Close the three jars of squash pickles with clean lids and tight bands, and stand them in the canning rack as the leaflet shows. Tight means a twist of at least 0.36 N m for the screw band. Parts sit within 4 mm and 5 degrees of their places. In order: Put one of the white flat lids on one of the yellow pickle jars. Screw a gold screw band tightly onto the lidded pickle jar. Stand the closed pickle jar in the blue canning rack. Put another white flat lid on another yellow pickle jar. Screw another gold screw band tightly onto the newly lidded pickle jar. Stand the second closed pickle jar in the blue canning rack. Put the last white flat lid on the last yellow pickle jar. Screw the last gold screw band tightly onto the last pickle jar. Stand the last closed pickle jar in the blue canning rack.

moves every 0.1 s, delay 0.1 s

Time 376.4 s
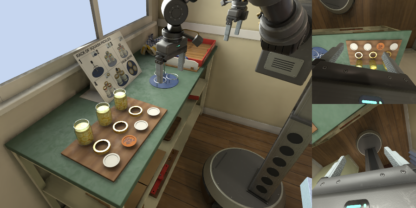C537 R599579487500600500567500575110e627496541 L519586404500600500433500425110e548497352

hold
L501500500500501500500
L501500501500503500500
L501500502500506500500
L502500502500508500500
L502500503500511500500
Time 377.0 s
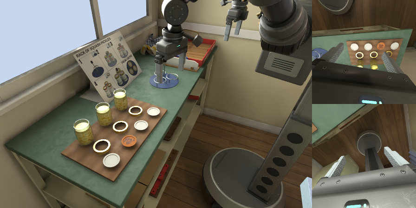C537 R599579487500600500567500575110e627496541 L519586404500600500430500428110e548497352

L503499503500513500500
L503499503500515500500
L503499504500517500500
L503500504500518500500
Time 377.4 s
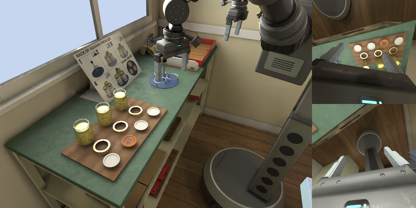C537 R599579487500600500567500575110e627496541 L520586405500600500418500442110e548496353

L503500504500518500500
L503500504500517500500
L503500504500517500500
L504500504500518500500
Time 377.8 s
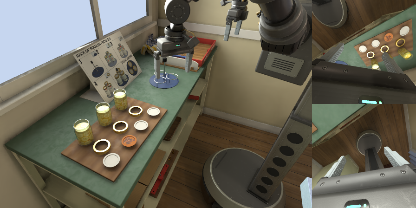C537 R599579487500600500567500575110e627496541 L521586407500600500406500465110e548495354

L504500504500518500500
L503500505500517500500
L503499505500517500500
L503499504500517500500
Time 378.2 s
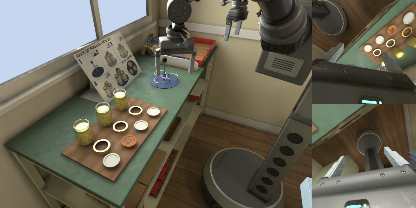C537 R599579487500600500567500575110e627496541 L523586408500600500401500490110e547495355

L503500504500518500500
L503500504500518500500
L503500504500517500500
L503500504500517500500
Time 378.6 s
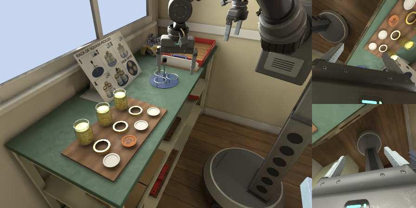C537 R599579487500600500567500575110e627496541 L524586410500600500401500516110e547494357

L504500504500517500500
L504500504500517500500
L503500503500518500500
L503500503500518500500
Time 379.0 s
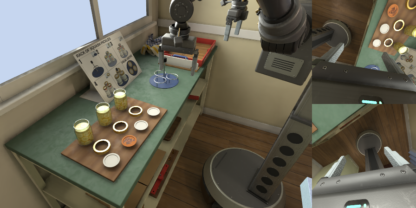C537 R599579487500600500567500575110e627496541 L525586412500600500408500540110e547493358

L504500504500517500500
L504500504500517500500
L503500504500517500500
L503500504500517500500
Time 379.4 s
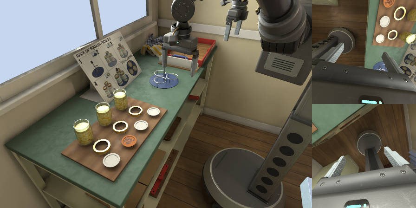C537 R599579487500600500567500575110e627496541 L527586413500600500421500562110e547492359

L503500504500518500500
L503500504500518500500
L503499504500517500500
L503499504500517500500
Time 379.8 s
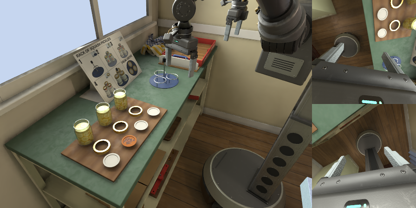C537 R599579487500600500567500575110e627496541 L528586415500600499440500580110e546492360

L503500504500518500500
L503500504500518500500
L503500504500517500500
L503500504500516500500
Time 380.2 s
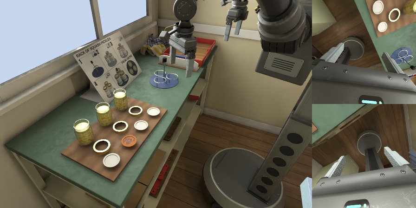C537 R599579487500600500567500575110e627496541 L529586416500600499462500592110e546491362

L503500504500516500500
L503499503500514500500
L503499502500512499500
L502500502501509499500
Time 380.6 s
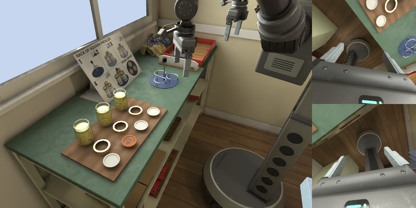C537 R599579487500600500567500575110e627496541 L530586418499600499484500599110e546490363

L502500502501506500500
L501500501500504500500
hold
hold
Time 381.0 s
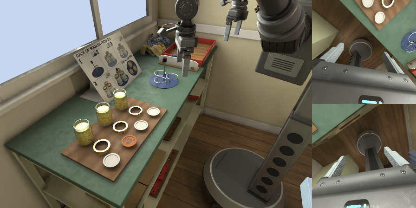C537 R599579487500600500567500575110e627496541 L531586418500600500494500600110e546490363

hold
hold
L499500500502501500500
L497500501505502499500
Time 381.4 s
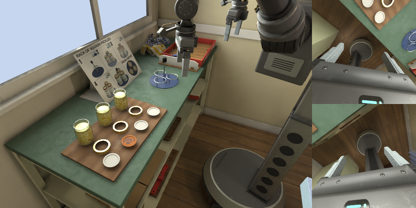C537 R599579487500600500567500575110e627496541 L531586418500600500495500600110e545490363

L495501502508504498500e502512481
L492502504512506497500e504516476
L490503506515508497500e503523471
L488504508519510498500e502532466
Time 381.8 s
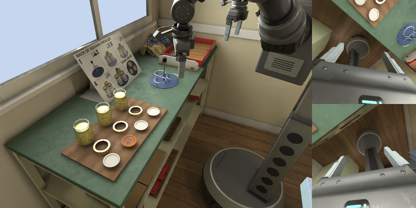C537 R599579487500600500567500575110e627496541 L528587420504599514501486599110e546495356

L486505511522512499500e502540464
L484506515525515501500e500547467
L482508519527517503500
L481509524529518506500
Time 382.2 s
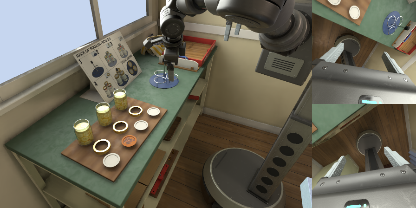C537 R599579487500600500567500575110e627496542 L522589425511589543519455587110e547511342

L481511531530520509500e490564485
L482511538531521513500e487565496
L484511545530521516500
L487509552530521518500e479562516
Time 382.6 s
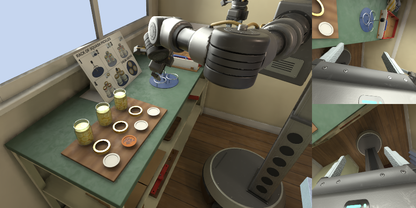C537 R599579487500600500567500575110e627496541 L515594438518565574549429551110e543537336

L490507557529520520500e476555526
L494505562528520523500e474547535
L499503564525518524500e474539541
L503500564523517524500e475531545
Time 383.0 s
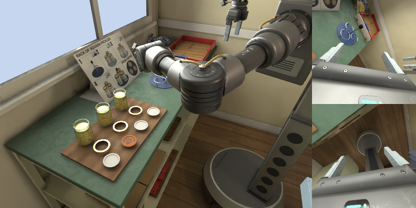C537 R599579487500600500567500575110e626496541 L511597462527538588577437503110e533561346

L506497562521515524500e477522546
L509495558519514524500e479515546
L511494551516512522500e483508542
L512494544514510520500
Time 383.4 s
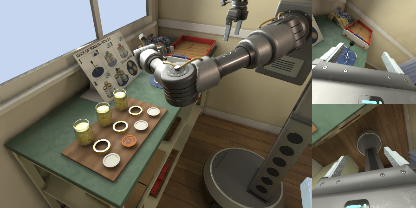C537 R599579487500600500567500575110e627496541 L514595488538523590590470470110e523571366

R501500500 L511494536512508517500e489500532
L509495528509507514500
L506495520506505510500
L504498512503502505500
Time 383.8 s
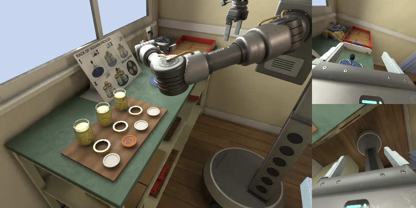C537 R599579487500600500567500575110e627496541 L518593502544518588590497456110e518572380

L502499504501501502500
hold
hold
hold
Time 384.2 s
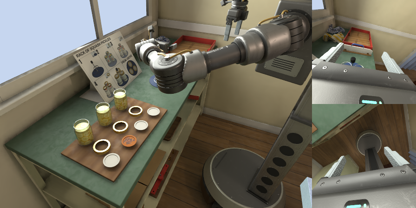C537 R599579487500600500567500575110e627496542 L519593504545518588589500454110e517572383

hold
B500500499
L500500500 B500500495
B500500488
B500500481
B500500475
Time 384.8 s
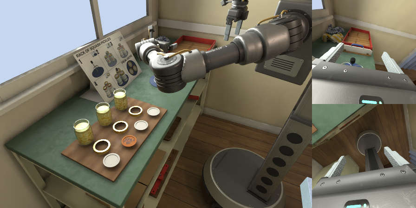C537 R600579488500600500568500573110e628496542 L520593506546517587588500453110e516572385

L501500502 B500500470
B500500464
B500500459
B500500453
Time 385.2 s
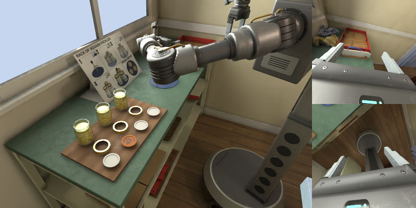C537 R604579494500600500574500567110e637496545 L527593519554518583584500445110e512572399

R501500501 L501500501 B500500449
B500500444
L501499501 B500500439
L501499501 B500500435
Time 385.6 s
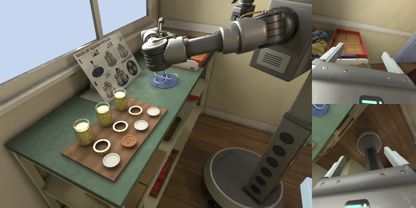C537 R613579502500600500584500555110e654496548 L540593539566518573574500433110e507572423

B500500431
B500500429
B500500424
L501500500 B500500421
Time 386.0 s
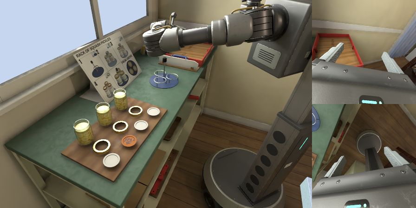C537 R627579511500600500593500536110e676496547 L563593563579518558559500419110e507572456

B500500420
B500500419
B500500417
B500500416
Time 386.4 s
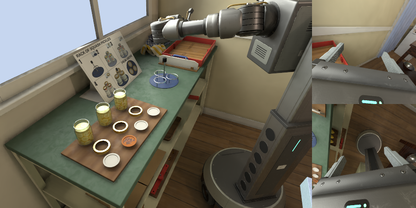C537 R645579518500600500599500513110e701496541 L596593583591518537538500407110e515572493

B500500416
B500500416
R501500499 B500500415
B500500417
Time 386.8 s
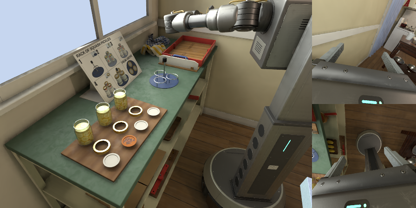C537 R665579520500600500599500487110e726496528 L635593596598518512513500401110e534572529

B500500417
B500500419
B500500421
B500500425
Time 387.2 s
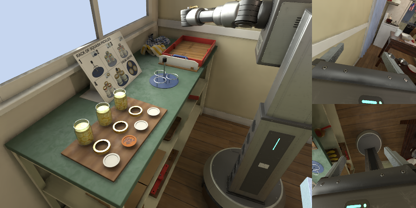C537 R685579517500600500593500462110e746496510 L674593598598518487487500401110e560572559

B500500428
B500500432
R499499500 B500500434
B500500439
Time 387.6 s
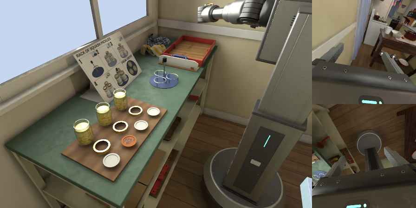C537 R702579510500600500582500443110e759496490 L709593592592518466466500406110e589572579

B500500443
B500500448
L499499500 B500500453
B500500459
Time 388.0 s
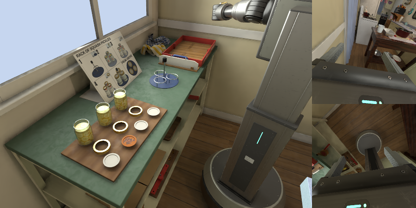C537 R713579502500600500571500429110e766496472 L735593581585518450450500414110e614572590

L498500500 B500500464
B500500470
B500500476
R499500500 B500500481
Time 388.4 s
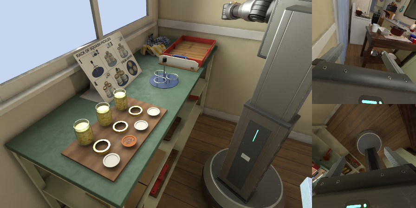C537 R720579496500600500562500422110e769496460 L750593572579518441440500420110e631572595

B500500488
L499499501 B500500494
B497500498
B489500500
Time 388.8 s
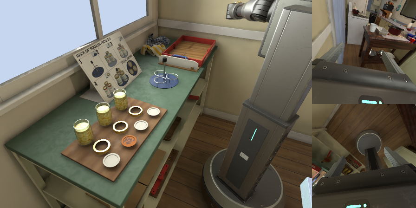C537 R722579494500600500559500419110e769496456 L755593569577518438437500422110e637572596

B479500501
B468500500
B459500500
B451500500
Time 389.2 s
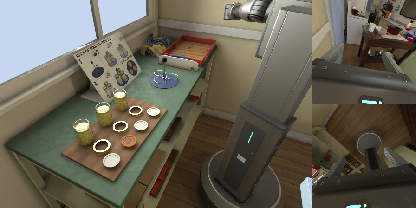C537 R716579490500600500559500419110e762496451 L749593565576518438437499422110e630572591

B444500499
R499500500 B439500499
B435500499
B434500499
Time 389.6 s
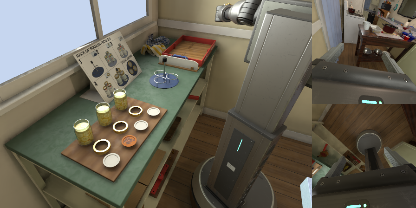C537 R696579475500600500559500419110e743496437 L729593550576518438437500422110e611572577

B433500499
B435500499
B439500499
B444500499
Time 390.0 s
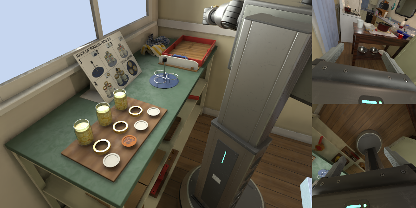C537 R672579458500600500559500419110e720496420 L706592532576518438437500423110e588572560

B451500500
B459500500
B468500500
B478500499
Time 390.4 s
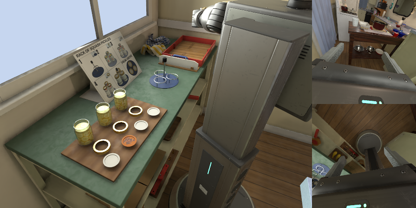C537 R654579445500600500559500419110e702496407 L688592519576518438437500423110e571572547

B489500500
hold
hold
hold
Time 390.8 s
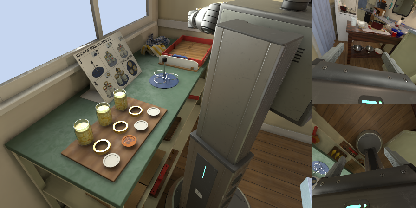C537 R650579441500600500559500419110e697496403 L683592516576518438437500423110e566572543

hold
hold
hold
hold
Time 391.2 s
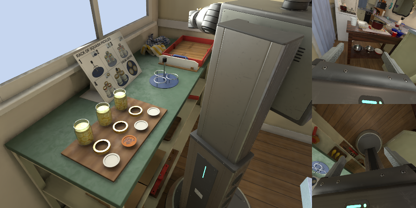C537 R650579441500600500559500419110e697496403 L683592516576518438437500423110e566572544

hold
B500500501
B500500504
B500500509
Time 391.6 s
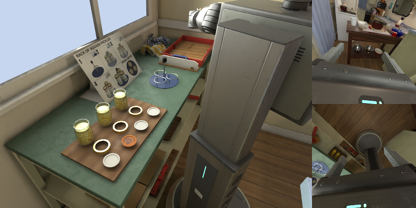C537 R650579442500600500559500419110e697496403 L684593516576518438437500423110e566572544

B500500514
B500500518
B500500522
L499500500 B500500527
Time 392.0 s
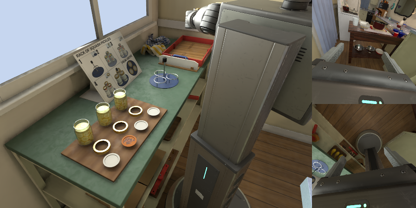C537 R648579444500600500562500421110e697496407 L679593519578518441440500420110e560572542

B500500531
R499500500 B500500535
B500500539
B500500543
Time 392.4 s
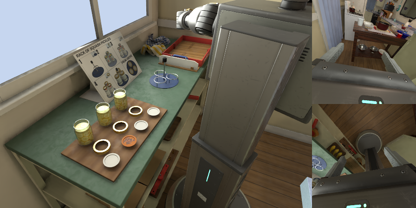C537 R643579449500600500569500427110e695496417 L666593527584518448447500415110e546572539

L499500501 B500500547
B500500550
B500500553
L500499499 B500500557
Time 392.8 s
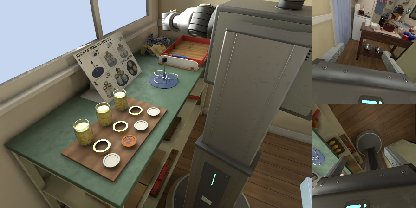C537 R634579455500600500578500438110e690496431 L646593536590518460460500408110e525572531

B500500561
B500500564
B500500567
B500500569
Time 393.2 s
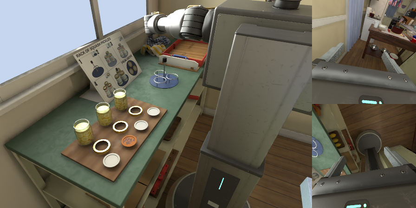C537 R621579462500600500588500453110e680496448 L618593544596518478477500403110e500572516

B500500572
B500500574
L499500499 B500500575
B500500578
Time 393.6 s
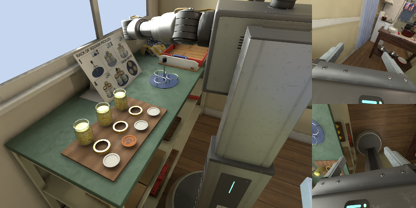C537 R604579467500600500596500473110e665496466 L583593546598518499499500400110e474572493

B500500580
B500500582
R499499499 B500500583
B500500584
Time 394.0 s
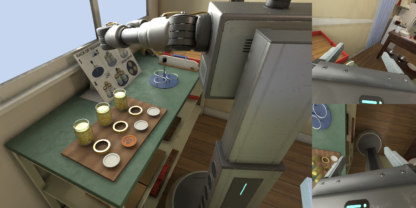C537 R585579467500600500600500498110e644496482 L545593539596518523523500403110e452572462

B500500586
B500500586
R501500500 B500500587
B500500587
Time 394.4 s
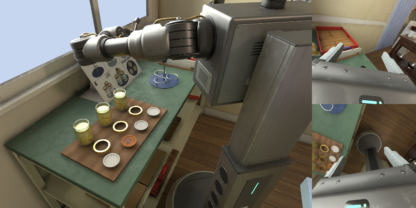C537 R564579463500600500597500523110e618496492 L508593522587518547547500412110e438572424

B500500588
B500500586
B500500587
B500500586
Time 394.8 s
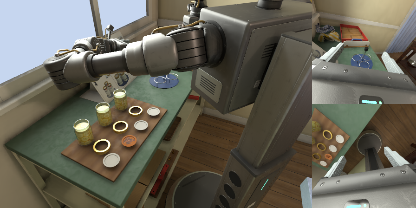C537 R546579453500600500588500548110e590496495 L476593495571518568569500427110e434572382

B500500585
B500500583
B500500583
B500500580
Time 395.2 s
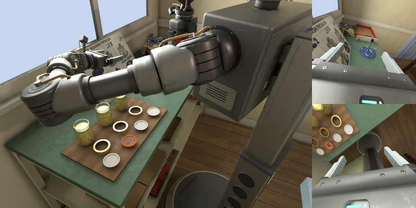C537 R531579439500600500572500569110e563496491 L452593462552518584585500448110e441572342

B500500577
B500500576
B500500574
B500500573
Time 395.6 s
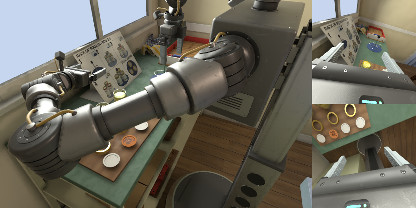C537 R520579423500600500554500584110e539496482 L439593427530518594595500469110e456572308

B500500569
B500500566
B500500564
L500499501 B500500560
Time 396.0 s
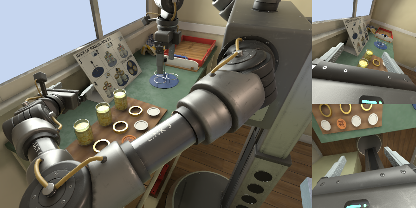C537 R514579407500600500535500594110e520496468 L434593393509518598600500491110e477572280

B500500557
B500500554
B500500550
L500500501 B500500547
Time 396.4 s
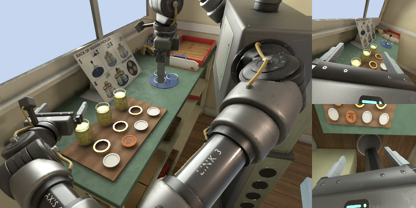C537 R512579394500600500518500598110e507496454 L436592366492518598600500508110e498572262

B500500543
B500500538
B500500534
R500500501 L500500502 B500500531
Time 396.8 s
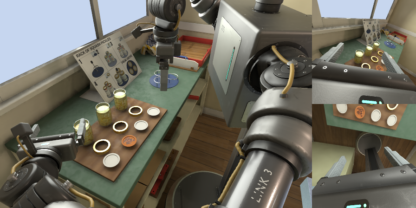C537 R512579383500600500504500600110e499496443 L440593345479518596598500521110e515572251

B500500527
R500500501 B500500522
B500500517
R500500502 B500500513
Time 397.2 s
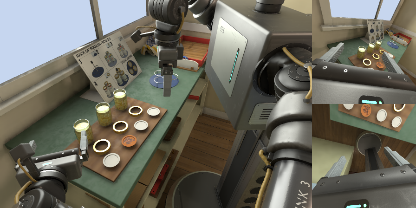C537 R513579377500600500496500600110e495496435 L444593333471518594596500529110e527572245

B500500509
L500500501 B500500505
hold
hold
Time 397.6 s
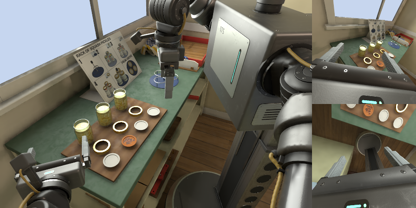C537 R513579375500600500493500600110e494496432 L446593329468518593595500532110e531572243

hold
R496503500500502500500 L499502502
R492506499500504500497e501499500 L497504503500501500500
R486510497500506500500e503496500 L495507504
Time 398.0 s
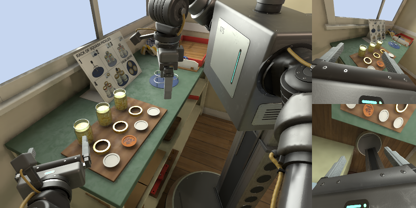C537 R512580375500600500495500600110e493496432 L446593329468518593595500532110e531572243

R481514495500508500494e502498498 L494509506500502500497
R476518494500510500500 L493512508500502500500
R473522493499512500496 L491513508500502500495
R470525494499513500500 L489515510500502500500
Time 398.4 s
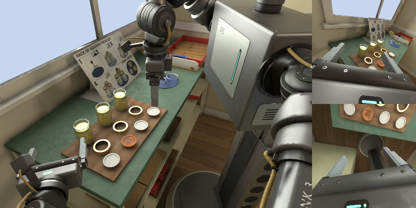C537 R504586373500600500507500600100e493497431 L443597332471517594596500530105e527574246

R469527494500514501497 L488516511500503500500
R469528493500514501500 L487516512500503500500
R470529492500514500497 L487516511500503500496
R471530492500513500500 L487517511500502500500
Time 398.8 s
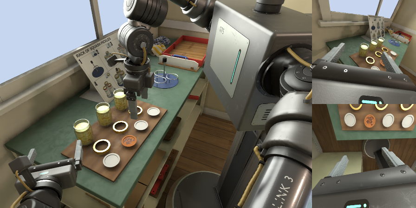C537 R491597370500600500527500596094e488506429 L438604336475517595597500525101e520577252

R472531493500513501497 L487518512499502500500
R473531494499512501500 L489518511499503500500
R475531495499512501500 L489517511500503500496
R477532495500511501500 L489517511500503500500
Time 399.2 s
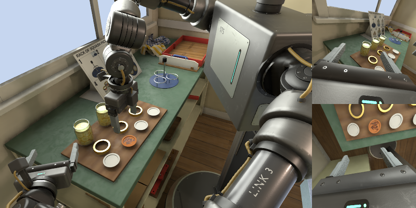C537 R479610367500600500544500590091e485517425 L433611341479518596598500521097e513579260

R478534494500510500496 L488517512500503500500
R479536494500509500500 L488518511500502500500
R481536496500508501500 L488518511500502500497
R483536496499507501500 L489516511500503500500
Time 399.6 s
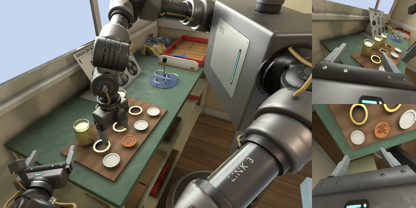C537 R470625365501600500557499582087e482529420 L428619345483517597598500518094e506581269

R486534497499506501497 L490514510
R489530498500504501500 L491512508499502500500
R491525498500503500500 L493510506
R494519498 L495507505500501500500
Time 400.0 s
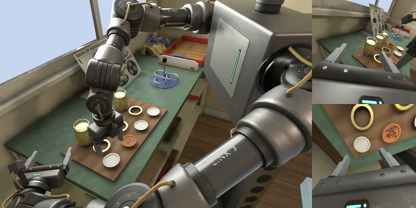C537 R465639364500600500563500578084e482540416 L423624349486518597599500514094e500582280

R497514499 L496505504500501500503
hold
R500502500500501501500 L499500501
L501500501500500500495
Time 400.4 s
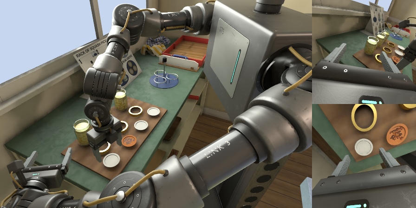C537 R463643363500600500564500577084e482545415 L422626351487518598599500513097e497583286

hold
L500500500
hold
hold
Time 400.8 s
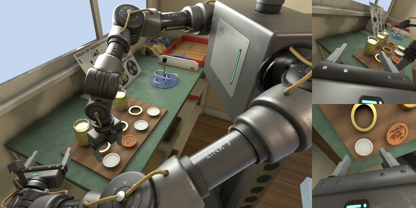C537 R463643363500600500564500577084e482545414 L422626351487518598599500513092e497583286

hold
R500503500500500500503
R500507500500500500497
R500511500
R500513501
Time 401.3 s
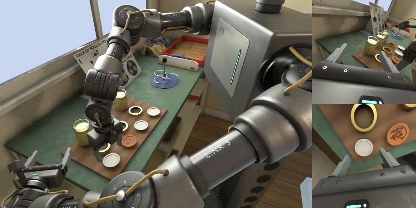C537 R463645363500600500564500577085e482546414 L422626351488518598599500513092e497583286

R500516501
R500517501499500500497
R500516500
R500515501
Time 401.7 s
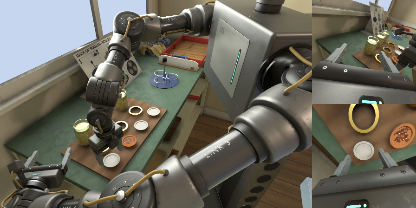C537 R463651363500600500564500577078e483551414 L422626351488518598599500513092e497583286

R501512500
R500508500
R500504500
R500501500500499500503
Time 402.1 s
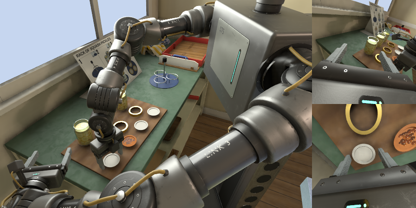C537 R463656363500600499564500577078e483555413 L422626351487518598599500513092e497583286

hold
R500500500500500500497
R500500501500500500497
hold
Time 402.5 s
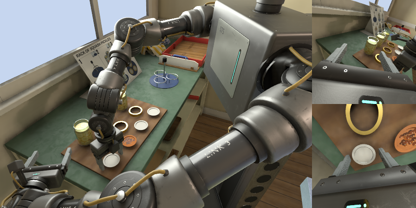C537 R463657363500600499564500577081e483555413 L422626351487518598599500513092e497583286

R500500500500500500497
hold
hold
R500499500500500500497
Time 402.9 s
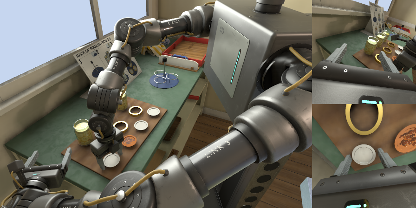C537 R463657363500600499564500577076e483555413 L422626351488518598599500513092e497583286

hold
R500500501500500500497
hold
R501500500500500500497
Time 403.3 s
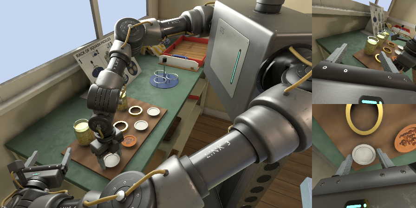C537 R463657363500600499564500577070e483555413 L422626351488518598599500513092e497583286

hold
R500499500500500500497
hold
R500500500500500500497
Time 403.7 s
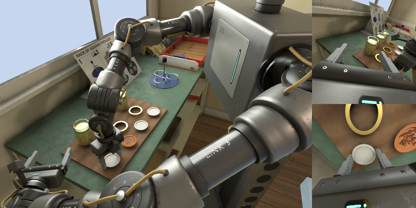C537 R463657363500600500564500577064e483555413 L422626351488518598599500513092e497583286

hold
hold
hold
R500496501
R500491501
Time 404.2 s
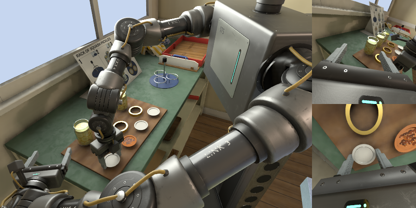C537 R463657363500600500564500577063e483555413 L422626351488518598599500513092e497583286

R499485501
R499482501
R497477502501501500500
R496474504
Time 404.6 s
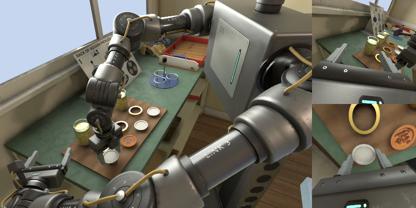C537 R463650364500600500564500577063e482551414 L422626351488518598599500513092e497583286

R492471507500501500500
R489470510500502500500
R485472512500502500500
R482475514500502500500
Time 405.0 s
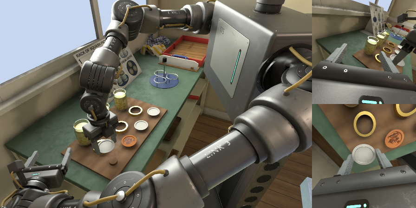C537 R459638367500600500565500576063e481542417 L422626351488518598599500513092e497583286

R480478516500502500500
R479480518500503500500
R477484520500503500500
R476489522500503499500
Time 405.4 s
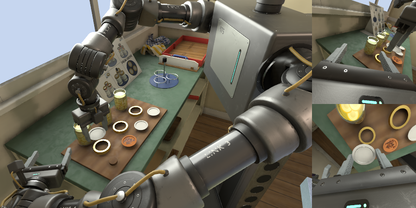C537 R451629374500600500568500573063e480536423 L422626351488518598599500513092e497583286

R474495523500503500500
R474498522500503500500
R476501521500502500500
R477502519500502501500
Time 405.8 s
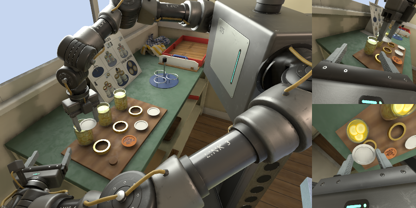C537 R440627383500600500571500570063e479535427 L422626351487518598599500513092e497583286

R480504517501502501500
R484504514501502500500
R488503511500501500500
R491502508
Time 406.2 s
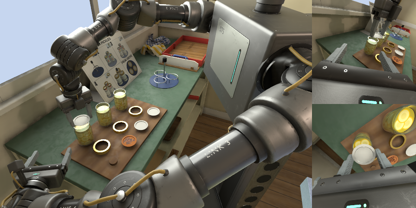C537 R432629390500600500573500568063e479537427 L422626351487518598599500513092e497583286

hold
R499500501
hold
hold
hold
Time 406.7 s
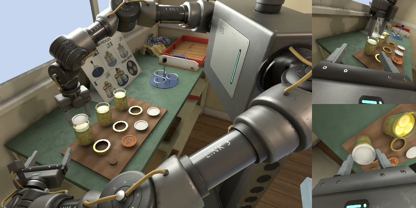C537 R431629391500600500573500568063e478538428 L422626351487518598599500513092e497583286

hold
R500502500
R500505500
R500507499
R500506499
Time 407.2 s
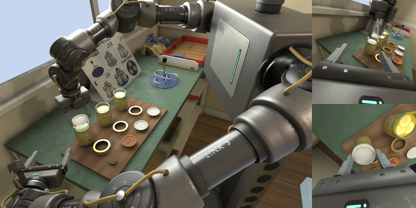C537 R431631391500600500573500568063e478539428 L422626351488518598599500513092e497583286

R501506500
R501506501
R500506501
R500505500500501500500
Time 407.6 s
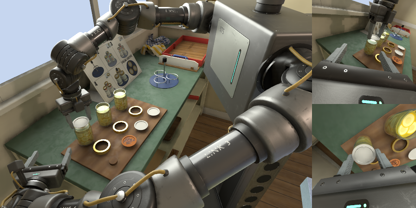C537 R431633391500600500573500568063e478541427 L422626351488518598599500513092e497583286

R500504500
R500503500
R500500500
hold
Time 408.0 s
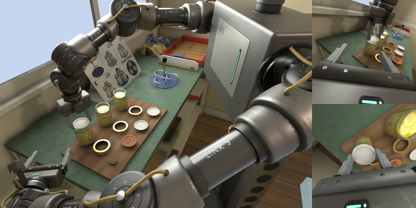C537 R431634391500600500573500568063e478542427 L422626351487518598599500513092e497583286

hold
hold
hold
hold
hold
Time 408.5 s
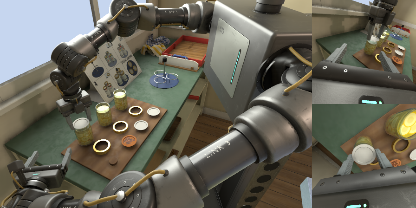C537 R431634391500600500573500568063e478542427 L422626351488518598599500513092e497583286

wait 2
R500501501
hold
R500502501
R501502500
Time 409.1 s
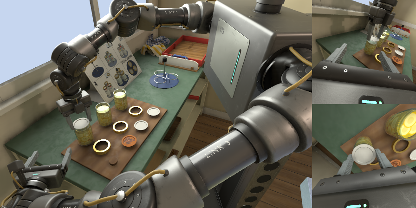C537 R431635391500600500573500568063e478542427 L422626351488518598599500513092e497583286

R501502500
hold
R501501500
hold
R500501501
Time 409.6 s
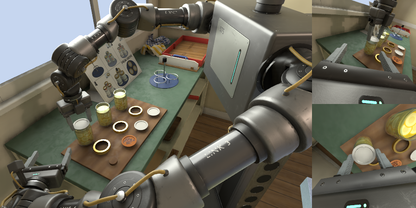C537 R431636391500600500573500568063e478543427 L422626351487518598599500513092e497583286

hold
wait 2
R501500500500500500523
R501499500
R501495500
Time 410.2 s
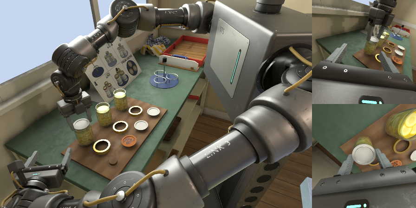C537 R431636391500600500573500568063e478543427 L422626351488518598599500513092e497583286

R502490499500499499500
R507488495500498499500
R514490491500496500500
R521496488500493500500
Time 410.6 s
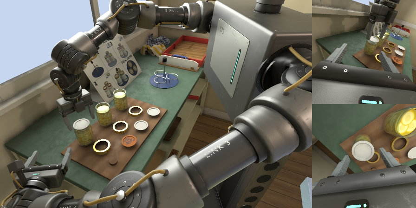C537 R433632390501600500572500569086e478540427 L422626351488518598599500513092e497583286

R526502487500490500500
R528507486500489500500
R526512487500490500500
R521520489500492500500
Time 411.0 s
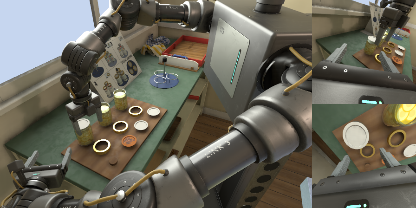C537 R443633384500600500562500579086e478537429 L422626351488518598599500513092e497583286

R515527491500494499500
R510529494
R507527497500498500500
R504520499
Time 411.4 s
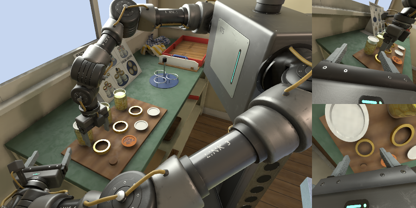C537 R449644381501600500556499583086e478542426 L422626351488518598599500513092e497583286

R502513500
R501507500
hold
hold
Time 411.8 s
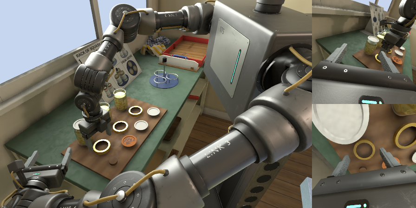C537 R450649381500600500555500583086e478547426 L422626351487518598599500513092e497583286

hold
R500502500499500500503
R500505500499500500497
R501510500
R501512501500500500494
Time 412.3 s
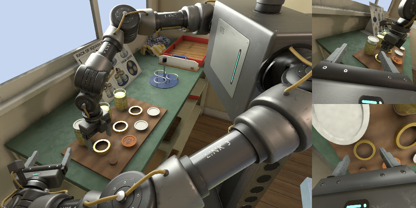C537 R450650381500600499555500583087e478548426 L422626351487518598599500513092e497583286

R502513501
R501512500
R501510500
R501508500
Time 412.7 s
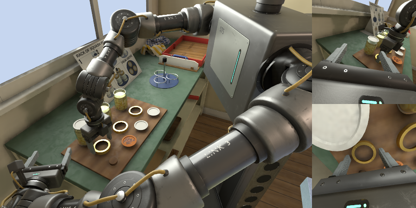C537 R450655381500600500555500583081e478552425 L422626351488518598599500513092e497583286

R500504500
R500501500500500500503
hold
R500500500500500500494
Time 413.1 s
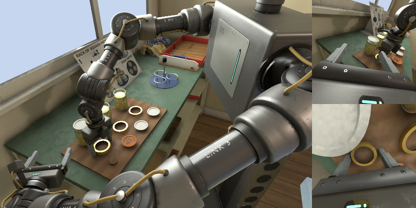C537 R450658381500600499555500583081e478553425 L422626351488518598599500513092e497583286

R500500500500500501494
hold
R500499501500500500494
hold
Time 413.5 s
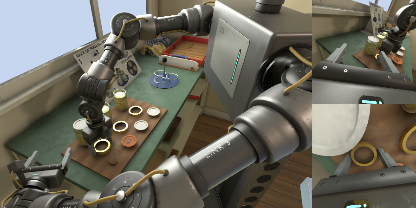C537 R450658381500600500555501583078e478553425 L422626351488518598599500513092e497583286

R500500500
hold
R500500500500500500494
hold
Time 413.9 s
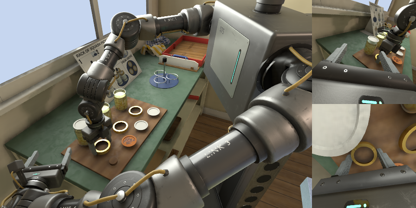C537 R450658381500600499555500583072e478553425 L422626351488518598599500513092e497583286

hold
hold
R501500500500500500494
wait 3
R500495500
R500489500
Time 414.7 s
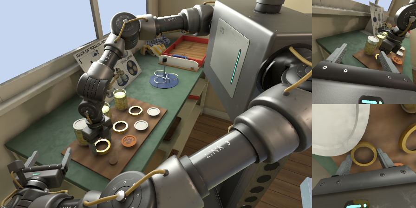C537 R450658381500600500555500583070e478553425 L422626351488518598599500513092e497583286

R500482500
R500477500
R500472500501500500500
R500469500
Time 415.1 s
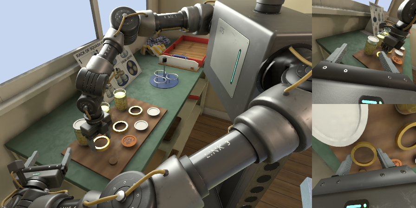C537 R450651381500600499555501583070e478548426 L422626351488518598599500513092e497583286

R500468500 L501502502
R498468502500501500500 L503504504
R496469503 L505507508
R493470504500501500500 L506509510
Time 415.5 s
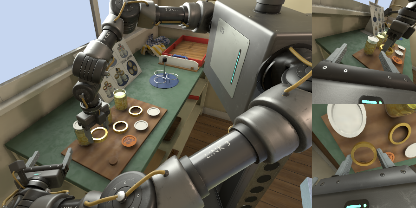C537 R450638381500600500556500583070e478538428 L423627351488518598599500513092e498584286

R487474508500502500500 L508512513
R481481511500503500500 L508514515
R475488513500503499500 L509516517
R473493514500503500500 L509516519
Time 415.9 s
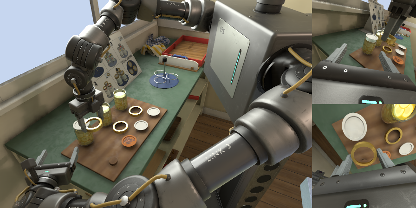C537 R445627384500600500558500581070e479531430 L426632356488518598599500513092e499587286

R474498513500503500500 L509516520
R477502512500503501500 L508514520
R482503509500502501500 L507514521
R487504506 L506512523
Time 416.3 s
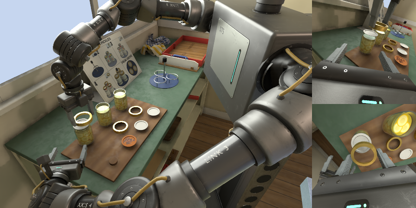C537 R434626389500600500562500579070e479533429 L429639364488518598599500513092e500592289

R493503503500501500500 L505512523
L505511523
L504510525
L503508526
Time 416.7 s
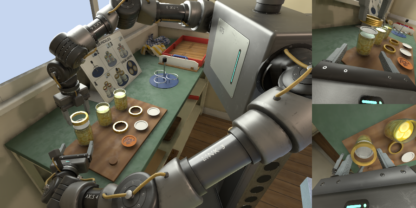C537 R431627391500600500563500578070e479535427 L431644374488518598599500513092e500596294

L500507527
L498506526
L496505525
L495504523
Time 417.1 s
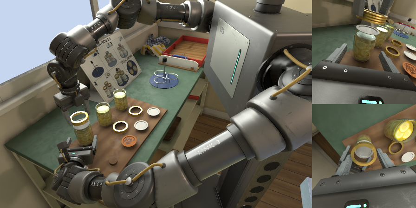C537 R431627391500600500563500578070e479535427 L432647385488517598599500512092e499598303

L496503520
L497502517
L498501512
L498500508
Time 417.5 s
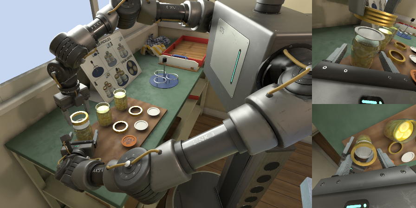C537 R431627391500600500563500578070e479535427 L430648393488518598599500513092e498599312

hold
L500500501
hold
hold
hold
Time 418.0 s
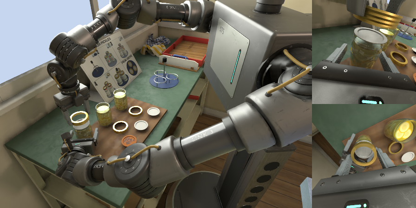C537 R431627391500600500563500578070e479535427 L430648395488518598599500513092e497599315

L501499500500500500494
L502499500
L501499500500500500494
hold
L500500500500500500494
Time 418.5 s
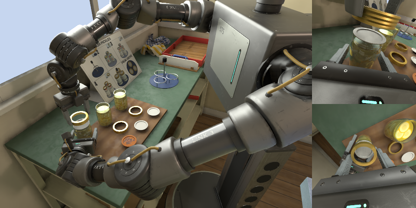C537 R431627391500600500563500578070e479535428 L430648395488518598599500513082e498599314

hold
L501500500500500500494
hold
L500500500500500500494
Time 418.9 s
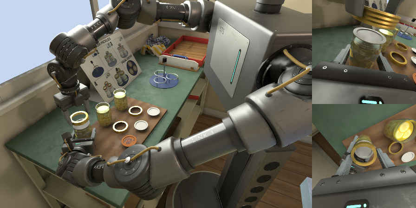C537 R431627391500600500563500578070e479535428 L430648396488518598599500513070e498599314

hold
L500500500500500500494
hold
hold
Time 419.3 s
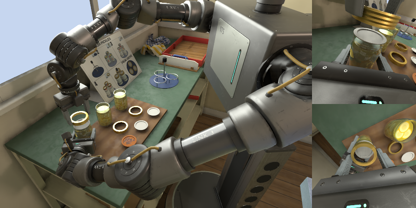C537 R431627391500600500563500578070e479535427 L430648395488518598599500513067e498599314

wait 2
R500501501
R500504501
R501506501
R501506500
R500506500
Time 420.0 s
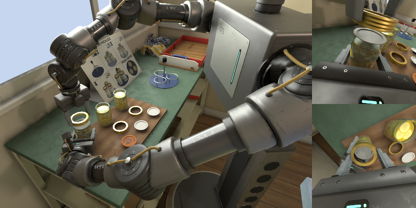C537 R431628391500600500563500578070e479536428 L430648395488518598599500513067e498599314

R500506500
R500506500
R500506500
R500505500
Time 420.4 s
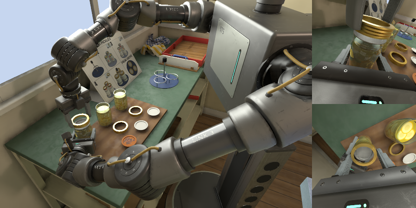C537 R431631391500600500563500578070e478538428 L430648395488518598599500513067e498599314

R501504500
R501504500
R500504500
R500504500
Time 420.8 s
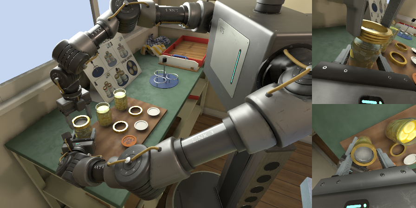C537 R431633391500600500563500578070e478539427 L430648395488518598599500513067e498599314

R500504500
R501504501
R500503501
R500502501
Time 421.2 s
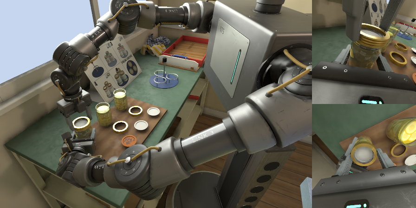C537 R431635391500600499563501578070e478540428 L430648396488517598599500513067e498599314

R500503501
R500500500500500500500 L500500500
R500500501
hold
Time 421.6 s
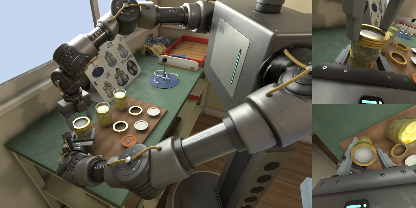C537 R431635391500600500563501578070e478541427 L430648396488517598599500513067e498599314

hold
hold
hold
R500500501501500500500
R500501501501503500500
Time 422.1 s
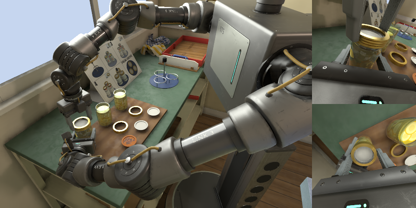C537 R431635391500600499563501578070e478540428 L430648396488517598599500513067e498599314

R500502501501508500500
R500502501501514500500
R500502501500519500500
R500502501500525499500
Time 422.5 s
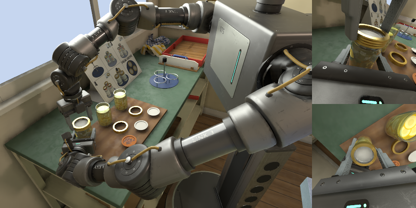C537 R431635391500600500573500569070e478541427 L430648396488517598599500513067e498599314

R500502501500531499500
R500503501501534500500
R500502501501535500500
R500502502500536500500
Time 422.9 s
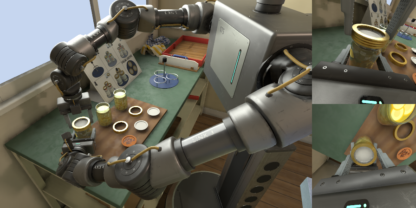C537 R431635391500600500595500532070e478544427 L430648396488517598599500513067e498599314

R500502501500536500500
R500502501500535499500
R501502501500535499500
R501502501500535500500
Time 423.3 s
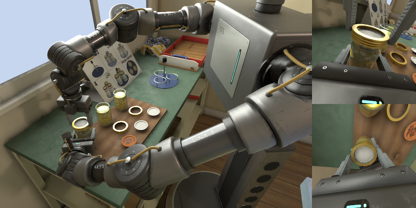C537 R431635391500600500598500482070e478547427 L430648396488517598599500513067e498599314

R501502501500536500500
R501502501500536499500
R501502501500536499500
R501503501500535499500
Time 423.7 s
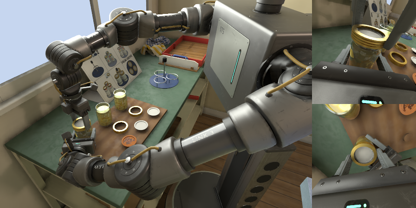C537 R431635391500600500578500437070e478550427 L430648396488517598599500513067e498599314

R501502501500535500500
R501502501500535500500
R501502501500535499500
R501502501500535499500
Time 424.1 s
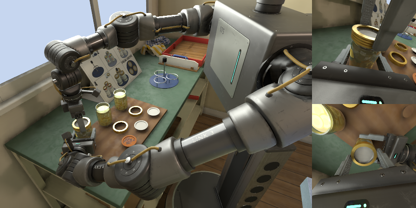C537 R431635391500600500539500408070e478552427 L430648396488517598599500513067e498599314

R501503501500536500500
R501502501500536500500
R501502501500536499500
R501502500500535499500
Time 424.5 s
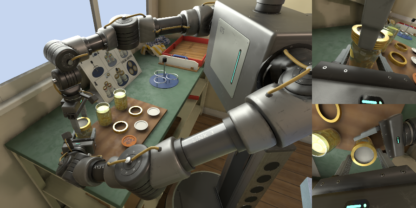C537 R431635391499600500489500401070e478554427 L430648396488517598599500513067e498599314

R501503500500535500500
R501502500500535500500
R501502500499535500500
R501502500500536500500
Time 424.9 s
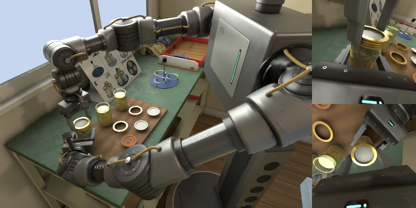C537 R431635392499600500443500418070e478556426 L430648396488517598599500513067e498599314

R501502500500535499500
R501503500500535499500
R501502500500535500500
R501502500500536500500
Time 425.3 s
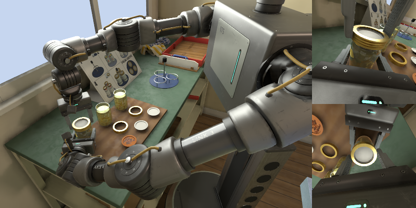C537 R431635392500600500411500455070e478556425 L430648396488517598599500513067e498599314

R500502500500536500500
R500503500500535500500
R500502500500535500500
R500502500500533500500
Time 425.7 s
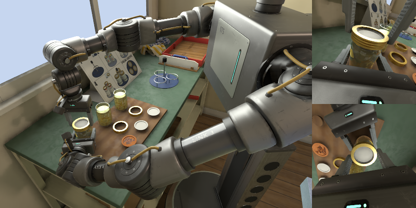C537 R431635392500600500400500504070e479556425 L430648396488517598599500513067e498599314

R500502500500530500500
R500503500500528500500
R500502500500527500500
R500502500500525500500
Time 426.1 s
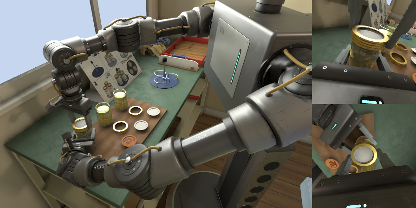C537 R431636392500600500410500545070e479556425 L430648396488517598599500513067e498599314

R500502500500523500500
R500502500500522501500
R500503500500521501500
R500502500500521500500
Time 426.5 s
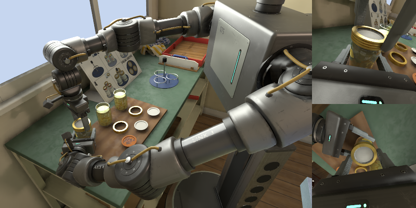C537 R431636391500600500429500571070e478556425 L430648396488517598599500513067e498599314

R500502500500521500500
R500502500500521500500
R500503500500521500500
R500502500500522500500
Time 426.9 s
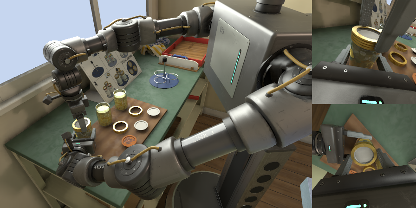C537 R431636391500600500453500588070e478556426 L430648396488517598599500513067e498599314

R500502501500522500500
R500502501500521500500
R500503501500521500500
R500502501500521500500
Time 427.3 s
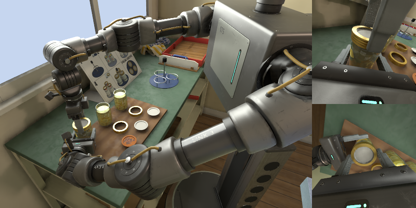C537 R431636391500600500481500598070e478556426 L430648396488517598599500513067e498599314

R500502501500521500500
R500502501500522500500
R500503501500522500500
R500502501500518500500
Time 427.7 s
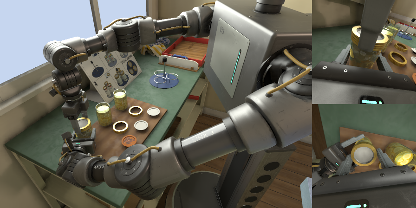C537 R431636391500600500511500599070e478556426 L430648396488518598599500513067e498599314

R500502501500514500500
R500502501501509500500
hold
R500502501500502500500
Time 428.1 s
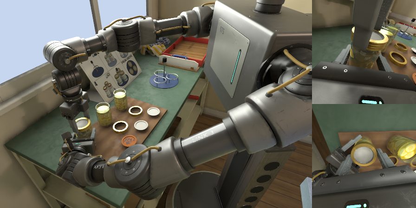C537 R431636391500600500528500596070e478556425 L430648396488517598599500513067e498599314

R500502501500501500500
hold
R500500500
hold
hold
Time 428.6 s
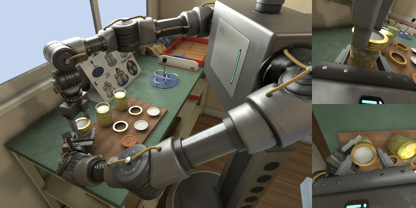C537 R431636391500600500529500596070e478556425 L430648396488517598599500513067e498599314

hold
R500500501500500500514
R500501501500500500512
hold
R499501500
R499500500500498500500
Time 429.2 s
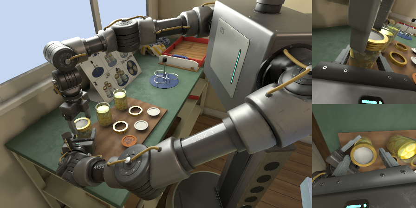C537 R431636392500600500529500596082e478557426 L430648396488517598599500513067e498599314

R500500499500489500500e499494501
R500500499500478500500e498489504
R501500500500467500500e498484506
R500500500500458500500e498480505
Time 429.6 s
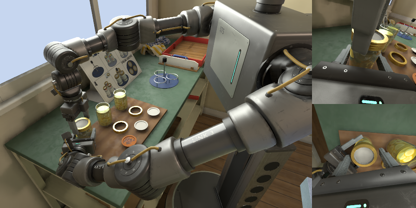C537 R431636391500600500513500599082e478554426 L430648396488517598599500513067e498599314

R500499501500453500500
R501500501500453500500
R500499500500453500500
R500500501500453500500
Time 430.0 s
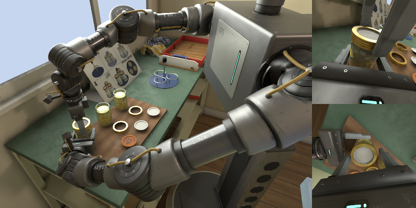C537 R431636391500600500451500587082e478548428 L430648396488517598599500513067e497599313

R500499500500452500500
R500499500500452500500
R501500500500453500500e500496500
R500500500500454500500
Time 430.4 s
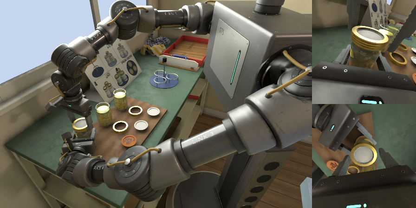C537 R431636392500600500407500537082e478544427 L430648396488517598599500513067e498599313

R500500500500461500500e498502501
R500500500500470501500
R500500501500484500500
hold
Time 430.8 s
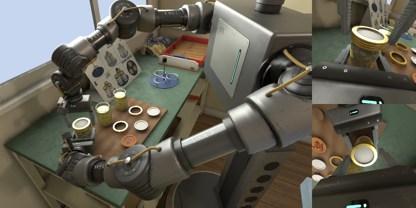C537 R431636392500600500402500482082e478544428 L430648396488517598599500513067e498599314

hold
R500500499500500500494
hold
hold
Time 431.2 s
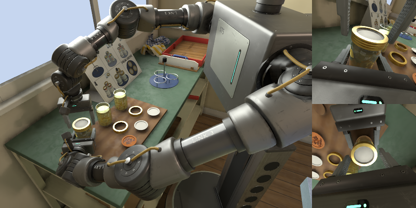C537 R431636392500600500403500477082e478544427 L430648396488517598599500513067e498599314

R500500500500500500494
hold
R500500500500500500494
hold
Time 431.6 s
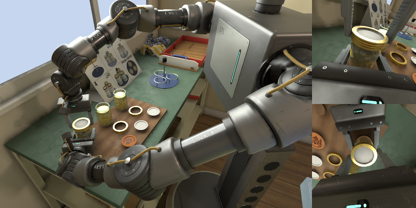C537 R431636392500600500403500476071e478544427 L430648396488517598599500513067e498599314

R500500501500500500494
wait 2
R500500500500502500500
R500501500500505500500
R500501500500509501500
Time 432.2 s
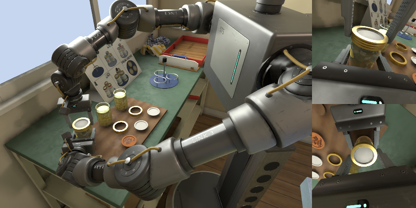C537 R431636392500600500403500477070e478544427 L430648396488517598599500513067e498599314

R500502500500512500500
R500502500500514500500
R500502500500514500500
R500501501500514500500
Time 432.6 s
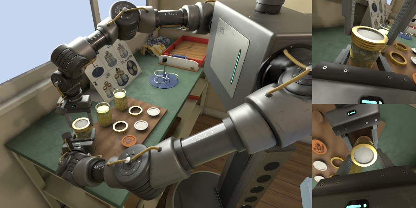C537 R431636392500600500400500492070e478545427 L430648396488517598599500513067e498599314

R500501501500514500500
R500502500500514500500
R500502500500514501500
R500501500500514500500
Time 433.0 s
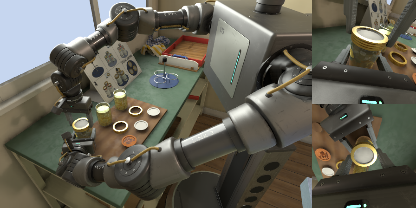C537 R431636392500600500401500512070e478547427 L430648396488517598599500513067e498599314

R500501501500514500500
R500501500500514500500
R500502500500514500500
R500502501500514500500
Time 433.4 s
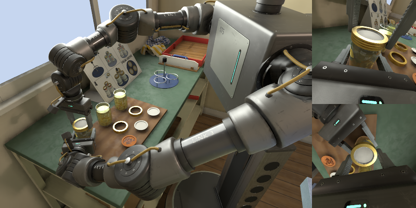C537 R431636392500600500405500531070e478548428 L430648396488517598599500513067e498599314

R500501501500515500500
R500501501500515500500
R500501501500514500500
R500502501500514500500
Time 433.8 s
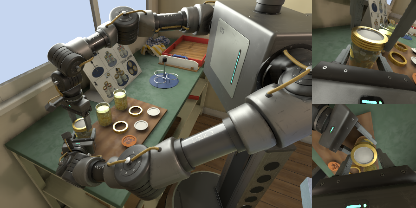C537 R431636392500600500413500550070e478549428 L430648396488517598599500513067e498599314

R500501501500514500500
R500501501500514500500
R500502501501514500500
R500502501501514500500
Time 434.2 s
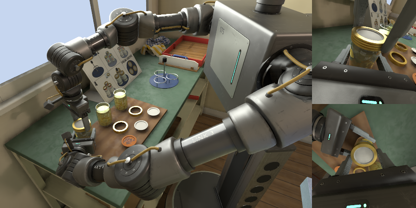C537 R431636392500600500425500566070e478550428 L430648396488518598599500513067e498599314

R500501501500514500500
R500501501500514500500
R500501501500514500500
R500501501500514500500
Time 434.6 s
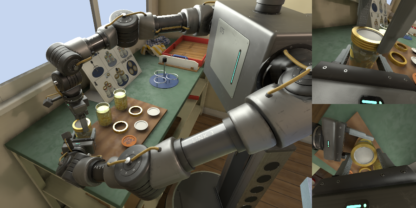C537 R431637391500600500440500580070e478552427 L430648396488518598599500513067e498599314

R500501501500514500500
R500502501501514500500
R500502501501514500500
R500501501500514500500
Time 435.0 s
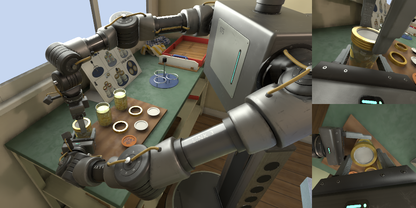C537 R431637391500600500457500590070e478553427 L430648396488517598599500513067e498599314

R500501501500514500500
R500501501500514500500
R500501501501514500500
R500501501501514500500
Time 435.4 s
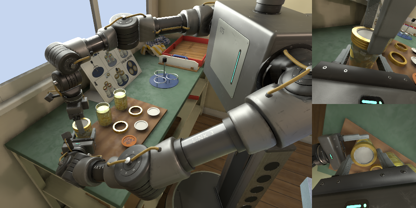C537 R431637391500600500475500597070e478554427 L430648396488518598599500513067e498599314

R500502501500514500500
R500501501500514500500
R500501501501514500500
R500502501501514500500
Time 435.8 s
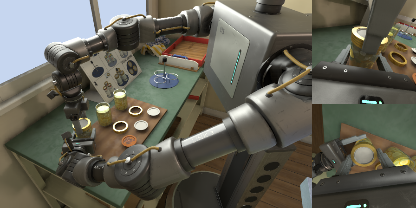C537 R431637391500600500495500600070e478555426 L430648396488518598599500513067e498599314

R500502501500514500500
R500501501500511500500
R500501501501506500500
hold
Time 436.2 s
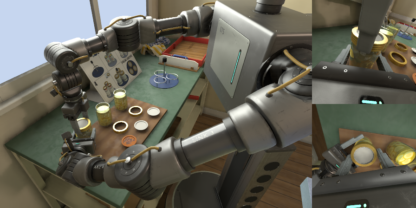C537 R431637391500600500514500599070e478556426 L430648396488518598599500513067e497599314

hold
hold
R500501501500502500500
R500501501500504500500
R500501501500505500500
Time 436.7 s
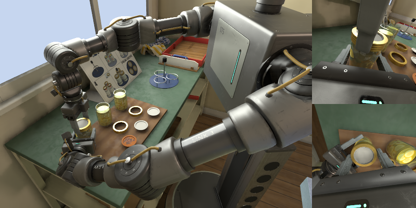C537 R431637391500600500516500599070e478556426 L430648396488518598599500513067e497599314

R500501501500505500500
R500501501500505500500
R500501501501505500500
R500501501501506500500
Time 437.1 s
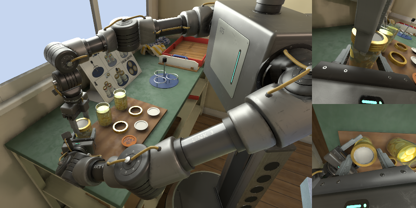C537 R431637391500600500522500598070e478556426 L430648396488518598599500512067e497599314

R500501501500506500500
R500501501500505500500
R500500500500500500500 L500500500500500500500
hold
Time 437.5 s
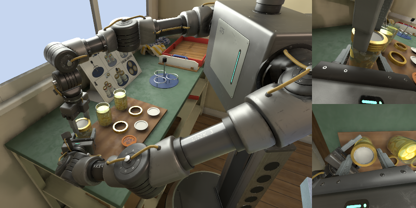C537 R431637391500600500527500596070e478556426 L430648396489518598599500511067e497598315

hold
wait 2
R500500500500500500500
R500500500500501500500
R500500500500502500500
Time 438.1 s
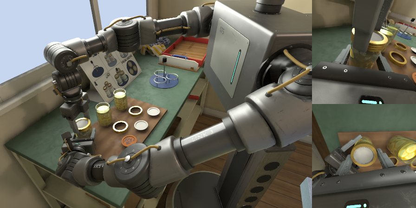C537 R431637391500600500527500596070e478556425 L430648396489517598599500512067e497599315

Re499496502
R500500500500503500500
hold
hold
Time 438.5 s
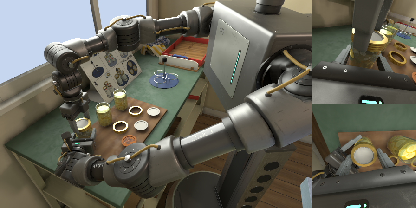C537 R431637391500600500528500596070e478555426 L430648396490517598599500511067e497599315

hold
hold
R500500500
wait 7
L499500501500499500525
R500499500 L500500500
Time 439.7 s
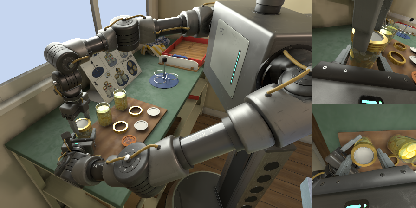C537 R431637391500600500529500596070e478555426 L430648396490518598599500510067e497598315

R500497500 L500499497500498500500
R500493500500500500500e499492502 L501499493
R500488500500498500500 L501498488
R500484500500497501500 L502497485500499501500
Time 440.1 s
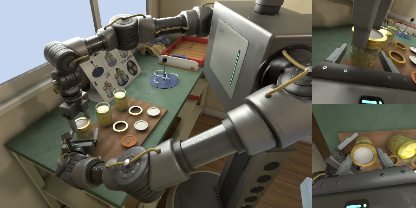C537 R431636391500600500529500596070e478554426 L431648394489518598599500512092e497599312

R500481501500496501500e498483506 L502496482500499501500
R501480501500496500500 L503496481500499500500
R501481501500496500500e501481503 L502496481500499500500
R502484500500496500500 L503497483500499500500
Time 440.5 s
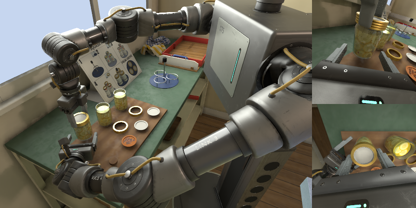C537 R431628392500600500524500597070e477548428 L431646387487518598599500513092e499598305

R501486500 L501497486
R500489499500498500500e500490500 L501497490
L501498495
hold
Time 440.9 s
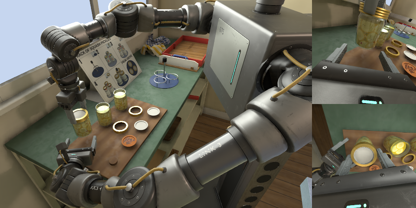C537 R431624391500600500521500598070e478543429 L432645381486518597599500514092e500598299

hold
hold
R500497500
R501493501e500492501 L500495501e501497499
R501485501e500485502 L501486501e501489498
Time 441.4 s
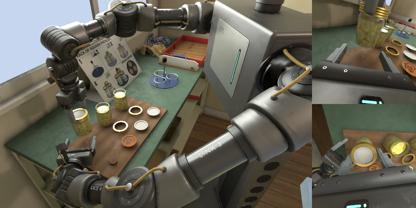C537 R431624391500600500520500598070e478543429 L432645381486518597599500514092e500597298

R501477500e500478501 L501477500e501481497
R501471500e500475500 L501473500e500477496
R501475500e500478500 L501477500e500479498
R500479500e500480500 L501480500e500481500
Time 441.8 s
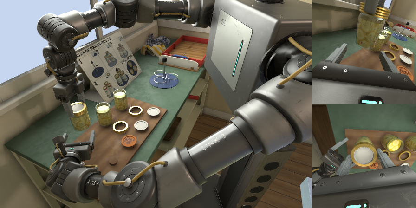C537 R431615391500600500520500598070e478535429 L432636381486518597599501514092e500591297

R500482500e500481500 L500483500e501481501
R500483500e500483500 L500485500e501482503
R501489500e500488500 L501490500e501487505
hold
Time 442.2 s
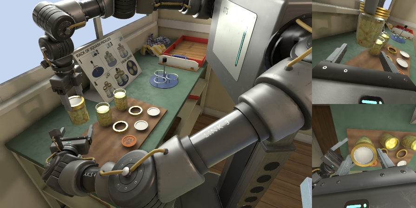C537 R431608391500600500520500598070e478527429 L431629381486518597599500514092e500583297

hold
hold
hold
L500499500
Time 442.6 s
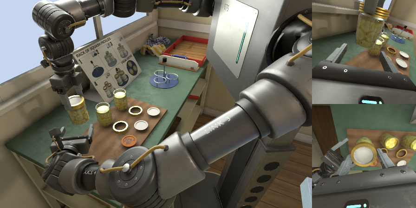C537 R431608391500600500520500598070e478526429 L432629381486518597599500514092e500582298

hold
R502498503500499500500
R503498505500496500500
R505498509500493500500e497491517
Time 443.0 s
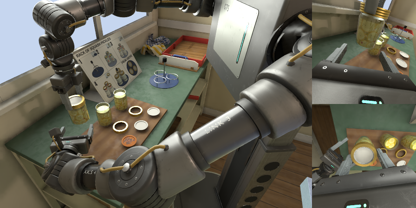C537 R431608392500600500519500598070e477526429 L432629381486518598599500514092e500582298

R507497513500491500500
R510496517500488500500
R511496520500485500500
R512497523500483500500
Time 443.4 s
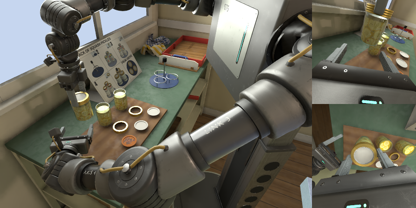C537 R434607398500600500504500600070e476523438 L432629381486518597599500514092e500582298

R514498526500483500500e499490535
R516498527500482500500
R517497528500481499500
R516497528500481499500
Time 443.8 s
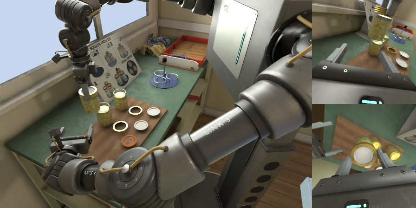C537 R440607408499600500478500598070e476519453 L431629381486518597599500514092e500582298

R516498529500482500500
R516499529500482500500e505491533
R517499530500481500500
R518498531500481500500
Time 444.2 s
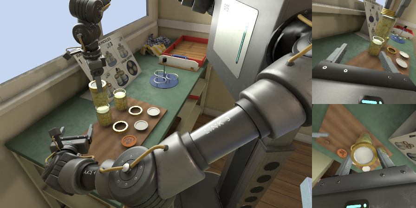C537 R447607420499600500453500588070e477516467 L431629381486517598599500514092e500582298

R518498532500482500500
R518497533500482499500
R520498533501482499500
R521499533501482500500e514494532
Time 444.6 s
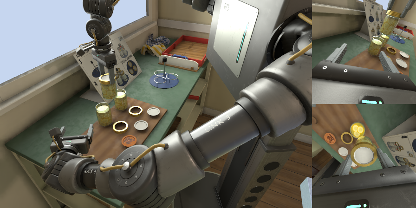C537 R454607434500600499431500572070e481514482 L432629381486518598599500514092e500581299

R521499534500481500500
R521498535500481500500
R520499536500481500500
R520499538500482500500e521497534
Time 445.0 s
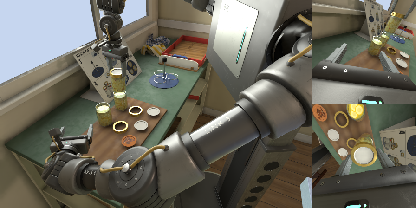C537 R463607448499600500414500551070e488513496 L432629381486518597599500514092e500582298

R521499538500482499500
R522499539500482500500
R523500540500482500500
R522501542500482500500
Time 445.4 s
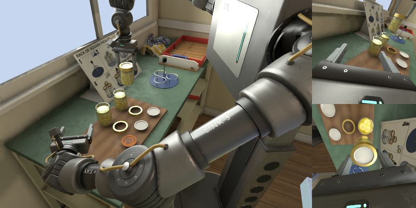C537 R472607464500600499404500527070e498513511 L432629381486518598599500514092e500581299

R521503543501481500500
R521506543501482500500
R522508543500483500500
R523510543500484499500
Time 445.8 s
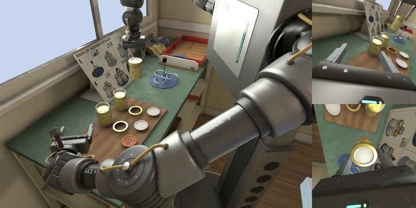C537 R481610482500600500400500501070e512516526 L432629381486518597599500514092e500581299

R523512544500484500500
R522512543500485500500
R523512541501486500500
R523512539501487500500
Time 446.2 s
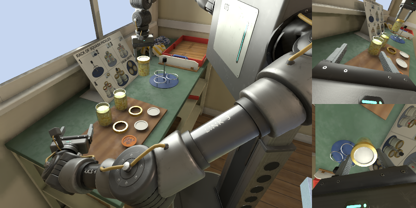C537 R490615500500600499402500478070e529524538 L432629381486518597599500514092e500581299

R524512539500488500500
R524512540500489500500
R523511539500491500500
R523509537500492500500
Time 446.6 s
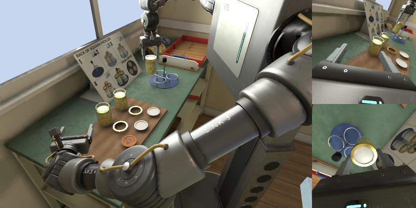C537 R500621517500600499407500462070e547532544 L432629381486518597599500514092e500581299

R522508534500493500500
R520506529501494500500e529509504
R518506524501495500500
R514504518e518501502
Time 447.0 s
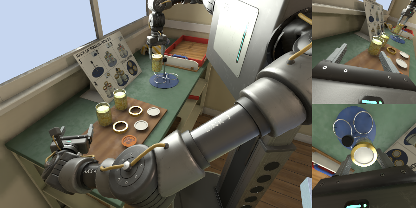C537 R509625530500600500412500453070e562538547 L432629381486518597599500514092e500581299

R511503513500499500500
R506501508
hold
hold
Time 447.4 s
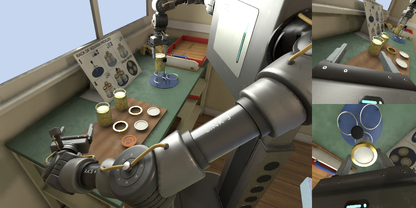C537 R512626535500600499412500452070e568538547 L432629381486518597599500514092e500581299

hold
R501498499
hold
R501499498
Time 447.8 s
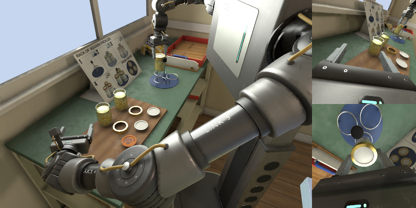C537 R512626535500600500412500452070e568538547 L432629381486518597599500514092e500581299

R502500496
R502501495501499500500
R503502495
R502503496
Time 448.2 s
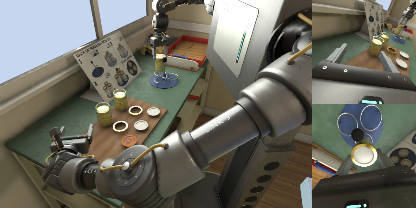C537 R513627534500600500413500451070e568538547 L432629381486518597599500514092e500581299

R502503498
R500504499
R500504499
R500504499
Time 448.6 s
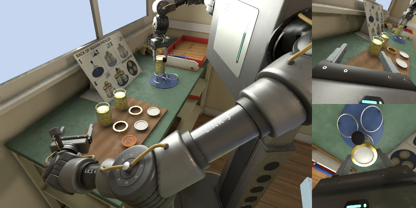C537 R513629533500600500413500451070e568538547 L432629381486518597599500514092e500581299

R500504500
R500504500
R500503500
R500503499
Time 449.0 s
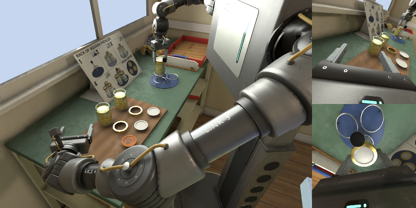C537 R513632533500600500413500451070e567538547 L432629381486518597599500514092e500581299

R501504499
R501504500
R500504500
R500504500
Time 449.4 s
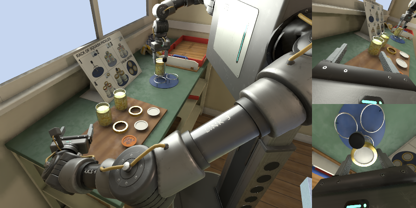C537 R513634533500600500413500451070e566538547 L432629381486518597599500514092e500581299

R500504499
R501504499
R501503499
R500502500
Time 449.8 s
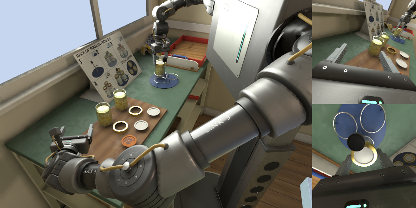C537 R514637533500600500413500451070e565538547 L432629381486518597599500514092e500581299

R500502500
R500502500
R500501499
R500500499
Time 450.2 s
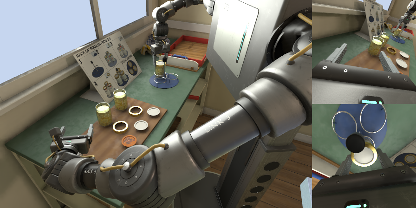C537 R513638533500600500413500451070e564538547 L432629381486518597599500514092e500581299

R500498499
R501498500
hold
hold
hold
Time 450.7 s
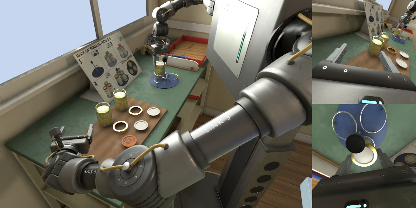C537 R513638533500600500413500451070e564538547 L432629381486518597599500514092e500581299

hold
hold
hold
R499500499500500501514
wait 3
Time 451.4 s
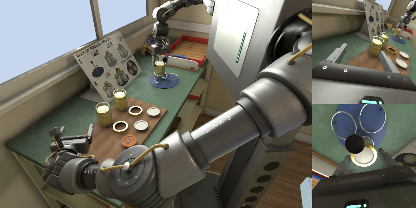C537 R513638533499600500413500451084e564538547 L432629381486518597599500514092e500581299

hold
R500495500
R501488500
R501480500
R501474499
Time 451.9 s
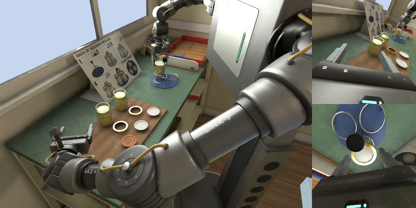C537 R513636533499600500413499451084e565538547 L432629381486518597599500514092e500581299

R498472495500496500500
R494473490500490499500
R490479485500485499500
R488485481500483500500
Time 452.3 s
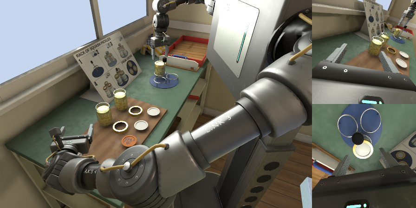C537 R512625531499600500416499446084e568538547 L432629381486518597599500514092e500581299

R487491479500481500500
R489494478500481499500
R490497478500480499500
R490498479500481500500
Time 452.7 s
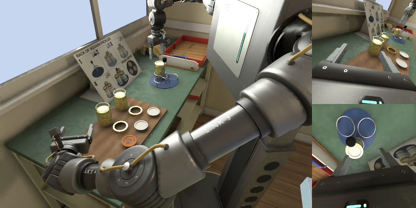C537 R507620523500600500433500426084e560536547 L432629381486518597599500514092e500581299

R491499478500481500500
R491499478499481500500
R491500478499481500500
R491500477500481500500
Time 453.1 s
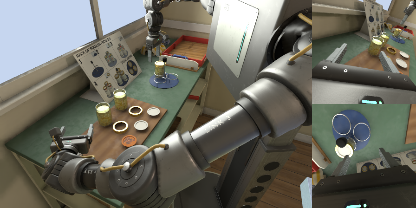C537 R503620514500600500456500410084e552535545 L432629381486518597599500514092e500581299

R492500477500481500500
R493500477500480500500
R494500477500481500500
R493499476500481500500
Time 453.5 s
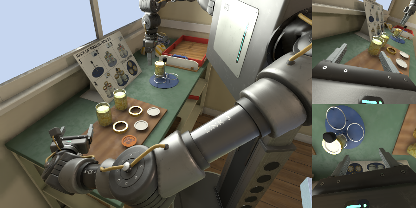C537 R500620505500600500483500401084e542534543 L432629381486518597599500514092e500581299

R493499475499481500500e477495491
R494500475499481500500
R495501476500481500500
R496502475500481500500
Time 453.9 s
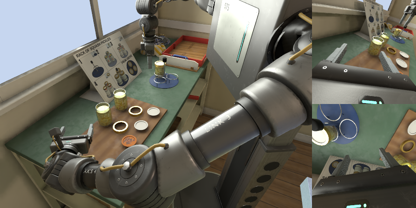C537 R497620495500600500511500401084e532532539 L432629381486518597599500514092e500581299

R495501475500481500500
R495500476500481500500e475493486
R495499476500481500500
R495499476500481500500
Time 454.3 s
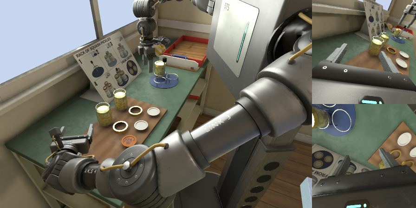C537 R495621485500600500538500407084e522531534 L432629381486518597599500514092e500581299

R496499475499481500500
R496500476499481500500
R497500476500480500500
R496500477500480500500e477492480
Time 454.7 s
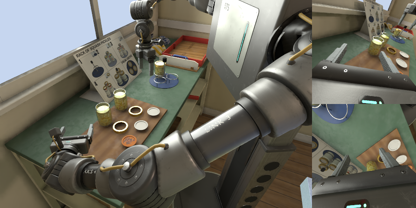C537 R493620474500600499562500421084e512530528 L432629381486518597599500514092e500581299

R496500476500481500500e477488479
R496501475500481500500
R497502475500481500500
R497503475499481500500
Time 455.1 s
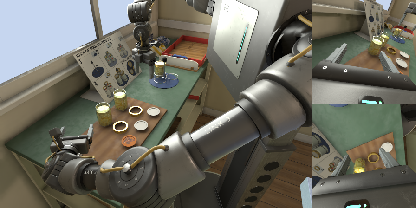C537 R491621464500600500581500442084e502527519 L432629381486518597599500514092e500582298

R498504476499481500500
R498504476500481500500e481500477
R499505476500481500500
R499506475500481500500
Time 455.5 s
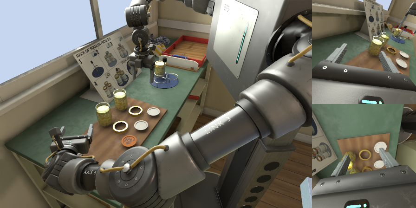C537 R490622454500600500594500466084e494528509 L432629381486518597599500514092e500582298

R499507475500481500500
R499507476500481500500
R499507476500481500500
R499508475500481500500
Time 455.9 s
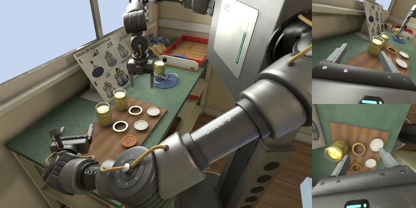C537 R489625444501600500600499493084e487530499 L432629381486518597599500514092e500582298

R499508475499480500500
R499508475499480500500e489504474
R499508476500481500500
R500508477500481500500
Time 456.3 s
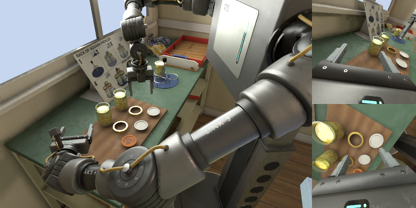C537 R489628434501600500598499522084e481533488 L432629381486518597599500514092e500582298

R500510477500481500500
R500512476500481501500
R499514477500481501500
R499515479499481500500
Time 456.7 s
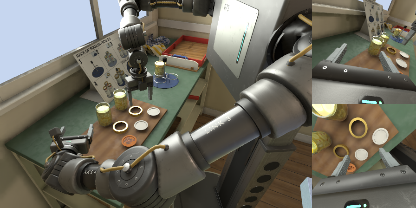C537 R489633424501600500588499548084e478536477 L432629381486518597599500514092e500582298

R500517481499482500500
R501517483500483500500
R502516485500486500500
R501514486500488500500
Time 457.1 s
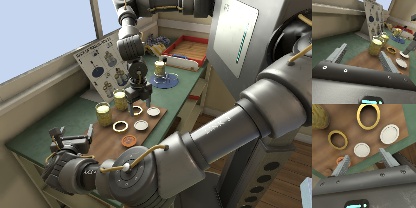C537 R489640416501600500572500569084e476542468 L432629381486518597599500514092e500582298

R501512490500491500500e500513491
R501509493500494500500
R500504497
R500501499
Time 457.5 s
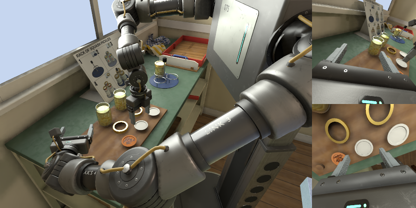C537 R489645411501600500562499578084e476547463 L432629381486518597599500514092e500582298

hold
hold
R500504500499499501503
R500508500499499501497
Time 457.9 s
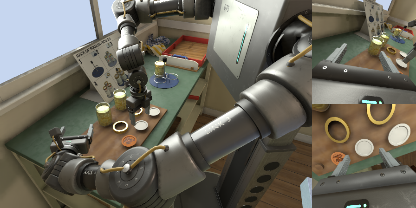C537 R489645411501600500562500579084e476547463 L432629381486518597599500514092e500582298

R500513501
R500516501500500500497
R500519501500500500497
R500518501500500500497
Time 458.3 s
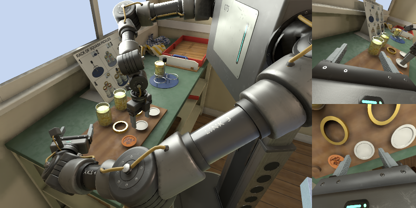C537 R489651411500600499561500579078e477551463 L432629381486518597599500514092e500582298

R501515501
R501510500500500501500
R501505500
hold
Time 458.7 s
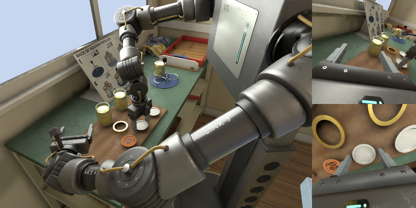C537 R489657412500600500561500579076e477555463 L432629381486518597599500514092e500582298

hold
R500500500500500500497
hold
hold
R500499500500500500497
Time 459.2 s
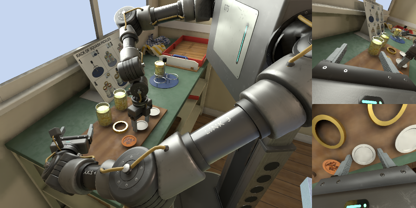C537 R489657412500600500561501579073e478556463 L432629381486518597599500514092e500582298

hold
R500500500500500500497
hold
R500500500500500500497
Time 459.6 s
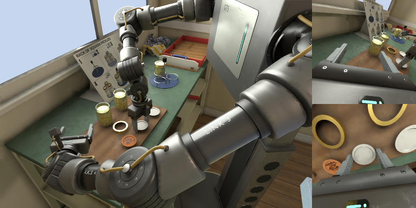C537 R489657412500600500561501579067e478556463 L432629381486518597599500514092e500582298

hold
R500500500500500500497
hold
hold
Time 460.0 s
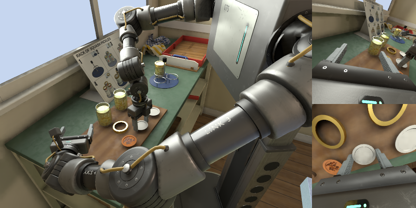C537 R489657412500600500561500579063e478556463 L432629381486518597599500514092e500582298

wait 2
R500495500
R500491500
R499486500
R498482500
R497476501
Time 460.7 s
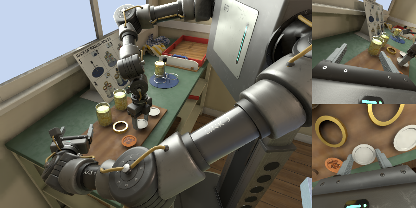C537 R489653411500600500561501579063e477553463 L432629381486518597599500514092e500582298

R495472501
R489470502
R484470503501501499500
R480473503
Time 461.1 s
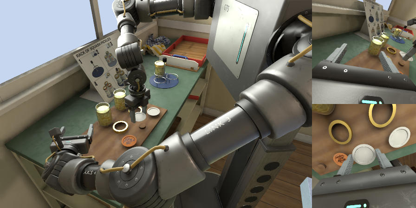C537 R486642412499600500561501579063e476545465 L432629381486518597599500514092e500582298

R477476504500501500500
R474480505500502500500
R470483505
R468488506500501500500
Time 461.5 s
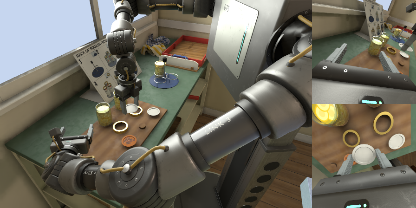C537 R477632414500600500563500578063e476536468 L432629381486518597599500514092e500582298

R467492507500501500500
R467496508500502500500
R467498508500502500500
R468501507
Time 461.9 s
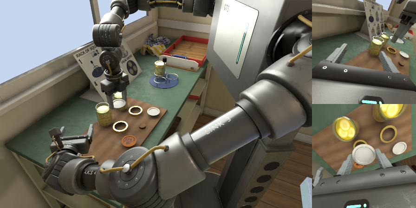C537 R463628417501600500564500577063e476533469 L432629381486518597599500514092e500582298

R469502505500502501500
R474503504
R479502504
R485502503
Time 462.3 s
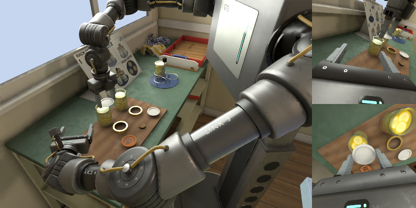C537 R451629419500600500566500575063e476533468 L432629381486518597599500514092e500582298

R490501502
R495501501500501500500
hold
hold
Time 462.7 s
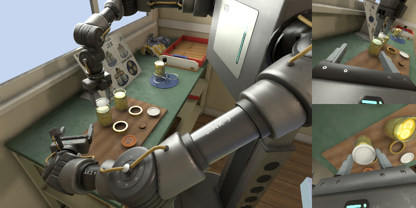C537 R446630420500600500566500575063e475534466 L432629381486518597599500514092e500582298

hold
R500501500
R500503499
R500505498
R499506498
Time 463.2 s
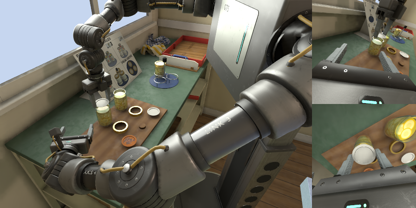C537 R446631420500600500567500574063e475534466 L432629381486518597599500514092e500582298

R499505499
R500505500
R501505500
R501505500
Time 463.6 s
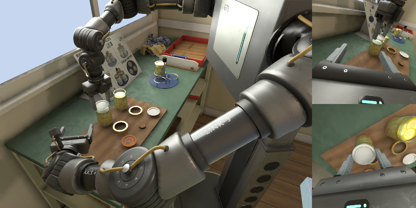C537 R446633420500600500567500574063e475536465 L432629381486518597599500514092e500582298

R501505500
R501504500
R500503500
R500500500
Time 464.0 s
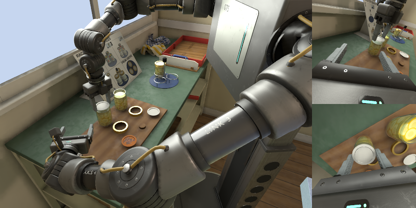C537 R446634419500600500567500574063e475537465 L432629381486518597599500514092e500582298

hold
hold
hold
hold
hold
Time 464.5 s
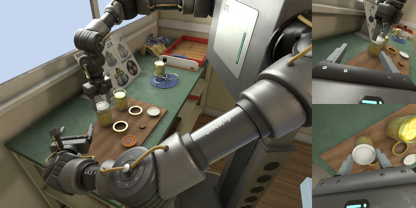C537 R446634419500600500567500574063e475537465 L432629381486518597599500514092e500582298

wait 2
R500500501
hold
R500501500
R500502500
R500503500
hold
R500500500
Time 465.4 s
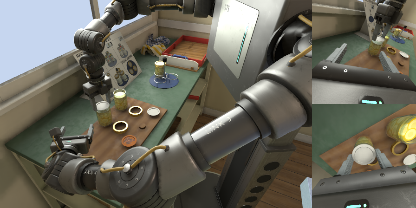C537 R446634420500600500567500574063e475537465 L432629381486518597599501514092e500582298

hold
hold
hold
hold
hold
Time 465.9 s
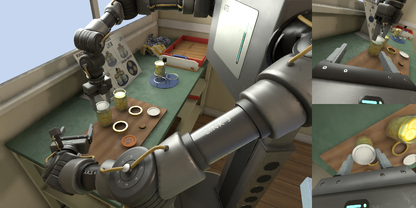C537 R446634420500600500567500574063e475537465 L432629381486518597599500514092e500582298

hold
R501500500
hold
R501500501
R501501500
R500502500
R500502500
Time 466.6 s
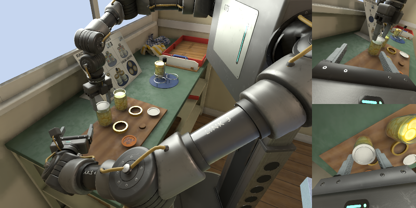C537 R446634420500600500567500574063e475537465 L432629381486518597599500514092e500582298

R500501500
R501501500
R501502500
hold
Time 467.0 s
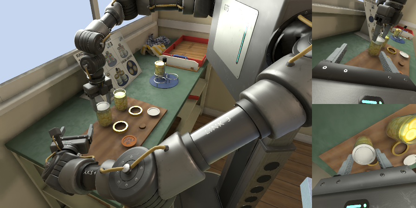C537 R446635420500600500567500574063e475537465 L432629381486518597599500514092e500582298

hold
R500501500
hold
R501501500
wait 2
R500500500
hold
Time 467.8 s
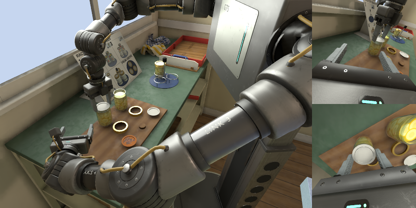C537 R446636420500600500567500574063e475538465 L432629381486518597599500514092e500582298

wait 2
R500500500500500500523
hold
R500501500
hold
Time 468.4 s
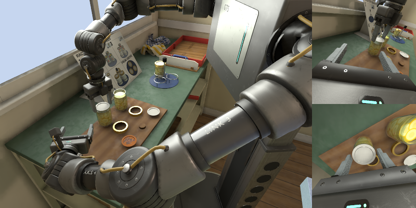C537 R446636420500600500567500574079e475538465 L432629381486518597599500514092e500582298

hold
hold
R501498500
R501494500
R503490499
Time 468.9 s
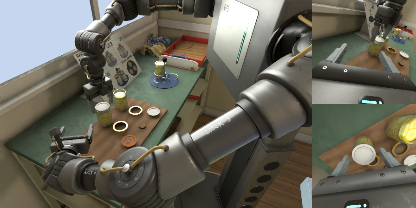C537 R446635420500600500567500574086e475538465 L432629381486518597599500514092e500582298

R509489496500499500500
R516492492500497500500
R523496489500496500500
R527501487500495500500
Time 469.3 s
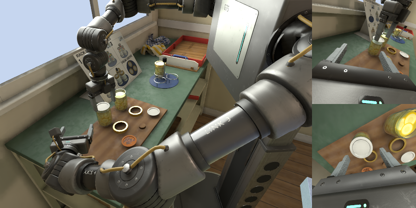C537 R451632418500600500565500576086e475535466 L432629381486518597599500514092e500582298

R528507486500494500500
R526513487500494500500
R521520490500496500500
R515526493500498500500
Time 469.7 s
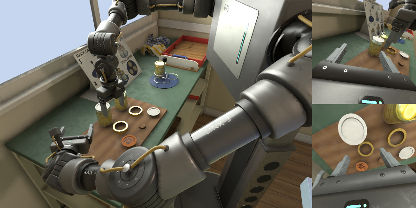C537 R461635412499600500559500581086e475537464 L432629381486518597599500514092e500582298

R509528496500499500500
R506527498500499500500
R503521498499499500500
R502514499
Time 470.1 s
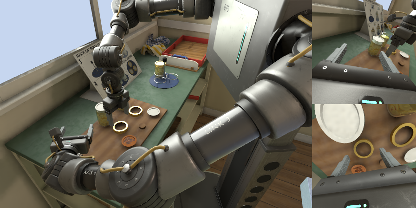C537 R465647410500600500557500582086e476545462 L432629381486518597599500514092e500582298

R501507499
hold
hold
R500500501500500500503
R500502501
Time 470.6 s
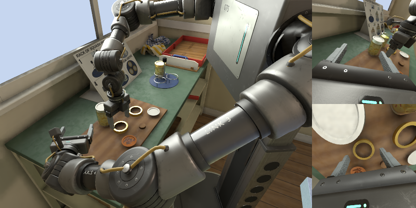C537 R465649410500600499557501582086e476548461 L432629381486518597599500514092e500582298

R500505500501500500497
R500509499
R500512499
R500514499
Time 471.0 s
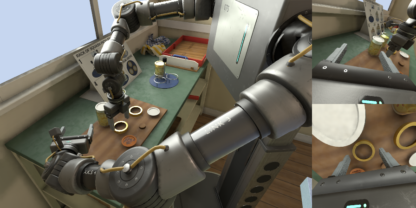C537 R465652410500600500557500582083e476549460 L432629381486518597599500514092e500582298

R500513499500500500497
R500511499
R501508499
hold
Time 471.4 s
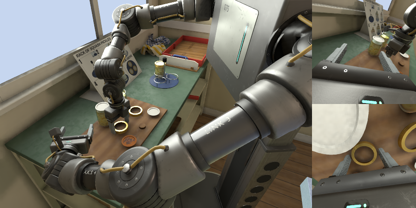C537 R465657410500600500557500582080e477553458 L432629381486518597599500514092e500582298

hold
R500500501500500500494
hold
R500500500500500500494
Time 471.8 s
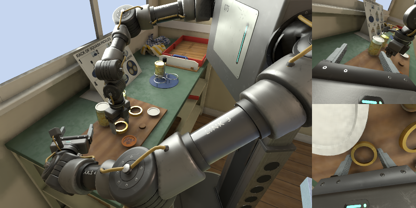C537 R465658410500600500557500582074e477554458 L432629381486518597599500514092e500582298

hold
R500500500500500500494
hold
hold
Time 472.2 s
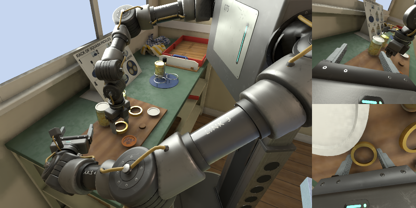C537 R465658409500600500557500582070e477554458 L432629381486518597599500514092e500582298

hold
R500495500
R500489500
R501482500499500500500
R502477500
R500472500
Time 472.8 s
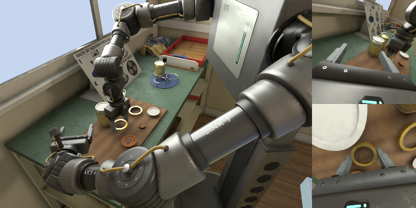C537 R465654410500600500557500582070e476551460 L432629381486518597599500514092e500582298

R499469500
R498468501 L502502502
R498468502 L504504505500499500500
R495469502 L507506509
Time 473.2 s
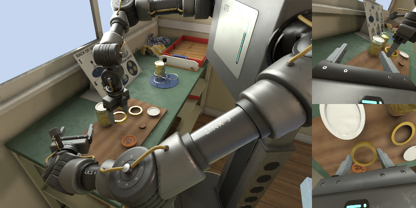C537 R465641410500600499557501582070e475542462 L432629381486518597599500514092e500582298

R492470504500501500500 L509508511500499500500
R486475506 L512511514500498500500
R480481510 L514513516
R475489512500501500500 L516514518500498500500
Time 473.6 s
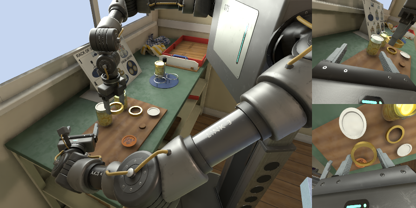C537 R462629411500600499557501582070e475534465 L435633386484518597599500516092e502585298

R474495514500502500500 L516513520500497500500
R475499514 L517514521
R478502512500502500500 L517513522500498500500
R483504508 L517514523500498500500
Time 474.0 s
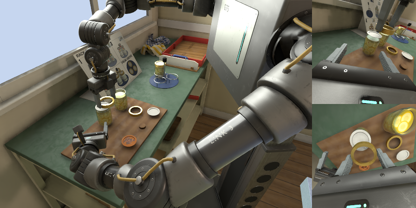C537 R451626417500600499559501581070e476531467 L442638394481518597598500519092e506591299

R488504505 L515514523500498500500
R493502503 L511511525
L507509526
L499506528
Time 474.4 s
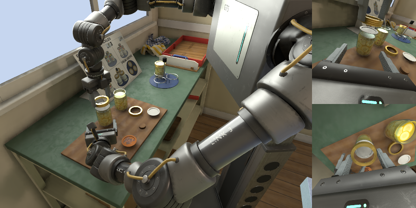C537 R446628419500600499560501580070e476532466 L448644404479518596598500521092e509597304

L493505528
L492504528
L494504526
L495503521
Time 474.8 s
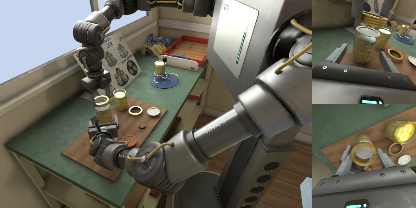C537 R446628420500600499560501580070e476532466 L447646415479517596598500521092e508597317

L496502517
L497502513
L498501510
L499501505
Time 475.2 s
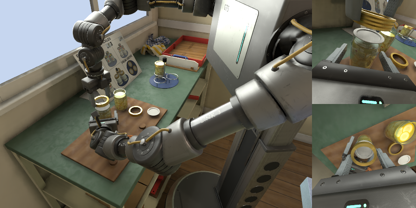C537 R446628420500600499560501580070e476532466 L445647423479517596598500521092e507596328

hold
hold
hold
L500500499500500500494
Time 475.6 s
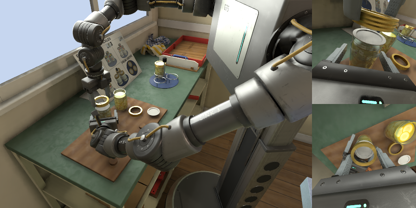C537 R446628420500600499560501580070e476532466 L445648424479518596598500521092e507596330

hold
L500500499500500500494
L500500500500500500494
L500500500500500500494
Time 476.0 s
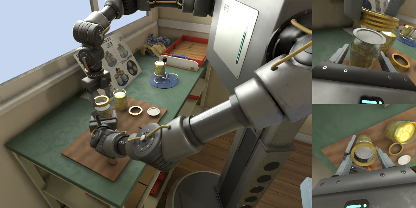C537 R446628420500600499560501580070e476532466 L445648424479518596598500521080e507596330

L500499500500500500494
L500499500500500500494
L500500500500500500494
L501500500500500500494
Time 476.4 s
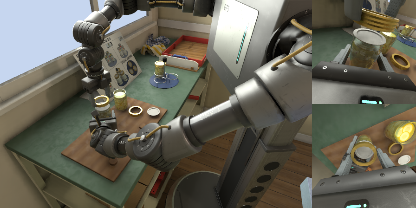C537 R446628420500600499560501580070e476532466 L445648424479518596598500521068e507596330

L501500500500500500494
hold
hold
L501500500500500500494
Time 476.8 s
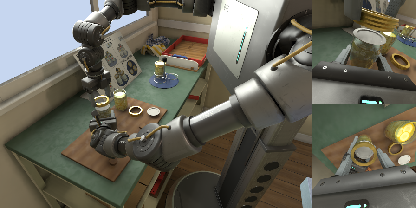C537 R446628420500600499560501580070e476532466 L445648424479518596598500521067e507596330

hold
hold
R501501500
R501503500501500500500
R501505500
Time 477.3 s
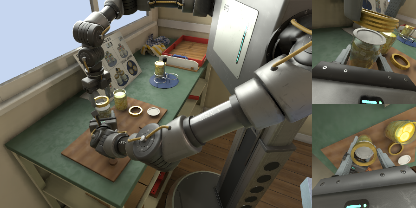C537 R446628420500600499560500580070e476532466 L445648424479518596598500521066e507596330

R500506500
R501507500 L500500500
R501507500
R501506500
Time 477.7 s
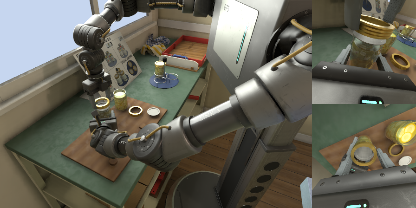C537 R446631420500600500560500580070e475534466 L445648424479518596598500521066e507596330

R500505500
R500505500
R500504500
R500504500
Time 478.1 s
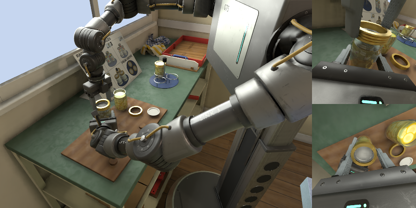C537 R446633420500600500560500580070e475536465 L445648424479518596598500521066e507596330

R500503500
R500503500
R499503500
R500503500
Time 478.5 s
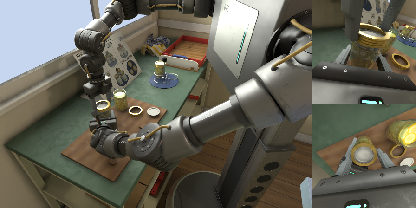C537 R446634420500600500560500580070e475537465 L445648424479518596598500521066e507596330

R500502500
R500500500
hold
hold
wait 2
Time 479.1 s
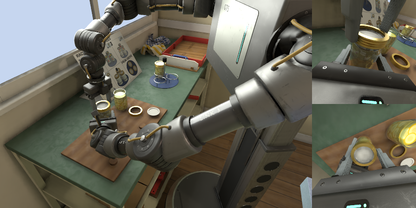C537 R446635420500600500560500580070e475537465 L445648424479518596598500521066e507596330

hold
R500500500500503500500
R500501500500509500500
R500502500500516500500
R500502501500523500500
R500502501500530500500
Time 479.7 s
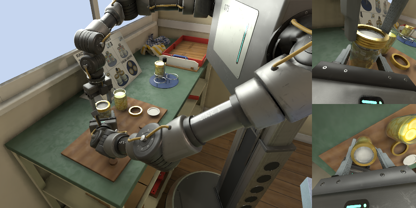C537 R446635420500600500569500572070e475538465 L445648424479518596598500521066e507596330

R500502501500535500500
R500502501500538500500
R500502501500540500500
R500502501500540500500
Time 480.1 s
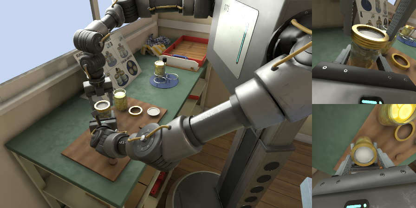C537 R446635420500600500594500533070e476541466 L445648424479518596598500521066e507596330

R500502501500541500500
R500501501500540500500
R501501501500540500500
R501502501500540500500
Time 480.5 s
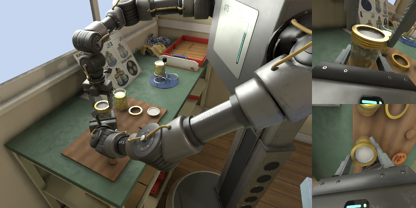C537 R446635420500600500597500477070e476545467 L445648424479518596598500521066e507596330

R501502501500540500500
R501502501500540500500
R501502500500539500500
R501502500500540500500
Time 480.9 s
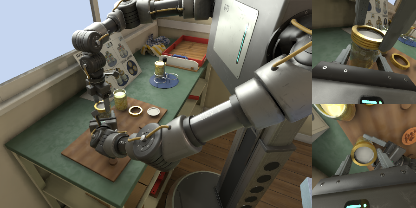C537 R446635420500600500569500428070e477548468 L445648424479518596598501521066e507596330

R501501500500540500500
R501502500500540499500
R501502500500539499500
R501501500500540500500
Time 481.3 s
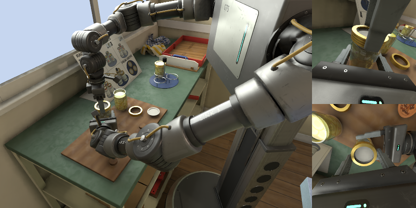C537 R445635420500600500519500402070e477551468 L445648424479518596598500521066e507596330

R502501500500540500500
R501502500500540499500
R501502500500540499500
R501502500500540500500
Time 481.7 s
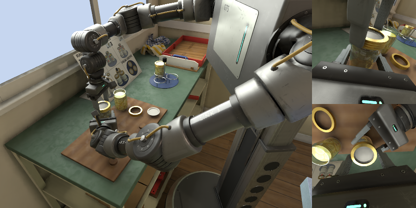C537 R445635420500600500464500407070e478554468 L445648424479518596598500521066e507596330

R501501499500540500500
R501501499500540500500
R501502499500539500500
R501502499500539500500
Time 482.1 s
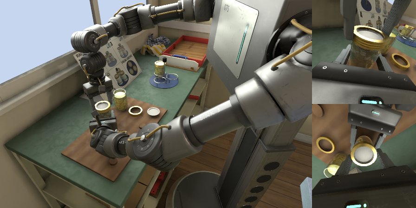C537 R446635420500600500419500441070e478555468 L445648424479518596598500521066e507596330

R501501499500540500500
R501501499499540500500
R501502499499540500500
R500502499500540500500
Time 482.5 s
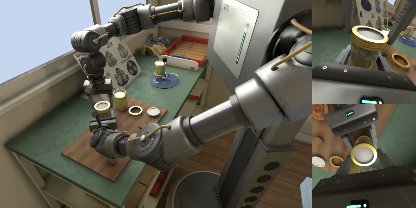C537 R446636420500600500400500494070e478555468 L445648424479518596598500521066e507596330

R500501499500539500500
R500501499500540500500
R500501499500539500500
R500502499499538500500
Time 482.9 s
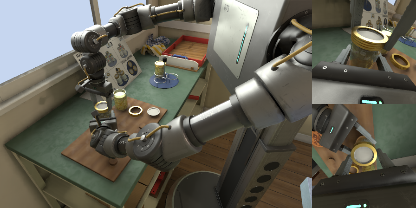C537 R446636420500600500413500548070e478555468 L445648424479518596598500521066e507596330

R500501499499535500500
R500501499500529500500
R500501499500522500500
R500502499500515500500
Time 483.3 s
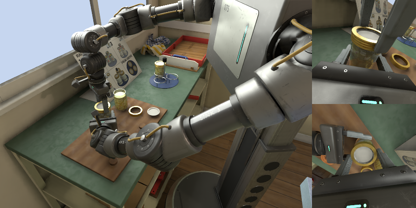C537 R446636420500600500446500584070e478555468 L445648424479518596598500521066e507596330

hold
hold
hold
R499501499500500500514e499494500
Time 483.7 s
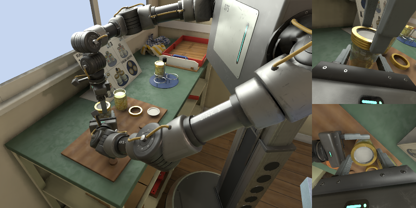C537 R446636420500600500458500591070e478555468 L445648424479518596598500521066e507596330

R499501499500498500512
R499500499500488500500e497484500
R500500499500474500500e496474499
R500499500500460500500e495465496
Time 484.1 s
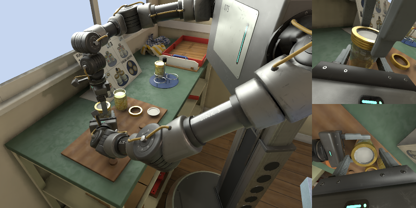C537 R446636420500600500452500588082e477552467 L445648424479518596598500521066e507596329

R501499501500451500500e496470495
R500500502500446500500
R500500500500445500500
R500500500500445500500
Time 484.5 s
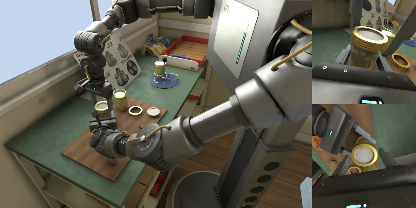C537 R446636420500600500408500540082e476541466 L445648424479518596598500521066e507596330

R500500500500446500500
R500500500500445500500
R500500499500445500500
R500499500500445500500
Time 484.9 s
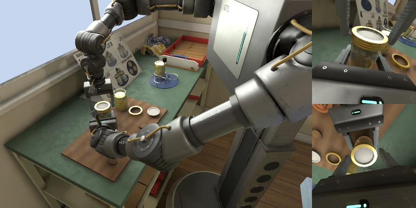C537 R446636420500600500407500463082e475537464 L445648424479518596598500521066e507596329

R500499500500445500500e499485493
R501500500500446500500
R500500500500445500500
R500500500500445500500e500495498
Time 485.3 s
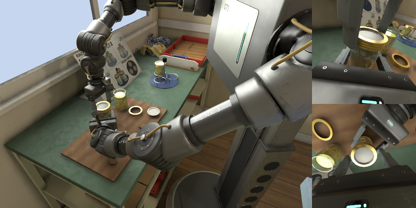C537 R446636420500600500461500408082e475531461 L445648424479518596598500521066e507596330

R500499500500445500500e500501501
R501500500500445500500e500504503
R500500501500446500500
R500500501500446500500e500498499
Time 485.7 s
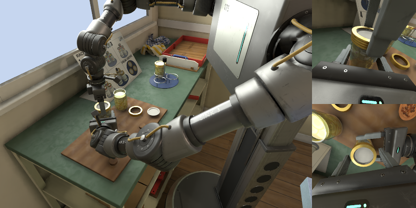C537 R446636420500600500539500408082e475530461 L445648424479518596598500521066e507596330

R499499499500444500500e500501501
R500500499500444500500e500502501
R500500500500445500500e500500500
R500500501500445500500e500500500 Le500499502
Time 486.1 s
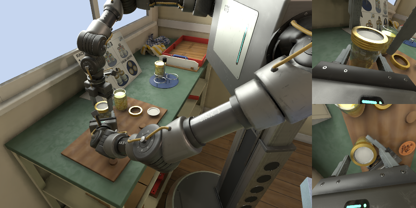C537 R446636420500600500593500463082e475530461 L445648424479518596598500521066e507596329

R501500501500445500500e500500501
R500500501500445500500e500500501
R500501500500446500500
R500500500500455500500
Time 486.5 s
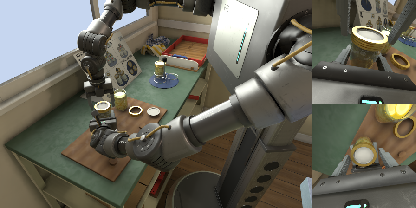C537 R446636420500600500592500540082e475530461 L445648424479518596598500521066e507596330

R500499499500466500500
R501500500500481500500
R501500500500493500500
hold
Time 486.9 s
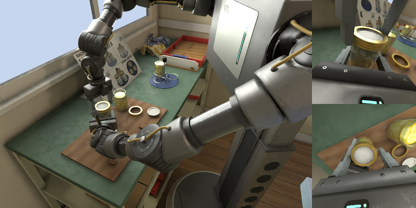C537 R446636420500600500561500579082e475527459 L445648424479518596598500521066e507596329

R500500500500500500494
R500500500
hold
R500500500500500500494
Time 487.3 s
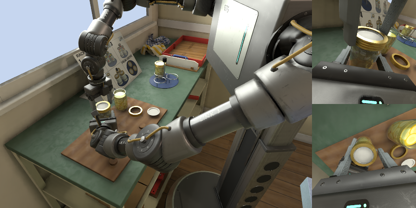C537 R446636420500600500560500580076e475527459 L445648424479518596598500521066e507596329

hold
R500500500500500500494
hold
hold
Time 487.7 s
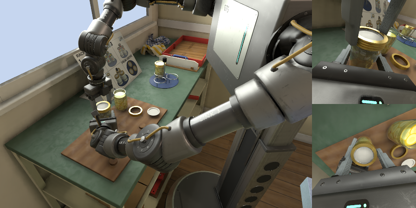C537 R446636420500600500560500580071e475527459 L445648424479518596598500521066e507597329

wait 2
R500500501500503500500
R500501501500509500500
R500502501500516500500
R500502501500522500500
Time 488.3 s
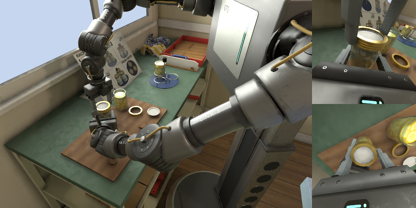C537 R446636420500600500566500575070e475528459 L445648424479518596598500521066e507596329

R500502501500528500500
R500502501500532500500
R500501501500534500500
R500501501500535500500
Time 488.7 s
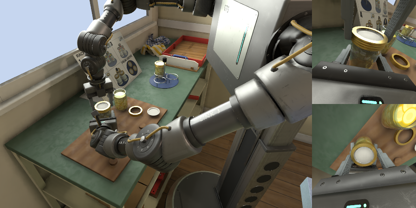C537 R446636420500600500590500543070e475530461 L445648424479518596598500521066e507596329

R501501501500536500500
R501502501500536500500
R501501501500535499500
R501501501500535499500
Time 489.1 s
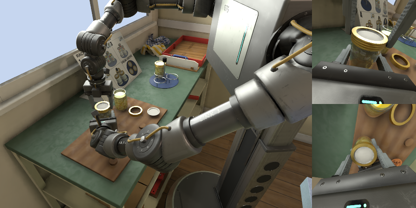C537 R446636420500600500600500494070e475534463 L445648424479518596598500521066e507596329

R501501501500535500500
R501502501500535500500
R501502501500535499500
R501501500500535499500
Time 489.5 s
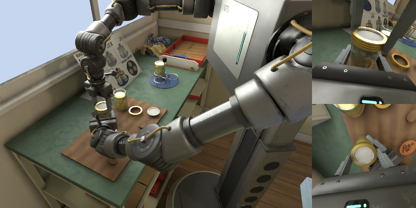C537 R446636420500600500585500447070e475538465 L445648424479518596598500521066e507596329

R502501500500534500500
R502501500500535500500
R502502500500533499500
R501502500500529499500
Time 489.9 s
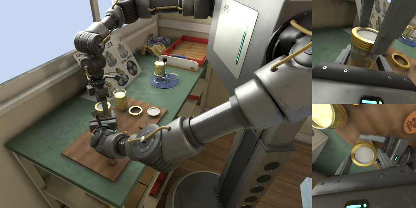C537 R446636420499600500549501413070e476541466 L445648424479517596598501521066e507597329

R502501500500525499500
R502501500500521500500
R502501500500518500500
R502502500500516499500
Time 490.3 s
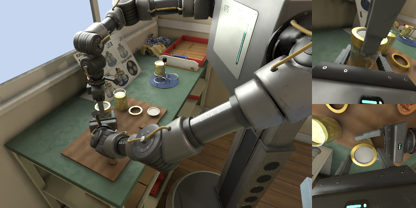C537 R446637420499600500517500401070e476544467 L445648424479517596598501521066e507597329

R502502500500514499500
R502502500500512500500
R502501500500511500500
R502502500500510499500
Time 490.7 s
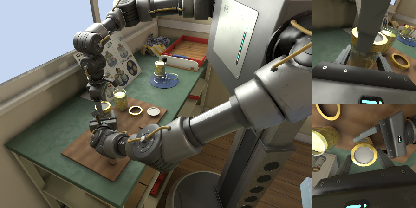C537 R446637420499600500498500400070e476545467 L445648424479517596598501521066e507597329

R502502499500508499500
R502502499500507499500
R502502499499507500500
R502501499499506500500
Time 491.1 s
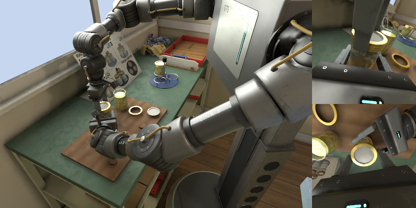C537 R446637420500600500486500401070e476546467 L445648424479517596598500521066e507597329

R502501499500506499500
R501502499500506499500
R501502499500506499500
R502502499499506500500
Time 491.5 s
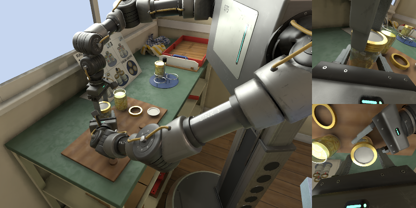C537 R446637420500600500478500402070e476547467 L445648424480518596598500521066e507596329

R502501499499505500500
R501502499500504500500
R501502499500504499500
R500500500500500500500 L500500500500500500500
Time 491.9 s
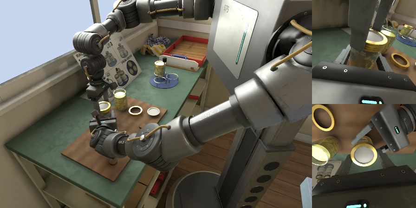C537 R446637420500600500474500404070e476547467 L445648424480517597598500520066e507596330

hold
hold
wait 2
R501500500500500500500
R501499500500501500500e499495500
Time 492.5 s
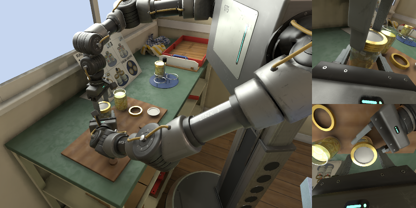C537 R446637420500600500474500404070e476547467 L445648424480518596598500520066e507596330

R501500500500502500500
R500500500500502500500e499494498
R500500500500503500500
hold
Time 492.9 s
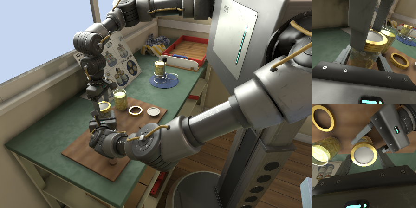C537 R446637420500600500472500404070e476545467 L445648424481518597598500519066e506596330

hold
hold
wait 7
L500500500500498500525
R500499500 L500500499
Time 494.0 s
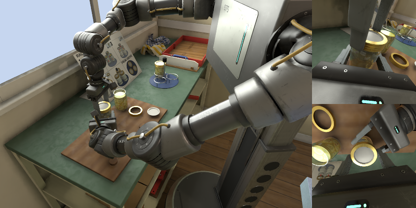C537 R446637420500600500472500404070e476545467 L445648424482518597598500519066e506596331

R500494500 L501499496
R500489500e499488501 L501499492
R501480499e498479501 L502498487
R501474499e499472501 L503497483500499500500
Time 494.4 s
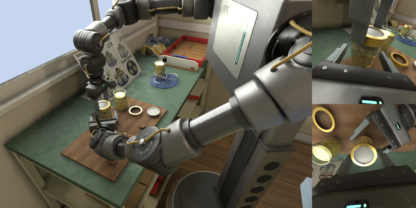C537 R446634421500600500470500405070e476543467 L445648422480518596598500520091e507597327

R500465499e500463500 L504496480500498500500
R501461500e501459500 L505495480
R504458504 L504495481
R508459510e506463513 L503497483500499500500
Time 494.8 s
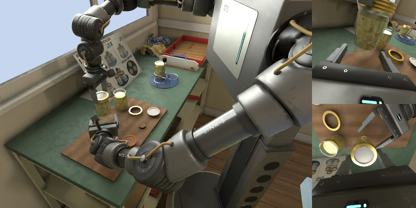C537 R446620420499600500470500405070e476529468 L447646414478518596598500522091e508598316

R514467518e509466521 L503498487
R521476527 L503498491
R525487534500499499500 L502498495
R524494538
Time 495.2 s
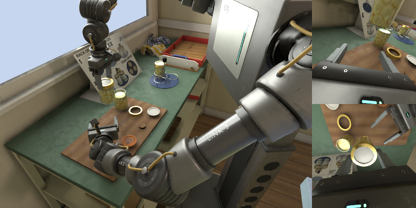C537 R453608429499600500470500404070e479517476 L448645409478518596597500523091e509598309

R523498540500498500500e516496540
R524499539500497500500
R525499539500496500500
R526500538500497499500 L501500500
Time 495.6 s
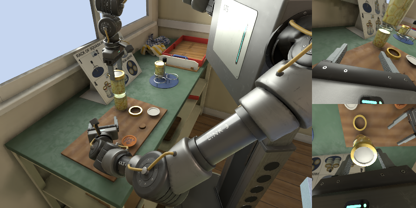C537 R463608445499600500474500403070e486515493 L448645409478518596597500523091e509597309

R528500537500497499500
R530500535500497500500e525500535
R530501534500497500500
R530504532500497500500
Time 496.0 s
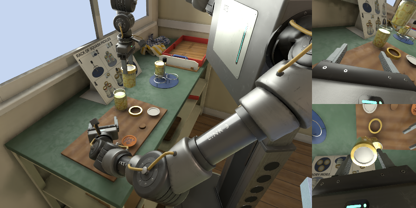C537 R474609460499600500478500402070e496516509 L448645409478518596597500523091e509598309

R530507531500497500500
R530510532501497499500
R528510532500498499500
R528509532500498500500
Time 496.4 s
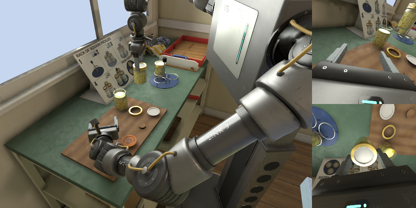C537 R487612474500600500483500402070e508519523 L448645409478518596597500523091e509598309

R530508533500498500500
R532507533500497500500
R534507531500497499500
R536506529501497499500
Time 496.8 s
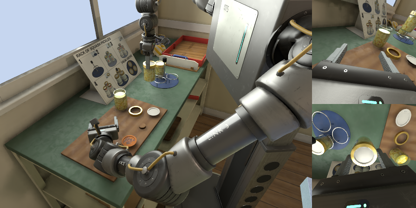C537 R499616487499600500486499401070e524526535 L448645409478518596597500523091e509598309

R537504526501497500500
R537502523500497500500
R530500518
R520500512500499500500
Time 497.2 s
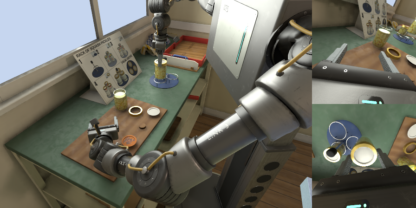C537 R514618498500600500490500400070e545532544 L448645409478518596597500523091e509598309

R514500509500499500500
R513500508
R513500508500499500500
R519501514500498500500e530504503 Le500500499
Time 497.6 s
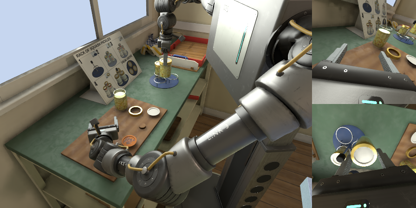C537 R520619502500600500491500400070e557536546 L448645409478518596597500523091e509598309

R527503522500497500500e545500503
R532505529501497500500e553495501
R529506529500497500500e550490498 Le500499500
R522508526e537488497
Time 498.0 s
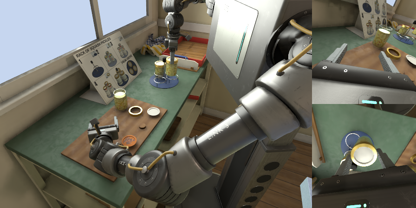C537 R531621511499600500496500400070e574537547 L448645409478518596597500523091e509597309

R510510523e521488497
R501509518501500500500
R498507514e501494500 Le500501499
R498504508
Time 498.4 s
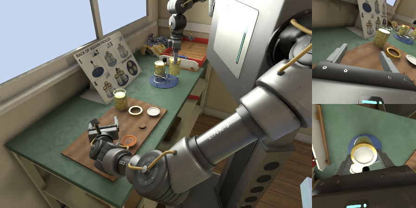C537 R535625520500600500497500400070e584533546 L448645409478518596597500523091e509597309

hold
R500498500
hold
hold
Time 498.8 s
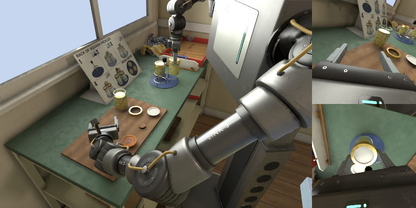C537 R535626522500600500497500400070e584532546 L448645409478518596597500523091e509597309

hold
hold
hold
R500498498
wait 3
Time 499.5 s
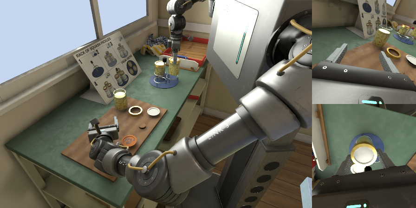C537 R535626522500600500497500400070e584532546 L448645409478518596597500523091e509597309

hold
R499500500
R496501500
R495502500
R495502500
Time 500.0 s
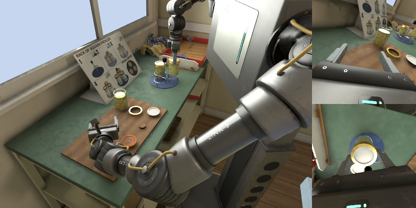C537 R534627522500600500497500400070e583532546 L448645409478518596597500523091e509597309

R497502500
R500503500
R501504499
R501504499
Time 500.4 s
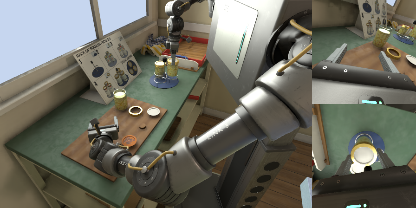C537 R532629522500600500497500400070e581532546 L448645409478518596597500523091e509597309

R500504500
R501504501
R501504500
R501504500
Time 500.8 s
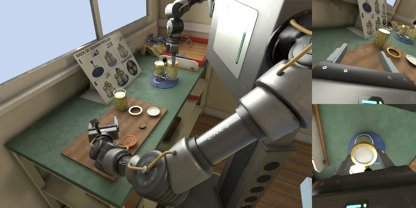C537 R533631522500600500497500400070e580533546 L448645409478518596597500523091e509597309

R500504500
R500504499
R500505499
R500505499
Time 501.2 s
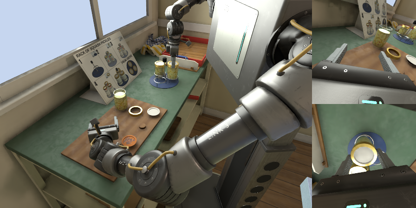C537 R533633522500600500497500400070e579533547 L448645409478518596597500523091e509597309

R499504499
R500504499
R500504499
R500503499
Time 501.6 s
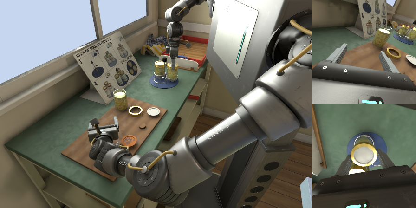C537 R532636522500600500497500400070e577533547 L448645409478518596597500523091e509597309

R501502500
R501502500
R501502499
R500501499
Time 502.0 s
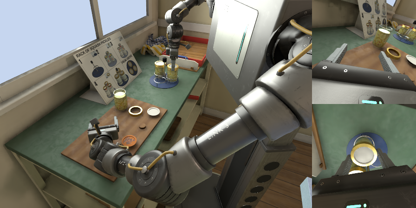C537 R533638522500600500497500400070e576533547 L448645409478518596597500523091e509597309

R500498500
R500498500
hold
hold
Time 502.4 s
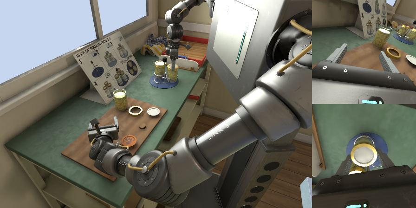C537 R532638522500600500497500400070e576534547 L448645409478518596597500523091e509597309

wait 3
R500499499
R500501499500500500514
hold
hold
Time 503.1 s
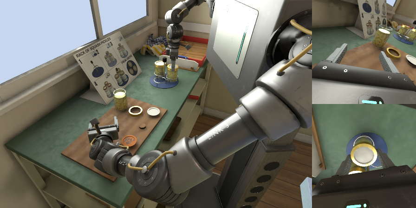C537 R532638522500600500497500400070e576534547 L448645409478518596597500523091e509597309

hold
hold
hold
hold
hold
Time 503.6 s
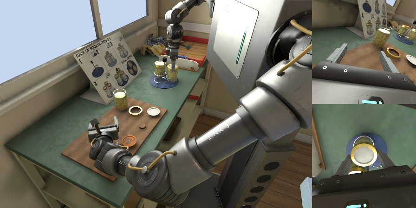C537 R532638522500600500497500400077e576534547 L448645409478518596597500523091e509597309

R500499500
R501494500
R501488500
R500481500
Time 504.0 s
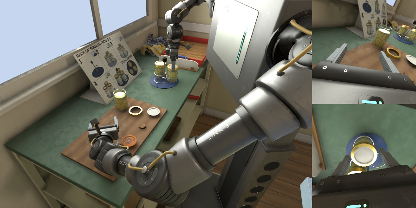C537 R533638522500600500497500400084e576533547 L448645409478518596597500523091e509597309

R499475499
R499470495500497500500
R499467489500493500500
R497471482500487500500e495492500
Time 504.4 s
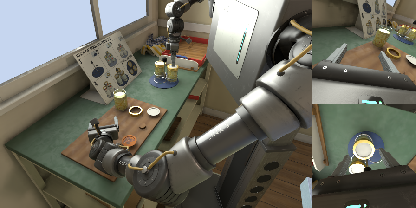C537 R532628521499600500498500400084e580531546 L448645409478518596597500523091e509597309

R494479477500483500500
R491489475500481499500e474496502
R489495477500481499500
R488499478500481499500
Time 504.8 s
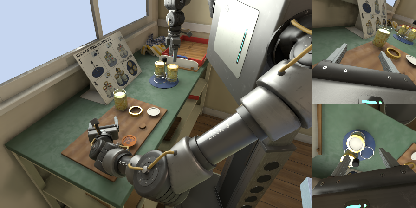C537 R530618513499600500520500402084e576529547 L448645409478518596597500523091e509597309

R486500480500481500500
R486501481500481500500
R486501482500481500500
R486500483500481500500
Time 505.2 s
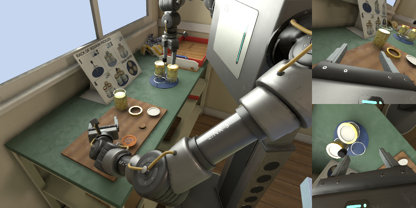C537 R525618504500600500546500411084e563533547 L448645409478518596597500523091e509597309

R486500482499481500500
R486501482499481500500
R486501482500481500500e470504494 Le499500500
R487502483500481500500
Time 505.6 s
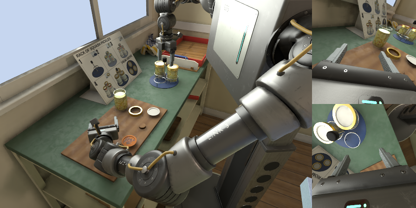C537 R519619497500600499568500427084e552537545 L448645409478518596597500523091e509597309

R486501484501480500500
R487503483500481500500
R488503483500482500500e472500490
R488503483500481500500
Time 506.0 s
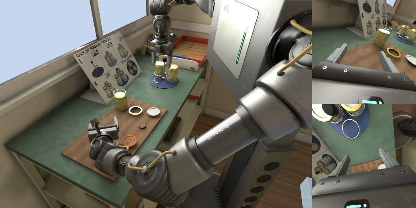C537 R513619490500600500586500449084e539538542 L448645409478518596597500523091e509597309

R487502482500480500500e470495488
R489503480500481500500
R489503478500481500500e468493484
R491504476500481500500
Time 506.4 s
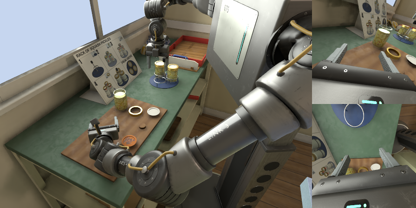C537 R508621483500600500597500474084e527537537 L448645409478518596597500523091e509598309

R491505475500481500500e466492479
R494507475500481500500e467492478
R494507474499481500500e468493475 Le500501500
R496509473499481500500e469496474
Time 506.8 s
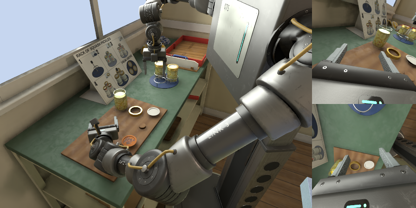C537 R504623473500600500600500502084e513534528 L448645409478518596597500523091e509596310

R496510473500481500500e468497471
R497510472500481500500
R498511472500481500500
R499512473499481500500
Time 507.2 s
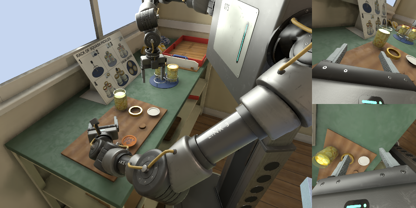C537 R502627461500600500596500529084e499534516 L448645409478518596597500523091e509596310

R500513473499482500500e479511470
R500515473500481500500
R500517473500481500500
R501518474500482500500
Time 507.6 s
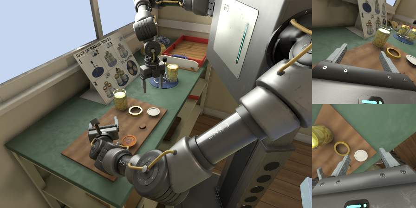C537 R502633450500600500584500554084e490539504 L448645409478518596597500523091e509597309

R503519477500483500500
R503518481500486500500
R503516484499488500500
R503513487499491500500
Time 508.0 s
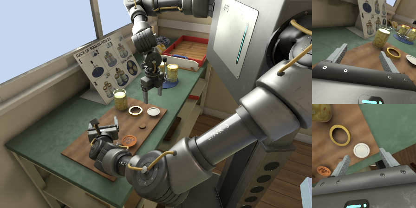C537 R503641441501600501569499573084e484546492 L448645409478518596597500523091e509597309

R502509491500494501500
R501505495500497501500
hold
hold
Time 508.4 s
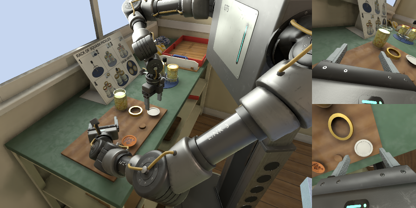C537 R503645436500600500561500579084e483551488 L448645409478518596597500523091e509597309

hold
hold
hold
hold
R500500501
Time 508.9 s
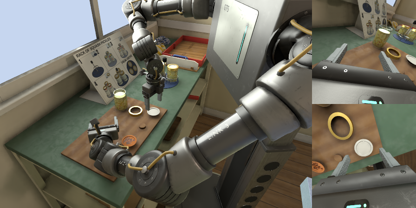C537 R504645436500600500561500579084e483551488 L448645409478518596597500523091e509597309

hold
hold
hold
R500503500500500500503
R500508500500500500497
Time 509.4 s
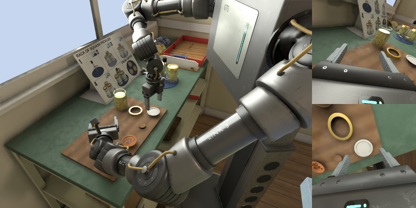C537 R503645437500600500561500579084e483551488 L448645409478518596597500523091e509597309

R499513500
R498517500500500500497
R499518499500500500497
R500517499e501510497
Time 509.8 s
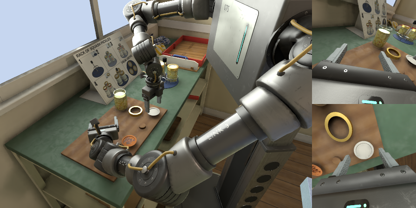C537 R503650437500600500561500579081e484555488 L448645409478518596597500523091e509597309

R500513499500500500497
R500509499500500500497
R500505500
R500502500500500500497
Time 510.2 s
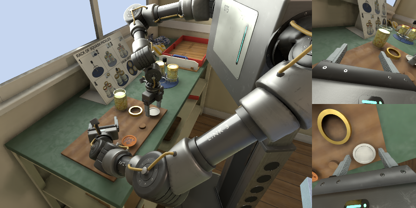C537 R503656436501600500561500579082e485558487 L448645409478518596597500523091e509597309

hold
R501500500500500500497
R500500500500500500497
R500500500500500500497
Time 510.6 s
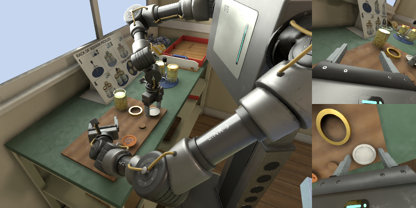C537 R503656436500600500561500579075e485559487 L448645409478518596597500523091e509597309

R500500500500500500497
R500500500500500500497
hold
hold
hold
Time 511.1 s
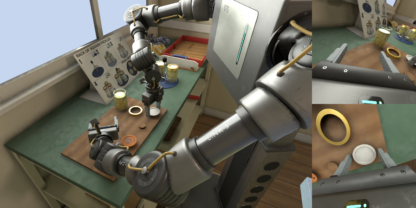C537 R503656436501600500561499579076e485559487 L448645409478518596597500523091e509597309

R501500500500500500497
hold
hold
hold
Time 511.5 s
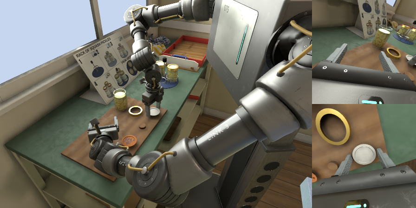C537 R503656436501600500561499579070e485559487 L448645409478518596597500523091e509597309

R500499500500500500497
hold
R500500500500500500497
hold
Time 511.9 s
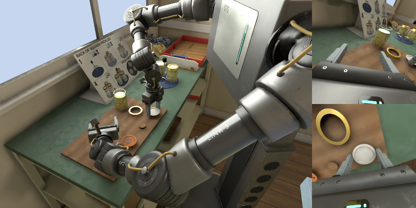C537 R503656436501600500561499579064e485559487 L448645409478518596597500523091e509597309

R500500500500500500497
hold
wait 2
R500496500
R500492500500500501500
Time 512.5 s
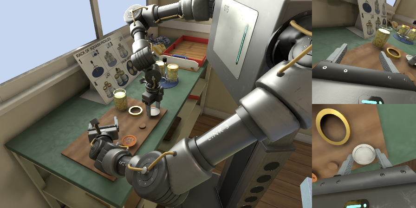C537 R503656436501600500561499579063e485559488 L448645409478518596597500523091e509597309

R499486500
R499482500
R497477501
R495474501
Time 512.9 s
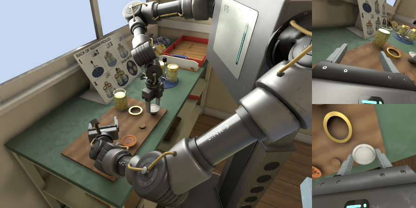C537 R503650436500600500561500579063e484555488 L448645409478518596597500523091e509597309

R492473502
R488473503
R484474505500501500500
R480476506500502500500
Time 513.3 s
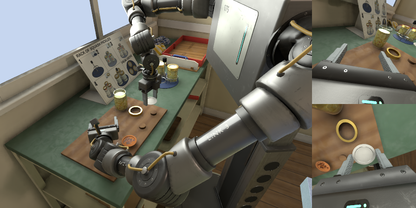C537 R499639438499600500561500579063e483546489 L448645409478518596597500523091e509597309

R477479507500502500500
R475482507500502500500
R473485508500502500500
R471489508500502500500e504486508
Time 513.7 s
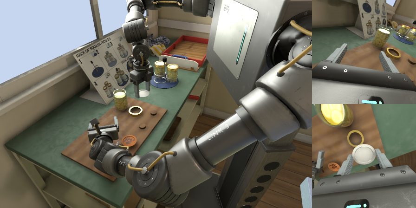C537 R489630440500600500564500577063e484537495 L448645409478518596597500523091e509597309

R469494509500503500500
R468498509500503500500
R468500509500502500500
R468501508500502500500
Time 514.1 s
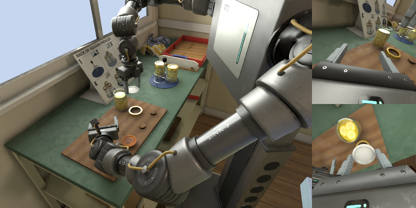C537 R476628444500600500566500575063e486533498 L448645409478518596597500523091e509597309

R471501508500502500500
R474502507500502501500
R478504506500502501500
R484507504
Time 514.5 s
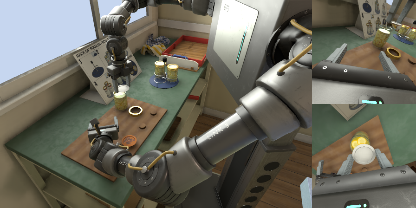C537 R464629448500600500568500573063e486533498 L448645409478518596597500523091e509597309

R491509503
R496508501
R500505500
hold
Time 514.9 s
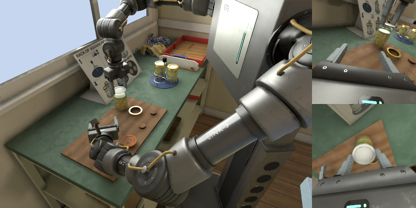C537 R461632449500600500569500572063e486535497 L448645409478518596597500523091e509597309

hold
hold
hold
R499501501
R499503501
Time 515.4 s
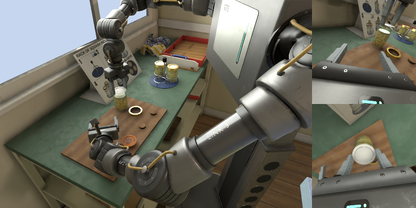C537 R461632449500600500569500572063e486535497 L448645409478518596597500523091e509597309

R500504500
R500503499
R500503500
R501503500
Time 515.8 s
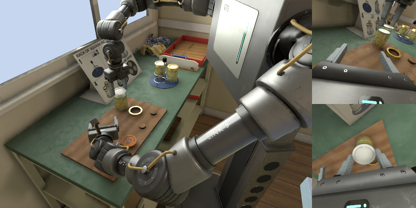C537 R461634449500600500569500572063e485536497 L448645409478518596597500523091e509597309

R501503501
R501502501
hold
R501501500
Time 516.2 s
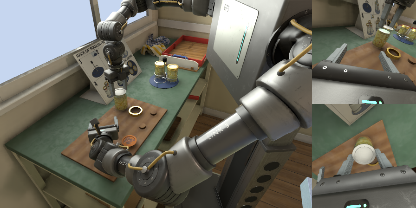C537 R461635449500600500569501572063e486537497 L448645409478518596597500523091e509597309

hold
R500501500
R500501501
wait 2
R500501500500500500523
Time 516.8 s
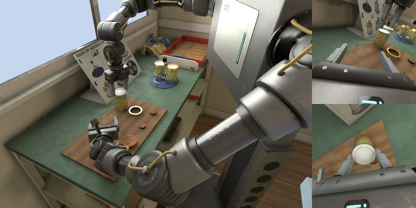C537 R461635449500600500569500572063e486537497 L448645409478518596597500523091e509597309

hold
R501496500
R503490498
R509489493500499500500
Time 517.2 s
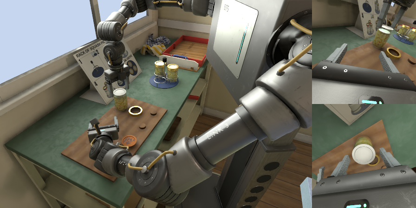C537 R461634449500600500569500572086e486537497 L448645409478518596597500523091e509597309

R516493489500498500500
R522498486500496500500
R526503485500494500500
R528508486500493499500e496504492
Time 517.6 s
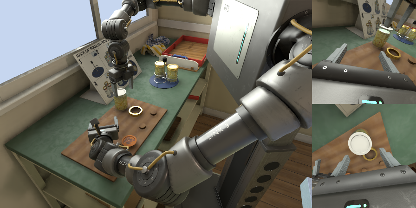C537 R468632444500600500566500575086e485536496 L448645409478518596597500523091e509597309

R526512488500494499500
R521520490500496500500
R516526493500497500500
R510528495500498500500
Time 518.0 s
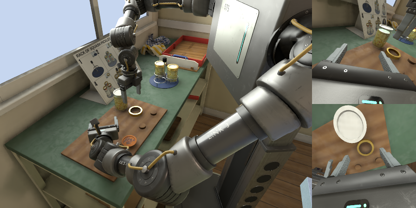C537 R478639439500600500560500580086e484539493 L448645409478518596597500523091e509597309

R506526497
R503520499500499500500
R502514499
R501507500
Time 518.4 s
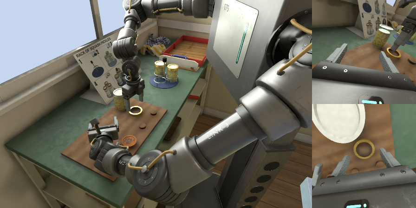C537 R480648438500600500558500581086e484547491 L448645409478518596597500523091e509597309

hold
hold
hold
R500502499500500500503
R500505499500500500497
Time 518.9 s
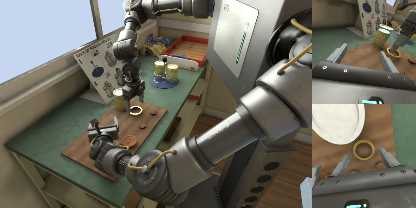C537 R480650438500600500558500581086e484549490 L448645409478518596597500523091e509597309

R500509500
R500511500
R500513500
R500512500500500500497
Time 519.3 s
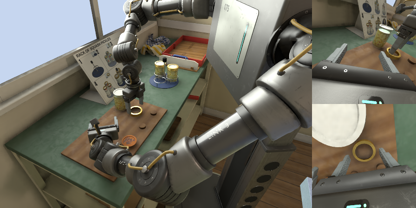C537 R480653438500600500558500581083e484551490 L448645409478518596597500523091e509597309

R500510500
R500507500
hold
hold
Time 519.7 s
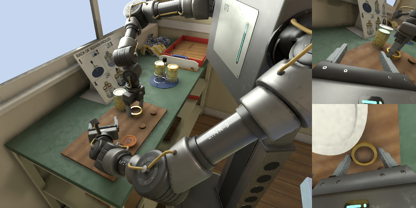C537 R480657438500600500558500581080e484554489 L448645409478518596597500523091e509597309

hold
R500500500500500500494
hold
hold
R500500500500500500494
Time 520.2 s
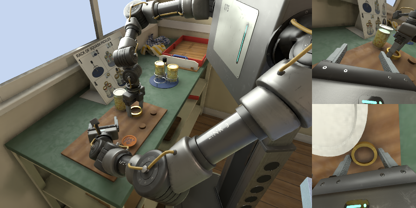C537 R480657438500600500558500581074e484554489 L448645409478518596597500523091e509597309

hold
R501500500500500500494
hold
hold
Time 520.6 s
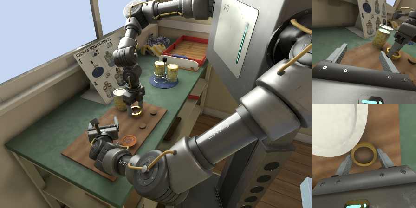C537 R480657438500600500558500581070e484554489 L448645409478518596597500523091e509597309

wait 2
R500495500
R500489500
R500482500500501501500
R500477500
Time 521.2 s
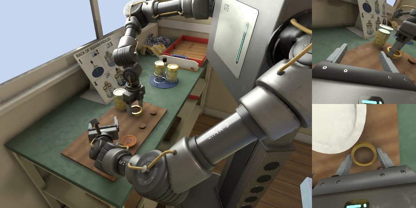C537 R480655438500600500558500581070e484553490 L448645409478518596597500523091e509597309

R500473501500500500500
R500469501
R499469501e498474503 L502500502
R498469501 L505499505
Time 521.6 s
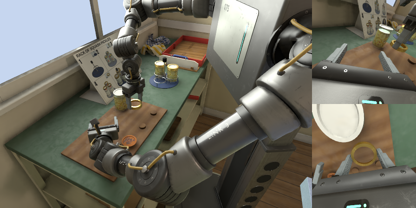C537 R480644439499600500559501581070e484546492 L448645409478518596597500523091e509597309

R496469502 L508499509
R493471504 L511499511
R486476507 L513499515500499500500
R480482510500501500500 L514499518
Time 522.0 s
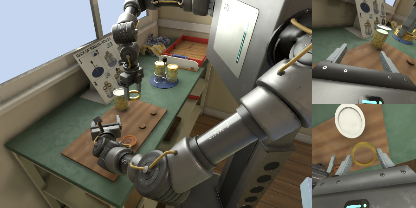C537 R479632440499600500559500581070e484536494 L451645412478518596597500523091e510598310

R475489513 L516499521
R473495514500502500500 L518500523500499500500
R474499513 L518500524
R477502511 L517499523
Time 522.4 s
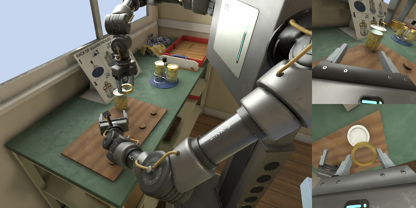C537 R469627445500600500560500580070e486531497 L457644421476518596597500524091e512601312

R483504508500501501500 L515499522
R488504506 L514500523
R493502504500501500500 L508501525501499500500
L501502526
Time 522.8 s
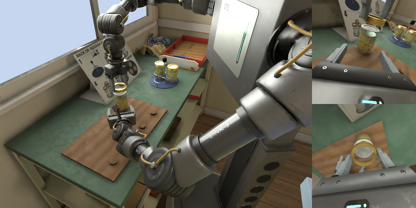C537 R461628448499600500561501579070e486532497 L464644430476518595597500524091e514603317

R500500500 L495504526500500500500
L492504526
L492504525
L493504524
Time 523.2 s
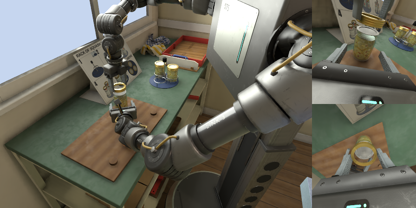C537 R461628449500600500562500579070e486532497 L463646441476517596597500525091e514603329

L494504520
L496503517
L497502512
L497501509
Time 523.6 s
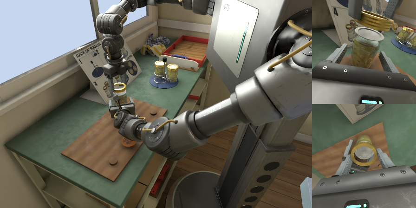C537 R461628449500600500562500579070e486532497 L460647450476517596597500524091e514601342

L498500504
hold
hold
L500500500500500500494
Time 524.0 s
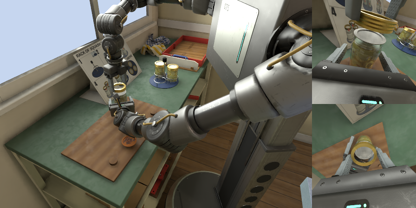C537 R461628449500600500562501579070e486532497 L460648452476517595597500525091e515600346

L501500501
hold
L501500500500500500494
L500500500500500500494
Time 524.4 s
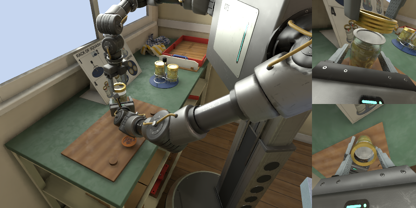C537 R461628449500600500562501579070e486532497 L460648453476517595597500525083e515600347

L500500499500500500494
L500500500500500500494
L500500500500500500494
L500500500500500500494
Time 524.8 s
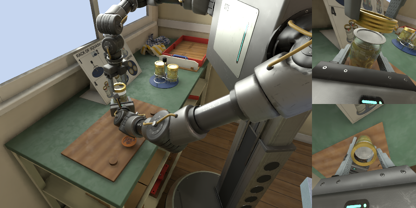C537 R461628449500600500562500579070e486532497 L460648453476517595597500525071e515600347

L500500500500500500494
L500500500500500500494
hold
L500500500500500500494
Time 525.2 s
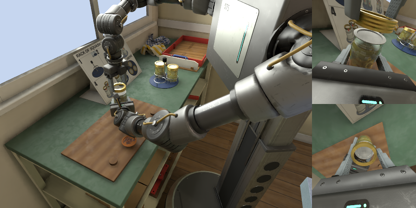C537 R461628449500600500562500579070e486532497 L460648453476517595597500525066e515599347

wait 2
R500501500
R501503500
R502505500
R501506500
R500506500
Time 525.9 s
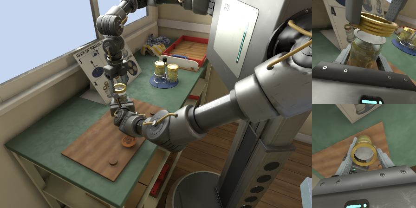C537 R461629449500600500562500579070e486533497 L460648453476517595597500525066e515599347

R500506500
R500506500
R500506500
R500506500
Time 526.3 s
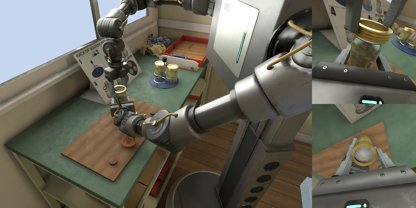C537 R461632449500600500562500579070e486535497 L460648453476517595597500525066e515599347

R500505500
R500504500
R500503500
R501503500
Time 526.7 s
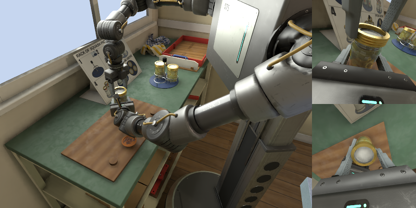C537 R461634449500600500562501579070e486536497 L460648453476517595597500525066e515599347

R500503500
hold
R500500500
hold
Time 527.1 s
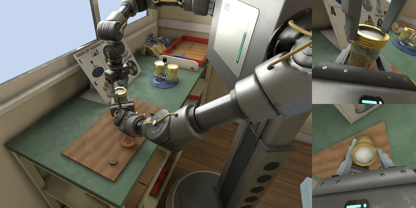C537 R461634449500600500562500579070e485537496 L460648453476517596597500525066e515599347

hold
hold
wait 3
R500500500500505500500
R500501500500511500500
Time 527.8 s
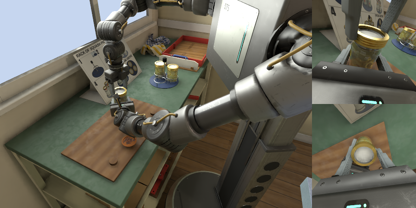C537 R461634449500600500562500579070e485536497 L460648453476517596597500525066e515599347

R500502500500519500500
R500502500500526500500
R500502500500533500500
R500502500500537500500
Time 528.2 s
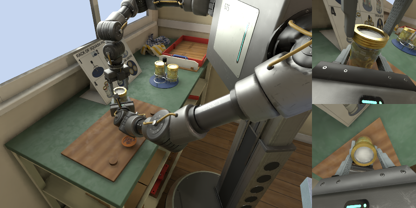C537 R461634449500600500579500561070e486538497 L460648453476517596597500524066e515599347

R500502500500539500500
R500502500500540500500
R500501500500540500500
R500501500500540500500
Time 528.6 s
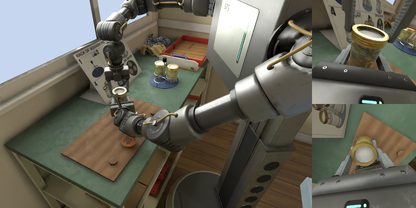C537 R461635449500600500599500511070e486540497 L460648453476517596597500524066e515599347

R500501500500540500500
R500502500500540500500
R500501500500540500500
R500501500500540500500
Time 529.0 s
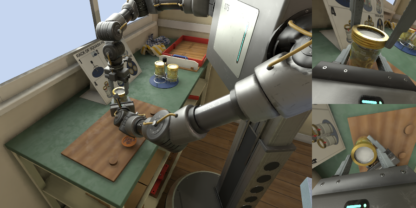C537 R461635449500600500590500456070e487543498 L460648453476517596597500524066e515599347

R500502500500540500500
R501502500500540500500
R501501500500540500500
R500501500500539500500
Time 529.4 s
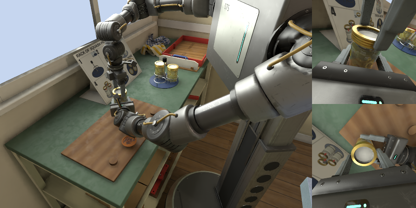C537 R461635449500600500551500414070e487546498 L460648453476517596597500524066e515599347

R500501500500539500500
R501502500500539500500
R501502500500540500500
R500501500500540500500
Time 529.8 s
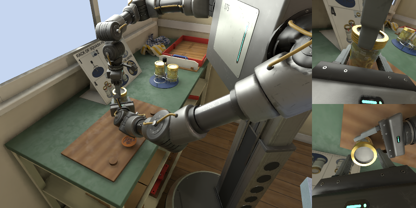C537 R461635449500600500498500400070e488548499 L460648453476517596597500524066e515599347

R500501500500540500500
R500502500500539500500
R500502500500539500500
R500501500500540500500
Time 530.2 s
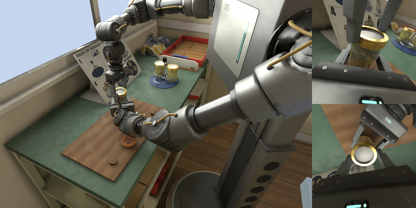C537 R461635449500600500444500417070e489551499 L460648453476517596597500524066e515599347

R500501500500539500500
R500501500500539500500
R500502500500539500500
R500502500499540500500
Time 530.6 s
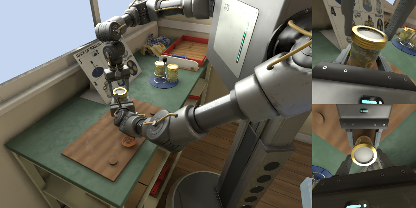C537 R461635449500600500408500460070e489553499 L460648453476517596597500524066e515599347

R500501500499540500500
R500501500500539500500
R500501500500539500500
R500502500500540500500
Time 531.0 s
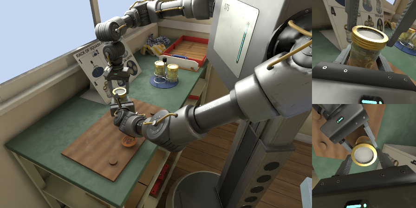C537 R461635449500600500401500516070e490555499 L460648453476517596597500524066e515599347

R500502500500540500500
R500501500500539500500
R500501500500536500500
R500502500500532500500
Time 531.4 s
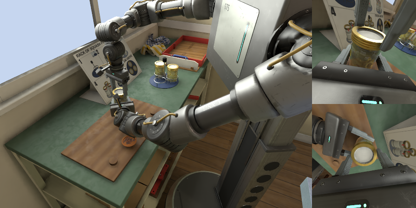C537 R461635449500600500425500567070e490555499 L460648453476517596597500524066e515599347

R500502500500526500500
R500501500500520500500
R500501500500511500500
R500501500500504500500
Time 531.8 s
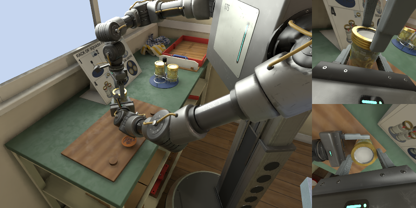C537 R461635449500600500456500590070e490555499 L460648453476517596597500524066e515599347

hold
hold
R500501500500500500514e499496500
R500501500500500500512
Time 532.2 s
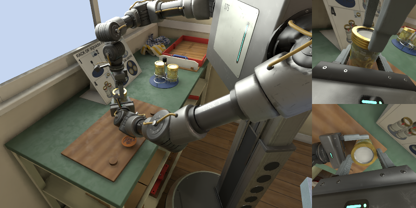C537 R461636449500600500459500591070e490555499 L460648453476517596597500524066e515599347

hold
R500500500
R500500500500495500500
R500500500500484500500e496485500
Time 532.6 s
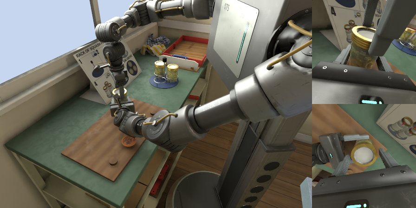C537 R461636449500600500460500591082e489554499 L460648453476517596597500524066e515599347

R500499499500470500500e493471498
R500499500500457500500e491463495
R500499500500449500500e493471494
R500500500500446500500
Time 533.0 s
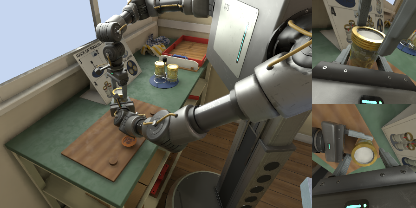C537 R461636449500600500427500569082e487544498 L460648453476517596597500525066e515600347

R500499500500445500500
R501500501500445500500e498492498
R500499500500445500500 Le500500500
R500499499500445500500
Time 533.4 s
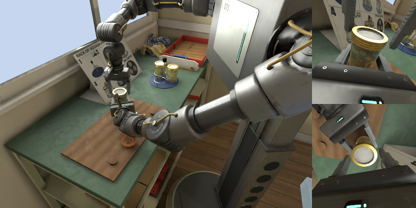C537 R461636449500600500400500497082e486539497 L460648453476517596597500525066e515600347

R499499500500445500500
R500501500500445500500
R500501500500445500500
R500500500500445500500
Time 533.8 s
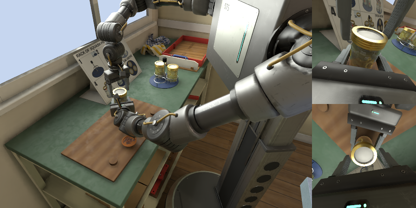C537 R461636449500600500432500427082e485536495 L460648453476517596597500525066e515599347

R500500500500446500500
R500500500500445500500
R500500500500445500500
R500499500500444500500
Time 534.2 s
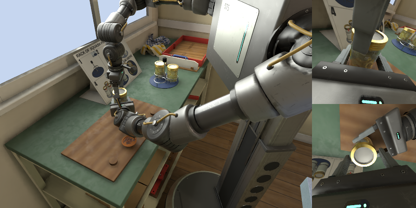C537 R461636449500600500503500400082e484533494 L460648453476517596597500525066e515599347

R500500500500445500500
R501500500500445500500e500497500
R500500500500445500500 Le499500500
R500499500500444500500e500500500
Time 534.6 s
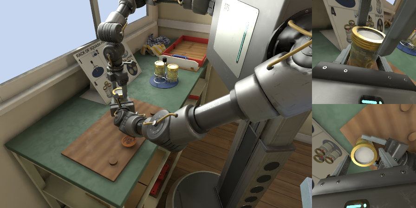C537 R461636449500600501574501432082e484531493 L460648453476517596597500525066e515600347

R500499500500445500500
R501501500500446499500e500500501
R500500500500445500500e501503502
R500500499500445500500 Le500501500
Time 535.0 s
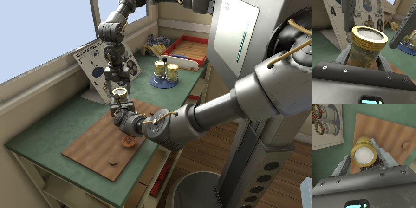C537 R461636449500600500600500506082e484530493 L460648453476517595597500525066e515599347

R500500500500449500500
R499500500500458500500
R500500500500470500500
R500499500500485500500
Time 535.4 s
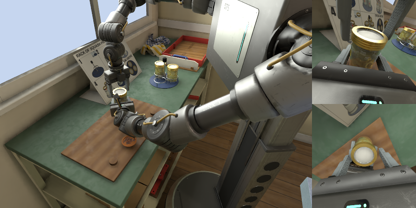C537 R461636449500600500571500570082e483529492 L460648453476517596597500525066e515599347

hold
hold
R500500500500500500494
hold
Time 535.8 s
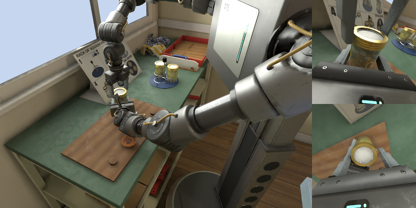C537 R461636449500600500561500579082e483529492 L460648453476517596597500525066e515600347

hold
R500500500500501500494
hold
R500500500500500500494
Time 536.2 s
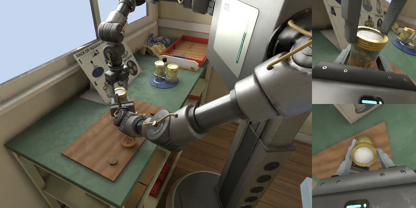C537 R461636449500600500562500579071e483529492 L460648453476517596597500525066e515600347

hold
R500500500500500500494
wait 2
R500500500500502500500
R500501500500507500500
R500501500500514500500
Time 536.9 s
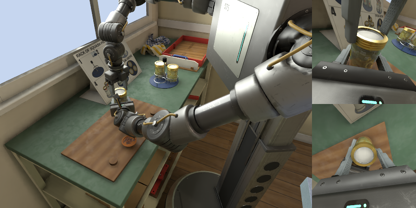C537 R461636449500600500562500578071e483529492 L460648453476517596597500525066e515600347

R500502500500521500500
R500502500500527500500
R500501500500531500500
R500501500500534500500
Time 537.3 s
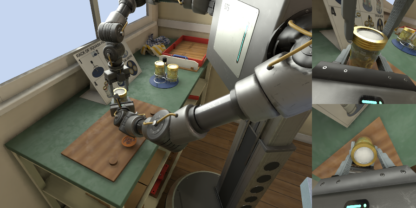C537 R461636449500600500581500559071e484530493 L460648453476517596597500524066e515599347

R500501500500535500500
R500501500500535500500
R500501500500535500500
R500502500500535500500
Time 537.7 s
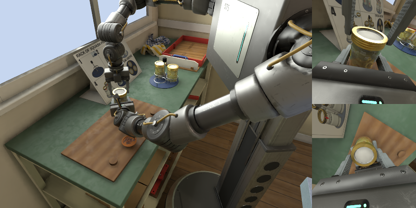C537 R461636449500600500599500513071e484533494 L460648453476517596597500524066e515599347

R500501500500535500500
R500501500500534500500
R500501500500535500500
R500501500500535500500
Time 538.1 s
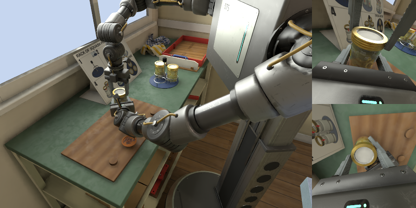C537 R461636449500600500593500464071e485536495 L460648453476517596597500524066e515600347

R500501500500535500500
R500501500500534500500
R500501500500534500500
R500501500500534500500
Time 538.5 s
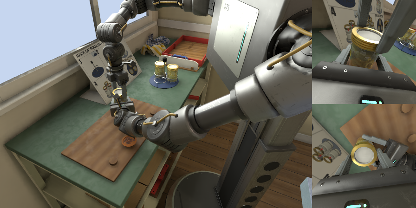C537 R461636449500600500565500424071e485539496 L460648453476517596597500524066e515599347

R500502500500530500500
R500501500500526500500
R500501500500521500500
R500501500500518500500
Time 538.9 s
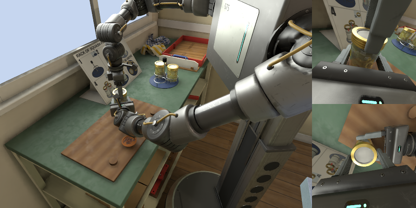C537 R461636449500600500526500404071e486541497 L460648453476517596597500524066e515599347

R500501500500516500500
R500502500500514500500
R500501500500512500500
R500501500500511500500
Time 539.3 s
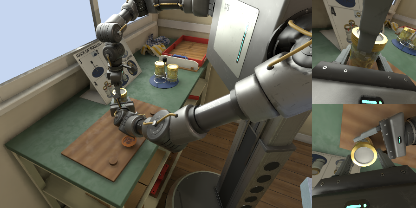C537 R461636449500600500503500400071e486542497 L460648453476517596597500524066e515599347

R500501500500509500500
R500502500500508500500
R500501500500507500500
R500501500500507500500
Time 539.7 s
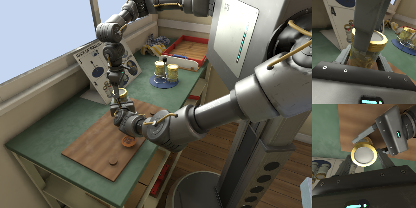C537 R461636449500600500489500401071e486543497 L460648453476517596597500524066e515599347

R500502500500506500500
R500502500500506500500
R500501500500506500500
R500501500500506500500
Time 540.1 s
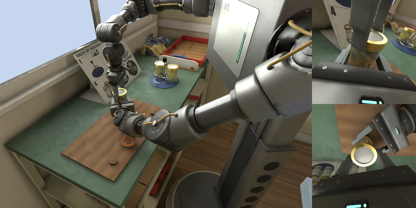C537 R461636449500600500479500402071e487544497 L460648453476517596597500524066e515599347

R500501500500505500500
R500501500500505500500
R500501500500504500500
R500502500500503500500
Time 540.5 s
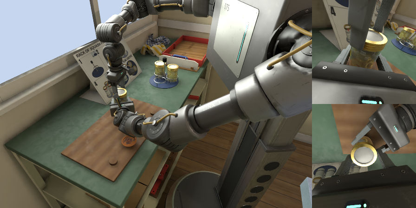C537 R461636449500600500473500404071e487544498 L460648453476517596597500524066e515599347

R500501500500503500500
R500501500500503500500
R500501500500503500500
R500500500500499500500 L500500500500500500500
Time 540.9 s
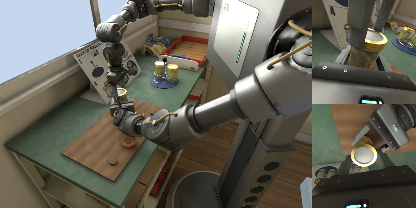C537 R461636449500600500470500405071e487544498 L460648453477517596597500523066e515599347

R500500500500499500500
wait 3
R500500500500500500500
R500500500500501500500e499495499
R500500500500502500500
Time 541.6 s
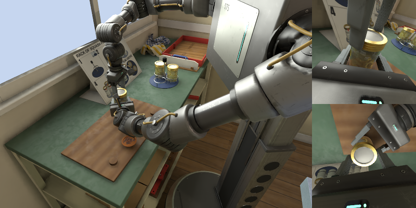C537 R461636449500600500470500405071e487544498 L460648453477517596597500524066e515599347

R500500500500503500500e498493498
hold
R500500500500503500500
hold
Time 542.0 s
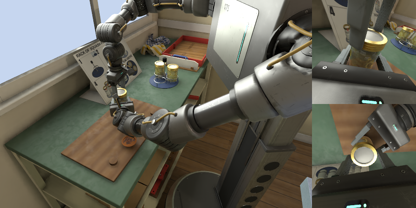C537 R461636449501600500469500405071e486542497 L460648453478517596597500522066e514599348

hold
hold
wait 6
L500500500500498500534
R500499500 L500500499
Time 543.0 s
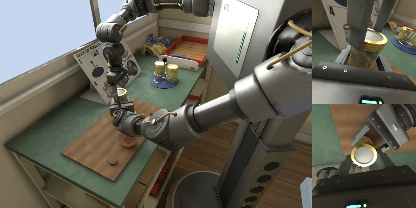C537 R461636449501600500468500405071e486542497 L460648453478517596598500522066e514599348

R500495500 L500500496
R501491500 L501500492
R501484500500498501500 L503499488500498500500
R502479501500496501500 L504497485
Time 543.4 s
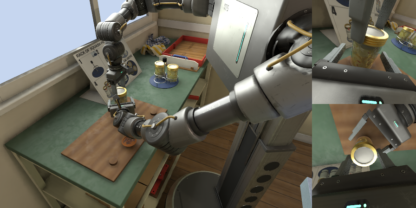C537 R461635449500600500467500406071e486541497 L460648451477517596597500524100e514600345

R506475507500493501500 L505496482
R512476513500489500500 L505495481500499500500
R517481521500486500500 L505493481
R520487524500484500500 L505489483499499500503
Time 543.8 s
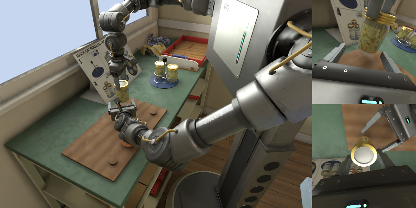C537 R464626453500600500479500402071e489535502 L462646443474518595597500526100e514603334

R521492525500483500500 L504485485498500500500
R520496524500483500500e516483520 L503482488497500500506e496498485
R519497523501484500500 L502481490496500499500e492492480
R519497523501484500500 L502481492496500499500
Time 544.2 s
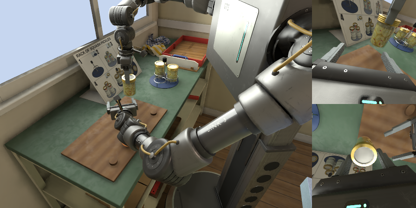C537 R472623463499600500503500400071e496531512 L463640438474521594596500527106e513602323

R520499522500484499500 L501482494497500499500
R518499522500483499500 L501483497497501499504
R519499523500483500500 L501487498497501499500
R519499523500484500500 L500490499
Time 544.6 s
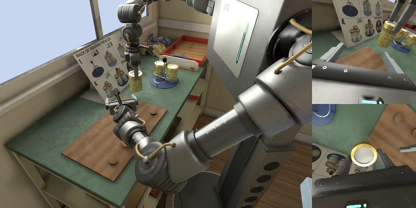C537 R480623472500600500526500404071e504530521 L463633435475526593596500526110e509598316

R520498523500484500500 L501495499
R521498523500484500500 L501498500500500500500
R521499523500484500500
R522499524500483500500
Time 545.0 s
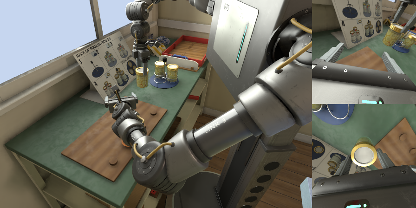C537 R489623482499600500548500412071e515530530 L464631435475527593597500526110e508597315

R522499525500484500500
R524499527500485500500
R524499528500486500500
R524499528500487500500
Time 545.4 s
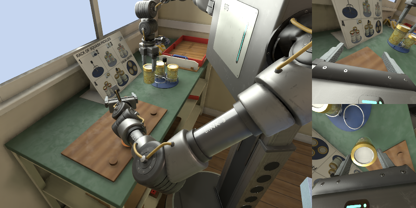C537 R498623493499600500567500426071e529532538 L464631435475527593597500526110e508597315

R523501526500489500500
R521504523501491499500
R518505520501494499500
R514504517500496500500
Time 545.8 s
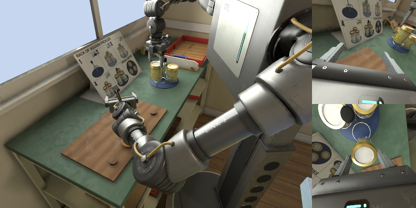C537 R507625504500600500577500437071e545534544 L464631436475527593597500526110e508597315

R511502512500497500500
R509501508500498500500
R505500504500499500500
hold
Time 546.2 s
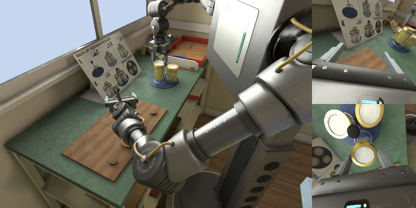C537 R512626508500600500580500440071e553536546 L464631435475527593597500526110e508597315

hold
hold
hold
L501499499
hold
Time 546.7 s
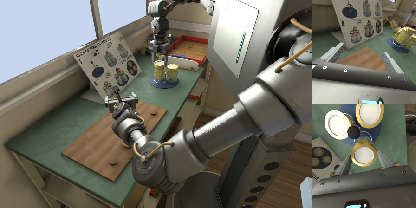C537 R512626509500600500580500440071e554536546 L464631435475527593597500526110e508597315

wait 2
R501499500
R502500502
R503501504
R503501505
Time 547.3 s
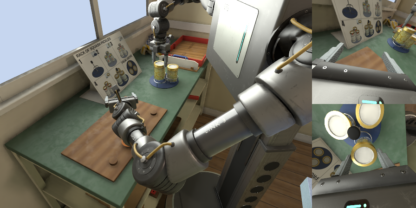C537 R512627509500600500580500440071e554536546 L464631435475527593597500526110e508597315

R503502504
R502502503
R501503501
R500504500
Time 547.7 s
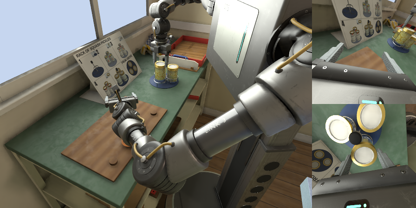C537 R513628511500600500580500440071e556536546 L464631435475527593597500526110e508597315

R500504500
R501504500
R501504499
R501504499
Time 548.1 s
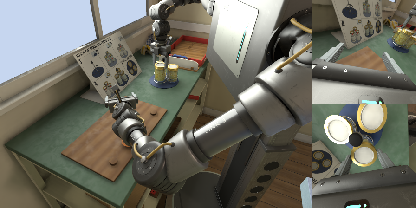C537 R513630511500600500580500440071e556537546 L464631435475527593597500526110e508597315

R500504499
R500504499
R500504499
R501505500
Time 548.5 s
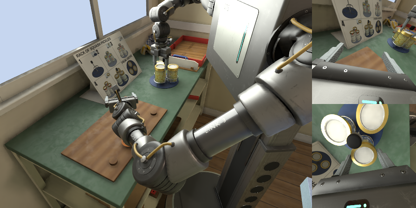C537 R513633511500600500580500440071e555537546 L464631435475527593597500526110e508597315

R501505500
R501505500
R500504499
R500504499
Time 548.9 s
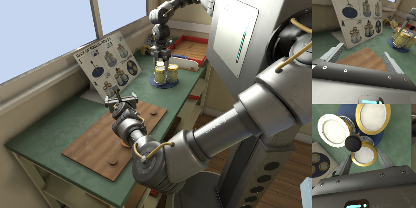C537 R513636511500600500580500440071e554537546 L464631435475527593597500526110e508597315

R500503500
R500502500
R500502500
hold
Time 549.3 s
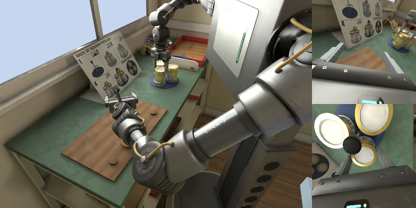C537 R513638511500600500580500440071e553537546 L464631435475527593597500526110e508597315

R500498500
R501498500
hold
hold
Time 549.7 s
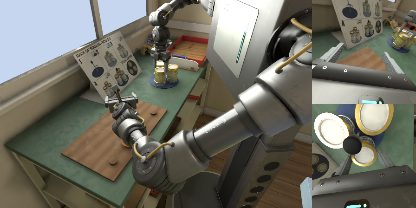C537 R513638511500600500580500440071e553538546 L464631435475527593597500526110e508597315

R500498499
hold
hold
R500499500
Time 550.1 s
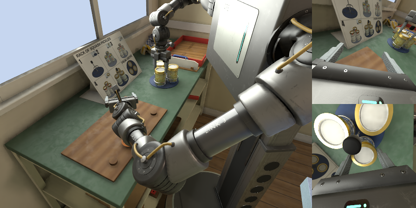C537 R513638511500600500580500440071e553538546 L464631435475527593597500526110e508597315

R500501499501499500514
hold
R500500499500500500500
hold
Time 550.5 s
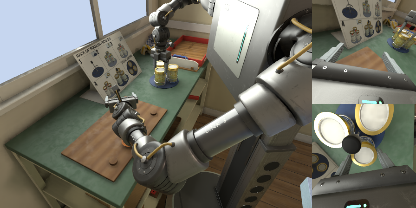C537 R513638511500600500580500441077e552538545 L464631435475527593597500526110e508597315

hold
hold
hold
R500496500
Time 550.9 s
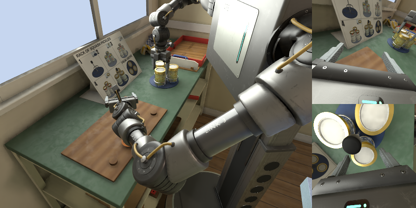C537 R513638511500600500580500440085e552538545 L464631435475527593597500526110e508597315

R500491500
R500485500
R500481500
R500477499
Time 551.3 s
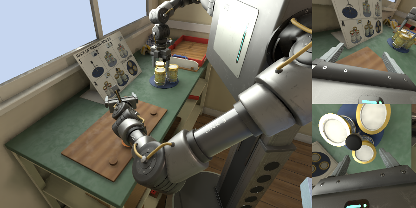C537 R513634511500600500580500440085e554537546 L464631435475527593597500526110e508597315

R500475498500500500508
R496474495
R492476492501500500513
R489479488
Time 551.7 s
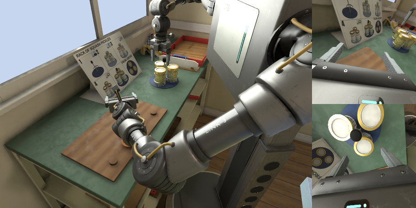C537 R512623510499600500580501440099e557536546 L464631435475527593597500526110e508597315

R487482485500500499505
R485486484
R484489482
R484492483
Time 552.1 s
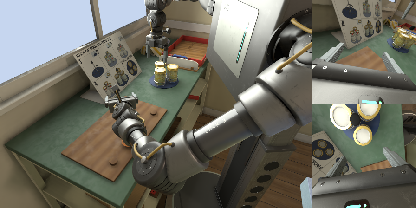C537 R506616504500600500580500440107e549534545 L464631435475527593597500526110e508597315

R485495484500500500504
R487498487
R491499491e486493495
R496499496
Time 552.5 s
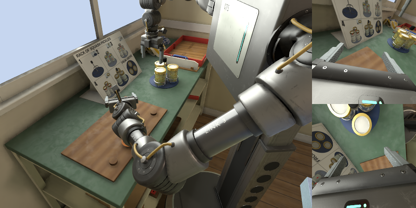C537 R500615498500600500580500440110e539532542 L464631435475527593597500526110e508597315

hold
hold
hold
hold
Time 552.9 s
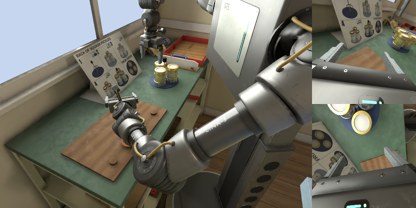C537 R500614497500600500580500440110e537531541 L464631435475527593597500526110e508596315

R500500499
hold
hold
hold
hold
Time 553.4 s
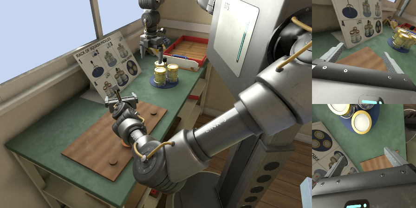C537 R500614497500600500580500440110e537531541 L464631435475527593597500526110e508596315

hold
hold
hold
hold
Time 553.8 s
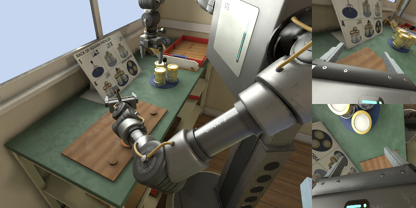C537 R500614497500600500580500440110e537531541 L464631435475527593597500526110e508596315

hold
hold
hold
hold
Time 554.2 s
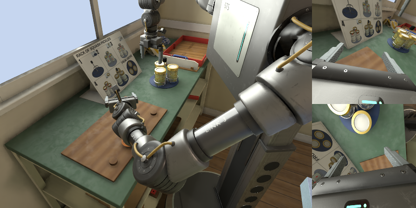C537 R500614497500600500580500440110e537531541 L464631435475527593597500526110e508596315

done
